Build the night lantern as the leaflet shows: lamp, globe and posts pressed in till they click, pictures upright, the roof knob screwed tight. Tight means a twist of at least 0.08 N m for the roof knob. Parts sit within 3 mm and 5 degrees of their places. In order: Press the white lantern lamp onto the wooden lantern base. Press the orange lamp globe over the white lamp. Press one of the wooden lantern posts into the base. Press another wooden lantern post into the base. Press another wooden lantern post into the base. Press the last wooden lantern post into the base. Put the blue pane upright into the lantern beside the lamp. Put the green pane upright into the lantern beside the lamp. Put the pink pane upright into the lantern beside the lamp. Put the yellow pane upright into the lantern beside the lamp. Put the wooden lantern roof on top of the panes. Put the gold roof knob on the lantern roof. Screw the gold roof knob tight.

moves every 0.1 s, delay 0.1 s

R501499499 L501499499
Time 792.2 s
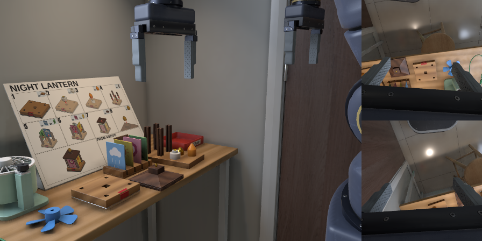C511 R572505445500600500427500432110e648433428 L491511401500600500427500432110e529436334

B503501505
B510503516
B519505532
B527508547
B534511558
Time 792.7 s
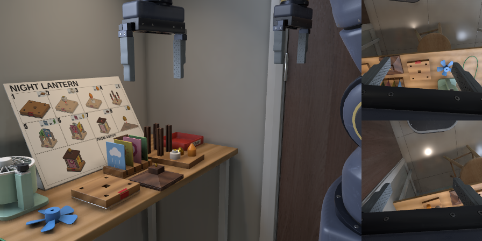C511 R559505445500600500433500426110e636433435 L482511394500600500433500426110e525436331

B539513567
B542514573
B541513571
B539512567
B534511558
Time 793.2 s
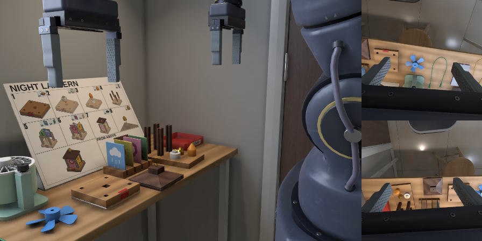C511 R515505438500600500455500411110e595433448 L455511368500600500455500411110e515436320

B527509547
B519505533
B510502517
R502500501
hold
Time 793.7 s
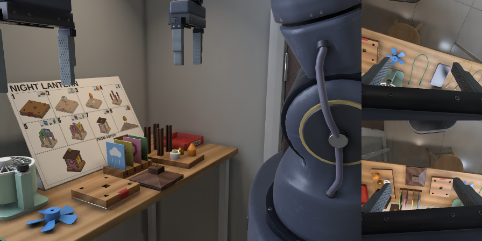C511 R503505433500600500463500407110e579433451 L449511359500600500463500407110e512436315

hold
hold
hold
hold
hold
R500503503500501500500
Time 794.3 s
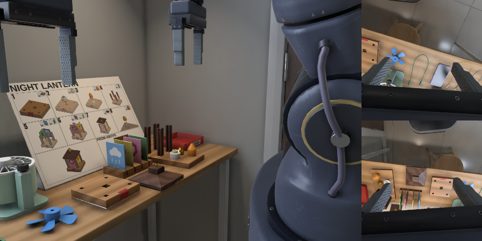C511 R503505433500600500462500407110e578433451 L449511359500600500463500407110e511436315

R499506506500503501493
R499511511501504501500
R499515516501506501484
R497520521501508502500
R496524525502510502490
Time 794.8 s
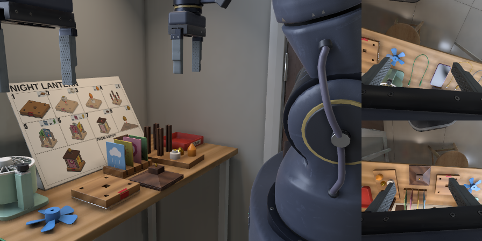C511 R502513442498600501452500412088e578433451 L449511359500600500463500407110e511436315

R496526528503511502500
R495527530502512503491
R496529532502512503500
R497529532502512502491
R497528532503512502500
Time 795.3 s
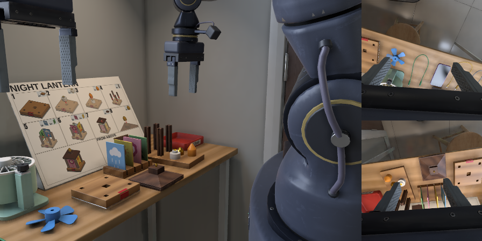C511 R499529458496600506434502425066e573434453 L449511359500600500463500407110e512436315

R496529532503513503490
R495529531502512503500
R495529532502512503492
R495529532503512503500
R495529531503512503500
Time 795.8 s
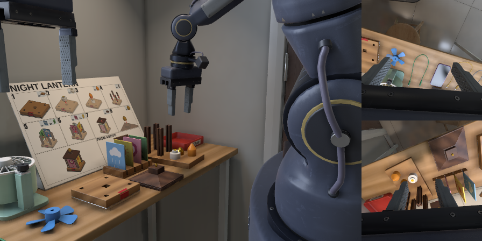C511 R497543474493599511420501440048e562437457 L449511359500600500463500407110e512436315

R495528530502512503500
R495529529502512502500
R496530524502508502500
R497531518501504501500
R499529512501502501500
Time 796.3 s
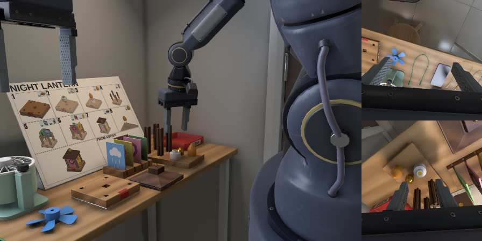C511 R494560487493599515411500454048e549444463 L449511359500600500463500407110e512436315

R500523506
R501516503
R500510502500500500500
R500505501
hold
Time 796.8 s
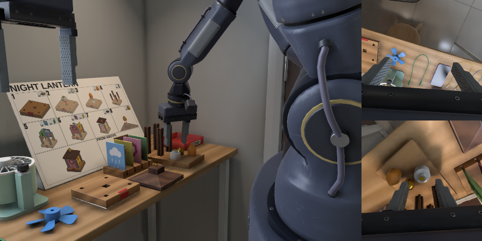C511 R494568490493599515411500454048e544448465 L449511359500600500463500407110e512436315

R501499499
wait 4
R501499499
hold
hold
hold
R501500500
R500503500
R500507500
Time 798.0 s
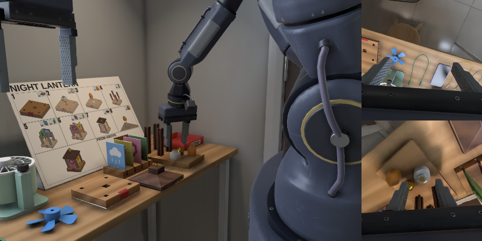C511 R494568490492599515411500454048e544448465 L449511359500600500463500407110e512436315

R500510500
R501513500
R501514500
R501513500
R501511500
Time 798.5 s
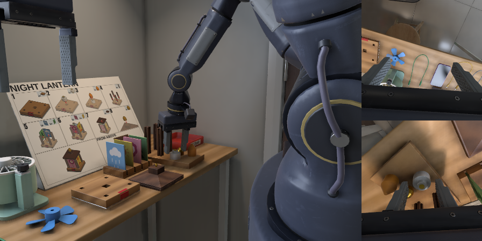C511 R494576490492599515411500454048e539452466 L449511359500600500463500407110e512436315

R501509499
R501506499
hold
hold
hold
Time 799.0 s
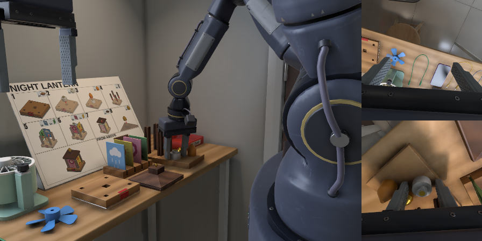C511 R494578490492599515411500454048e537453466 L449511359500600500463500407110e512436315

R500499500500500500460
R500499500500500500460
R501500499500500500460
R501500499
R501499500500500500466
hold
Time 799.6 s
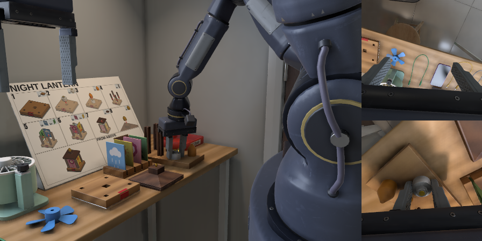C511 R494578490493599515411500454033e537453466 L449511359500600500463500407110e512436315

hold
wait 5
R501495499
R501490499
R500483499
R499476499
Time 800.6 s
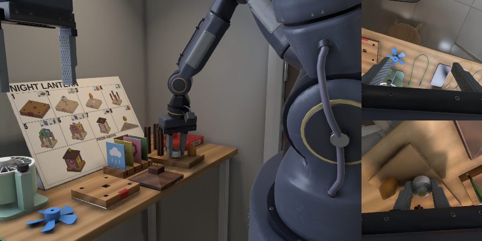C511 R494574490493599515411500454033e540451465 L449511359500600500463500407110e512436315

R497469495
R493466489
R486475477500496500500
R480487466500492500500
R476497461500490500500
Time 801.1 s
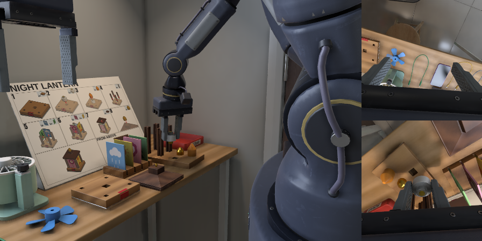C511 R488561481491599515414500449033e544445460 L449511359500600500463500407110e512436315

R474500461500489500500e484504491
R473500461500488500500
R474499462500488501500
R473498460499488501500
R473498458499488500500
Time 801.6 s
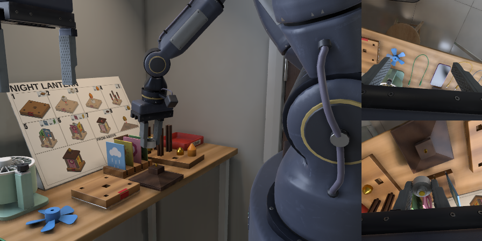C511 R471561458488599512428500431033e535448454 L449511359500600500463500407110e512436315

R475499460500488500500
R476500461500488501500
R475500461500488501500
R474499461500489500500
R475501463500492500500
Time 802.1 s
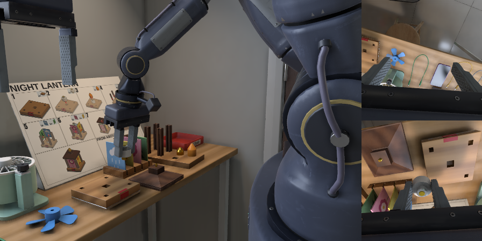C511 R457561437486599510444500417033e525452446 L449511359500600500463500407110e512436315

R478505467500495501500
R487513479
R494518489
R499517497
R501513499
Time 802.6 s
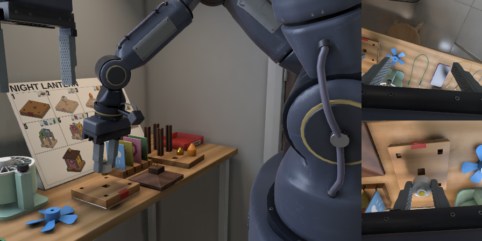C511 R452568429485598509446500416033e517458440 L449511359500600500463500407110e512436315

R502507500
hold
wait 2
R502500500
R503502500
R503504500
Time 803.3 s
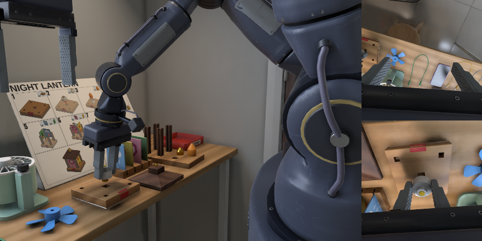C511 R453571429485598509446500416033e516459439 L449511359500600500463500407110e512436315

R502505500
R501505501
R500505501
R500504501
R501504500
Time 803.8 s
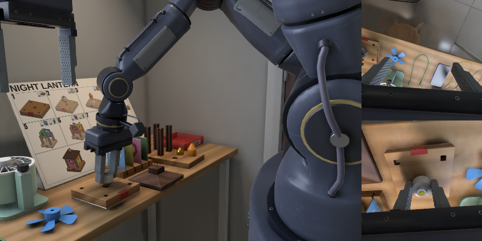C511 R453573429485598509446500416033e515460439 L449511359500600500463500407110e512436315

R502503500
R502504500
R501503500
R501503500500500499500
R502502500
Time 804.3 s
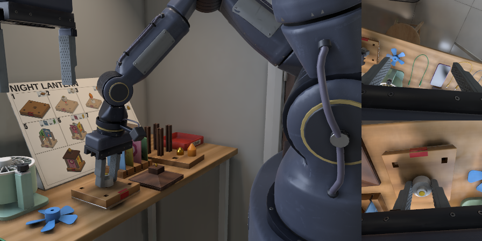C511 R453575429485598509446500416033e514461439 L449511359500600500463500407110e512436315

R502502500
hold
R502502500
hold
hold
R501499500
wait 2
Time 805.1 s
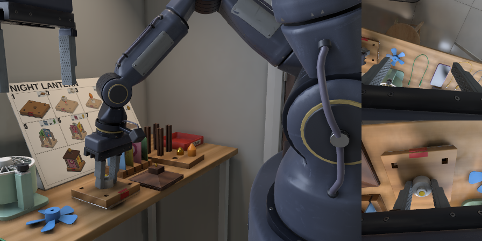C511 R453576429486599509446500416033e514462439 L449511359500600500463500407110e512436315

hold
hold
hold
R502499500
R502498500
hold
hold
hold
hold
hold
R502498500500500500514
R502498500500500500513
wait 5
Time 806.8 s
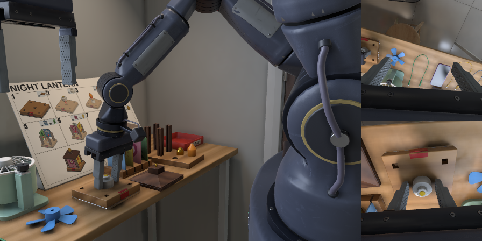C511 R453576429486599509446500416046e514461439 L449511359500600500463500407110e512436315

hold
hold
hold
R501500501
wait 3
R501495500
R501489500
R501482500
R503477502
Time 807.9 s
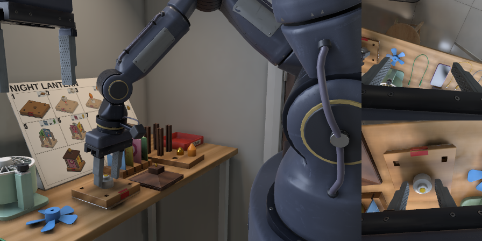C511 R453572429486599509446500416046e516459439 L449511359500600500463500407110e512436315

R508474508
R514474517
R521483526499499499500
R527493533498499498500
R530498535498499497500
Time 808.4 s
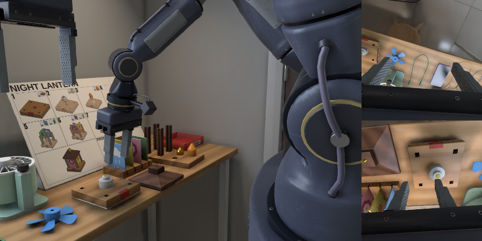C511 R461562439487599508447500415046e526452447 L449511359500600500463500407110e512436315

R530498534499499497500
R530499535499499496500
R531500537498499496500
R531500537498499497500
R530499536499499497500
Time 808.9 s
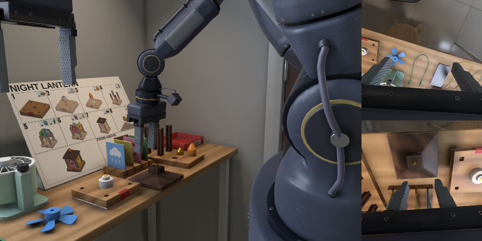C511 R477562458492600504449500414046e538448459 L449511359500600500463500407110e512436315

R530499536499499497500
R529500536498499497500
R529500536498499497500
R529500536498499497500
R529499534499499497500
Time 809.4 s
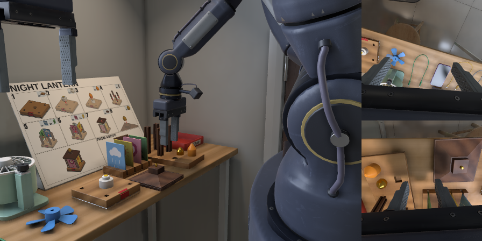C511 R494562479498600501451499413046e549448468 L449511359500600500463500407110e512436315

R529498535499499497500
R530500536
R529504534
R521516524
R512527515e494515516
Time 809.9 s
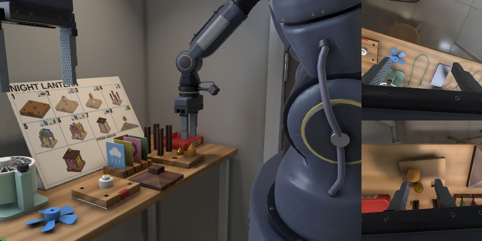C511 R507565494500600500452500413046e556449474 L449511359500600500463500407110e512436315

R504530507
R501526502
R501519499
R501512499
R501506500
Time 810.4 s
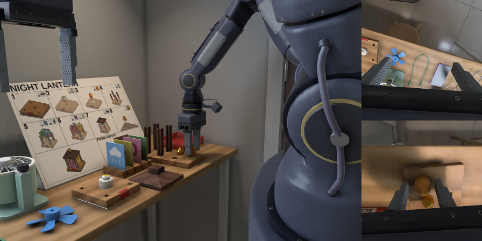C511 R508578496500600500452500413046e551456479 L449511359500600500463500407110e512436315

hold
hold
R501499499
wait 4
R500499499
hold
hold
hold
R500499499
hold
R499499499
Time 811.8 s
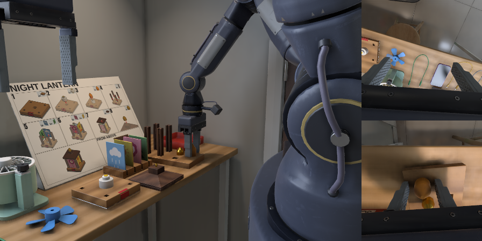C511 R507578496500600500452500413046e551456479 L449511359500600500463500407110e512436315

R500500499
hold
hold
R501499500500500500460
R501499499500500500460
R500499499500500500460
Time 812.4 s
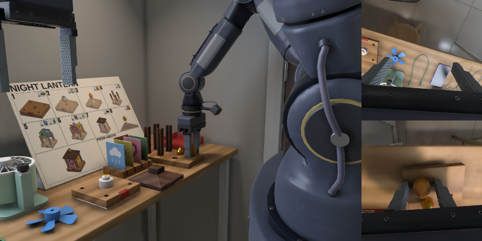C511 R507578496500600500452500413036e550456479 L449511359500600500463500407110e512436315

R500499499500500500464
hold
R501499500
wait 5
R501495499
R501490499
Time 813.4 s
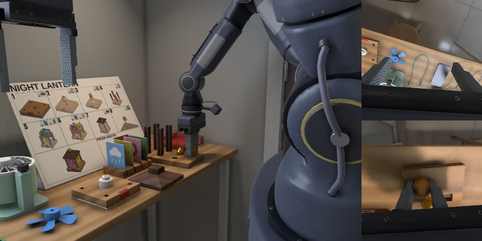C511 R507577496500600500451500413028e551456479 L449511359500600500463500407110e512436315

R500483500
R499477500
R498472496
R495469491
R487477481
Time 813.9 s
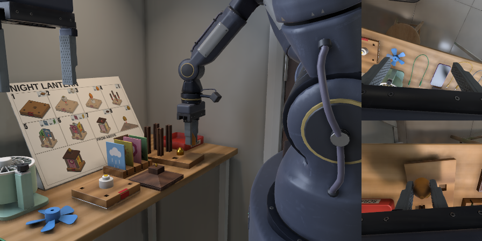C511 R506565494500600500452500413028e556449474 L449511359500600500463500407110e512436315

R480487473
R476494468
R474497466500501500500
R473498465
R473499466500501500500
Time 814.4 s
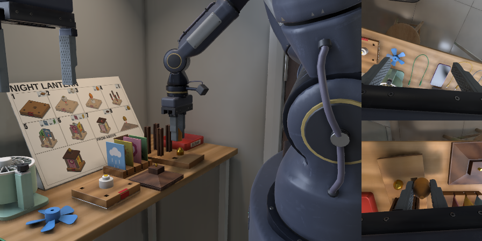C511 R493562478501600500451500413028e548448468 L449511359500600500463500407110e512436315

R474499467
R474500466500501501500
R474500466500502501500
R474499467
R475498467e480508489
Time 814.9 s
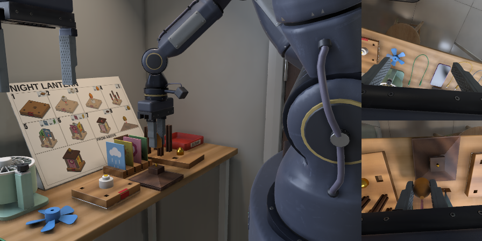C511 R479562461500600500449500414028e537450461 L449511359500600500463500407110e512436315

R475497466499501500500
R475498467
R474499465500501501500
R473499465
R474499466500501500500
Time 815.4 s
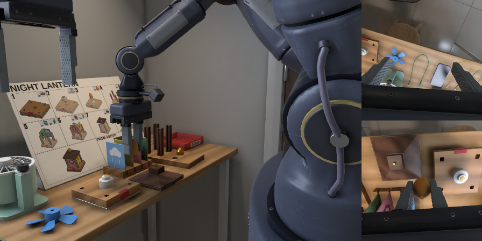C511 R464561443500600500447500415028e526455453 L449511359500600500463500407110e512436315

R476500468
R478502471
R484506478
R489510485
R495511493500500501500
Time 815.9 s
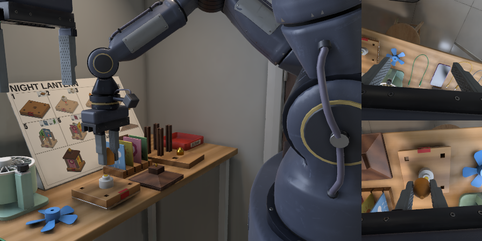C511 R454564429501600500447500415028e517461445 L449511359500600500463500407110e512436315

R499510497
R501505500
hold
hold
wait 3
R501499501
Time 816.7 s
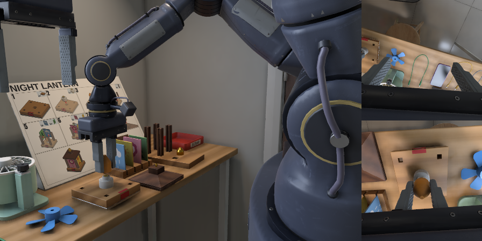C511 R453566429500600500447500415028e515462444 L449511359500600500463500407110e512436315

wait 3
R502500500
R502503500
R502504500
R501505500
R501504500
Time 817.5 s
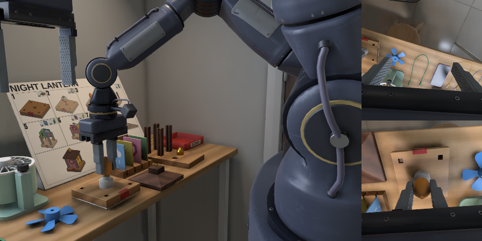C511 R453568429500600500447500415028e515463445 L449511359500600500463500407110e512436315

R501504500
R501503500
R501503500
R501503500
R501503500
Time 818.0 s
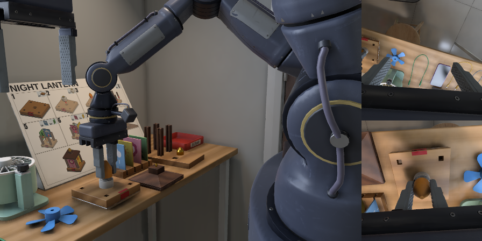C511 R453571429500600500447500415028e514464444 L449511359500600500463500407110e512436315

R501503500
R501502500
R501502501
R501502501
hold
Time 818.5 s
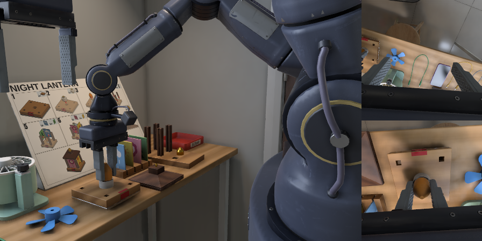C511 R453572429500600500447500415028e513465444 L449511359500600500463500407110e512436315

R501502500
hold
hold
R501501500
R501500500
hold
hold
hold
hold
hold
R501499500
R501498500
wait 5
R501498500500500500514
hold
hold
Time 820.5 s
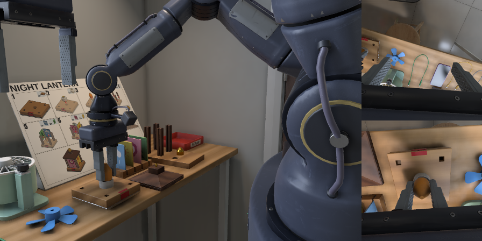C511 R453572429500600500447500415028e513464444 L449511359500600500463500407110e512436315

hold
hold
hold
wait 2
R501495500
R500490500
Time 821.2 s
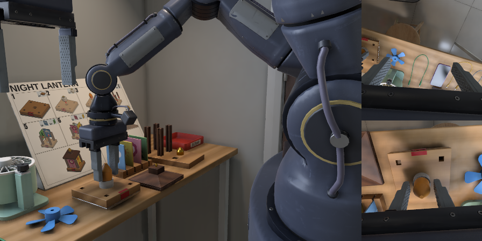C511 R453571429500600500447500415042e514464444 L449511359500600500463500407110e512436315

R500483500
R501476500
R501468500
R502463501
R505465511
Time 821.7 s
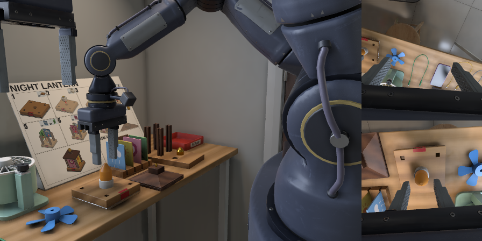C511 R453557429500600500447500415042e519458444 L449511359500600500463500407110e512436315

R510470523500500500503
R514482534
R516492540500499500496e517494523
R518497542500498500500
R518497541500498500490
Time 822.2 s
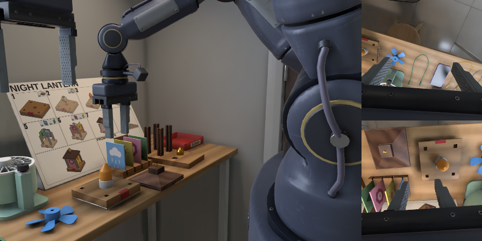C511 R460549446500600500448500415045e529452454 L449511359500600500463500407110e512436315

R518498541
R517499542500499499497
R518499543
R518497541501499500500
R519498540
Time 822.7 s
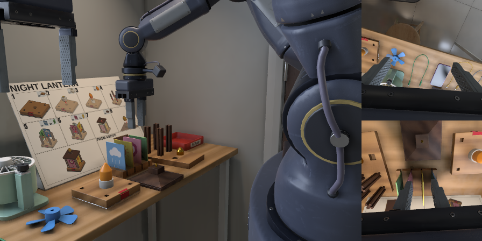C511 R470548470500600500450500413033e538451463 L449511359500600500463500407110e512436315

R518498540500499500500
R518499539500498500500
R519499540
R518504539
R515511533
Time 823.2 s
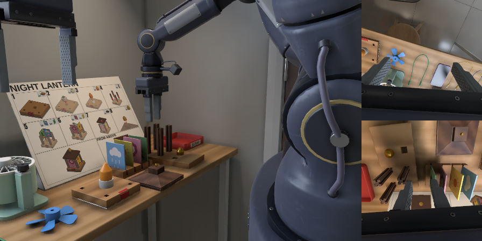C511 R479548489500600500451500413033e545451470 L449511359500600500463500407110e512436315

R510523521
R505532508
R502533501
R501528500
R501519501
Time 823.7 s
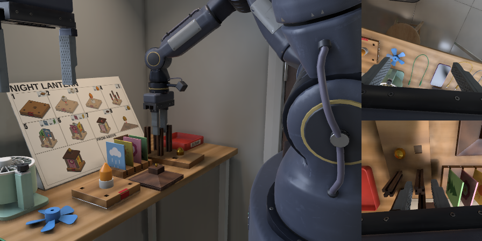C511 R481563495500600500452500413033e541457474 L449511359500600500463500407110e512436315

R501512501
R501506500
hold
hold
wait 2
R501499501500500500493
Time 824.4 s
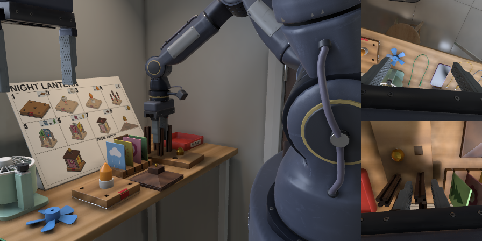C511 R482567495500600500451500413033e540459475 L449511359500600500463500407110e512436315

R501499502500500500467
hold
hold
hold
hold
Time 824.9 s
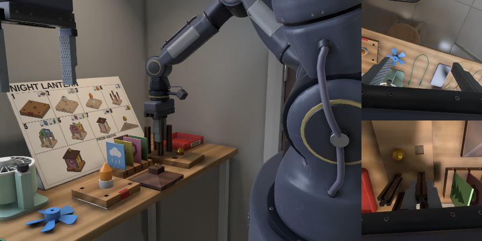C511 R482566496500600500451500413016e540459475 L449511359500600500463500407110e512436315

R501499500
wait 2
R500495500
R500490500
R501482500
R501476500e510492499
R501468500
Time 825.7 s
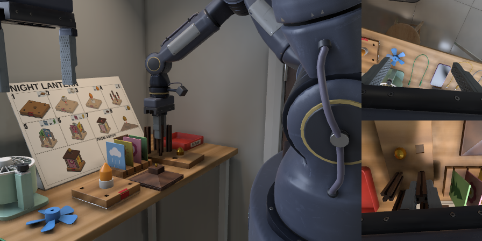C511 R482561496500600500451500413016e543456475 L449511359500600500463500407110e512436315

R502462500
R501456498
R500455495
R493464485
R486476474500501500500
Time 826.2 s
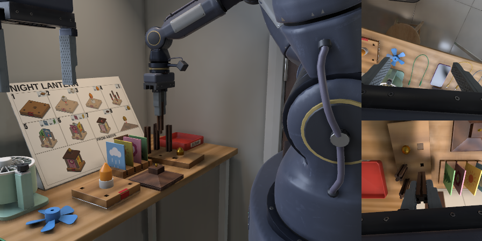C511 R481539494500600500451500413016e549449470 L449511359500600500463500407110e512436315

R481489466
R478496462500501500500
R478499461500502500500
R478499460
R478499460
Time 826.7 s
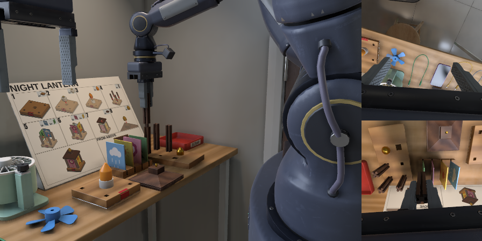C511 R469537475500600500449501414016e541449463 L449511359500600500463500407110e512436315

R477499460499501500500
R477500459499502500500
R478500459
R478501460500501501500
R477503461500501501500
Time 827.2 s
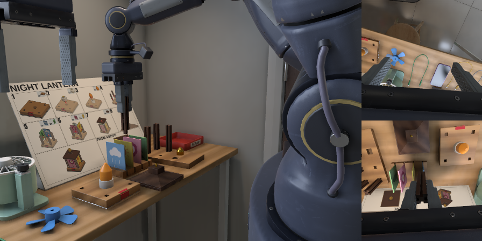C511 R458537455501600500447500415016e530452455 L449511359500600500463500407110e512436315

R482514469
R488526478
R494534489
R498537496
R500534500e488515505
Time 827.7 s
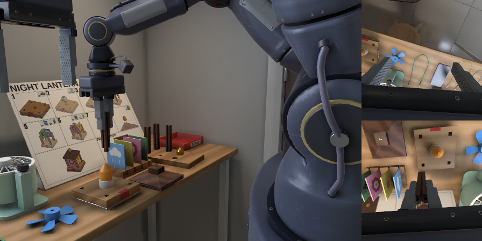C511 R450549443500600500447500415016e521458451 L449511359500600500463500407110e512436315

R500527501
R501519501
R501511500
R501505499
hold
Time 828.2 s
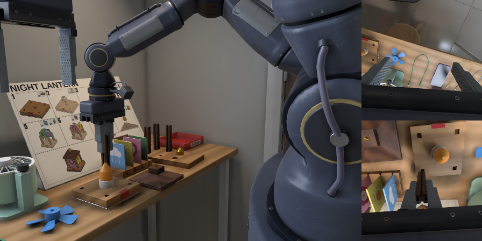C511 R450560443500600500447500415016e518462452 L449511359500600500463500407110e512435315

hold
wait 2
R501501499
R501502499
R501503499
R501502500
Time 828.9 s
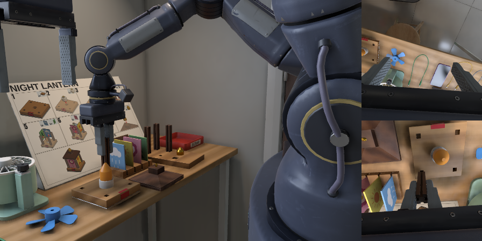C511 R450561443500600500447500415016e517463452 L449511359500600500463500407110e512435315

R501502500
R501502500
R501502500
R501503500
R501505500
R501505500
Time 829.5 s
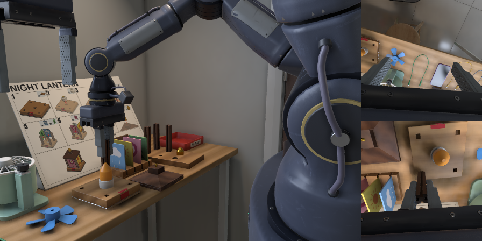C511 R450563443500600500447500415016e517464452 L449511359500600500463500407110e512435315

R501502499
R501501499
R501501500
R501501500
R501501500
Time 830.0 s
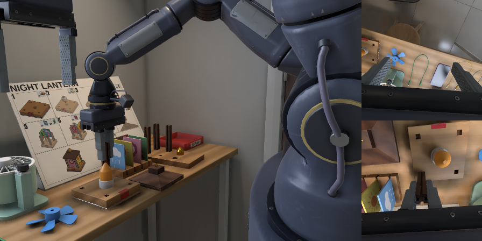C511 R450564443500600500447500415016e516464452 L449511359500600500463500407110e512435315

hold
hold
R501501500
R501502500
hold
R501502500
hold
R501502500
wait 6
R501500500
R501498500
R501497500
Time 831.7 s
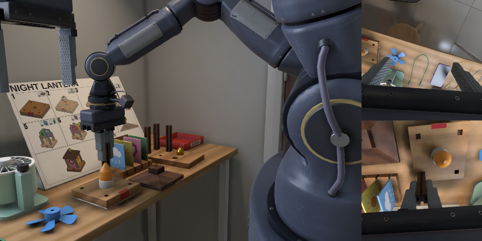C511 R450564443500600500447500415016e516464452 L449511359500600500463500407110e512436315

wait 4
R501499500
hold
hold
hold
R501499500
hold
hold
hold
R501499500500500500516
hold
hold
hold
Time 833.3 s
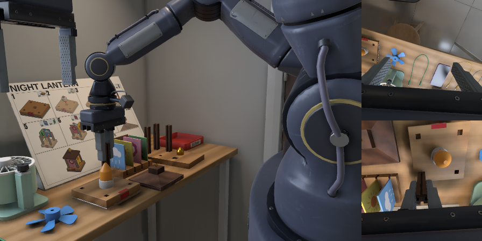C511 R450564443500600500447500415021e516464452 L449511359500600500463500407110e512435315

hold
hold
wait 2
R501494500
R501488500
R501481500
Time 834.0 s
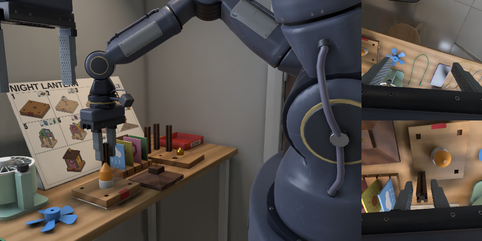C511 R450562443500600500447500415032e517463451 L449511359500600500463500407110e512435315

R502475500
R502468501
R503463503
R509469515
R516479528
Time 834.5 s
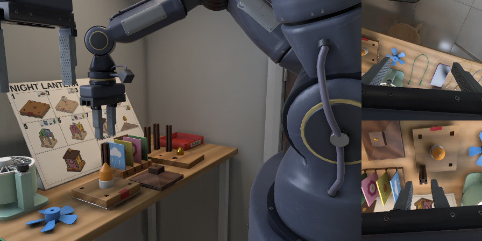C511 R451547445500600500447500415032e523456452 L449511359500600500463500407110e512435315

R522490537
R524497538500499500500
R524501540500498500500
R523502539
R524502541500499500500
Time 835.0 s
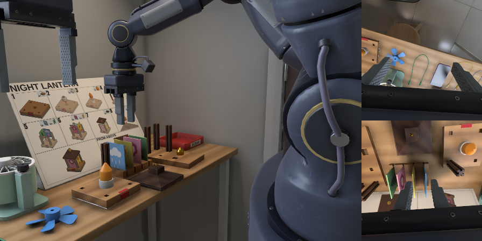C511 R464545467500600500448500414032e534452461 L449511359500600500463500407110e512435315

R524502541
R524501540500499500500
R523499539501498500500
R523499540
R524500540500499499500
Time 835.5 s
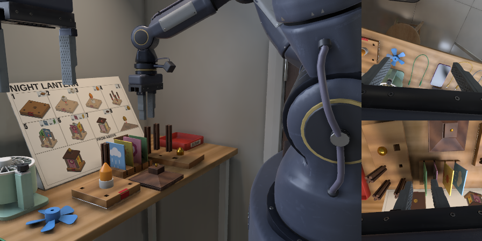C511 R476546489500600500450500413032e543451468 L449511359500600500463500407110e512435315

R524502539500499499500
R523503537500499500500
R522508537
R520515533e507510516
R513526520
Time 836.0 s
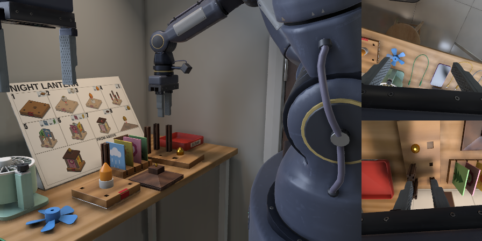C511 R488551507500600500451500413032e549454476 L449511359500600500463500407110e512436315

R505533508
R501533500
R501528499
R501519500
R501512500
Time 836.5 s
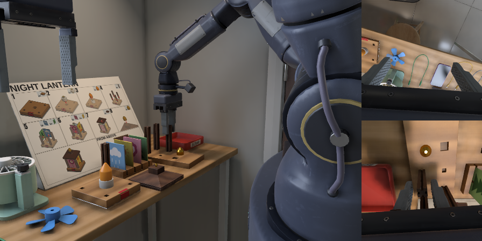C511 R488565508500600500451500413032e545460480 L449511359500600500463500407110e512436315

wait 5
R500499499
hold
hold
R501499499
hold
R501499499500500500494
R501499498
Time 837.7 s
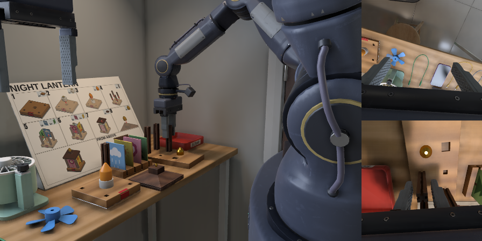C511 R488566508500600500451500413032e545460480 L449511359500600500463500407110e512436315

R502499498500500500468
hold
R501500499
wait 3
R501495499
R501490499
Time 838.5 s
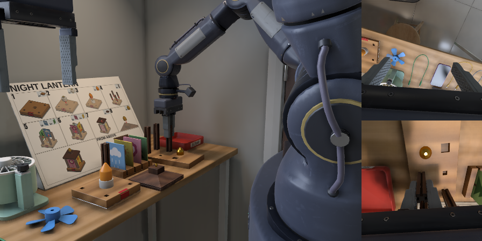C511 R488566508501600500451500413016e545460480 L449511359500600500463500407110e512436315

R501482499
R501475499
R501467499
R501461500
R500457500
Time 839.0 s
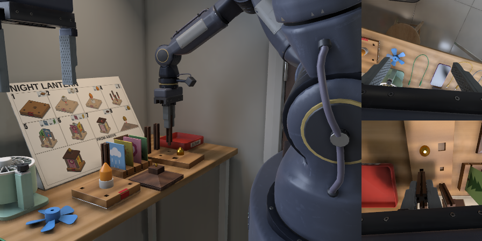C511 R489554507500600500451500413016e549454476 L449511359500600500463500407110e512436315

R499456499
R495460491
R489466482
R483480471
R479493463
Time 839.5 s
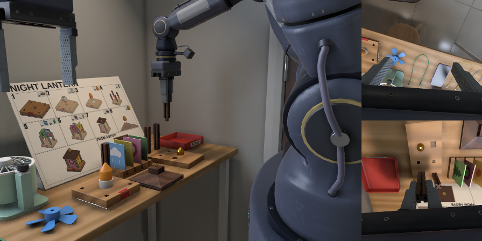C511 R485533503500600500451500413016e552448471 L449511359500600500463500407110e512436315

R478500458500501500500
R478499458
R478499459
R477500459500501500500
R478499460
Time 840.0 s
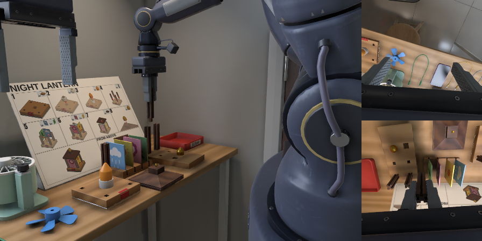C511 R473533481500600500450500413016e544448464 L449511359500600500463500407110e512436315

R478498460500501501500
R478498460e482505490
R477499459499501500500
R478499460499501500500
R478500460500501500500
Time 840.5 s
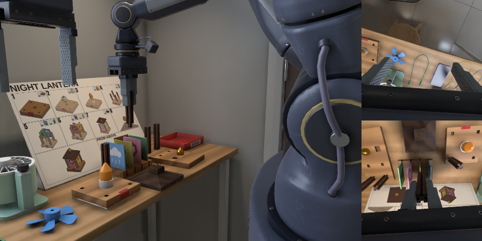C511 R460533460501600500448500414016e534450458 L449511359500600500463500407110e512435315

R478499459500501501500
R477499458500501501500
R477499459
R477500460500501500500
R478501460
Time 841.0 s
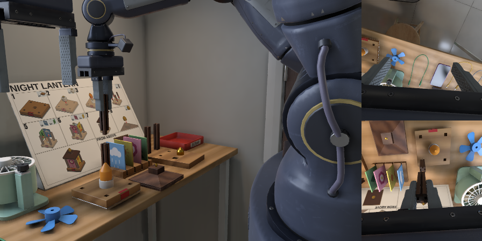C511 R448533439500600500447500415016e522455447 L449511359500600500463500407110e512435315

R480505462
R487520473
R494534486
R499541495
R501538500
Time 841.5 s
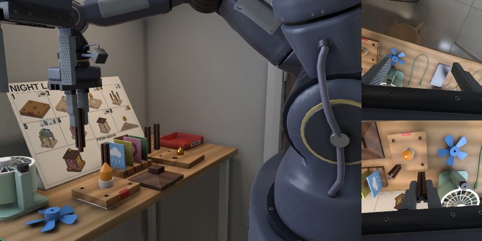C511 R440543425501600500447500415016e513463440 L449511359500600500463500407110e512435315

R501533501
R501526501
R501520500
R501512501
R501506501
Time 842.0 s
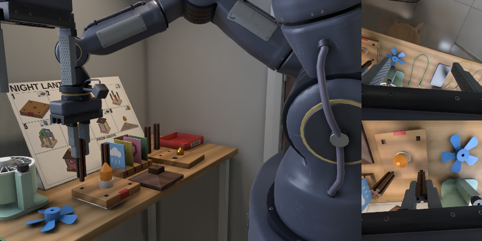C511 R440558425500600500447500415016e510468440 L449511359500600500463500407110e512435315

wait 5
R501499501
hold
hold
hold
R501500500
R501502501
R500503502
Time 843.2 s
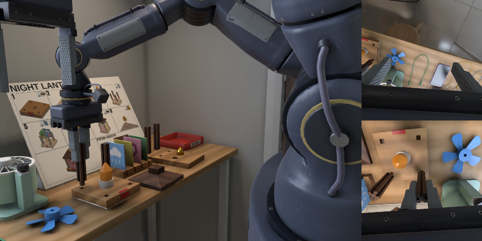C511 R440559425500600500447500415016e510468440 L449511359500600500463500407110e512435315

R500504501
R501504500
R501504501
R501503501
R501504500
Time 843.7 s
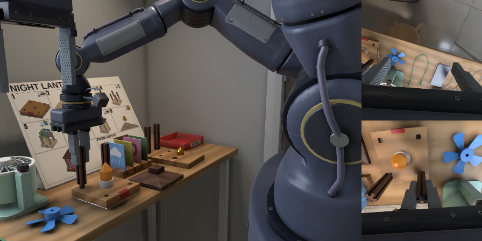C511 R439561426500600500447500415016e509469441 L449511359500600500463500407110e512435315

R501506500
R501507500
R501503500
R501502500
R501503500e498504503
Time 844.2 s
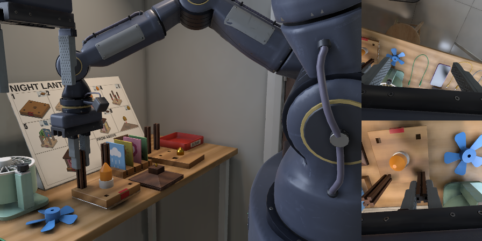C511 R439564426500600500447500415016e508470440 L449511359500600500463500407110e512435315

R501504500
R501504501
R501505501
R501499500
hold
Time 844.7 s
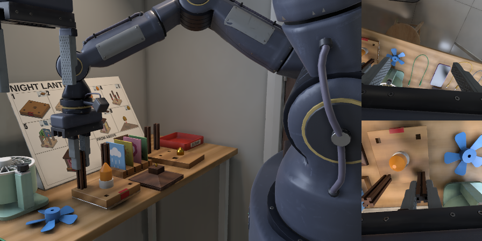C511 R439564426500600500447500415016e508471441 L449511359500600500463500407110e512435315

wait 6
R500498500
hold
hold
hold
hold
R500498500500500500516
hold
hold
hold
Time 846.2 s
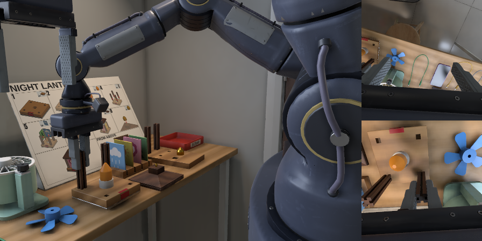C511 R439564426500600500447500415024e508471441 L449511359500600500463500407110e512435315

hold
R502500501
R502500501
hold
hold
R501495500
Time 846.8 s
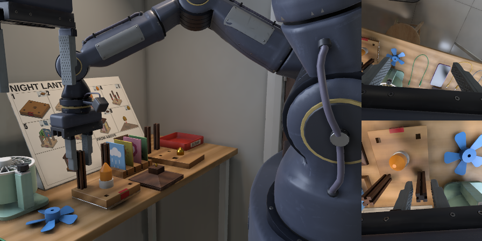C511 R439564426500600500447500415032e508471441 L449511359500600500463500407110e512435315

R501490500
R501482500
R501476500
R502468501
R503465504
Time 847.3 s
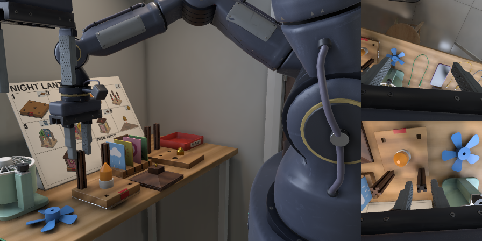C511 R439552426500600500447500415032e511466441 L449511359500600500463500407110e512435315

R507470515
R511480528
R515492538
R517498541500499500500
R519501542
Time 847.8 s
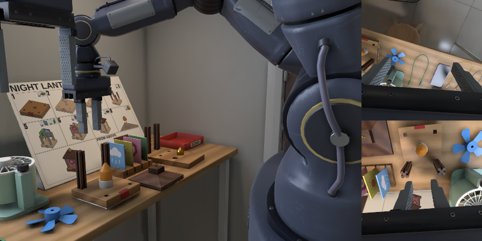C511 R445545441500600500447500415032e519460449 L449511359500600500463500407110e512435315

R519501541500499500500
R518501541500499500500
R517502541500498500500
R518502541
R518501540
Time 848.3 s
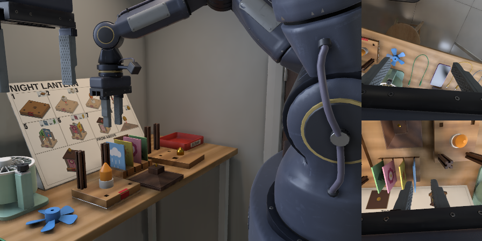C511 R454546462500600500449500414032e527457459 L449511359500600500463500407110e512435315

R517500540500499500500
R516500540
R517500541500499500500e512503519
R518501543501499500500
R518501543
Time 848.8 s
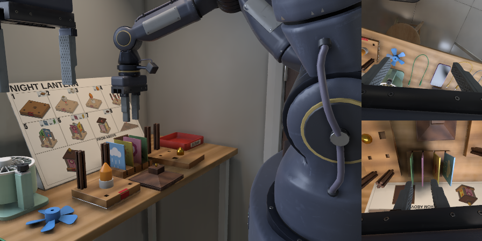C511 R463547484500600500451500413032e534457469 L449511359500600500463500407110e512435315

R518501541500499500500
R516507537
R514516532
R508527519
R503534507
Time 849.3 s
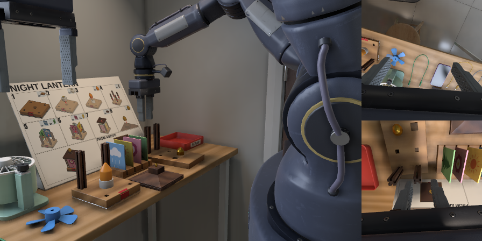C511 R470555502500600499452499412032e537462476 L449511359500600500463500407110e512435315

R501533500
R501525499
R501517499
R501511499
R501506499
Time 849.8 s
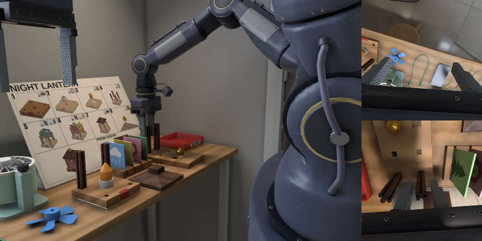C511 R470566502500600500452500412032e533467478 L449511359500600500463500407110e512435315

hold
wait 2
R501498500500500500494
R501498500500500500468
hold
R501499500
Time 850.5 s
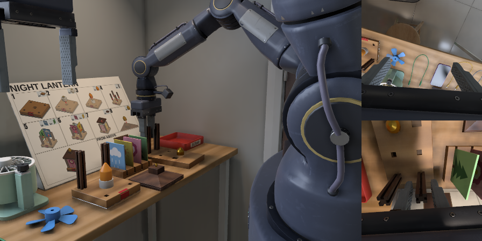C511 R471566502500600500452500413021e533467478 L449511359500600500463500407110e512435315

hold
hold
hold
R501495499
R501490499
R501483499
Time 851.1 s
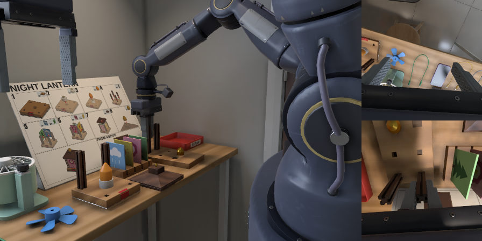C511 R471565502500600500452500413016e534466478 L449511359500600500463500407110e512435315

R501477499
R501469499
R501463498
R501459498
R501458496
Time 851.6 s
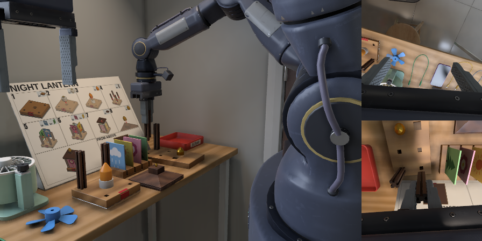C511 R471548502500600500452500412016e538459475 L449511359500600500463500407110e512435315

R500466484e509487492
R499476471500501500500
R499487462
R499495458500501500500
R498498455500501500500
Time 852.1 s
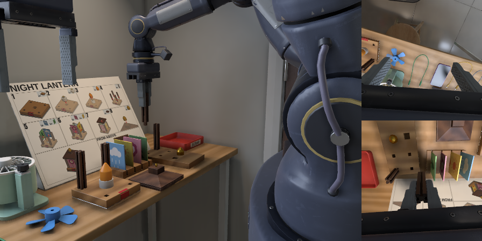C511 R470537487500600500451500413016e542452469 L449511359500600500463500407110e512435315

R498498454500502500500
R498498454
R499500455
R500500456499501500500
R500499457
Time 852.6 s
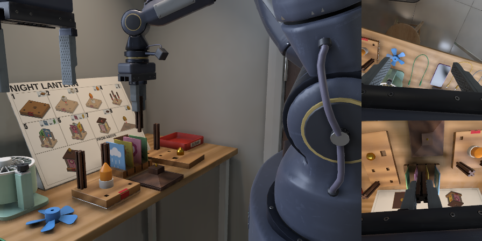C511 R469537463500600500448500414016e541447461 L449511359500600500463500407110e512435315

R499498456500502500500
R499498455
R499499455
R499502455
R499513463
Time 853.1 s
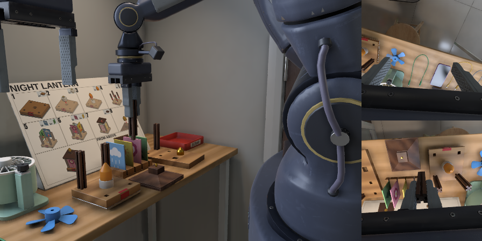C511 R467537440500600500447501415016e537445452 L449511359500600500463500407110e512435315

R499525473
R500533485499501500500e483512499
R501536495
R501532500
R502526500
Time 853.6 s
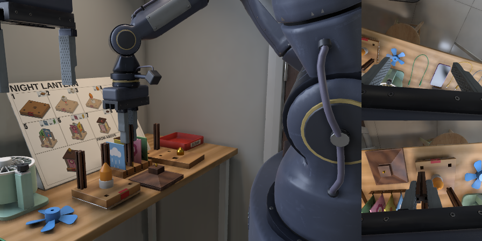C511 R467553432501600499446500416016e529451450 L449511359500600500463500407110e512435315

R501518500
R501511500
R501505500
hold
hold
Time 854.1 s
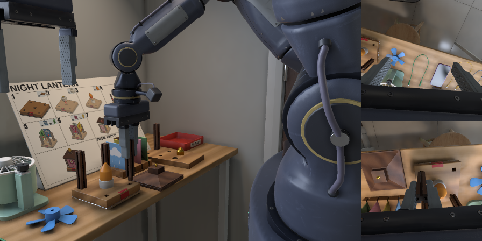C511 R467559432501600499446500416016e526453450 L449511359500600500463500407110e512435315

hold
R500501501
R500503501
R500504501
R501504500
R501504500
R501505500
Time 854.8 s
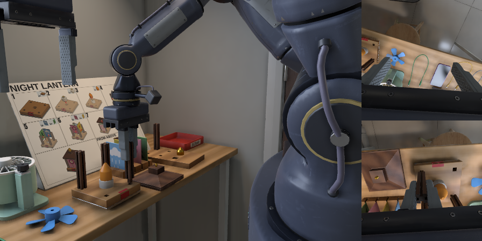C511 R467561432501600499446500416016e525454450 L449511359500600500463500407110e512435315

R501504500
R501504500
R501504500
R501504500
R501503500
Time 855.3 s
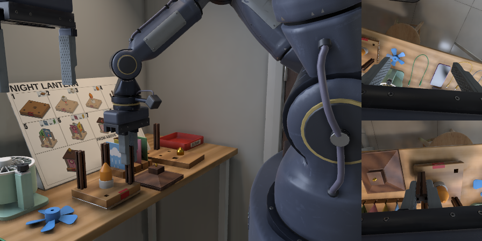C511 R467564432501600499446500416016e524455450 L449511359500600500463500407110e512435315

R500502500
R500503500
R501499500
hold
hold
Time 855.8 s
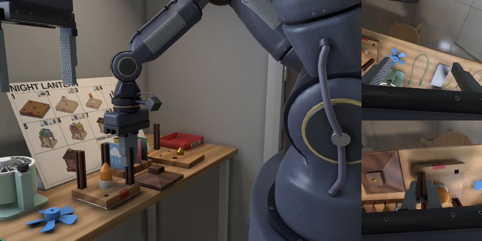C511 R467564432500600499446500416016e524455450 L449511359500600500463500407110e512435315

hold
hold
hold
R500499500
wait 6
R500498501
hold
hold
hold
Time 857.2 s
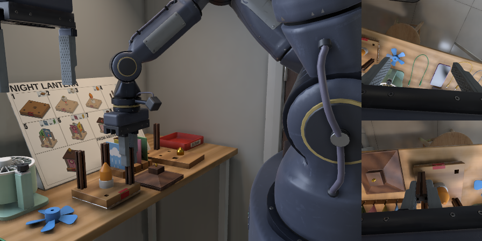C511 R467564432501600499446500416016e524455450 L449511359500600500463500407110e512435315

hold
hold
hold
R501498500500500501516
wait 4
R501500500
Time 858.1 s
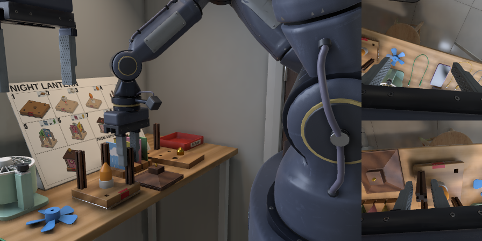C511 R466564432500600499446500416032e524455450 L449511359500600500463500407110e512435315

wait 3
R501495500
R501490500
R501482500
R501476500
R500468501
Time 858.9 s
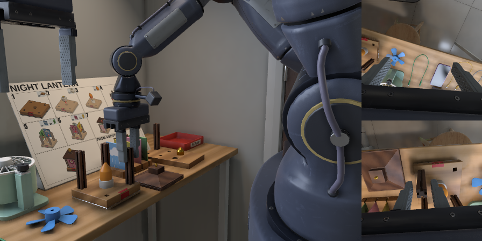C511 R467557432500600499446499416032e527452450 L449511359500600500463500407110e512435315

R500465504
R502470516
R505480529
R506491540
R506498544500499500500
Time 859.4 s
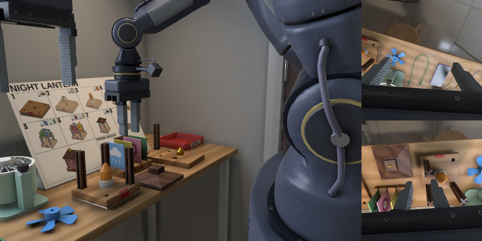C511 R468545443500600499446499416032e535448454 L449511359500600500463500407110e512435315

R507500546
R507500544501499500500
R507500545501499500500
R507500544500498500500
R507500544
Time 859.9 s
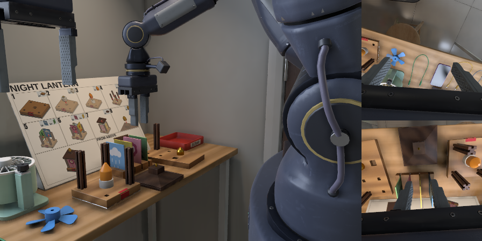C511 R471545467500600500449500414032e540449463 L449511359500600500463500407110e512435315

R507500543500499500500
R507501543
R507501543501499500500
R506500544501499500500
R506500545500499500500
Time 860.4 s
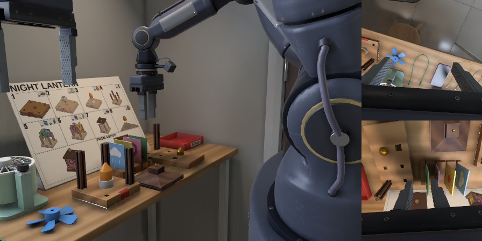C511 R474546488500600500450500413032e542453470 L449511359500600500463500407110e512435315

R506501545500499500500
R507503544e500515518
R506508539
R506516533
R504527520
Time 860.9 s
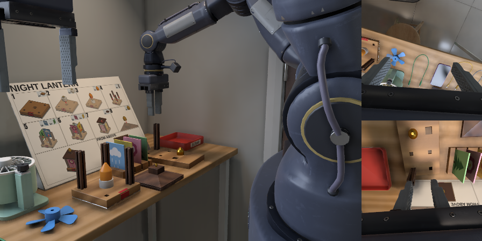C511 R477549510500600499451500413032e542461479 L449511359500600500463500407110e512435315

R502535508
R500533500
R500526499
R500518499
R501511499
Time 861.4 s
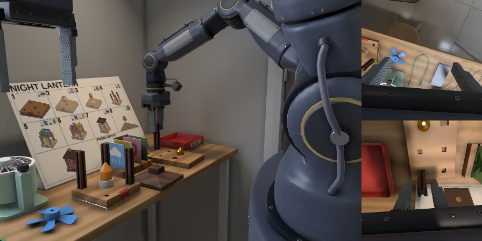C511 R478564514500600499451500413032e538468482 L449511359500600500463500407110e512435315

R501505499
hold
hold
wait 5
R500499499500500500494
hold
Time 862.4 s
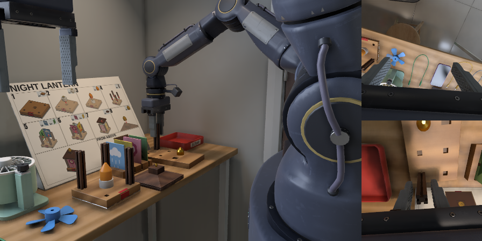C511 R477567514500600500451500413031e538468482 L449511359500600500463500407110e512435315

R499499499
hold
R500499499500500500474
hold
hold
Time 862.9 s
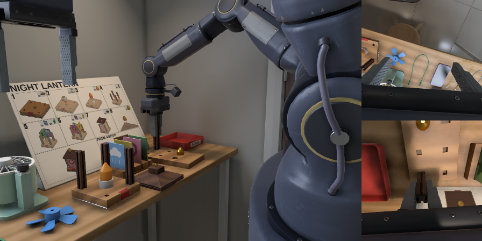C511 R477566514501600500451500413016e537468482 L449511359500600500463500407110e512435315

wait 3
R501495500
R502490500
R502482500
R501476500
R500468499
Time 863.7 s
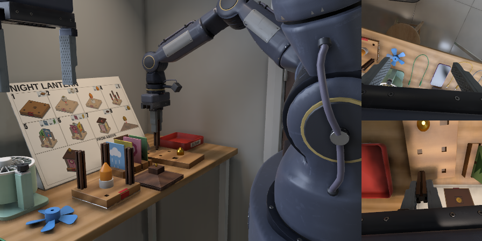C511 R477560514500600500451500413016e539465481 L449511359500600500463500407110e512435315

R500464498
R500457499
R501456498
R499458492
R497463482
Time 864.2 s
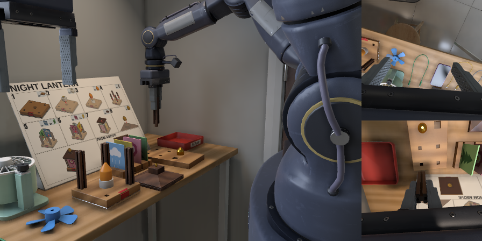C511 R477539513500600500451500413016e543458477 L449511359500600500463500407110e512435315

R495477471
R493491461
R492499456
R492499456500501500500e500492489
R493499455
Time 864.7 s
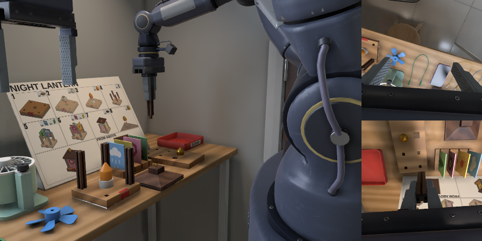C511 R473533493500600500451500413016e544451470 L449511359500600500463500407110e512435315

R493499455500501500500
R492500455
R491500455500501500500
R491499456
R491499455499501500500
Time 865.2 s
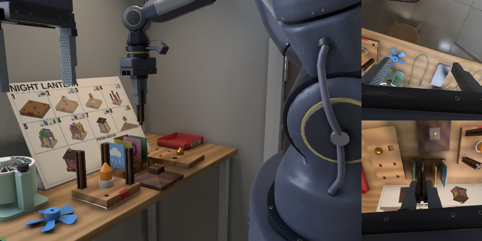C511 R468533469501600500449501414016e541448462 L449511359500600500463500407110e512435315

R492500456
R492500456500501501500
R492499456500501501500
R492499456500501500500
R492498456
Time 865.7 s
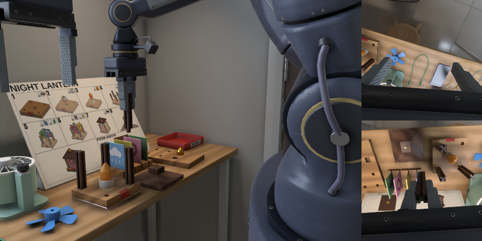C511 R462533444500600500447500415016e536447454 L449511359500600500463500407110e512435315

R491499456499501500500
R491499457
R492500459
R492502459
R493508461e484508483
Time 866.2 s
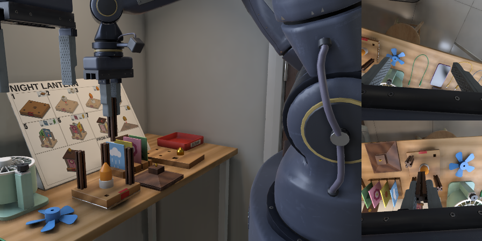C511 R457534424501600499447500415016e528448444 L449511359500600500463500407110e512435315

R495521471
R497534486
R499540496
R500538499
R502533500
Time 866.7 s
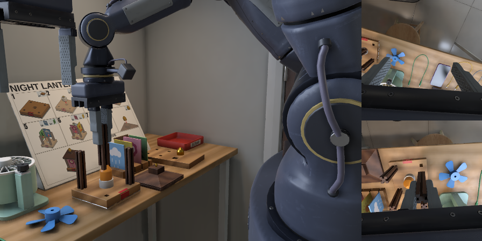C511 R455550415501600499447500415016e520455440 L449511359500600500463500407110e512435315

R502526501
R502518501
R502511500
R501505500
hold
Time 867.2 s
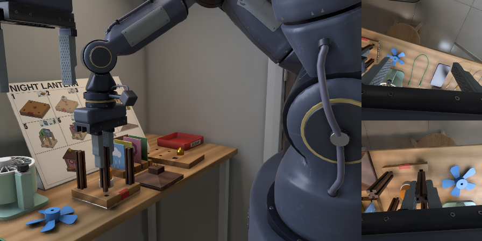C511 R456560415500600499447500415016e517458440 L449511359500600500463500407110e512435315

hold
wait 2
R501499500501501500500
R501499501
R502499501500500500500
hold
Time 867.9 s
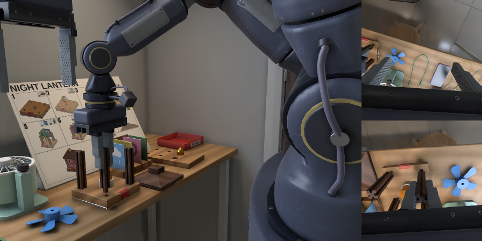C511 R456560416501600500446500416016e517458440 L449511359500600500463500407110e512435315

R501499500
hold
R501500500
R501501500
R502503499
R501504500
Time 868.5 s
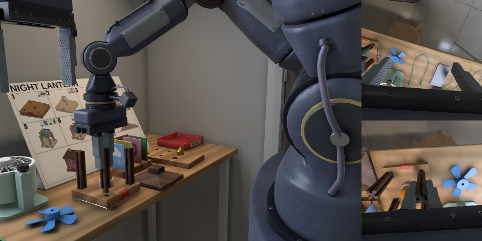C511 R456561415501600500446500416016e517458440 L449511359500600500463500407110e512435315

R501504500
R501503500
R501504500
R501504500e497504503
R501505500
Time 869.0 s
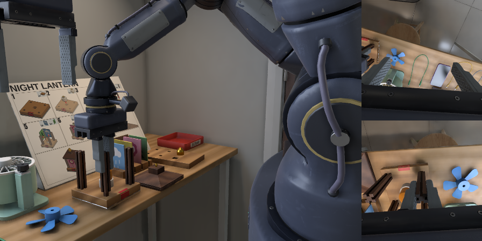C511 R456562415500600500446500416016e516459440 L449511359500600500463500407110e512435315

R501499500
hold
hold
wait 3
R502499501
hold
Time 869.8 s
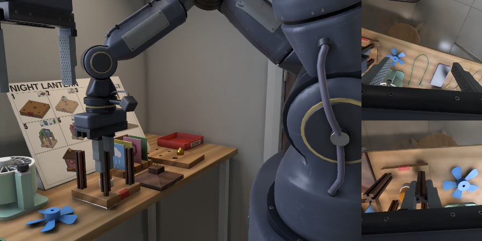C511 R456562415500600500446500416016e516459440 L449511359500600500463500407110e512435315

hold
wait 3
R501501501
R501502501
R501502501
R501503501
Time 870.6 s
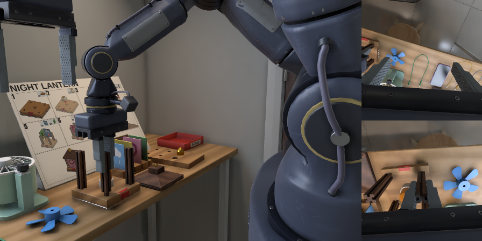C511 R456562415500600499446500416016e516459440 L449511359500600500463500407110e512435315

R501502501
R501502501
R501503501
R502503501
R502504501
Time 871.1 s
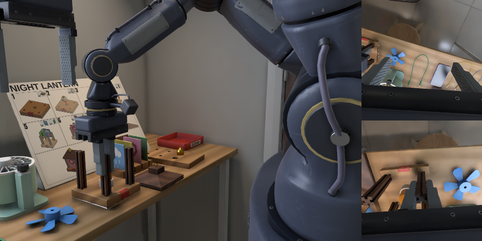C511 R456564415500600499446500416016e515460440 L449511359500600500463500407110e512435315

R501504500
R501504500
R501499500
R501499501
hold
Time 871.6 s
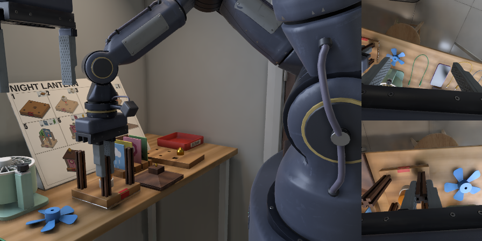C511 R456564415500600500446500416016e515460440 L449511359500600500463500407110e511435315

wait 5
R501498501
hold
hold
hold
hold
R501498501500500500516
hold
hold
hold
R501499500
hold
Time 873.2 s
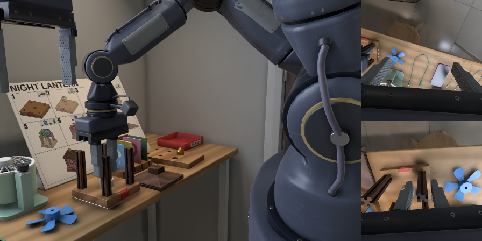C511 R456564416501600500446500416032e515460440 L449511359500600500463500407110e512435315

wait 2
R501495500
R501489500
R500481500
R501475500
R501467501
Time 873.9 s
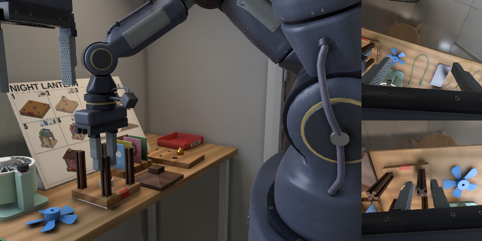C511 R456557416501600500446500416032e518457440 L449511359500600500463500407110e512435315

R501463505500500500503
R499471520
R497484535500501500494
R496495545
R497501547500501500489
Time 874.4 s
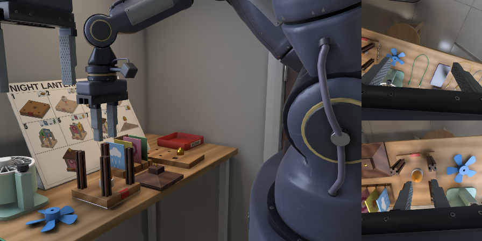C511 R455546428500600499446500416035e523453446 L449511359500600500463500407110e512435315

R498503546
R498502546500501500486
R498502548
R498503547501501501500
R498507545
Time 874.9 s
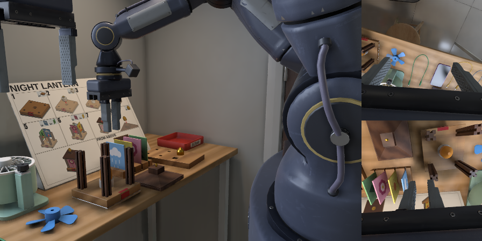C511 R453548456500600500444500417020e525457456 L449511359500600500463500407110e512435315

R499512540500501500500
R499523525
R500532511
R500533502e490516506
R501528500
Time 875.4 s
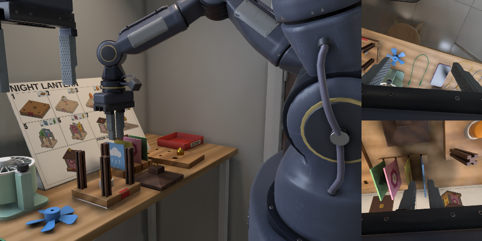C511 R453560465501600499444500417020e522464462 L449511359500600500463500407110e512435315

R501519499
R501512499
R501506499
R501501500
hold
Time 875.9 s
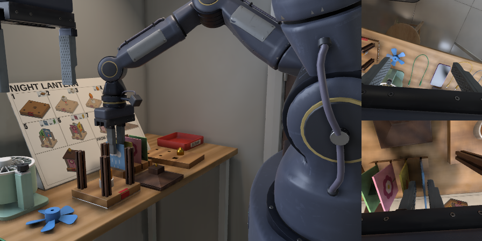C511 R453567465500600500444500417020e520467463 L449511359500600500463500407110e512435315

hold
R500499499500500500496
R499499499500500500480
R499499499
hold
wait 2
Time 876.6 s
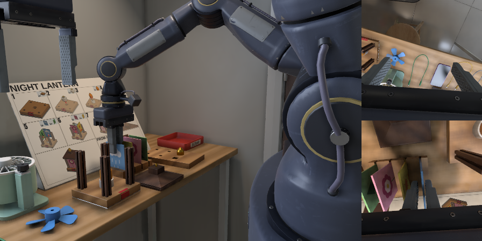C511 R452567465501600500444500417003e519467462 L449511359500600500463500407110e512435315

hold
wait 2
R501495499
R501489499
R500481499
R500474500
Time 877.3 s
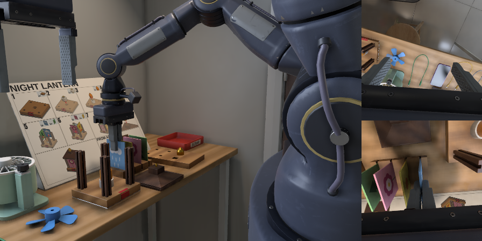C511 R452563465500600500444500417002e520465462 L449511359500600500463500407110e512435315

R500467500
R501461500
R501457499
R501455499500499500500
R500460497500495500500
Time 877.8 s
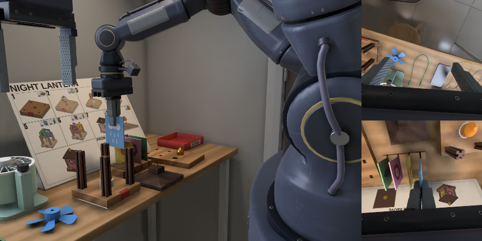C511 R452542464500600500444500417002e526458460 L449511359500600500463500407110e512435315

R499468494500491500500
R499480491500487500500
R498490489500484500500
R499497488500482500500
R499499488500481500500
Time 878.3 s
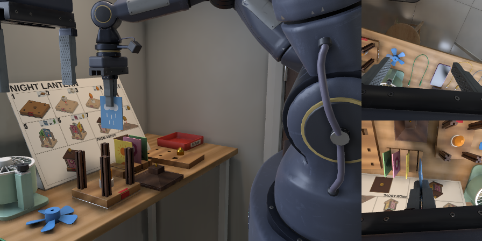C511 R451533460500600500466500406002e527456458 L449511359500600500463500407110e512435315

R499499488500482500500
R499500489500483500500
R499500488500482500500
R498500488500482500500e496505502
R498500488500482500500
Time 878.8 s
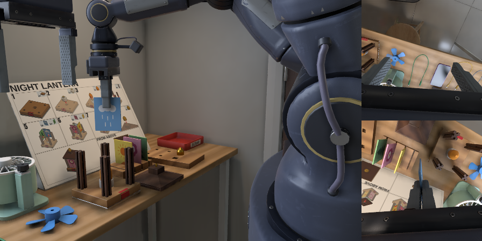C511 R449533453501600500499500400002e526457458 L449511359500600500463500407110e512435315

R498500489500482500500
R498499488500482501500
R498499487500482501500
R498500487500482500500
R498500488500482500500
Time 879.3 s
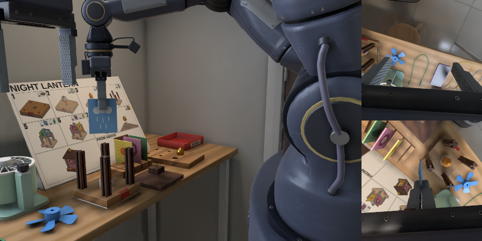C511 R447533446500600500535500406002e524458457 L449511359500600500463500407110e512435315

R498499488500482500500
R499498489500482500500
R498498489500482500500
R498499488500482500500
R499499488500483500500
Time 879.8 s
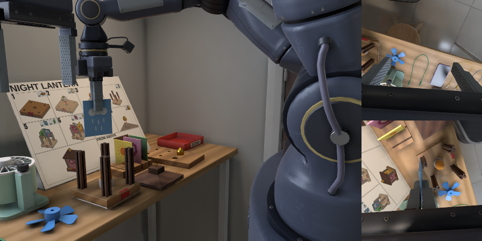C511 R446533440501600500563500423002e522460456 L449511359500600500463500407110e512435315

R499499488500482501500
R498499489500483501500
R498500490500484500500
R498501491500487500500
R499503493500490500500
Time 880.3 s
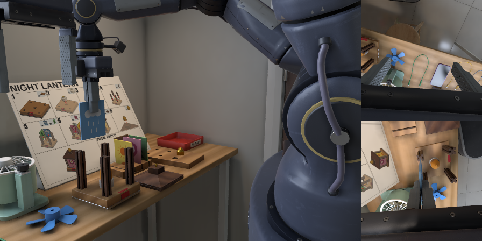C511 R445533435500600500582500442002e520461454 L449511359500600500463500407110e512435315

R500506496500494500500
R501507498
hold
R501501500
hold
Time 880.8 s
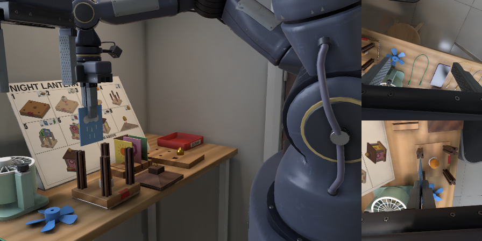C511 R444536434500600500585500447002e519462454 L449511359500600500463500407110e512435315

hold
R502501501500499500500
R502503501
R501504501500499500500
R501503501
hold
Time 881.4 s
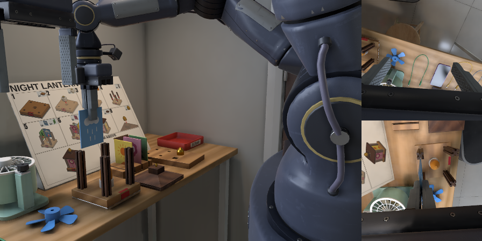C511 R444538434500600500585500448002e519463455 L449511359500600500463500407110e512435315

R502500500
hold
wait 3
R500500500
hold
R501501499
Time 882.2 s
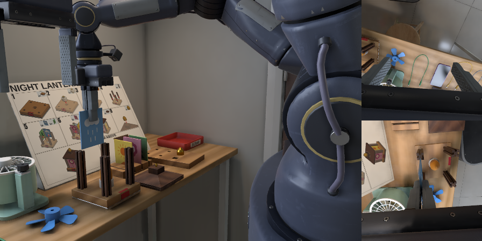C511 R444538434500600500585500448002e518463455 L449511359500600500463500407110e512435315

hold
R501501500
R501502500
R501502500
R501502500
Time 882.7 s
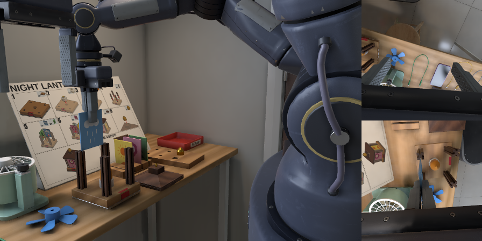C511 R444539434500600500585500448002e518463455 L449511359500600500463500407110e512435315

R501502500
R501502500
R501503500
R501504500
R501505500
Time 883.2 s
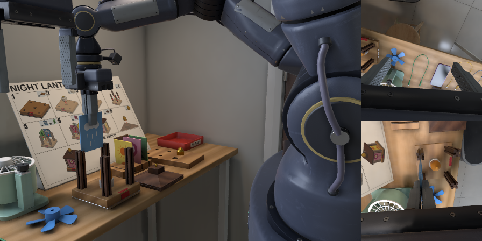C511 R444541434501600500585500448002e518464455 L449511359500600500463500407110e512435315

R501505500
R501505500
R501505500
R501505500
R501505500
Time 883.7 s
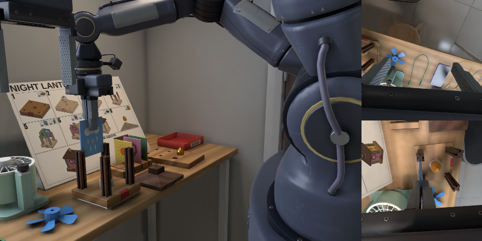C511 R444544434501600500585500448002e517465455 L449511359500600500463500407110e512435315

R501505500
R501505500
R501506500
R501506500
R502505500
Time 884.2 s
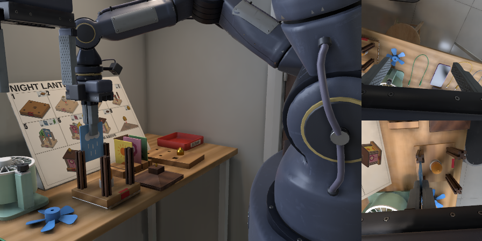C511 R444547434501600500585500448002e516466455 L449511359500600500463500407110e512435315

R502504500
R501504500
R501505500
R501505501
R501505501
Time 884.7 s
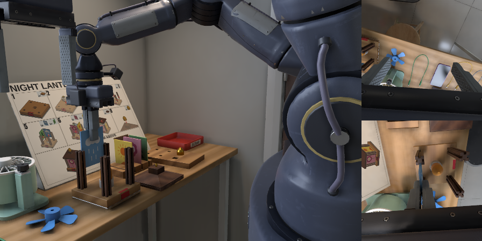C511 R444550434500600500585500448002e516467455 L449511359500600500463500407110e512435315

R501505501
R501505500
R501505500
R501505500
R501505500
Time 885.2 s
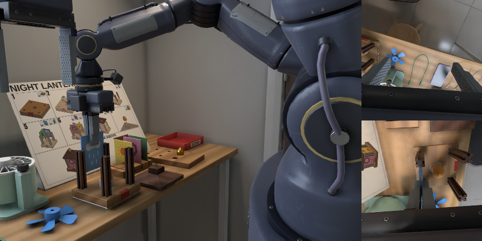C511 R444553434500600500585500448002e515468456 L449511359500600500463500407110e512435315

R501505500
R501505501
R501505501
R501505500
R501505500
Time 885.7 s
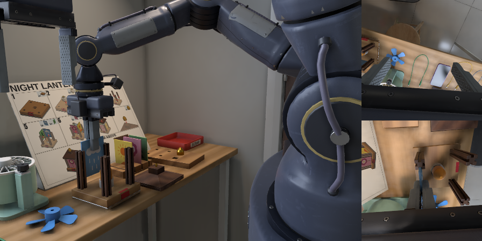C511 R444557434501600500585500448002e514469456 L449511359500600500463500407110e512435315

R501505500
R501505500e498506503
R501506500
R501506500
R501504500
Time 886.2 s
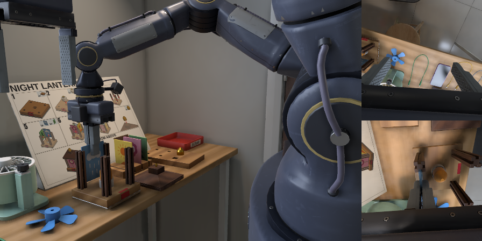C511 R444560434501600500585500448002e513471457 L449511359500600500463500407110e512435315

R501503500
R501502500
R501502500
R500501500
R500501500
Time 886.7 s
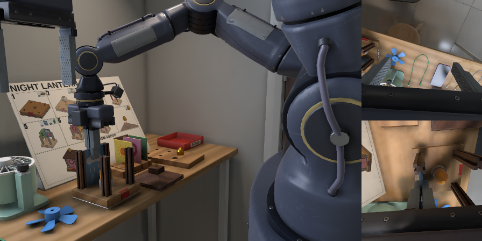C511 R444561434501600500585500448002e513472456 L449511359500600500463500407110e512435315

R501499500
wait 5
R501499500500500500518
hold
hold
hold
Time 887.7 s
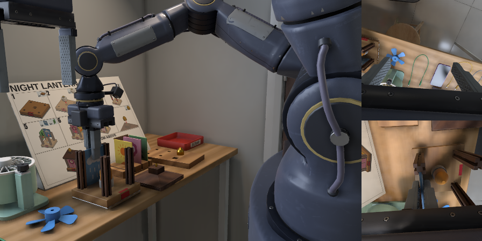C511 R444561434501600500585500448021e513472456 L449511359500600500463500407110e512435315

hold
hold
hold
hold
R501495500
R500490500
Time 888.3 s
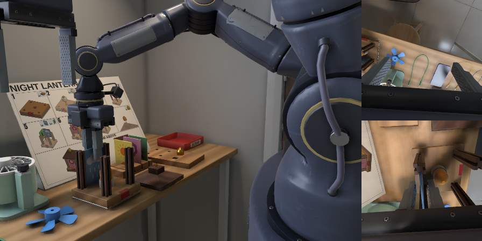C511 R444560434501600500585500448020e513471456 L449511359500600500463500407110e512435315

R500483500
R501477500
R502471502500502500500
R503469505500505500500
R505478511500510500500
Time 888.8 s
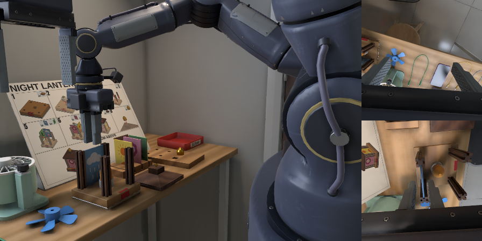C511 R445549435501600500584500445020e517466456 L449511359500600500463500407110e512435315

R507488515500514500500
R509497518500516500500
R510500519500516500500
R510501518500516500500
R508501518500516500500
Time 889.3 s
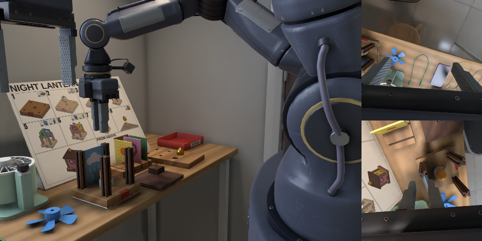C511 R449546444500600500565500424020e522462459 L449511359500600500463500407110e512435315

R509501517500516500500
R509501518500517500500
R508501518500517500500
R508501518500516500500
R508500518500516500500
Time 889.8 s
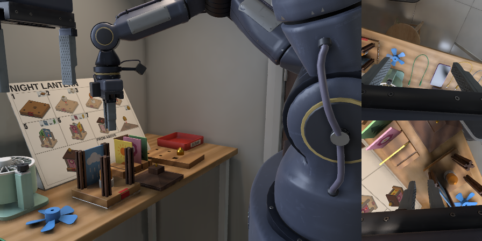C511 R453547454501600500539500408020e525460462 L449511359500600500463500407110e512435315

R508500519500516500500
R509500518500516500500
R509500517500516500500
R509500517501517500500
R508501517501516500500
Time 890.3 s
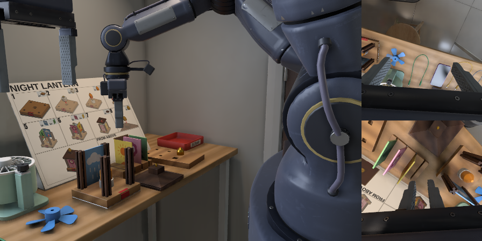C511 R457547463501600500510500401020e529458464 L449511359500600500463500407110e512435315

R507501517500516500500
R507501517500516500500
R508501518500517500500e504502507
R508501517500516500500
R508501517500516500500
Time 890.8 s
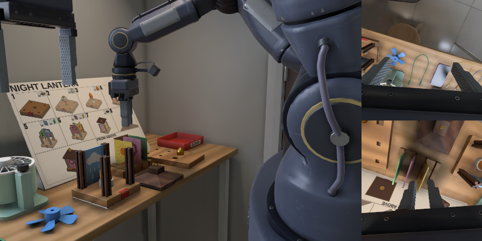C511 R460548472501600500480500402020e532458467 L449511359500600500463500407110e512435315

R508500517500516500500
R508500517500516500500
R508500518500517500500
R508503517500516500500
R508508515500514500500
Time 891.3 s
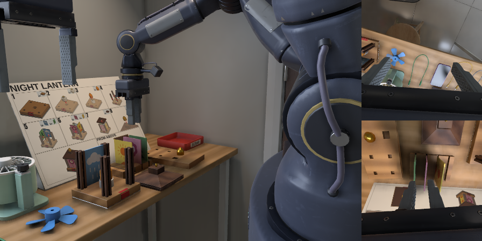C511 R465550482501600500450500413020e534457469 L449511359500600500463500407110e512435315

R506520511500510500500
R503531505500505500500
R501532501
R501527500
R501518499
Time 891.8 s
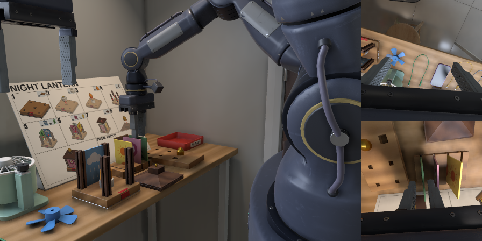C511 R466564485501600499444500417020e530463471 L449511359500600500463500407110e512435315

R502512499
R501506499
hold
hold
hold
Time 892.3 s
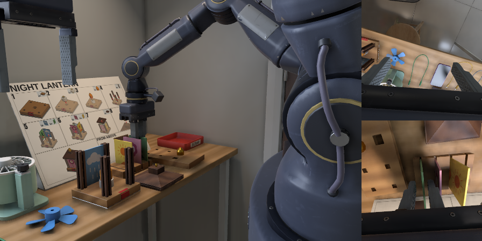C511 R466567485501600499444500417020e529464471 L449511359500600500463500407110e512435315

R500498500501500501496
R500498500501500501480
R500499500
hold
hold
hold
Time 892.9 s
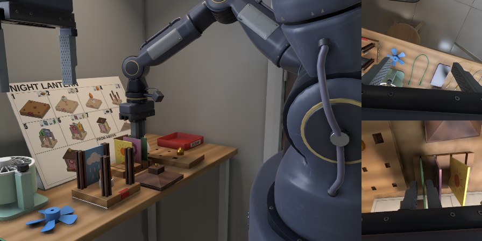C511 R465566485500600500444500417003e529464471 L449511359500600500463500407110e512435315

hold
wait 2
R501495500
R501490500
R501482500
R501475500
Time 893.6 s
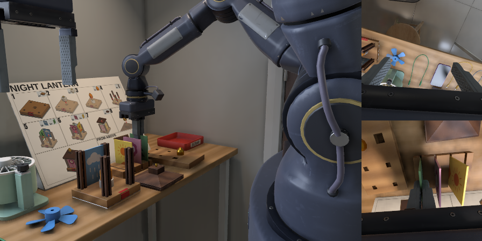C511 R466564485500600500444500417002e531462471 L449511359500600500463500407110e512435315

R501467500
R500461499
R500456499
R499455497
R498458491
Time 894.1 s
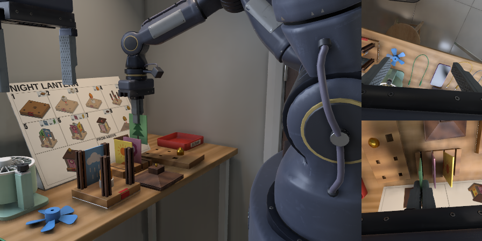C511 R465545485500600500444500417002e536454467 L449511359500600500463500407110e512435315

R497465483
R494479471
R490492462500499500500
R489500457e490500489
R489501456
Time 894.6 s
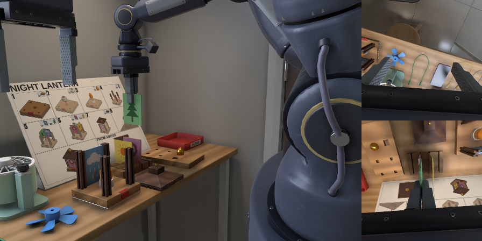C511 R461533471500600501445501417002e535451461 L449511359500600500463500407110e512435315

R490500456500499500500
R489499454
R489499455499499500500
R489499456
R489499457500499501500
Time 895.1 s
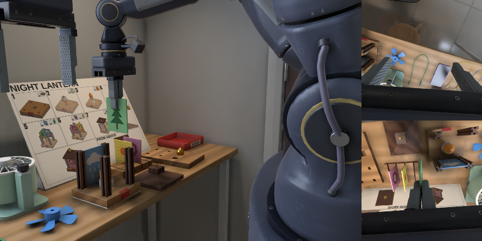C511 R454533445501600500446500416002e529451452 L449511359500600500463500407110e512435315

R489499458500499501500
R490499460
R491500463500499500500
R493502470
R495504476
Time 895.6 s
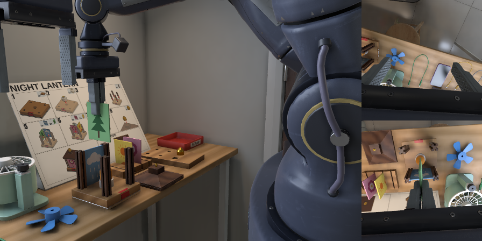C511 R449533426500600500447500415002e522453442 L449511359500600500463500407110e512435315

R498506485
R499506494
R500504499
hold
hold
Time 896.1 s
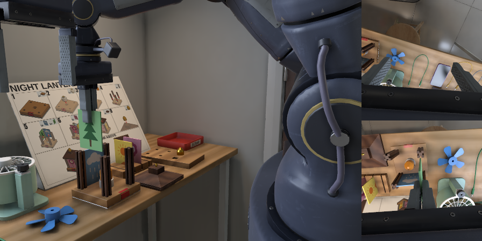C511 R447536421500600500447500415002e520455440 L449511359500600500463500407110e512435315

R502501499
R502503498
R502503499
R502503500
hold
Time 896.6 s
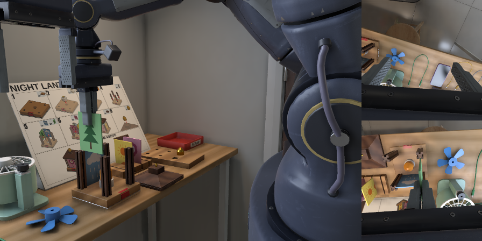C511 R448538420500600500447500415002e520455440 L449511359500600500463500407110e512435315

R502500500
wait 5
R500500500
hold
R501501500
R502501500
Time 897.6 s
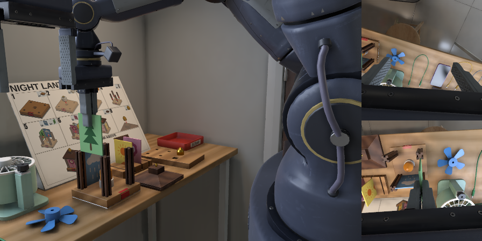C511 R448538420500600500447500415002e520455440 L449511359500600500463500407110e512435315

R501501501
R501501501
R501502500
R501503500
R501503500
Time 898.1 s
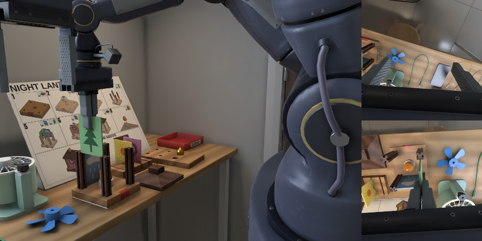C511 R448539420500600500447500415002e519455440 L449511359500600500463500407110e512435315

R501503500
R501503500
R501504500
R502505500
R502505500
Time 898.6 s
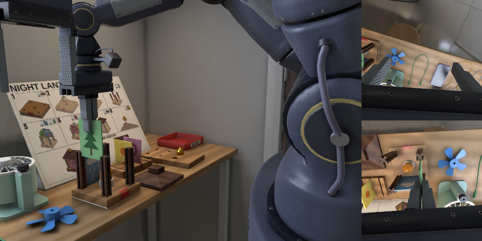C511 R448541420500600500447500415002e519456440 L449511359500600500463500407110e512435315

R501505500
R501506501
R501506501
R501505500
R501505500
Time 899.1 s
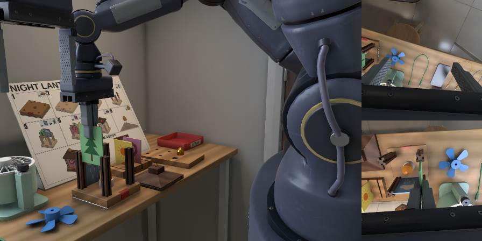C511 R448545421500600500447500415002e518457440 L449511359500600500463500407110e512435315

R502505501
R502505501
R501505500
R501506500
R501505500
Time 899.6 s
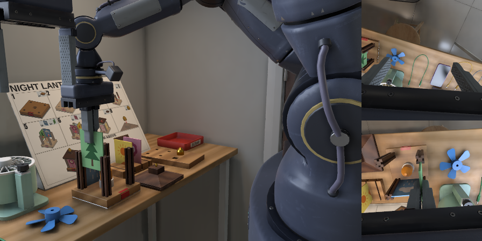C511 R448548421500600500447500415002e517458440 L449511359500600500463500407110e512435315

R501505500
R501505500
R501505500
R501505500
R501505500
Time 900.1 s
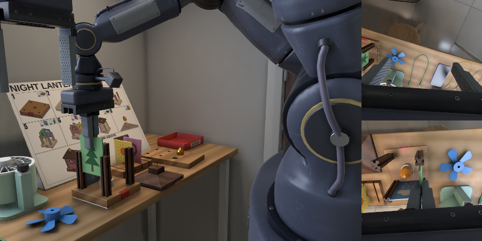C511 R448551420500600500447500415002e516459440 L449511359500600500463500407110e512435315

R501505501
R501505501
R501505501
R501505500
R500505500
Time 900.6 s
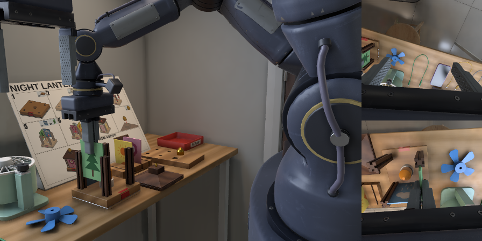C511 R448554421500600500447500415002e515460440 L449511359500600500463500407110e512435315

R500505500e496505504
R501505501
R501505500
R501505500
R501505500
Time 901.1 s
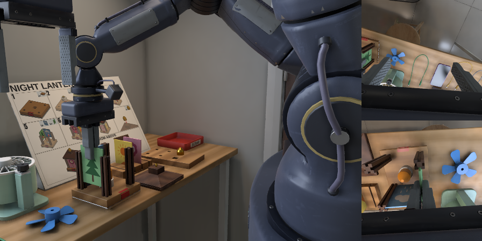C511 R448557421500600500447500415002e514462441 L449511359500600500463500407110e512435315

R502505500
R501505500
R501504500
R501504501
R501503500
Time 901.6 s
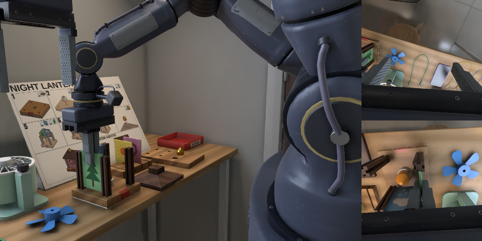C511 R448560421500600500447500415002e513463441 L449511359500600500463500407110e512435315

R501502500
hold
R502500501
hold
hold
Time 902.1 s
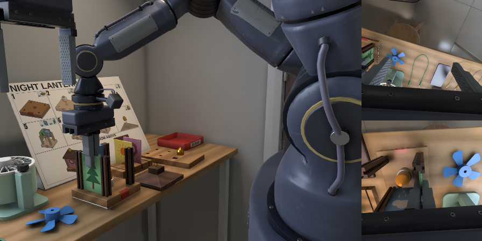C511 R448561421500600500447500415002e513463441 L449511359500600500463500407110e512435315

R501500500
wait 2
R501500500500499500518
hold
R501500500500500500500
hold
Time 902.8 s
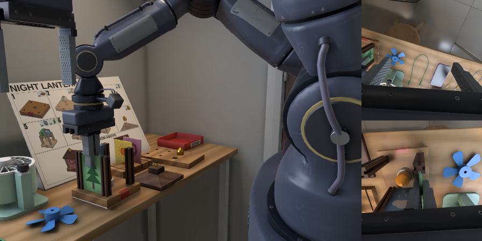C511 R448561421500600500448500415019e513464441 L449511359500600500463500407110e512435315

hold
hold
hold
hold
R501495500
R501490500
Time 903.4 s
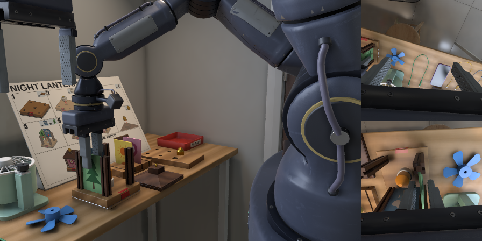C511 R448560421500600500448500415020e513463441 L449511359500600500463500407110e512435315

R501482500
R501477501
R502471503
R503469509
R506477523
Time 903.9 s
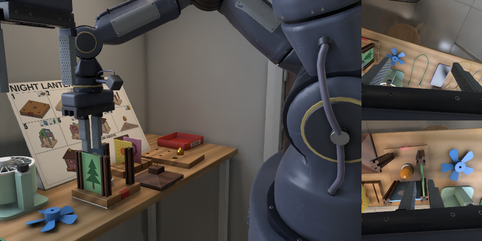C511 R448548422500600500448500415020e517458442 L449511359500600500463500407110e512435315

R508491536500501500500
R511500543
R512503544500501500500
R512503544500501500500
R511502543500501500500
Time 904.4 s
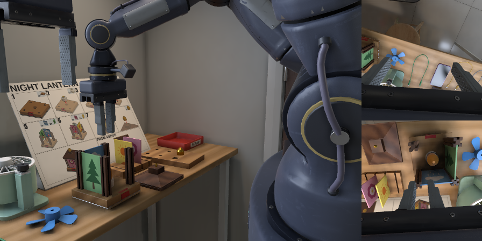C511 R454547446500600500446500416020e524455452 L449511359500600500463500407110e512435315

R511502543500501500500
R511502542500501500500
R512501543
R512501543500501500500
R512504543
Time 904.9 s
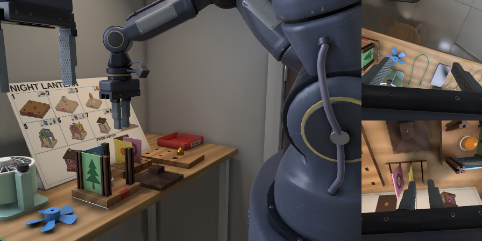C511 R459548466500600500445500417020e530456462 L449511359500600500463500407110e512435315

R510510539500501500500
R507522527e499513515
R504532513
R502532504501500500500
R500525500
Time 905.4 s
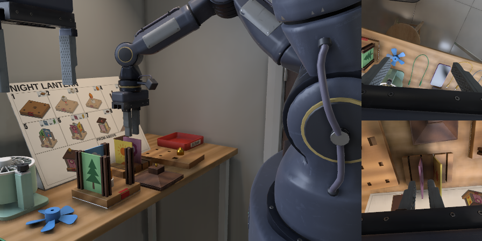C511 R462560478500600500444500417020e529462468 L449511359500600500463500407110e512435315

R501518498
R501512498
hold
hold
hold
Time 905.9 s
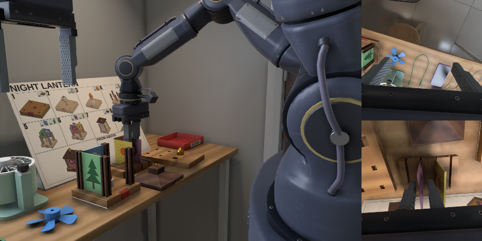C511 R462566478500600500444500417020e527464468 L449511359500600500463500407110e512435315

R499500500500500500496
R498500501500500500480
hold
hold
R501499500
hold
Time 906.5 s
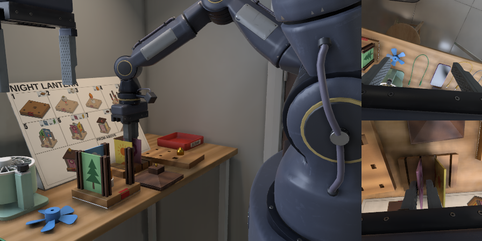C511 R461566478500600500444500417003e526465469 L449511359500600500463500407110e512435315

hold
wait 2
R500495499
R500490500
R500482500
R501476500
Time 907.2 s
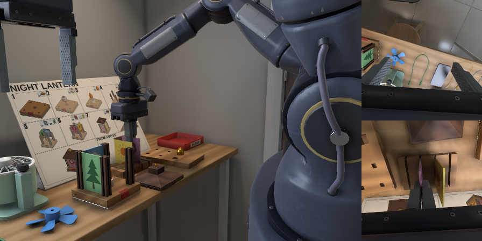C511 R461563478500600500444500417002e527463468 L449511359500600500463500407110e512435315

R500468500
R500462500
R500456500
R501455498
R502461494499496500500
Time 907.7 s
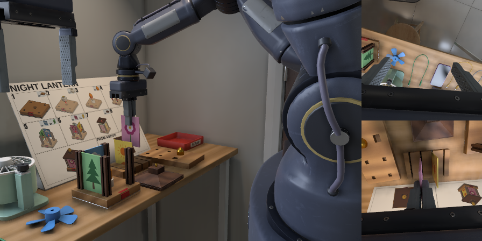C511 R461545478500600500444500417002e533455465 L449511359500600500463500407110e512435315

R501469488499491500500
R501481484500487500500
R502491482500485500500
R502497481500484500500
R501500481500484500500
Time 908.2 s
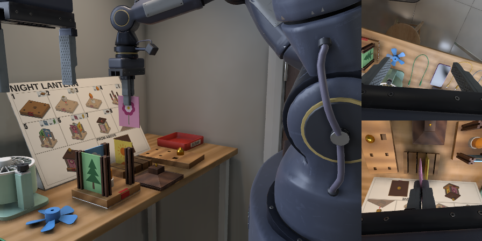C511 R461533471500600500462500408002e536452463 L449511359500600500463500407110e512435315

R501500480500483500500
R501499481500483500500e499501501
R501499481500484500500
R502499481500484500500
R502499481500483500500
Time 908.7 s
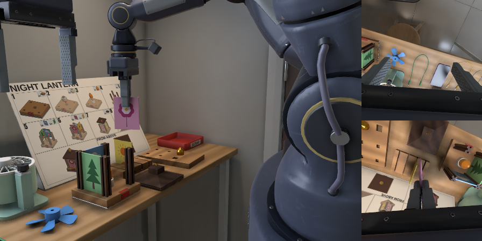C511 R461534460500600500494500400002e536451462 L449511359500600500463500407110e512435315

R501498481500483500500
R500499480500483500500
R500500480500483500500
R501500480499484500500
R501499480499484500500
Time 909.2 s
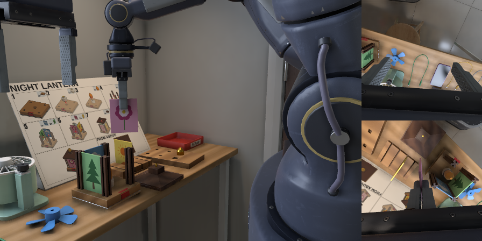C511 R461534451500600500522500403002e535451461 L449511359500600500463500407110e512435315

R501499480500483501500
R501499480500483501500
R501499481500484500500
R501499481500483500500
R501499481500483500500
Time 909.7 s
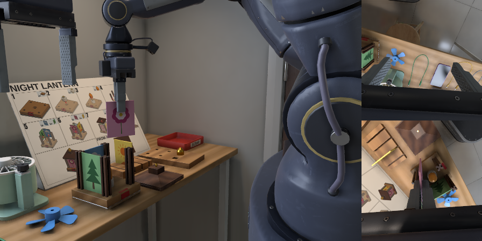C511 R461534440500600500550500414002e533451459 L449511359500600500463500407110e512435315

R501499480500483500500
R501499480500484500500
R501499481500484500500
R501499481500484500500
R501499483500485500500
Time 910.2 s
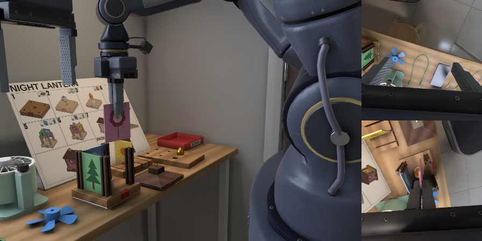C511 R460533430500600500574500433002e530452456 L449511359500600500463500407110e512435315

R502501486499488500500
R502504489499491500500
R501506494500495500500
R501506497500497500500
R501504499
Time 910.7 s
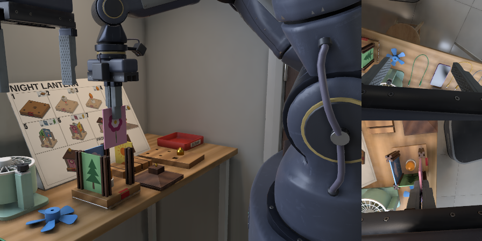C511 R461536424501600499585499447002e528453455 L449511359500600500463500407110e512435315

hold
hold
hold
R503501500500500501500
R504502499501500501500
R504502500
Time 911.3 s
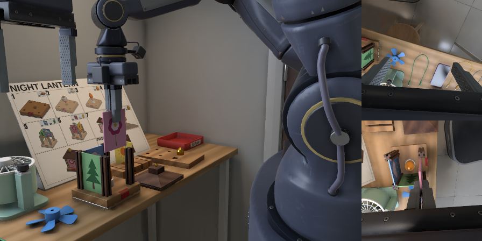C511 R461537424500600499585500448002e529453456 L449511359500600500463500407110e512435315

R502502500
hold
hold
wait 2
R501499499
hold
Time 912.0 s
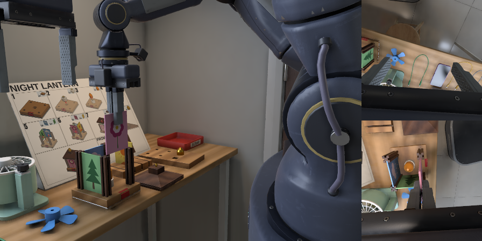C511 R461538424500600500585500448002e529453455 L449511359500600500463500407110e512435315

R501500499
hold
R501501500
R502501500
R502502501
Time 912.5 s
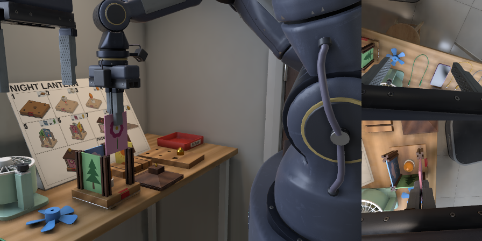C511 R462538424500600500585500448002e528453455 L449511359500600500463500407110e512435315

hold
R501502500
R501503500
R501503500
R501503500
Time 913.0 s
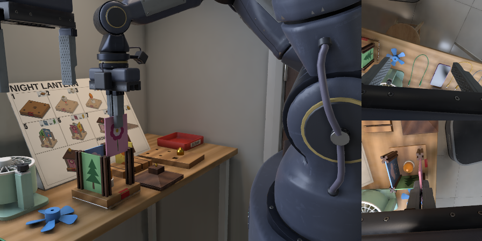C511 R462540424500600500585500448002e528453456 L449511359500600500463500407110e512435315

R501504500
R501505500
R501505500
R501506500
R501506500
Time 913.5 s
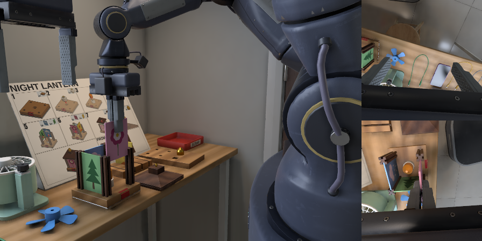C511 R462543424500600500585500448002e527454456 L449511359500600500463500407110e512435315

R501505500
R501504500
R501505500
R501505500
R501505500
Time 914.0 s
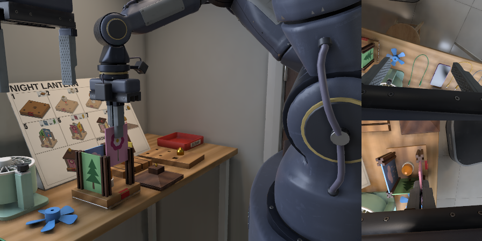C511 R462546424500600500585500448002e526455456 L449511359500600500463500407110e512435315

R501505500
R501505500
R501505500
R501506500
R501506500
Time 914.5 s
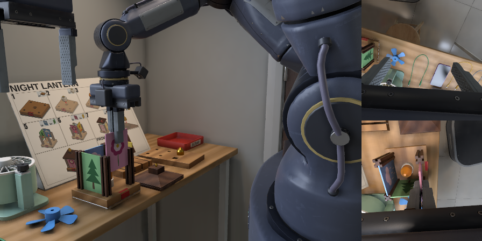C511 R462549424500600500585500448002e525456456 L449511359500600500463500407110e512435315

R501505500
R501505500
R501506500e497505504
R501506500
R501505500
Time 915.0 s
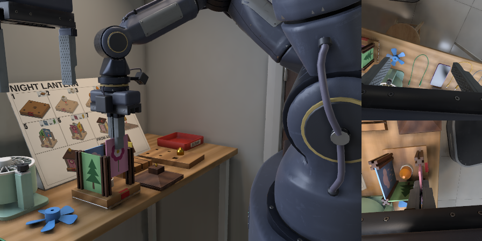C511 R462552424500600500585500448002e523458457 L449511359500600500463500407110e512435315

R501504500
R501504500
R502505500
R502505500
R501505500
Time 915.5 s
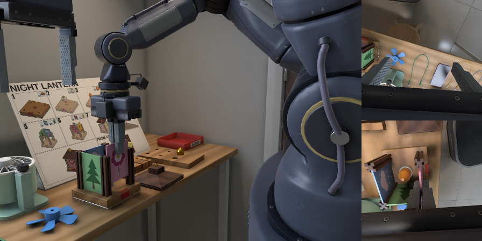C511 R462555424500600500585500448002e523459457 L449511359500600500463500407110e512435315

R501506499
R501506499
R501505500
R502505500
R502505500
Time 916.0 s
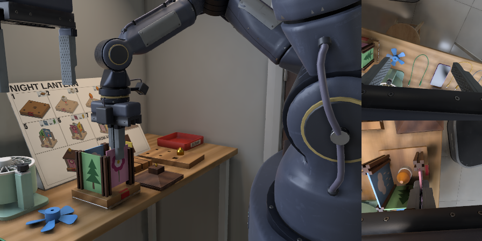C511 R462559424500600500585500448002e521460456 L449511359500600500463500407110e512435315

R501504500
R501504500
R501503500
R501502500
R501501500
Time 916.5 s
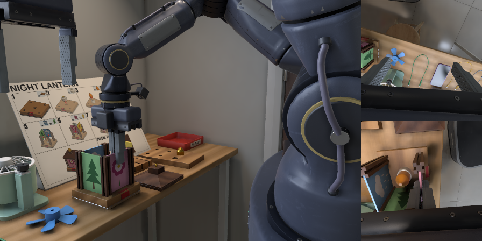C511 R462561424500600500585500448002e520461456 L449511359500600500463500407110e512435315

R501501500
R501501500
hold
hold
R501500500500500500518
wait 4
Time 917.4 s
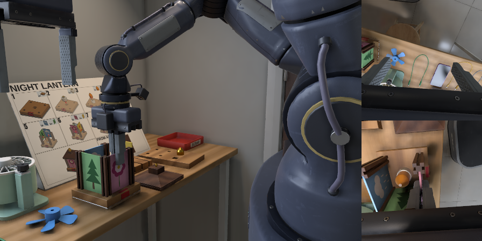C511 R462561424500600500585500448008e520462456 L449511359500600500463500407110e512435315

hold
hold
hold
R501495500
R501490500
R501482500
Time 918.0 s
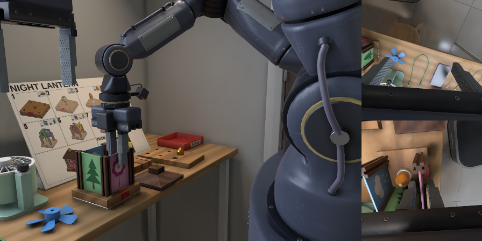C511 R462559424500600500585500448020e521461456 L449511359500600500463500407110e512435315

R501476500500501500500
R500470502500503500500
R500469506500506500500
R499478512500511500500
R499490516500515500500
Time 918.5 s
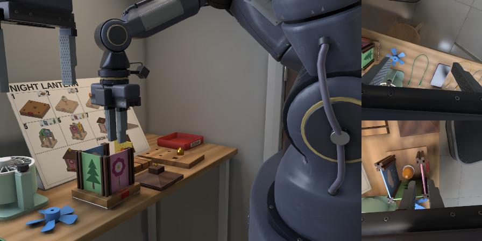C511 R461546426500600500580500440020e526455457 L449511359500600500463500407110e512435315

R498498519500517500500
R498500519500517500500
R498501518500518500500
R499501517500518500500
R500501518500518500500
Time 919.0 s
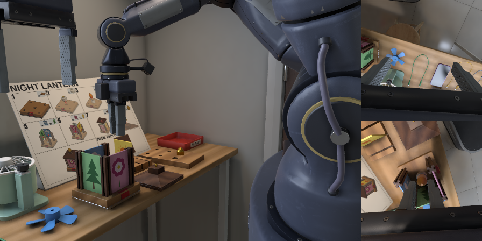C511 R460546436500600500557500418020e528455458 L449511359500600500463500407110e512435315

R499501519500517500500
R499501518500517500500
R499501517500517500500
R499501517501517500500
R499501517501517500500
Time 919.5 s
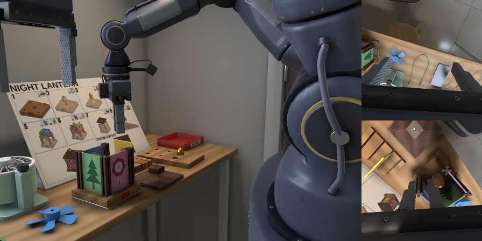C511 R459547446500600500525500403020e529455459 L449511359500600500463500407110e512435315

R499502517500517500500
R499502517500517501500
R499501518500517500500
R499500518500517500500
R499501518500517500500e499505505
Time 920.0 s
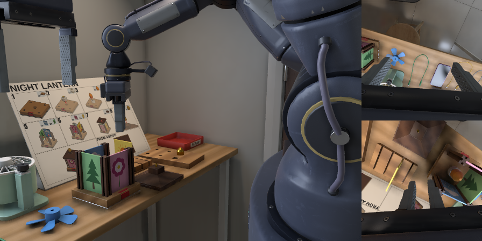C511 R458548455500600500496500400020e529456461 L449511359500600500463500407110e512435315

R499501517500517500500
R499501517500517500500
R499501517501517500500
R499501517501518500500
R499500517500517500500
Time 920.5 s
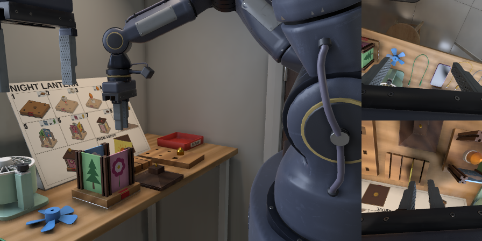C511 R457549464501600500465501406020e528457462 L449511359500600500463500407110e512435315

R499502518500517501500
R499506517500516501500
R499518512500511500500
R500530507500506500500
R501533503
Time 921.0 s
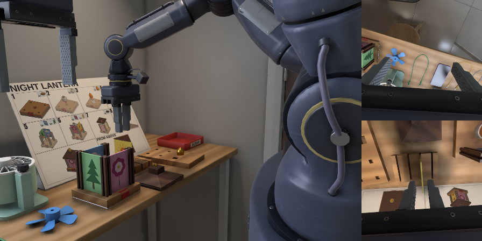C511 R456557471501600500444500417020e525462464 L449511359500600500463500407110e512435315

R502528501
R501520500
R501512500
R501505500
hold
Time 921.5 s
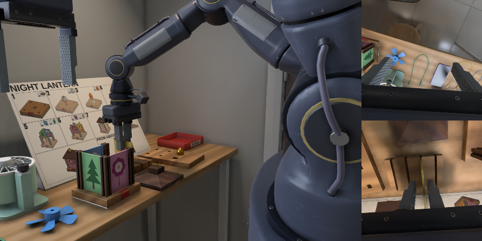C511 R456566472500600500444500417020e522466465 L449511359500600500463500407110e512435315

hold
R501499499500500500496
R500499498500500500480
hold
hold
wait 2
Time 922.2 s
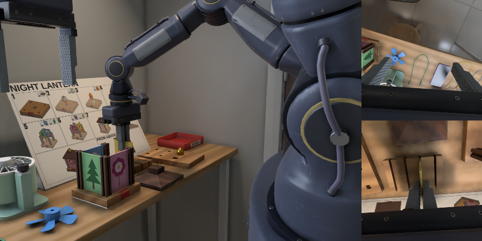C511 R456566471501600500444500417003e522466465 L449511359500600500463500407110e512435315

hold
R501495499
R502490499
R501484499
R501479499
R501471499
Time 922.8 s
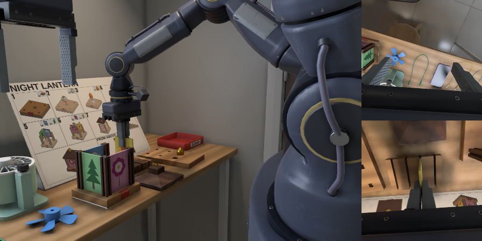C511 R456562471501600500444501417002e524463464 L449511359500600500463500407110e512435315

R501464499
R501459499
R501458499
R501458495
R501464489e508490496
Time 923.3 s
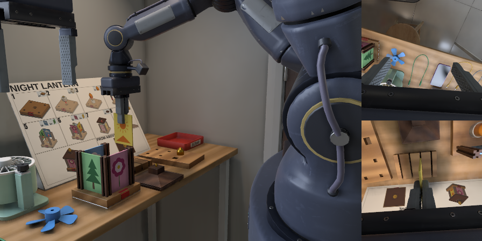C511 R457542471500600500444500417002e530455461 L449511359500600500463500407110e512435315

R502478477500499500500
R502490465
R503497457500499500500
R503498458500499500500
R504498460500498500500
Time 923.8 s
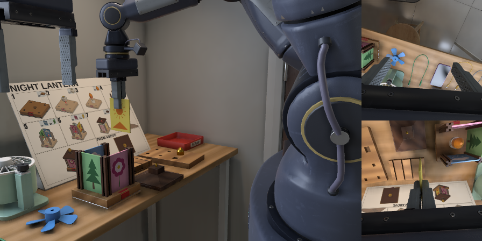C511 R457534455500600500445500416002e532450455 L449511359500600500463500407110e512435315

R504499462
R503501468
R502504474499499500500
R502506485
R501506494
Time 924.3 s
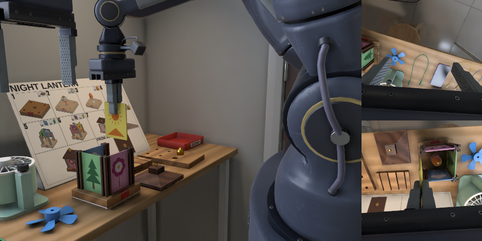C511 R458535438500600500447500415002e530449450 L449511359500600500463500407110e512435315

R501504499
hold
hold
hold
R501500501
R501501502
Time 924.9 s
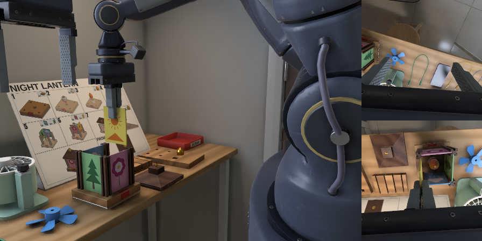C511 R458537437500600500447500415002e530449450 L449511359500600500463500407110e512435315

R501502501
R501502500
hold
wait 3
R502499501
hold
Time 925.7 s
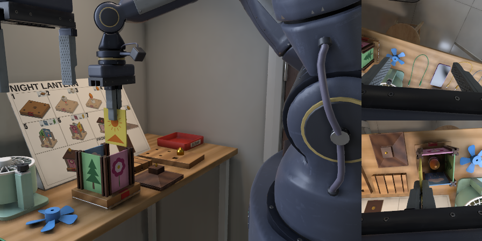C511 R458538438500600500447500415002e530449450 L449511359500600500463500407110e512435315

hold
R501500500
R501501500
R502502500
hold
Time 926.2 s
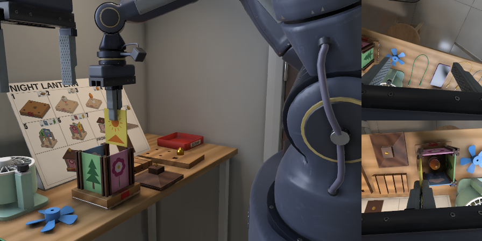C511 R458538438500600500447500415002e530450450 L449511359500600500463500407110e512435315

R501501500
R501502500
R501503501
R501503501
R501504501
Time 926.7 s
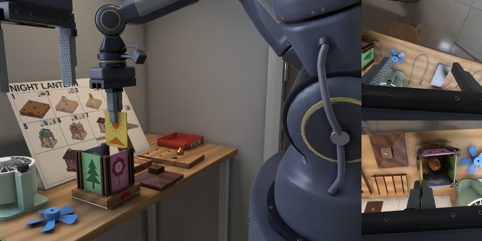C511 R458540438500600500447500415002e529450451 L449511359500600500463500407110e512435315

R501505500
R501505500
R501505500
R502505501
R502506501
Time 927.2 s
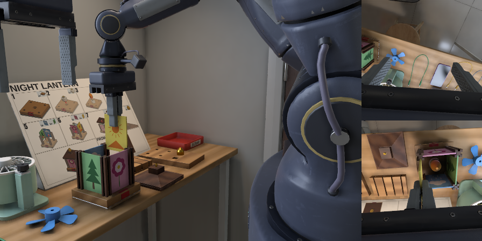C511 R458542438500600500447500415002e528451451 L449511359500600500463500407110e512435315

R502506501
R502505500
R501505500
R501505500
R501505501
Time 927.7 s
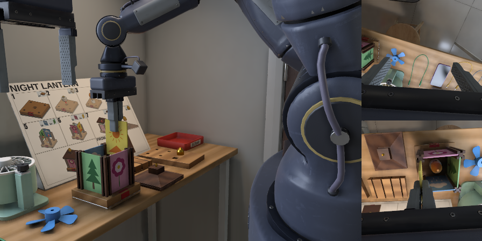C511 R458546438500600500447500415002e527452451 L449511359500600500463500407110e512435315

R501505501
R501505501
R502506501
R502506501
R502506501
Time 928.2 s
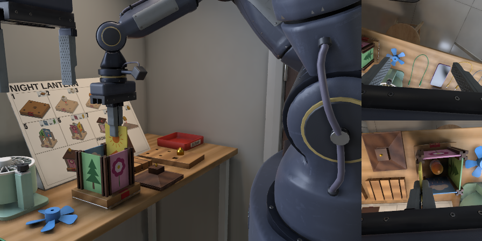C511 R458549438500600499447500415002e526453451 L449511359500600500463500407110e512435315

R502505501
R502505501
R502505501
R502505501
R501505500
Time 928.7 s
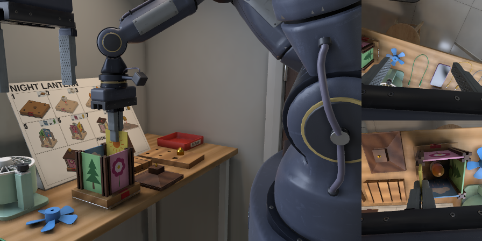C511 R458552438500600499447500415002e525454451 L449511359500600500463500407110e512435315

R501506500
R501506500
R501505500
R501504500
R501505500
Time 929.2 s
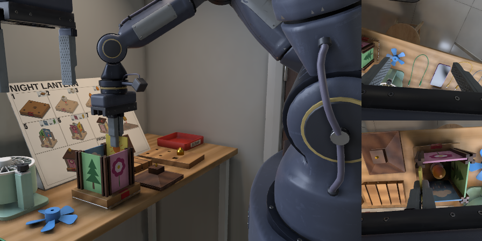C511 R458555438500600500447500415002e524455451 L449511359500600500463500407110e512435315

R501505501
R501505501
R501505501
R501506501
R501505501
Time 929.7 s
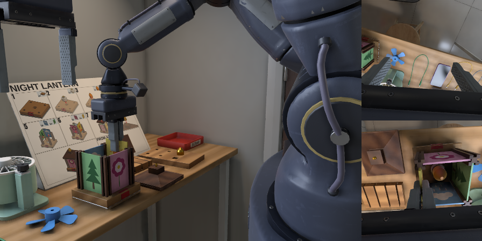C511 R458558438500600500447500415002e522456451 L449511359500600500463500407110e512435315

R501505501
R501504501
R501503501
R502502501
R502502501
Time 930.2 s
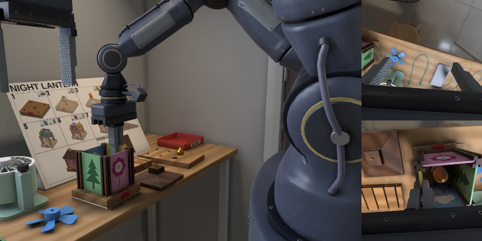C511 R458560438500600500447500415002e522457451 L449511359500600500463500407110e512435315

R501502501
hold
hold
hold
R501500501501500500518
hold
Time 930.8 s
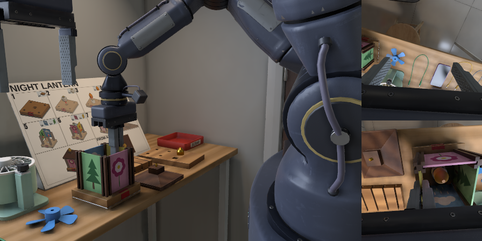C511 R458561438500600500447500415002e521457451 L449511359500600500463500407110e512435315

hold
hold
R501499500
hold
hold
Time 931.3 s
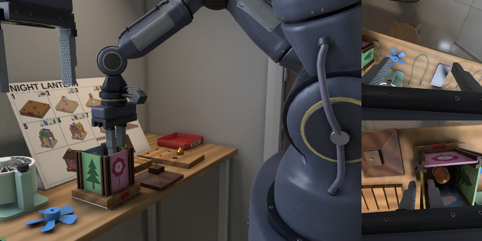C511 R458561438500600500447501415020e521457451 L449511359500600500463500407110e512435315

hold
R501496500
R501491500
R501484500
R501478500
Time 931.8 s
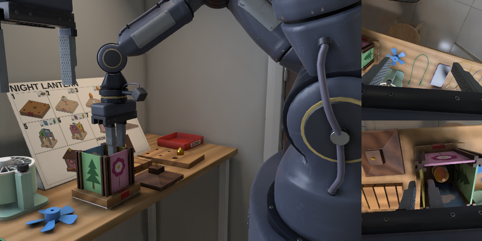C511 R458558438501600501447501415020e523456450 L449511359500600500463500407110e512435315

R503472501
R508470504500500500508
R519480512e520488511
R529494520499501500517
R534504525
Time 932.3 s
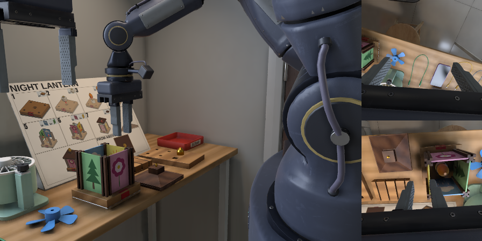C511 R465548443500600500447500415038e532449454 L449511359500600500463500407110e512435315

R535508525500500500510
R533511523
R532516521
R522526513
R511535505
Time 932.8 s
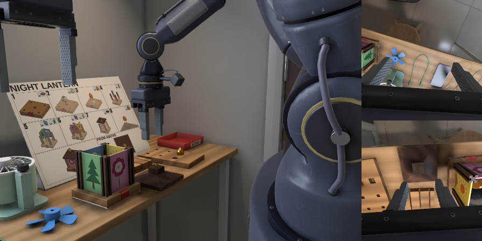C511 R481558454500600500447500415048e541447460 L449511359500600500463500407110e511435315

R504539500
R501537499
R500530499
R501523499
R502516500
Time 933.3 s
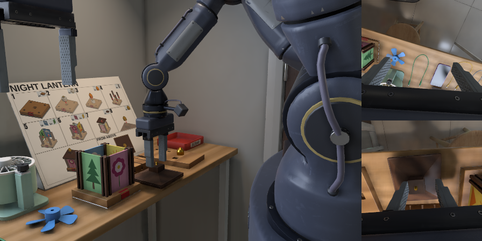C511 R482573454500600500447500415048e531454461 L449511359500600500463500407110e512435315

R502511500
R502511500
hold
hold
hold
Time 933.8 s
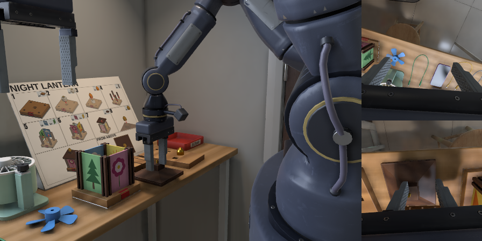C511 R482574454501600502447502415048e530454459 L449511359500600500463500407110e511435316

R502506500
R502500500
R502494500
R502489501
R502489504499501501500
R501493509499502500500
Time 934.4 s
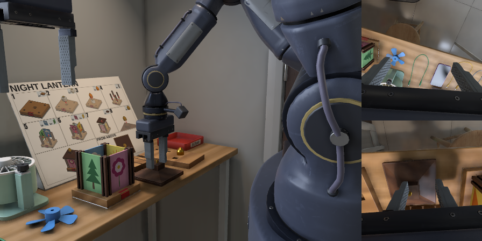C511 R482571454500600500447501415048e533453461 L449511359500600500463500407110e512435315

R500497513
R500499515
R500501513
R501503509
R501504504
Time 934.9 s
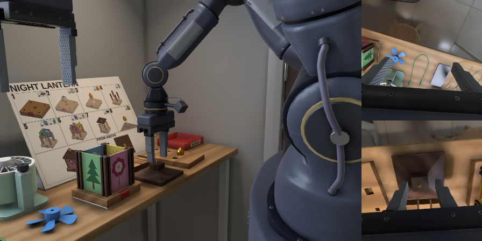C511 R482571461501600500445500416048e534454464 L449511359500600500463500407110e512435315

R500503501
hold
R501500500
hold
hold
hold
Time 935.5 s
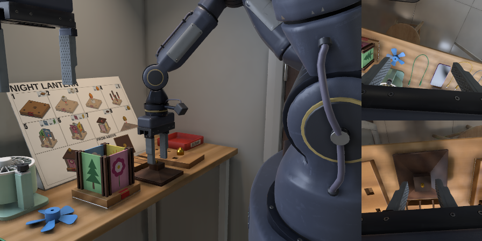C511 R482572461501600500446500416048e533454464 L449511359500600500463500407110e512435315

R500502500
R500504499501500501500
R500505499
R500505499500499500500
R500505500
R501505499
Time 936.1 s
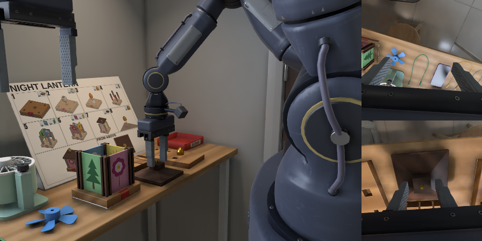C511 R481575461500600500446500416048e532456464 L449511359500600500463500407110e512435315

R501505499
R500505499
R500503500
hold
hold
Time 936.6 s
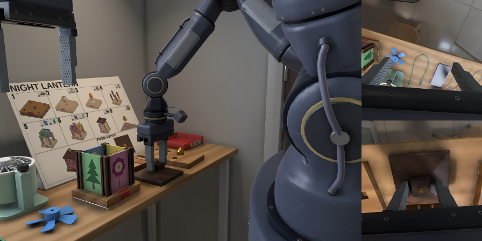C511 R481577461500600500446500416048e530457464 L449511359500600500463500407110e512435315

hold
R501500500500500501460
R501500500500500501460
R501499500500500500460
R501499499500500500460
R500499499500500500468
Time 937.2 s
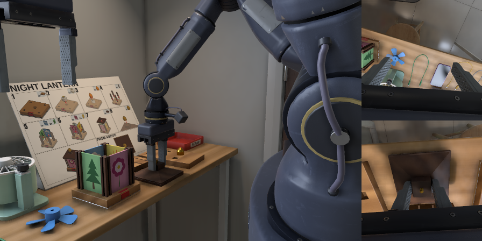C511 R481577461500600500446500416032e530457464 L449511359500600500463500407110e512435315

hold
hold
R501499500
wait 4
R501496499
R501491499
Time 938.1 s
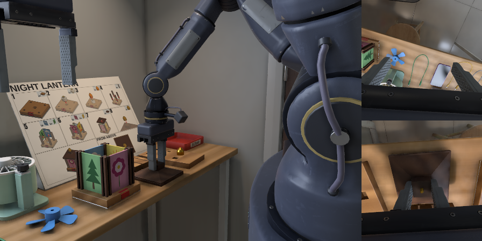C511 R481577461500600500446500416032e531456464 L449511359500600500463500407110e512435315

R501485500
R501481500
R501476500
R500470500
R500466501e518488500
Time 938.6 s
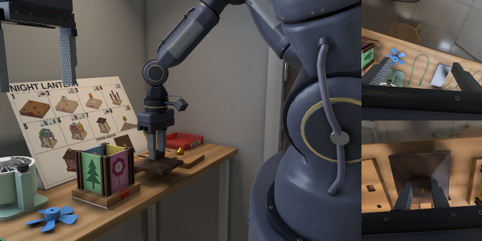C511 R481566461500600500446500416032e537451463 L449511359500600500463500407110e512435315

R501465501
R501463501
R499462499
R496464496
R492469492
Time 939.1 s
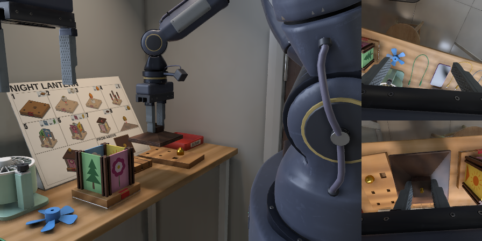C511 R480545460500600500446500416032e546445461 L449511359500600500463500407110e512435315

R486480483
R480491475
R477498472
R477499472
R477499472
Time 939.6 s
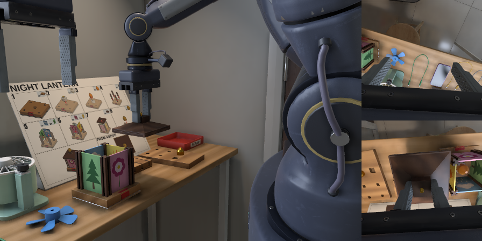C511 R470541449500600500446500416032e539446456 L449511359500600500463500407110e512435315

R477499472
R476499472500499501500
R475499472
R479500474
R481501476
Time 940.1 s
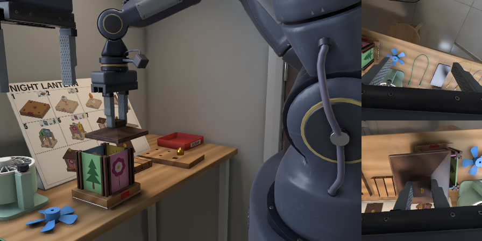C511 R457542434500600500447500415032e527451449 L449511359500600500463500407110e512435315

R487506483
R492510489
R497510496
R499507499
R501504500
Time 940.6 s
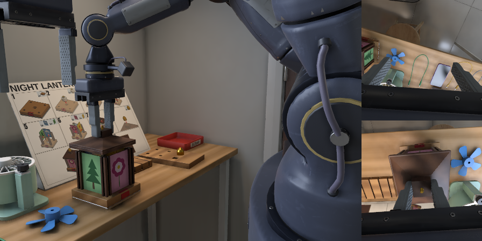C511 R452546429500600500447500415032e522454445 L449511359500600500463500407110e512435315

hold
hold
hold
R502499501500499499500
R504499501
R504499501
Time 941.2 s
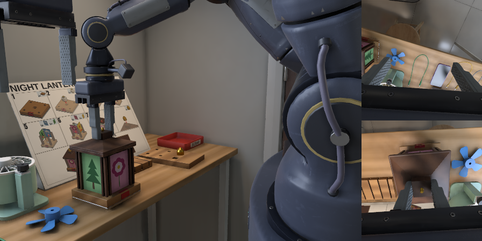C511 R453547429501600500448501415032e522455446 L449511359500600500463500407110e512435315

R503499501
R502501501
hold
R501501500
R501501500
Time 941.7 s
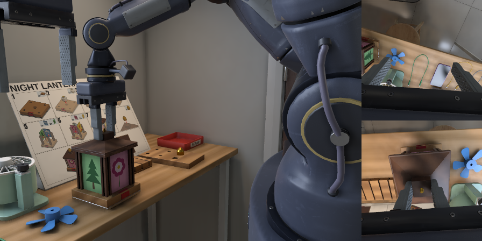C511 R453547429500600500448500415032e522454446 L449511359500600500463500407110e512435315

R501502500
R502502500
R502501500
R502502500
R501502500500500499500
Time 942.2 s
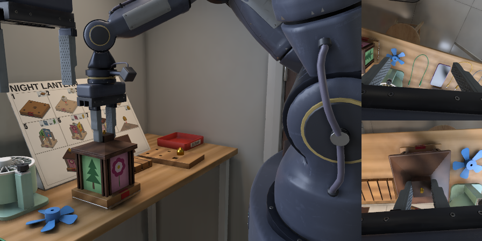C511 R453548429500600500448500415032e522455446 L449511359500600500463500407110e512435315

R502502501
R501501501
R502501501
R501499500500500500500
hold
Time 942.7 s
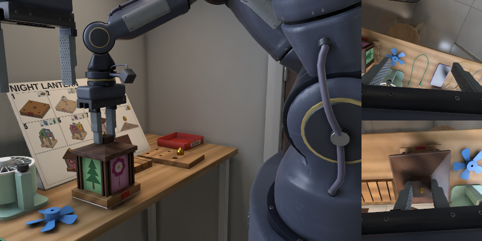C511 R453549429500600500448500415032e522455446 L449511359500600500463500407110e512435315

hold
hold
hold
hold
R501499500500500500514
R501499500500500500511
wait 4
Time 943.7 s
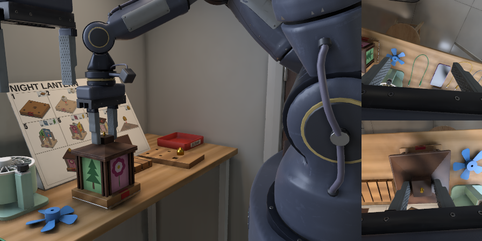C511 R453549429501600500448500415043e521455446 L449511359500600500463500407110e512435315

R501495501
R501490501
R501483500
R502478501
R505477507500496500500
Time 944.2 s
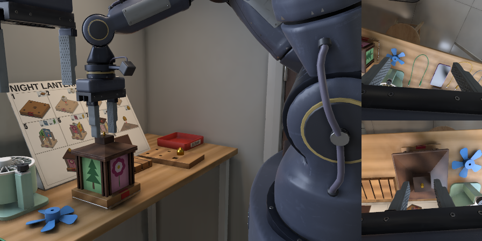C511 R453543429501600500448500415043e524453446 L449511359500600500463500407110e512435315

R509479513500492500500
R513487519500489500500
R515494522500488500500
R517499524500487500500
R518500524500486500503
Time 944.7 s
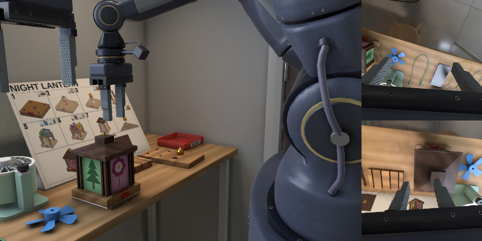C511 R460537439501600500465500406043e531449452 L449511359500600500463500407110e512435315

R517501522500486500500
R517501522500486500500
R518501524500486500500
R518500524500486500495
R517501524500486500500
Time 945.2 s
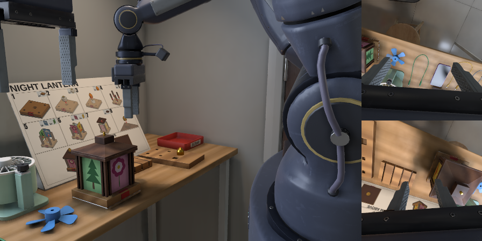C511 R469538452500600500493500400046e540447459 L449511359500600500463500407110e512435315

R515504523500486500500
R515507523500486500504
R514509522500486500500
R515510522500486500500
R515511522500486500500
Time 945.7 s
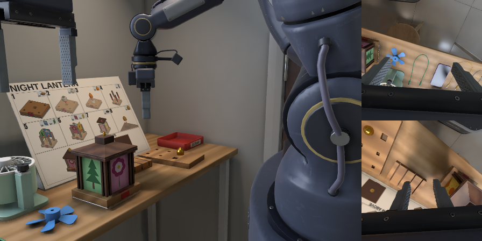C511 R476542463500600500517499401040e546447465 L449511359500600500463500407110e512435315

R515512522500487500500
R515512523500487500500
R515512524500486500500
R515511523500486500503
R514511522500486500500
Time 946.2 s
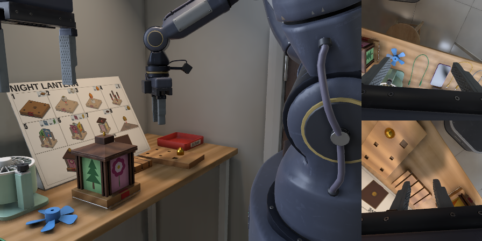C511 R484548476501600499541499409040e550449471 L449511359500600500463500407110e512435315

R515511522500486500500
R514512522500486500500
R514511521501487501495
R514512522501486501500
R514512523500486500500
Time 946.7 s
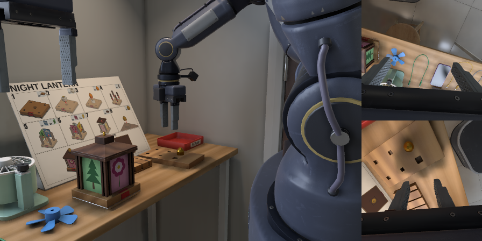C511 R491555487500600500563500422043e554451476 L449511359500600500463500407110e512435315

R515512523500486500506
R514512522500487500500e508509513
R512515519500488500500
R510518515500490500500
R506521508500494500500
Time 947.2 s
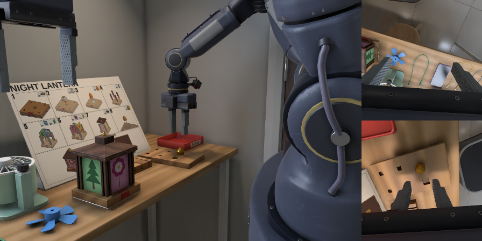C511 R497563498501600499579499439039e557456483 L449511359500600500463500407110e512435315

R503522503
R502518500
R502512500501500500500
hold
R500501499
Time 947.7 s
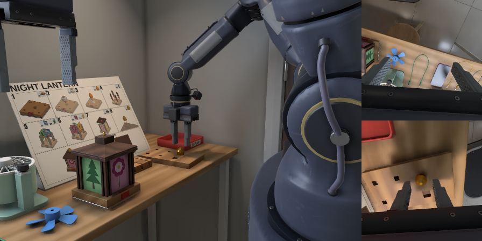C511 R498571499501600500580499441039e555460485 L449511359500600500463500407110e512435315

hold
hold
hold
R500501499500500501500
R499504499
R499505499
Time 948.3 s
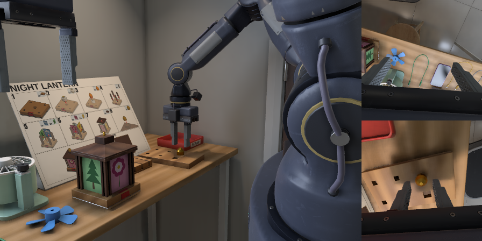C511 R498573499500600500580500441039e554460485 L449511359500600500463500407110e512435315

R499505499
R500504499
R500504499
R501505500
R501505500
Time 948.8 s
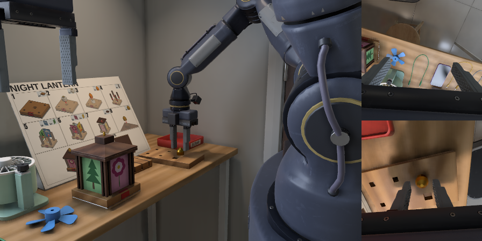C511 R497575499500600500580500440039e553462486 L449511359500600500463500407110e512435315

R501505500
R501505499
R501505499
R501504499
R501503500
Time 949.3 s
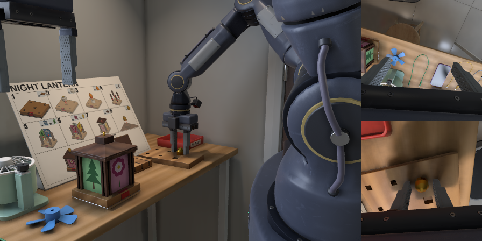C511 R498578499500600500580500440039e552464487 L449511359500600500463500407110e512435315

hold
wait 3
R500499499
R500499498
hold
hold
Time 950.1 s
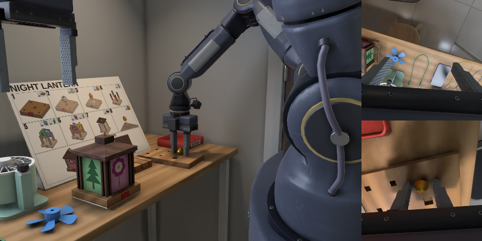C511 R498579499500600500580500440039e551464487 L449511359500600500463500407110e512435315

hold
R501499500500500500462
hold
hold
R500499499
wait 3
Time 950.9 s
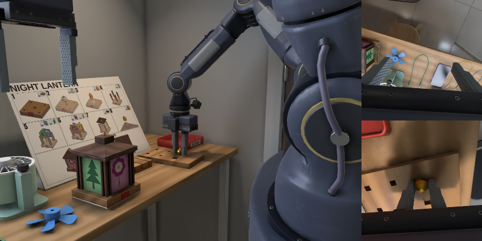C511 R497578499500600500580500440024e551464487 L449511359500600500463500407110e512435315

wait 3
R501495500
R501490500
R500483499
R499477498500499500500
R496473495500496500500
R493470492500492500500
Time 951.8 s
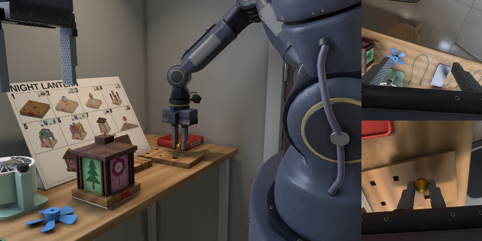C511 R497569498500600500582500442024e555459484 L449511359500600500463500407110e512435315

R490471488500489500500
R490473486500488500500
R490475485500487500500
R490476485500487500500
R489476484500487500500
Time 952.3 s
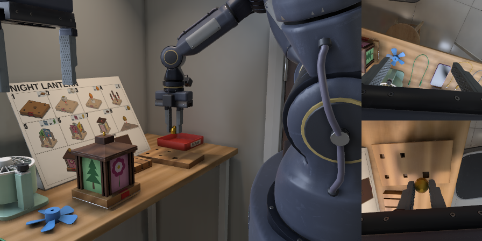C511 R492557492500600500592500460024e556454480 L449511359500600500463500407110e512435315

R489475484500487500500
R489475483500487500500
R490476483500487500500
R489479482500487501500
R487483481499487501500
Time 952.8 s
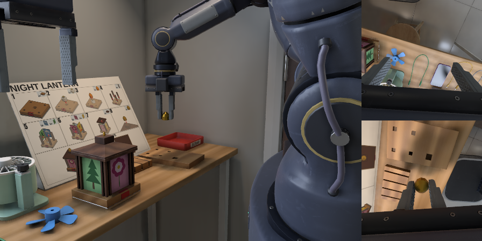C511 R485544483500600500599500483024e556451477 L449511359500600500463500407110e512435315

R487489478499487500500
R487494476500487500500
R487496475500486500500
R487496474500486500500e487506500
R486497474500487500500
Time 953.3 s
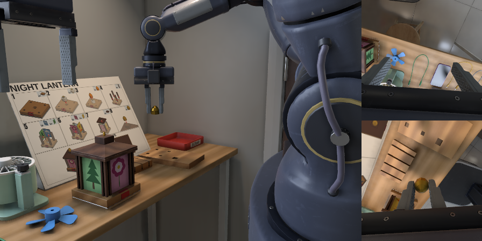C511 R478540471500600499600500508024e550452475 L449511359500600500463500407110e512435315

R485497474500487501500
R484497473500487501500
R485497474500487500500
R486498474500487500500
R487498474500487500500
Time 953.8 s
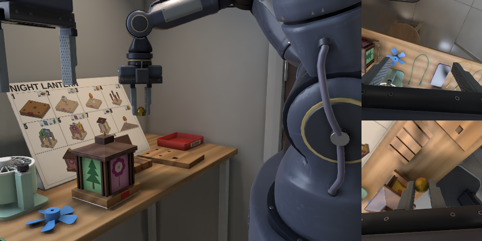C511 R469539456500600499594500534024e542455473 L449511359500600500463500407110e512435315

R486496474500486501500
R486496474500486501500
R486496474500487500500
R487497474500487500500
R486497474500487500500
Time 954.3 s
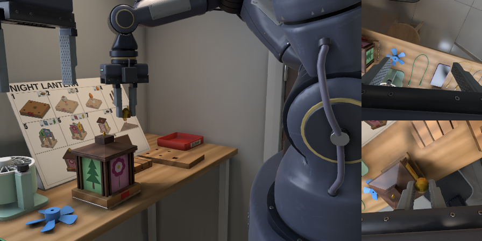C511 R461537442500600499583500556024e532458468 L449511359500600500463500407110e512435315

R486497475500487500500
R486498476500487501500
R488499478500488501500
R491505483500491500500
R494511488499494500500
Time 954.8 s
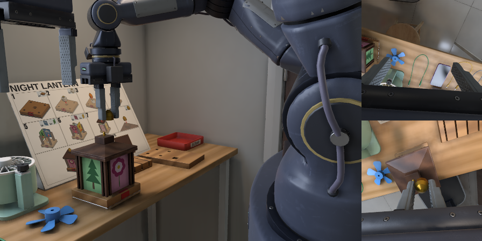C511 R454537431500600499570500572024e524462463 L449511359500600500463500407110e512435315

R498513494499497500500
R500509498500499501500
R502504500
R502501500
hold
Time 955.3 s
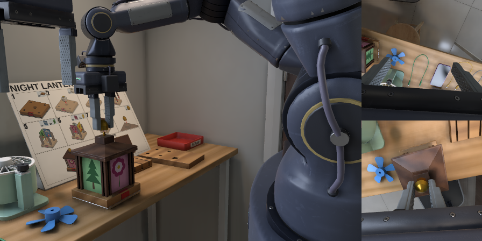C511 R453542429500600499567501575024e522464462 L449511359500600500463500407110e512435315

hold
hold
hold
R501499501
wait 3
R502500498
R503500497501500499500
R502501498
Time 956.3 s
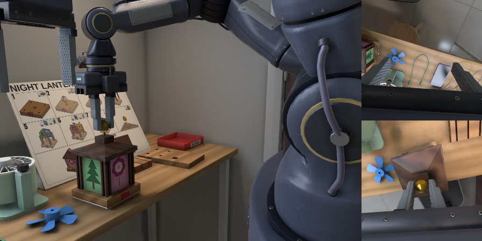C511 R453542429500600500567500575024e522464462 L449511359500600500463500407110e512435315

hold
R501501500
hold
hold
hold
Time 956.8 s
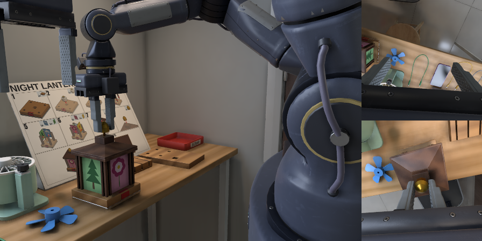C511 R453543429501600500567500575024e522464462 L449511359500600500463500407110e512435315

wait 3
R501500500
hold
R502501499
hold
R501500500
R501501500
hold
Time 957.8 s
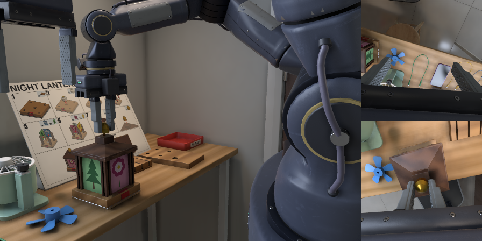C511 R453543429501600500567500575024e521464462 L449511359500600500463500407110e512435315

R501502500
R501498500
hold
hold
hold
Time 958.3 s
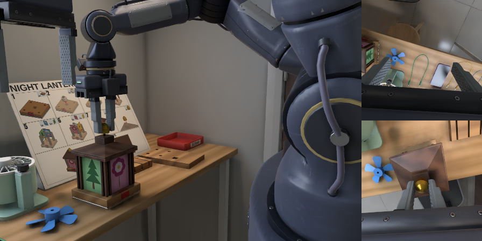C511 R454543429501600500567500575024e521464462 L449511359500600500463500407110e512435315

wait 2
R501500500500504500500
R501500500500511500500
R501501499500519501500
R501501500500527501500
R501501500500532500500
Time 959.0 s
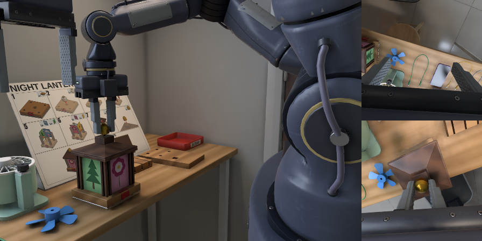C511 R453544428500600500584500555024e522463461 L449511359500600500463500407110e512435315

R500501500500535499500
R500501499500533500500
R501501500500533500500
R501501500500534500500
R501501500501534500500
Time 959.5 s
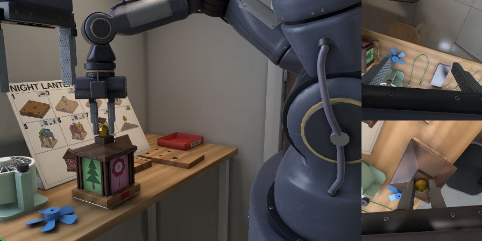C511 R453544428500600500600500496024e522460457 L449511359500600500463500407110e512435315

R501501500500534500500
R501501500500534500500
R501501500500533500500
R501501500500534500500
R501501500500534500500
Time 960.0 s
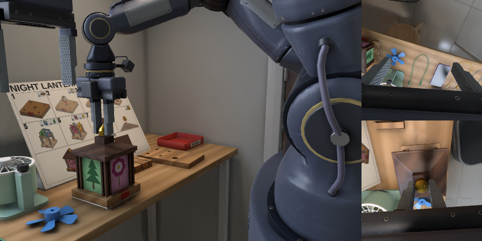C511 R453544428500600500579500438024e522457452 L449511359500600500463500407110e512435315

R501501500500534499500
R501501500500534499500
R501501500500534500500
R502501501500534500500
R502501500500533500500
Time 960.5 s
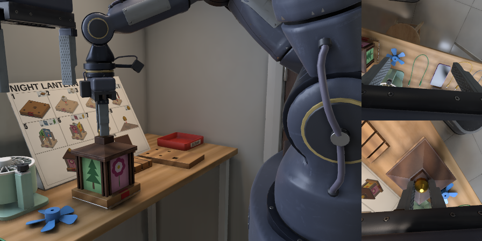C511 R453544429500600500528500404024e522455448 L449511359500600500463500407110e512435315

R502501500500534500500
R502501500500534500500
R502501500500534500500
R502501500500533499500
R502501500500534499500
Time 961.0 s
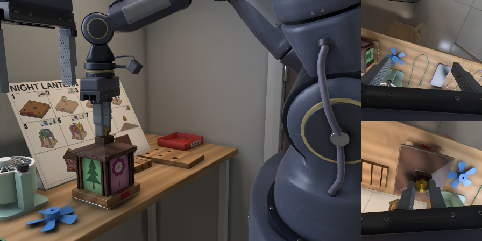C511 R453544429500600500467500406024e523453443 L449511359500600500463500407110e512435315

R502501500501534500500
R502501500501534500500
R502501500500533500500
R502501500500534500500
R502502500500533499500
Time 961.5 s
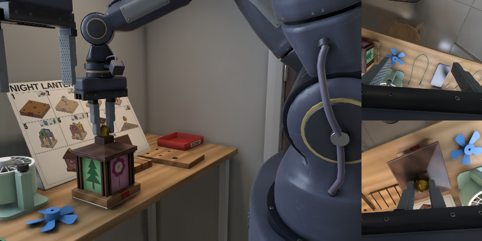C511 R453545429500600500418500443024e523451438 L449511359500600500463500407110e512435315

R502501500500534499500
R502501500500534500500
R502501500500533500500
R502501500500534500500
R502501500500534500500
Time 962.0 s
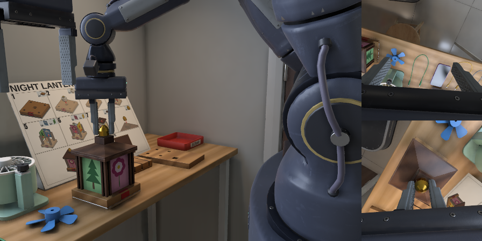C511 R453545429500600500400500507024e523450433 L449511359500600500463500407110e512435315

R502501500500534500500
R502501500500534500500
R502501500500533500500
R502501500500530500500
R502501500500525500500
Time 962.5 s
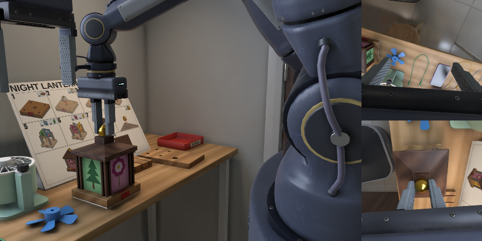C511 R453545429500600499421500562024e523450427 L449511359500600500463500407110e512435315

R502501500500516499500
R502501500500507499500
hold
hold
R502501500500500500504
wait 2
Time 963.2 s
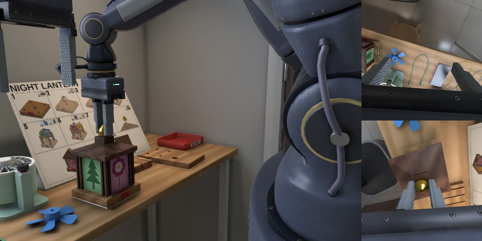C511 R453545429500600500428500570024e523450426 L449511359500600500463500407110e512435315

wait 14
R502501500500502500500
R502501500500509500500
R502501500500514500500
R501501500500515499500
R501501500500515499500
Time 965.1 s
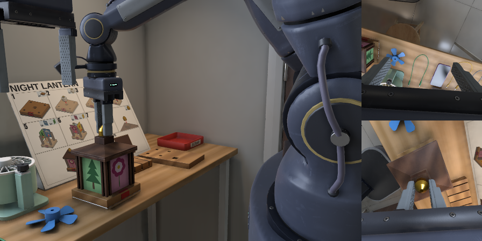C511 R453545429501600500444501583025e523450424 L449511359500600500463500407110e512435315

R502501500500515500500
R502501500500515500500
R501501500501515500500
R501501500501516500500
R501501500500516500500
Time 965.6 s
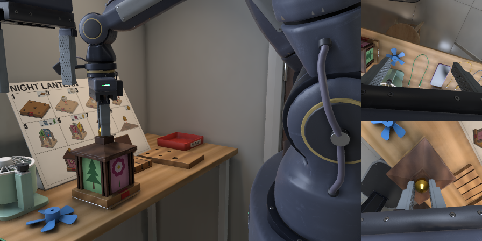C511 R453545429500600500467500595025e523450421 L449511359500600500463500407110e512435315

R502501500500515500500
R502501500500515500500
R502501500500515500500
R501501500500516500500
R501501501500516500500
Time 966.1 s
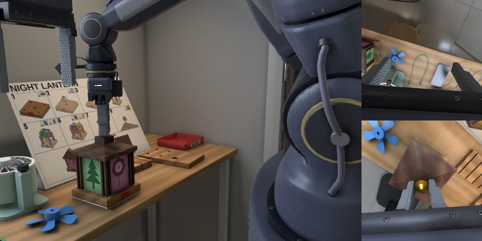C511 R453545429500600500496500600024e523450418 L449511359500600500463500407110e512435315

R501501501500512500500
hold
hold
hold
R501499500500500500515
R501499500500500500514
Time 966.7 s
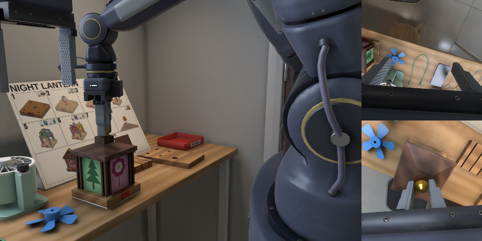C511 R453545429500600500507500600024e522451417 L449511359500600500463500407110e512435315

hold
hold
hold
hold
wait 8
R501500501500493500500
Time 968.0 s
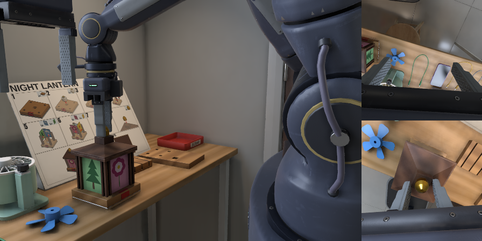C511 R453545429500600500507500600038e522451416 L449511359500600500463500407110e512435315

R501500501500481500500
R501499501500472500500
R501499500500469500500
R501499500499468501500
R500499500499468501500
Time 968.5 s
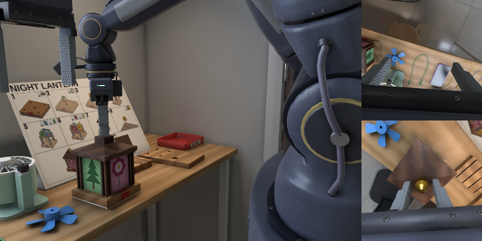C511 R453545429501600500466500594038e523450421 L449511359500600500463500407110e512435315

R501499500500469500500
R501499500500468500500
R501499500500468500500
R501499501500468500500
R501499500500469500500
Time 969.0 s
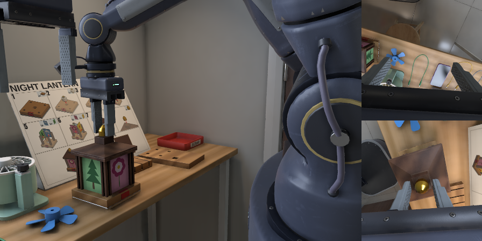C511 R453545429501600500420501560038e523450426 L449511359500600500463500407110e512435315

R501500500499469500500
R502500500500469500500
R502499501500468500500
R501499500500468500500
R501499501499468500500
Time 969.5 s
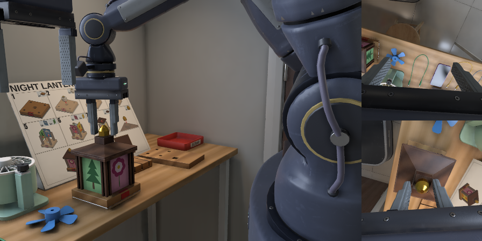C511 R453545429501600500400501506038e523450431 L449511359500600500463500407110e512435315

R501499500500469500500
R501499500500468500500
R501500500500468500500
R501500501499469500500
R501499501499469500500
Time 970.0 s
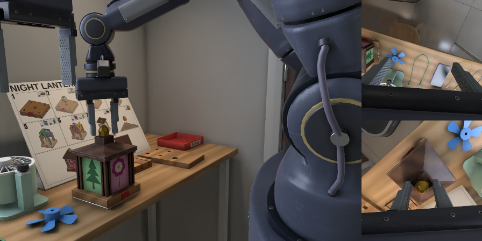C511 R453545429501600500414501450038e523451436 L449511359500600500463500407110e512435315

R501499500500469500500
R502499500500469500500
R502500500500469500500
R501500500500468500500
R501499499500469500500
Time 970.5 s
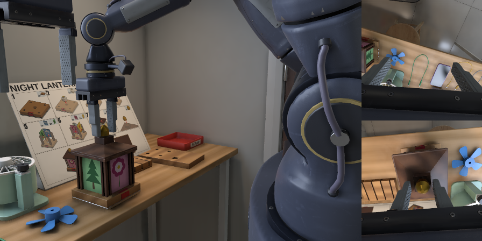C511 R453545429501600500455501411038e523452441 L449511359500600500463500407110e512435315

R501499500500469500500
R501499500500476500500
R501500500500487500500
hold
hold
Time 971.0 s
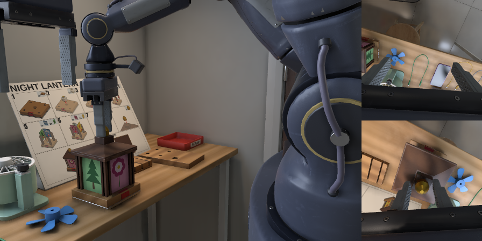C511 R453545429501600501493501400038e523453443 L449511359500600500463500407110e512435315

R501499500
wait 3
R501499501500500501493
hold
hold
R501500500499500500504
hold
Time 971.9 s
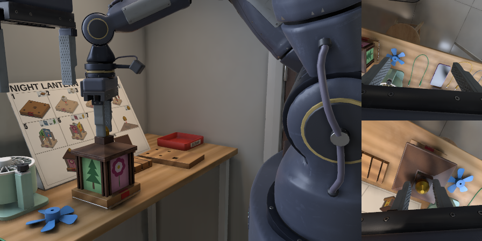C511 R453545429500600500493500400031e523453444 L449511359500600500463500407110e512435315

R501499500500500500493
hold
hold
hold
R501500500500500500493
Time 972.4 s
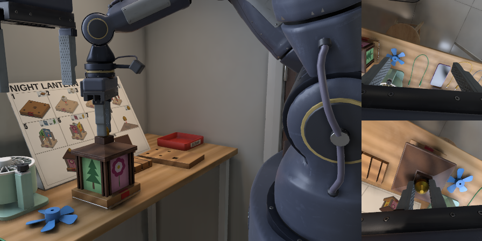C511 R453545429501600500493500400025e523453444 L449511359500600500463500407110e512435315

hold
hold
hold
hold
hold
hold
R501499500
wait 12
R501499500500509500500
R501499500500525500500
R501499500500536500500
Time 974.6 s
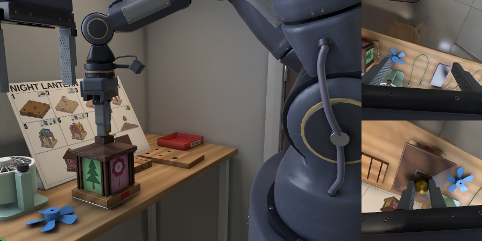C511 R453545429501600500477500403024e523453442 L449511359500600500463500407110e512435315

R501499500500541500500
R501499500500540500500
R501499500500541500500
R501499500500541500500
R501499500501540500500
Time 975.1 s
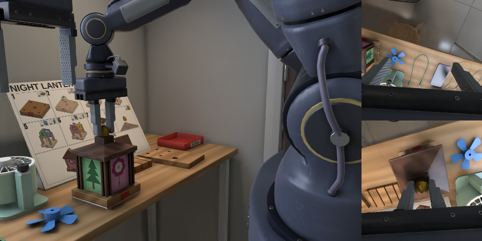C511 R453545429501600499421500438024e523451436 L449511359500600500463500407110e512435315

R501500500501540500500
R501500500500541500500
R501500501500541500500
R501499501500540500500
R501499500500540500500
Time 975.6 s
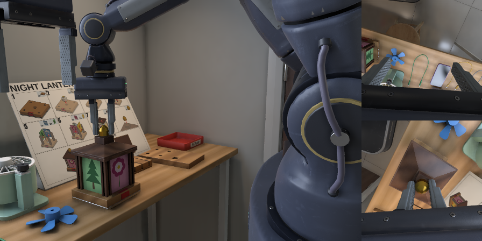C511 R453545429501600500400501508024e523450429 L449511359500600500463500407110e512435315

R501499500500540500500
R501499500500541500500
R501500501501541500500
R502500501501541500500
R502499501500540500500
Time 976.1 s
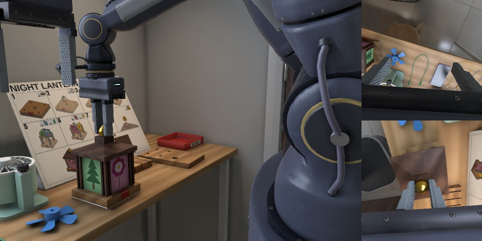C511 R453545429500600500433500574024e523450422 L449511359500600500463500407110e512435315

R502499501500540500500
R501500500500541500500
R501500500500541500500
R501499500500531500500
R501499500500516500500
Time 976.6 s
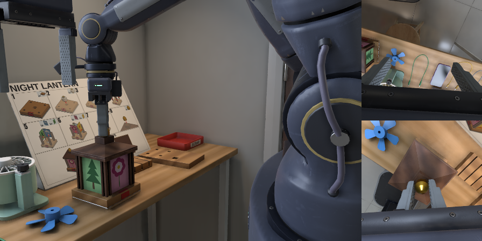C511 R453545429500600499500501600024e522451415 L449511359500600500463500407110e512435315

hold
hold
R501499500500500500515
R501499500500500500514
hold
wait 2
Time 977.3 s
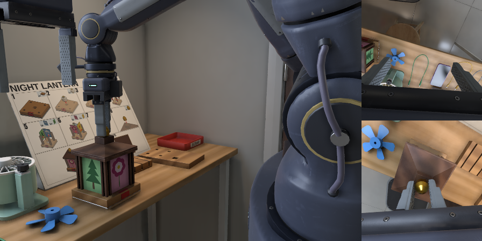C511 R453545429500600499507501600037e522451415 L449511359500600500463500407110e512435315

hold
hold
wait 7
R501500501500493500500
R501500501500481500500
R502499500500472500500
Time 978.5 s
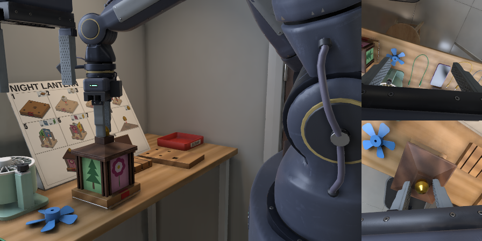C511 R453545429500600500494501600038e522451416 L449511359500600500463500407110e512435315

R502499500500469500500
R501499500499468500500
R500499501499468500500
R501499501500469501500
R502499500500469501500
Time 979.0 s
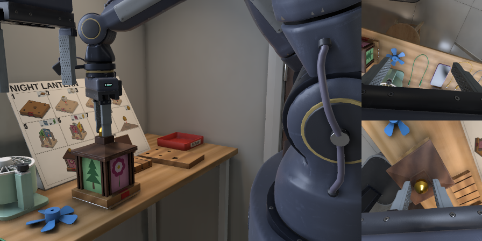C511 R453545429500600499436501577038e522450422 L449511359500600500463500407110e512435315

R502500500500468500500
R501500500500469500500
R501499500499469500500
R501499500499469500500
R501499501500469500500
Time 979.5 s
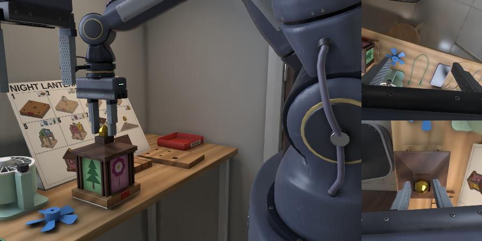C511 R453545429501600499406501535038e523450427 L449511359500600500463500407110e512435315

R501499500500468500500
R502499500500468500500
R502500500500468500500
R501500500500469500500
R501499500500468500500
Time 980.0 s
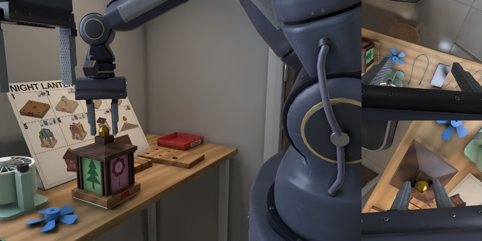C511 R453545429501600500403501478038e523451432 L449511359500600500463500407110e512435315

R501499500500468500500
R501499501499469500500
R501499501499469500500
R501499501500469500500
R501500500500469500500
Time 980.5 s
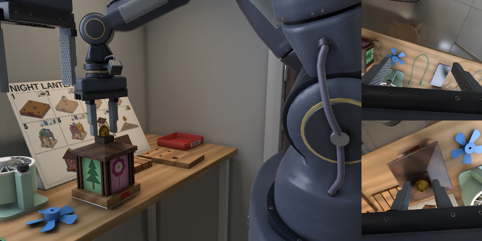C511 R453545429501600500431501427038e523451437 L449511359500600500463500407110e512435315

R501500500500469500500
R501499500500469500500
R501499500500469500500
R501499500500469500500
R501500500500475500500
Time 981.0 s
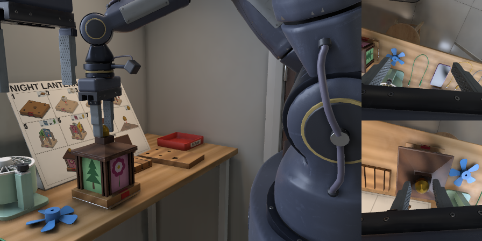C511 R453545429501600501482501402038e523453441 L449511359500600500463500407110e512435315

R501500500499488500500
hold
R502499500500500500500
hold
hold
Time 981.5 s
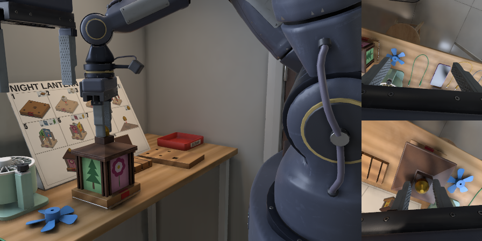C511 R453545429501600500493501400038e523453442 L449511359500600500463500407110e512435315

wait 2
R501499500500500501493
hold
R501499500500500500500
hold
R501500500500500500493
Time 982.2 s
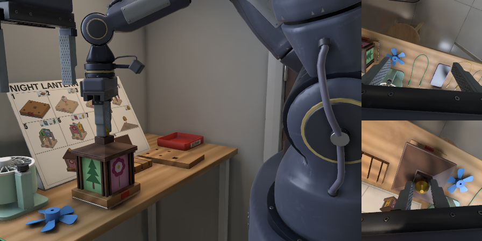C511 R453545429501600500493501400031e523453442 L449511359500600500463500407110e512435315

hold
R501499500500500500493
hold
hold
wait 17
R501499500500509500500
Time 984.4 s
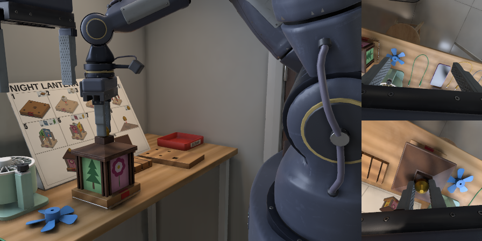C511 R453545429501600501493501400024e523453442 L449511359500600500463500407110e512435315

R501499500500525500500
R501499500500536500500
R501500500500540500500
R501500500500542500500
R501499500501541500500
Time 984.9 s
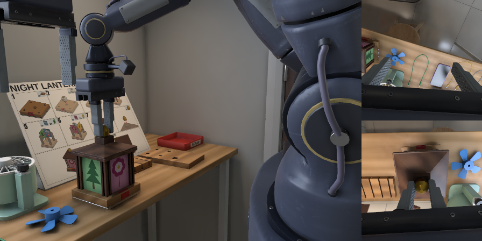C511 R453545429501600500431501427024e523452437 L449511359500600500463500407110e512435315

R501499500501540500500
R501500500500541500500
R501500500500540500500
R501500500500540500500
R501499500501540500500
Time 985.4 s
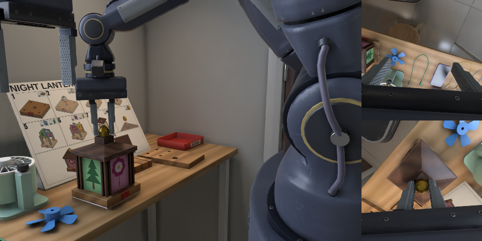C511 R453545429501600499400501493024e523451431 L449511359500600500463500407110e512435315

R501499500501541500500
R501499501500541500500
R501500501500541500500
R501500500500541500500
R501499500501540500500
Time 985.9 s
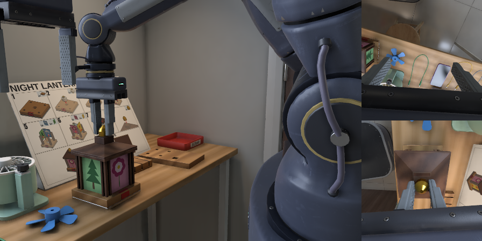C511 R453545429501600499423501563024e522450424 L449511359500600500463500407110e512435315

R501499500501540500500
R501499501500540500500
R502500501500540500500
R502499500500540500500
R501499500501541500500
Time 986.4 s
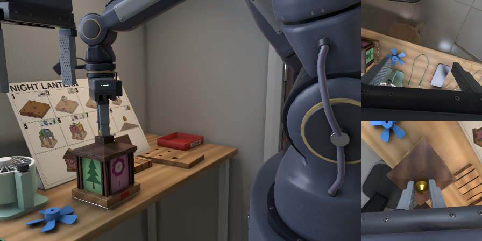C511 R453545429500600499485501599024e522451417 L449511359500600500463500407110e512435315

R501499500501532500500
R501499501500516500500
hold
hold
hold
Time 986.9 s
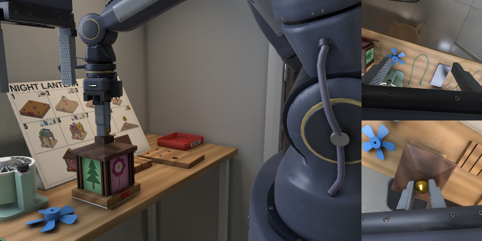C511 R453545429500600499507501600024e522452414 L449511359500600500463500407110e512435315

R501499500500500500515
R501499500500500500514
hold
hold
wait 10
R501500500500493500500
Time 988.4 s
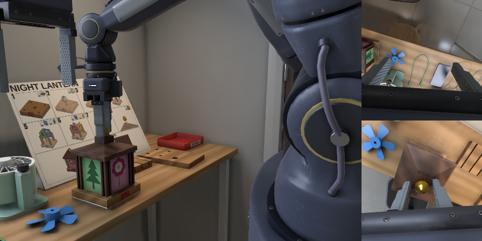C511 R453545429500600499507501600038e522452414 L449511359500600500463500407110e512435315

R502500500500481500500
R502499501500472500500
R501499501500469500500
R501499500499468500500
R501499500499468500500
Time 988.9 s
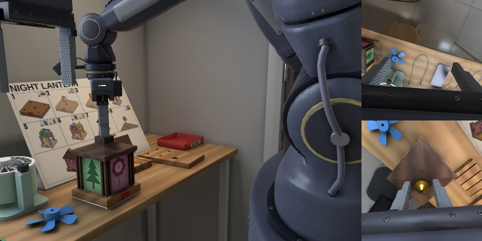C511 R453545429501600499461501592038e522451419 L449511359500600500463500407110e512435315

R501499500500468501500
R501499500500468501500
R501499500500468500500
R501500501500469500500
R501500500500469500500
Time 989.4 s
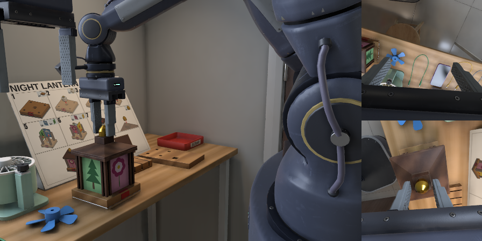C511 R453545429501600500413501550038e522450424 L449511359500600500463500407110e512435315

R502499500499469500500
R501498500499469500500
R501499501500469500500
R501500500500468500500
R501500500500469500500
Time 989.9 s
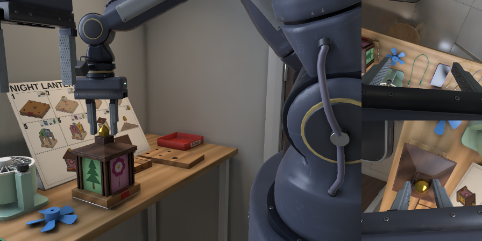C511 R453545429501600500400501500038e523450429 L449511359500600500463500407110e512435315

R501499500500469500500
R501499500500468500500
R501499501500468500500
R502499501499469500500
R502499501499468500500
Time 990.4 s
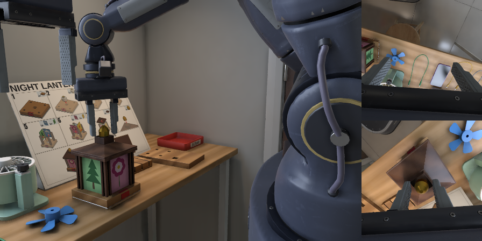C511 R453545429501600500416501446038e523451434 L449511359500600500463500407110e512435315

R501500500500468500500
R501500500500469500500
R501499500500468500500
R501499500500469500500
R501499499500469500500
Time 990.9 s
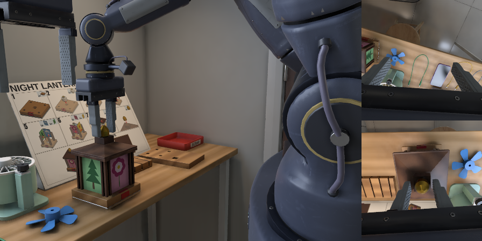C511 R453545429501600501461501408038e523452439 L449511359500600500463500407110e512435315

R501500500500469500500
R501499500500475500500
R501499500500488500500
R501499500
hold
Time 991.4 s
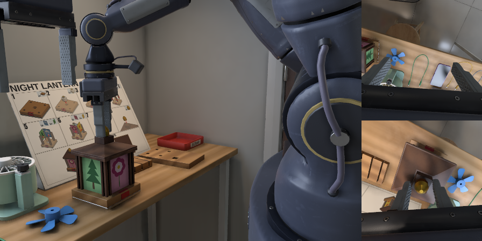C511 R453545429501600501493501400038e523453441 L449511359500600500463500407110e512435315

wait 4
R501500500500500500493
hold
hold
hold
R501499500500500501493
hold
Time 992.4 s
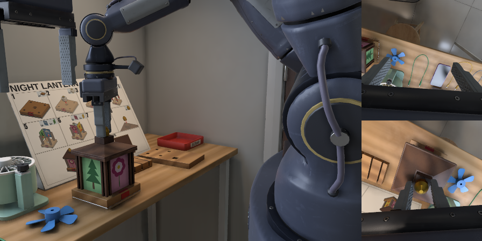C511 R453545429501600501493501400025e523453441 L449511359500600500463500407110e512435315

R501499500500500500493
hold
hold
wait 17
R501499500500509500500
R501499500500524500500
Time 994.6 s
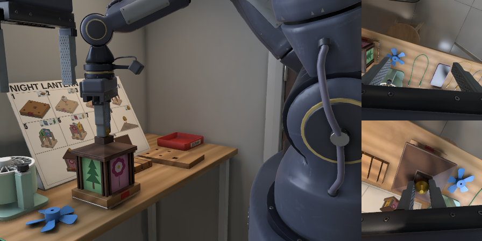C511 R453545429501600501492501400024e523453441 L449511359500600500463500407110e512435315

R501499501500536500500
R501499501500540500500
R501499500500541500500
R501499500500541500500
R501499500501541500500
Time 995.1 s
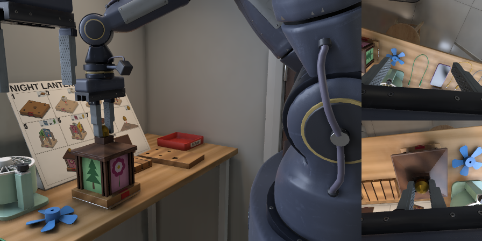C511 R453545429502600500432501427024e522451435 L449511359500600500463500407110e512435315

R501499501501541500500
R501499501500540501500
R502499500500541501500
R502499500501540500500
R501499500500541500500
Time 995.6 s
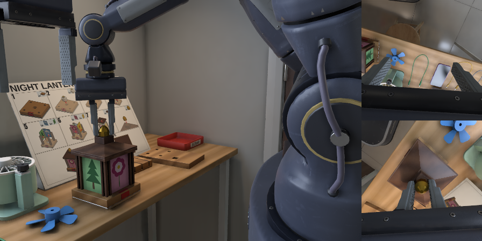C511 R453545429501600500400501492024e523450429 L449511359500600500463500407110e512435315

R501499501500541500500
R501499501500541500500
R501499500501540500500
R501499500501540500500
R502499500500540500500
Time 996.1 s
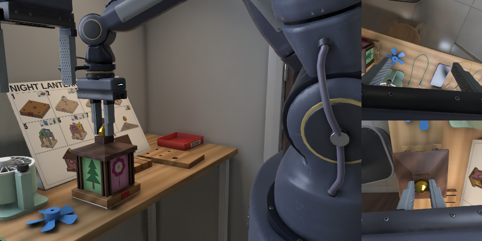C511 R453545429501600499427501568024e522451422 L449511359500600500463500407110e512435315

R502499500500541500500
R501499501500541500500
R501499500500540500500
R501499501500540500500
R502499500501532500500
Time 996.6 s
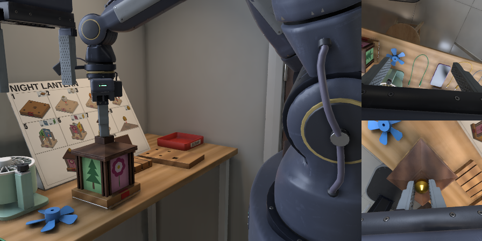C511 R453545429500600499485501599024e522451415 L449511359500600500463500407110e512435315

R502499500501516500500
R501499501500504500500
R501499501
hold
R501499500500500500515
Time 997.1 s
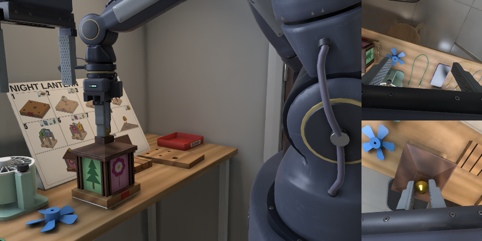C511 R453545429500600499507501600024e522452413 L449511359500600500463500407110e512435315

R501499500500500500514
hold
hold
hold
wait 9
R501499500500493500500
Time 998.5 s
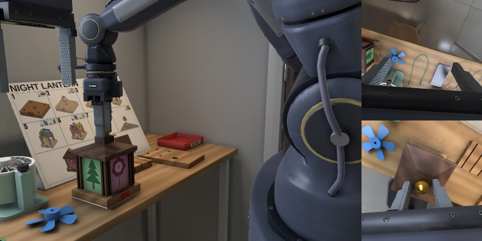C511 R453545429500600499507501600038e522452413 L449511359500600500463500407110e512435315

R502499500500481500500
R502499501500472500500
R501500501500468501500
R500499500500468501500
R501499500500468500500
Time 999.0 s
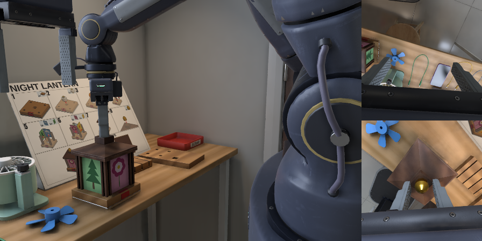C511 R453545429500600499467501594038e522451418 L449511359500600500463500407110e512435315

R501499500500468500500
R501499501499469500500
R501499500499469500500
R501499500500469500500
R501500500500468500500
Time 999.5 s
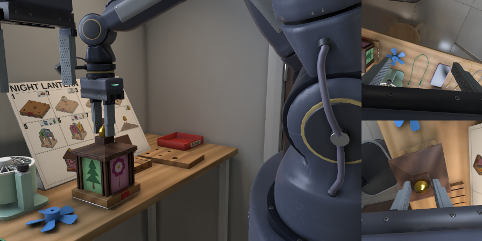C511 R453545429501600499417501556038e522450423 L449511359500600500463500407110e512435315

R501500500500468500500
R502499500500469500500
R502499500500469500500
R501499501499469500500
R501499501499468500500
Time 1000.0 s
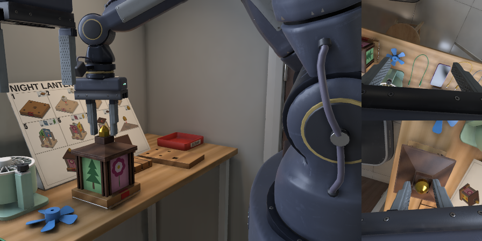C511 R453545429502600500400502507038e522451428 L449511359500600500463500407110e512435315

R501499501500468500500
R502500500500468500500
R501500500500469500500
R501499500500468500500
R501499500500468500500
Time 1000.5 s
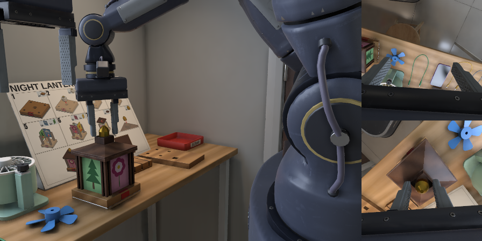C511 R453545429502600500413502450038e522451433 L449511359500600500463500407110e512435315

R502499500499469500500
R502499500499469500500
R501499500500468500500
R501500500500469500500
R501500500500469500500
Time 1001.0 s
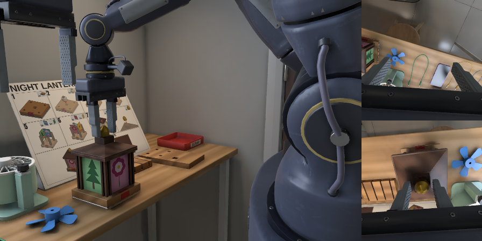C511 R453545429502600501455501411038e522452438 L449511359500600500463500407110e512435315

R501499501500468500500
R501499501500475500500
R500499500499488501500
hold
R501499500500500500500
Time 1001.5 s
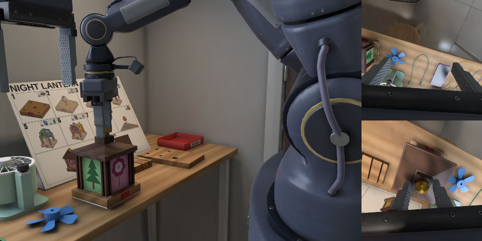C511 R453545429501600500493500400038e523452441 L449511359500600500463500407110e512435315

hold
R501500500
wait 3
R501499500500500500493
hold
hold
R501499500500500500504
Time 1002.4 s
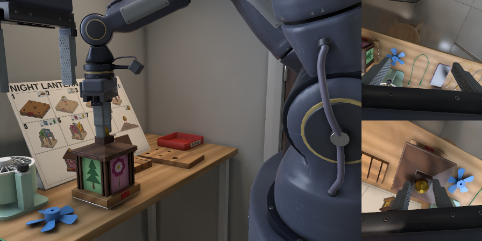C511 R453545429501600501493501400038e522453441 L449511359500600500463500407110e512435315

hold
R501499500500500500493
hold
hold
hold
hold
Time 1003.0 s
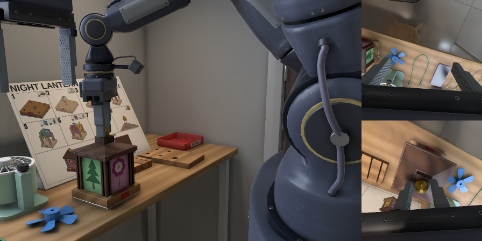C511 R453545429501600501493501400025e522453441 L449511359500600500463500407110e512435315

R501500500500500501493
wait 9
R501499500
hold
hold
hold
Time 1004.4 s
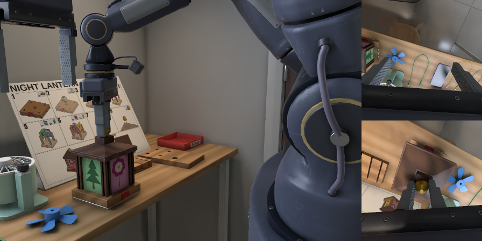C511 R453545429501600501493501400024e523452441 L449511359500600500463500407110e512435315

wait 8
R502499501500509500500
R502499501500525500500
R501499500500537500500
R501499500500541500500
R501499500500541500500
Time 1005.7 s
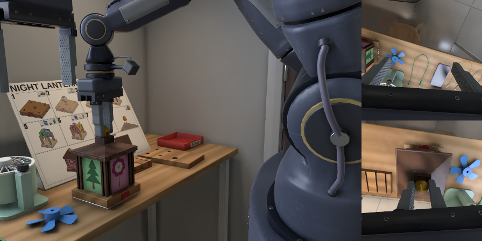C511 R453545429501600500449501414024e523452437 L449511359500600500463500407110e512435315

R501499500500540500500
R501499500500540500500
R501499500500540500500
R501499500500541500500
R501499500500541500500
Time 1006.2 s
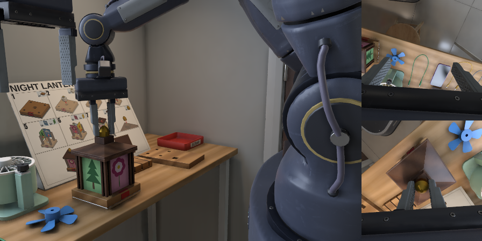C511 R453545429501600499402501478024e523451431 L449511359500600500463500407110e512435315

R502500500500541500500
R502500500501541500500
R502499500501540500500
R502499500500540500500
R502499500500541500500
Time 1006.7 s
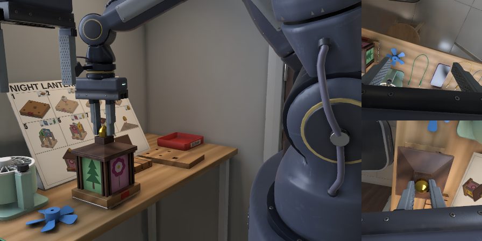C511 R453545429501600499410501544024e523450424 L449511359500600500463500407110e512435315

R501499500500541500500
R501499500500540500500
R501499500500541500500
R501499500500541500500
R501499500500541500500
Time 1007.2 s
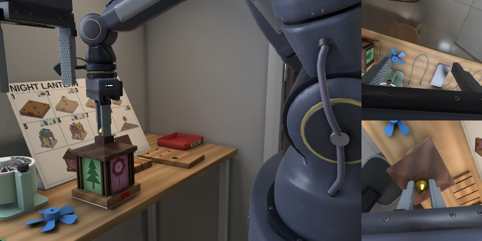C511 R453545429500600499472501596024e522451417 L449511359500600500463500407110e512435315

R501500500500540500500
R501499500500531500500
R501499500500516500500
R501499500500505500500
hold
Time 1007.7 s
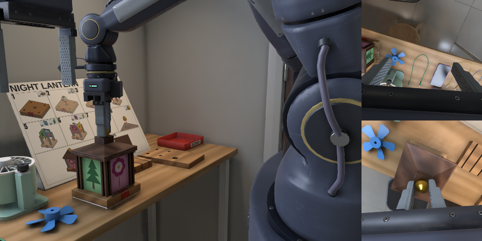C511 R453545429500600499508501600024e522452412 L449511359500600500463500407110e512435315

hold
R501499500500500500514
hold
hold
hold
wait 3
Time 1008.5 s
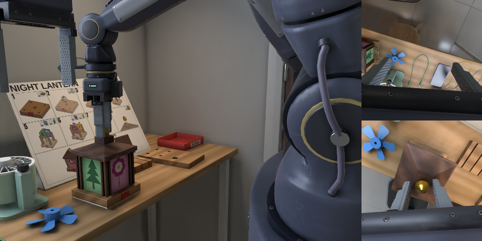C511 R453545429500600499508501600038e522452412 L449511359500600500463500407110e512435315

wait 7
R501500501500493500500
R501500501500481500500
R501499500500472500500
R502499500500468500500
R502499500499468501500
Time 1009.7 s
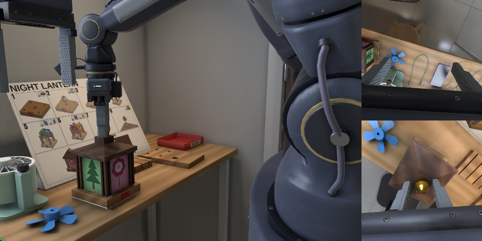C511 R453545429501600499478501597038e522451416 L449511359500600500463500407110e512435315

R501499501499469500500
R501499501500469500500
R501499500500469500500
R501499500500469500500
R501499500499468500500
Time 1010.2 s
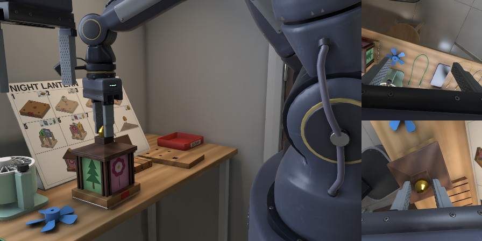C511 R453545429501600499424501565038e522451421 L449511359500600500463500407110e512435315

R501500501499469500500
R501499501500469501500
R502499500500468501500
R502499499500468500500
R501500500500468500500
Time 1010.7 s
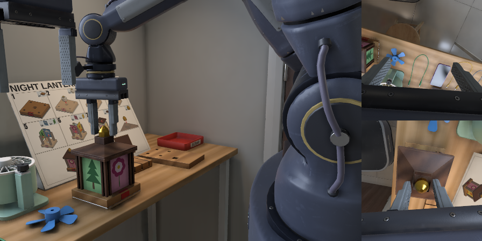C511 R453545429501600499401501513038e523450427 L449511359500600500463500407110e512435315

R501500500500469500500
R501499500500469500500
R501499501500468500500
R501499501499468500500
R501499501499469500500
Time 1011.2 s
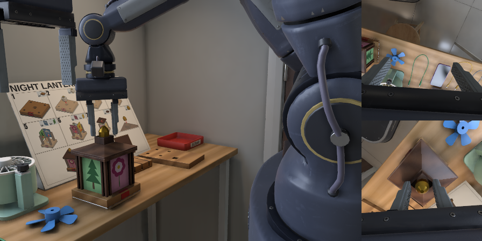C511 R453545429501600500410501456038e523451432 L449511359500600500463500407110e512435315

R501499500500468500500
R501499500500469500500
R501499500500469500500
R501499500500468500500
R501500500500468500500
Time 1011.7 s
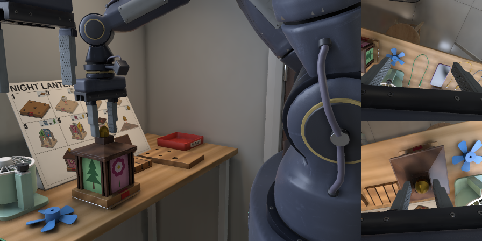C511 R453545429501600500444501417038e523451437 L449511359500600500463500407110e512435315

R502500500500469500500
R502500500500469500500
R501499500500475500500
R500499501500488500500
hold
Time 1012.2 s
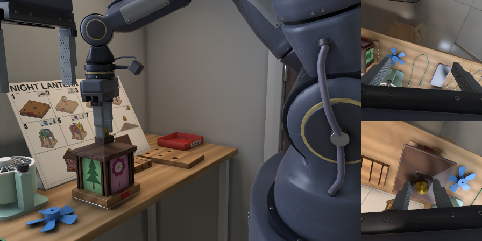C511 R453545429501600501493501400038e523452440 L449511359500600500463500407110e512435315

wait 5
R501499500500500500493
hold
hold
R502500500500500500504
hold
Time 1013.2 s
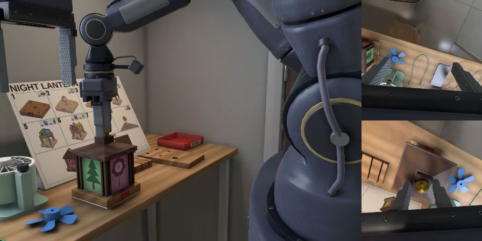C511 R453545429502600501493501400031e522452440 L449511359500600500463500407110e512435315

R501499500500500501493
hold
hold
R501500500500500500493
hold
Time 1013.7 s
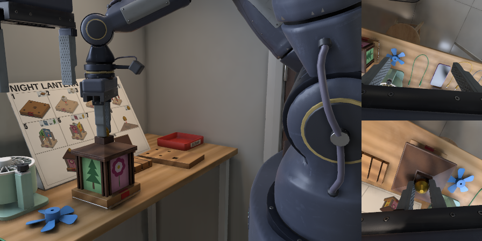C511 R453545429501600501493501400025e523452440 L449511359500600500463500407110e512435315

hold
R501500500500500500493
R501500500500500500504
hold
hold
hold
R501499500
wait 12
R501499500500509500500
R501499500500525500500
R501499500500536500500
R501499500500541500500
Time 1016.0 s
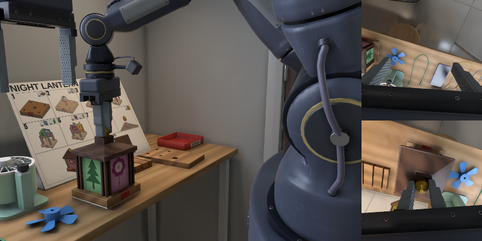C511 R453545429501600501463501407025e523452438 L449511359500600500463500407110e512435315

R501499500500541500500
R502499501500541500500
R502499501500541500500
R501499500500541500500
R501500500501540500500
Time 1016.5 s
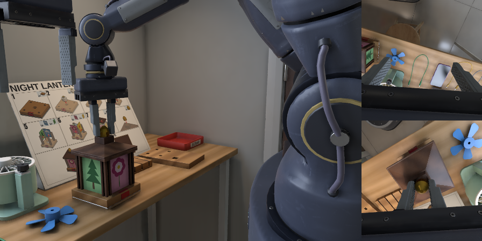C511 R453545429502600499409501458025e523451432 L449511359500600500463500407110e512435315

R501500501501534500500
R502500501500524500500
R502500500500517500500
R502499500500514500500
R502499500500514500500
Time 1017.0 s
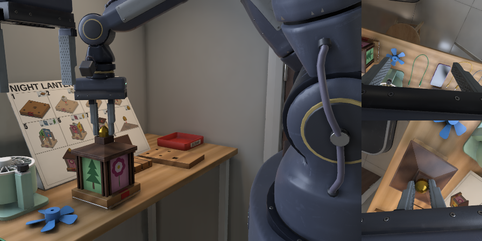C511 R453545429501600499400501500024e523450428 L449511359500600500463500407110e512435315

R501499501500514500500
R501499500500495500500
hold
hold
hold
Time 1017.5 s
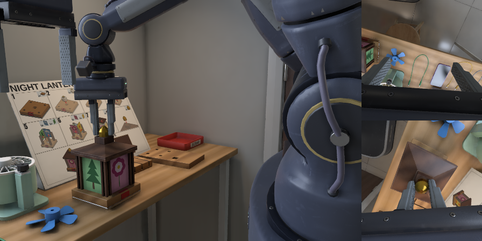C511 R453545429501600499400501501024e522450428 L449511359500600500463500407110e512435315

hold
R501499500500500500515
hold
hold
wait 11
R501500500500494500500
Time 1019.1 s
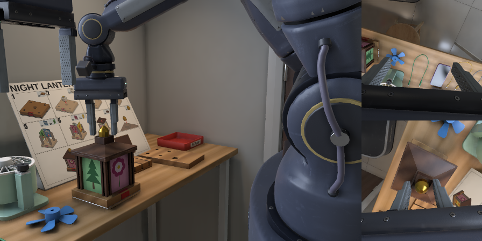C511 R453545429501600499400501501039e522450428 L449511359500600500463500407110e512435315

R502500501500482500500
R502499501500473500500
R501499501500469500500
R501499500499468500500
R501499500499468500500
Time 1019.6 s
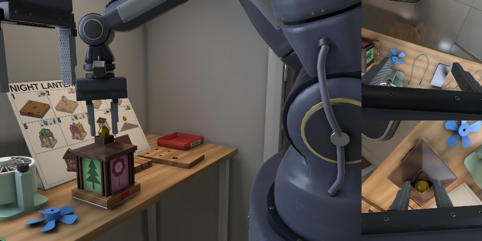C511 R453545429502600500410501456039e522451432 L449511359500600500463500407110e512435315

R502499500500469500500
R502499501500468501500
R501499501500469500500
R501499501500475500500
R501500500500487500500
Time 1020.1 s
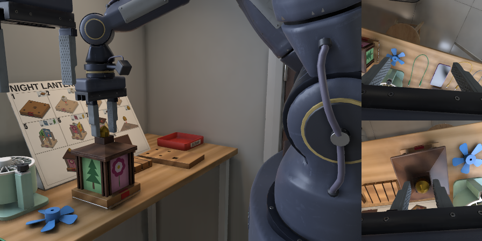C511 R453545429502600500446501416039e523451436 L449511359500600500463500407110e512435315

hold
hold
R501499499
hold
hold
hold
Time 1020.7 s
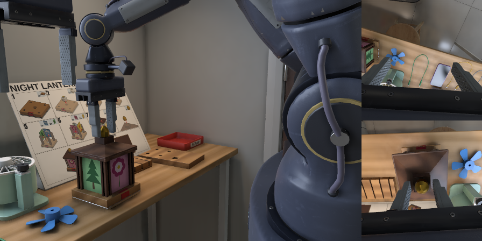C511 R453545429502600500449501414039e523451436 L449511359500600500463500407110e512435315

R501500500500500500493
hold
hold
R502499501500500500504
R502499501500500500493
hold
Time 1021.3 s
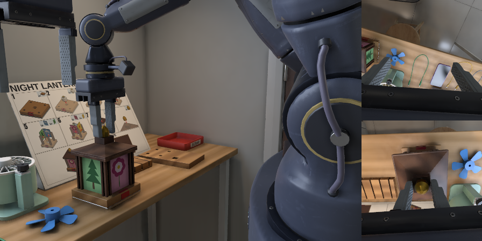C511 R453545429502600500449501414032e523451436 L449511359500600500463500407110e512435315

R501499500
hold
R501499500500500501493
hold
R501499500500500500500
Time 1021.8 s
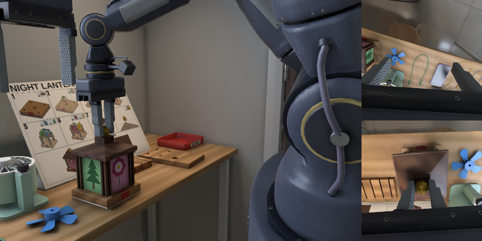C511 R453545429501600500449501414024e523451436 L449511359500600500463500407110e512435315

hold
R501499500500500500493
R501499500500500500504
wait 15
R501499500500502500500
R501499500500506500500
R501499501500509500500
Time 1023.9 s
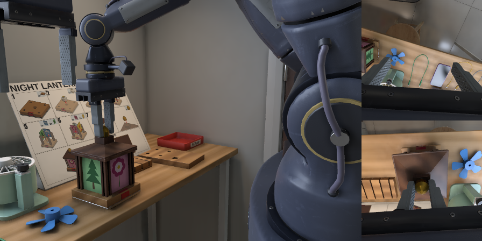C511 R453545429502600500447501415024e523451436 L449511359500600500463500407110e512435315

R501499500500511500500
R501499500500511500500
R501499500500511500500
R501499500500510501500
R501499500500508501500
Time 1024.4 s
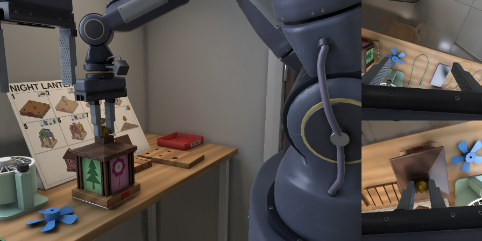C511 R453545429502600500431501428024e523451434 L449511359500600500463500407110e512435315

R501499500500505500500
R501499501500504500500
R501499500500500500500
hold
hold
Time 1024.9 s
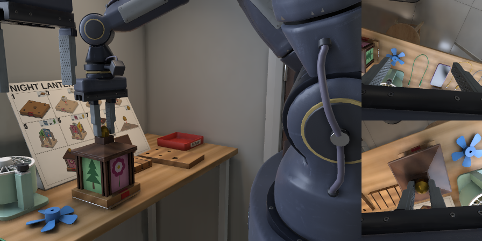C511 R453545429502600500428501431024e523451434 L449511359500600500463500407110e512435315

hold
hold
R501499500500500500515
hold
hold
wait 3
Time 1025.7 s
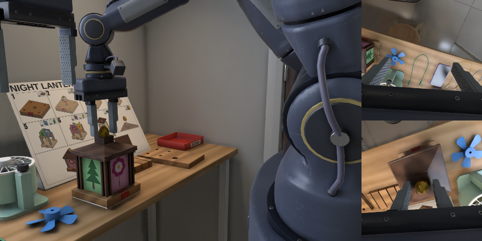C511 R453545429502600500428501431039e523451434 L449511359500600500463500407110e512435315

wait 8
R501500501500504500497
R501500501500508500493
R501500501500509501500
R501500501500509501500
R501500501500506500500
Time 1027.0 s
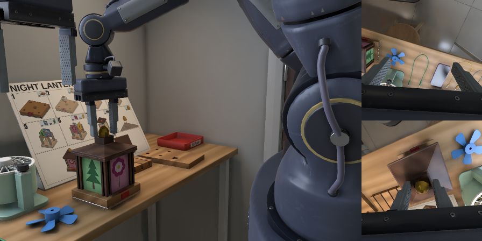C511 R453545429501600500421501439032e523451433 L449511359500600500463500407110e512435315

hold
hold
R501499500500500500468
hold
hold
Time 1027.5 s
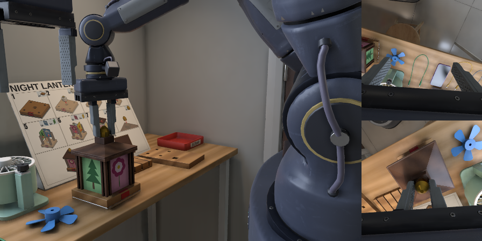C511 R453545429502600500419501442024e522451433 L449511359500600500463500407110e512435315

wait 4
R501499501500501500500
hold
hold
R501500500500501500500
hold
hold
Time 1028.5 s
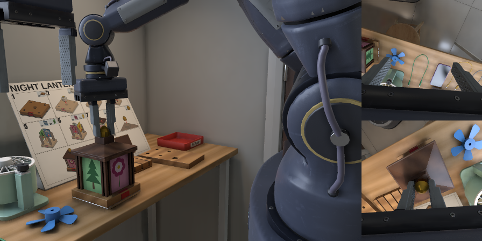C511 R453545429502600500418501443024e522451433 L449511359500600500463500407110e512435315

hold
R501500500500501500500
hold
hold
R501499500500500500500
hold
hold
hold
hold
R501499500500500500518
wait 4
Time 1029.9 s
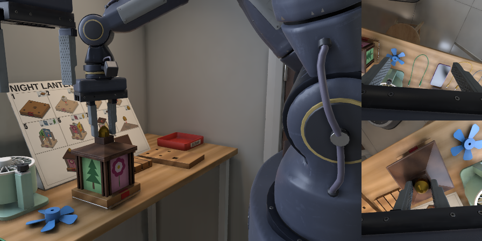C511 R453545429502600500418501443042e522451433 L449511359500600500463500407110e512435315

hold
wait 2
R501496500
R501491500
R501484500
R501478501500500500504
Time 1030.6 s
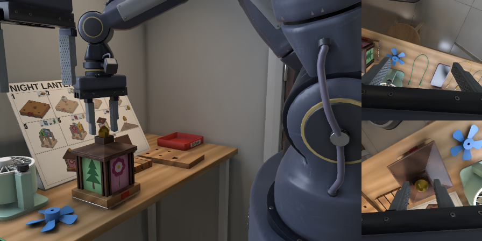C511 R453542429502600500418501443042e523450433 L449511359500600500463500407110e512435315

R502472501
R504468501500499500523
R513469503500496500500
R522474505500494500523
R529482507500492500500
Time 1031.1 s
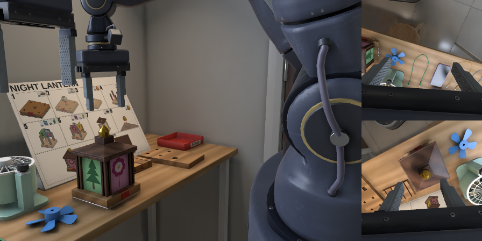C511 R458527430502600500421501439079e531444434 L449511359500600500463500407110e512435315

R532488509500491500523
R533493510500490500500
R533495509500490500514
R533496508500490500500
R531496507500491500500
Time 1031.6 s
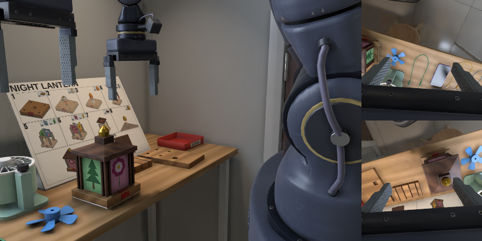C511 R474523435501600500433501426110e547436440 L449511359500600500463500407110e512435315

R530496507500491499500
R528496507500492499500
R524496506500493500500
R520496505500494500500
R515497503500496500500
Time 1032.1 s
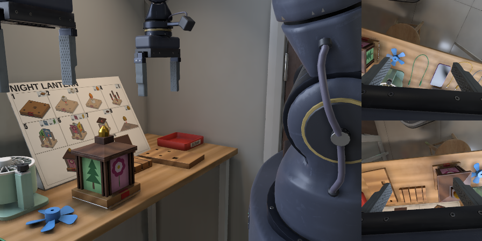C511 R488521438501600500445501417110e559433444 L449511359500600500463500407110e511435315

R510498502
R506499501500499500500
hold
hold
hold
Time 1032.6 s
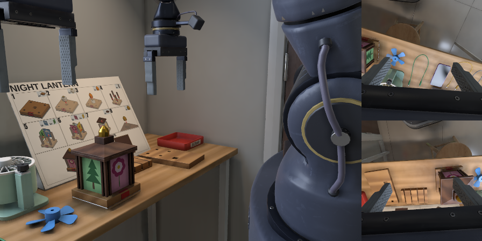C511 R490521438501600500446501416110e562433445 L449511359500600500463500407110e511435315

hold
hold
hold
hold
hold
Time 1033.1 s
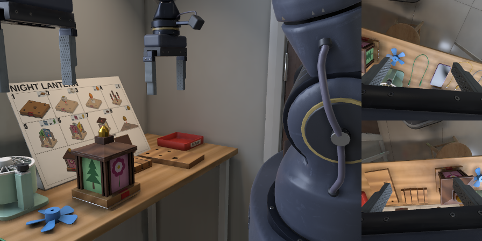C511 R490521438501600500446501416110e562433445 L449511359500600500463500407110e511435315

hold
hold
hold
hold
hold
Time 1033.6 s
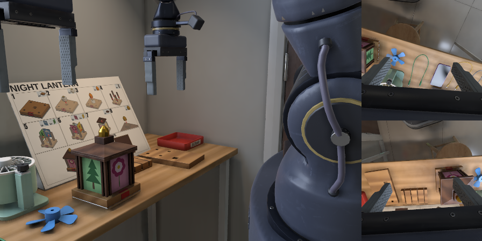C511 R490521438501600500446501416110e562433445 L449511359500600500463500407110e511435315

done
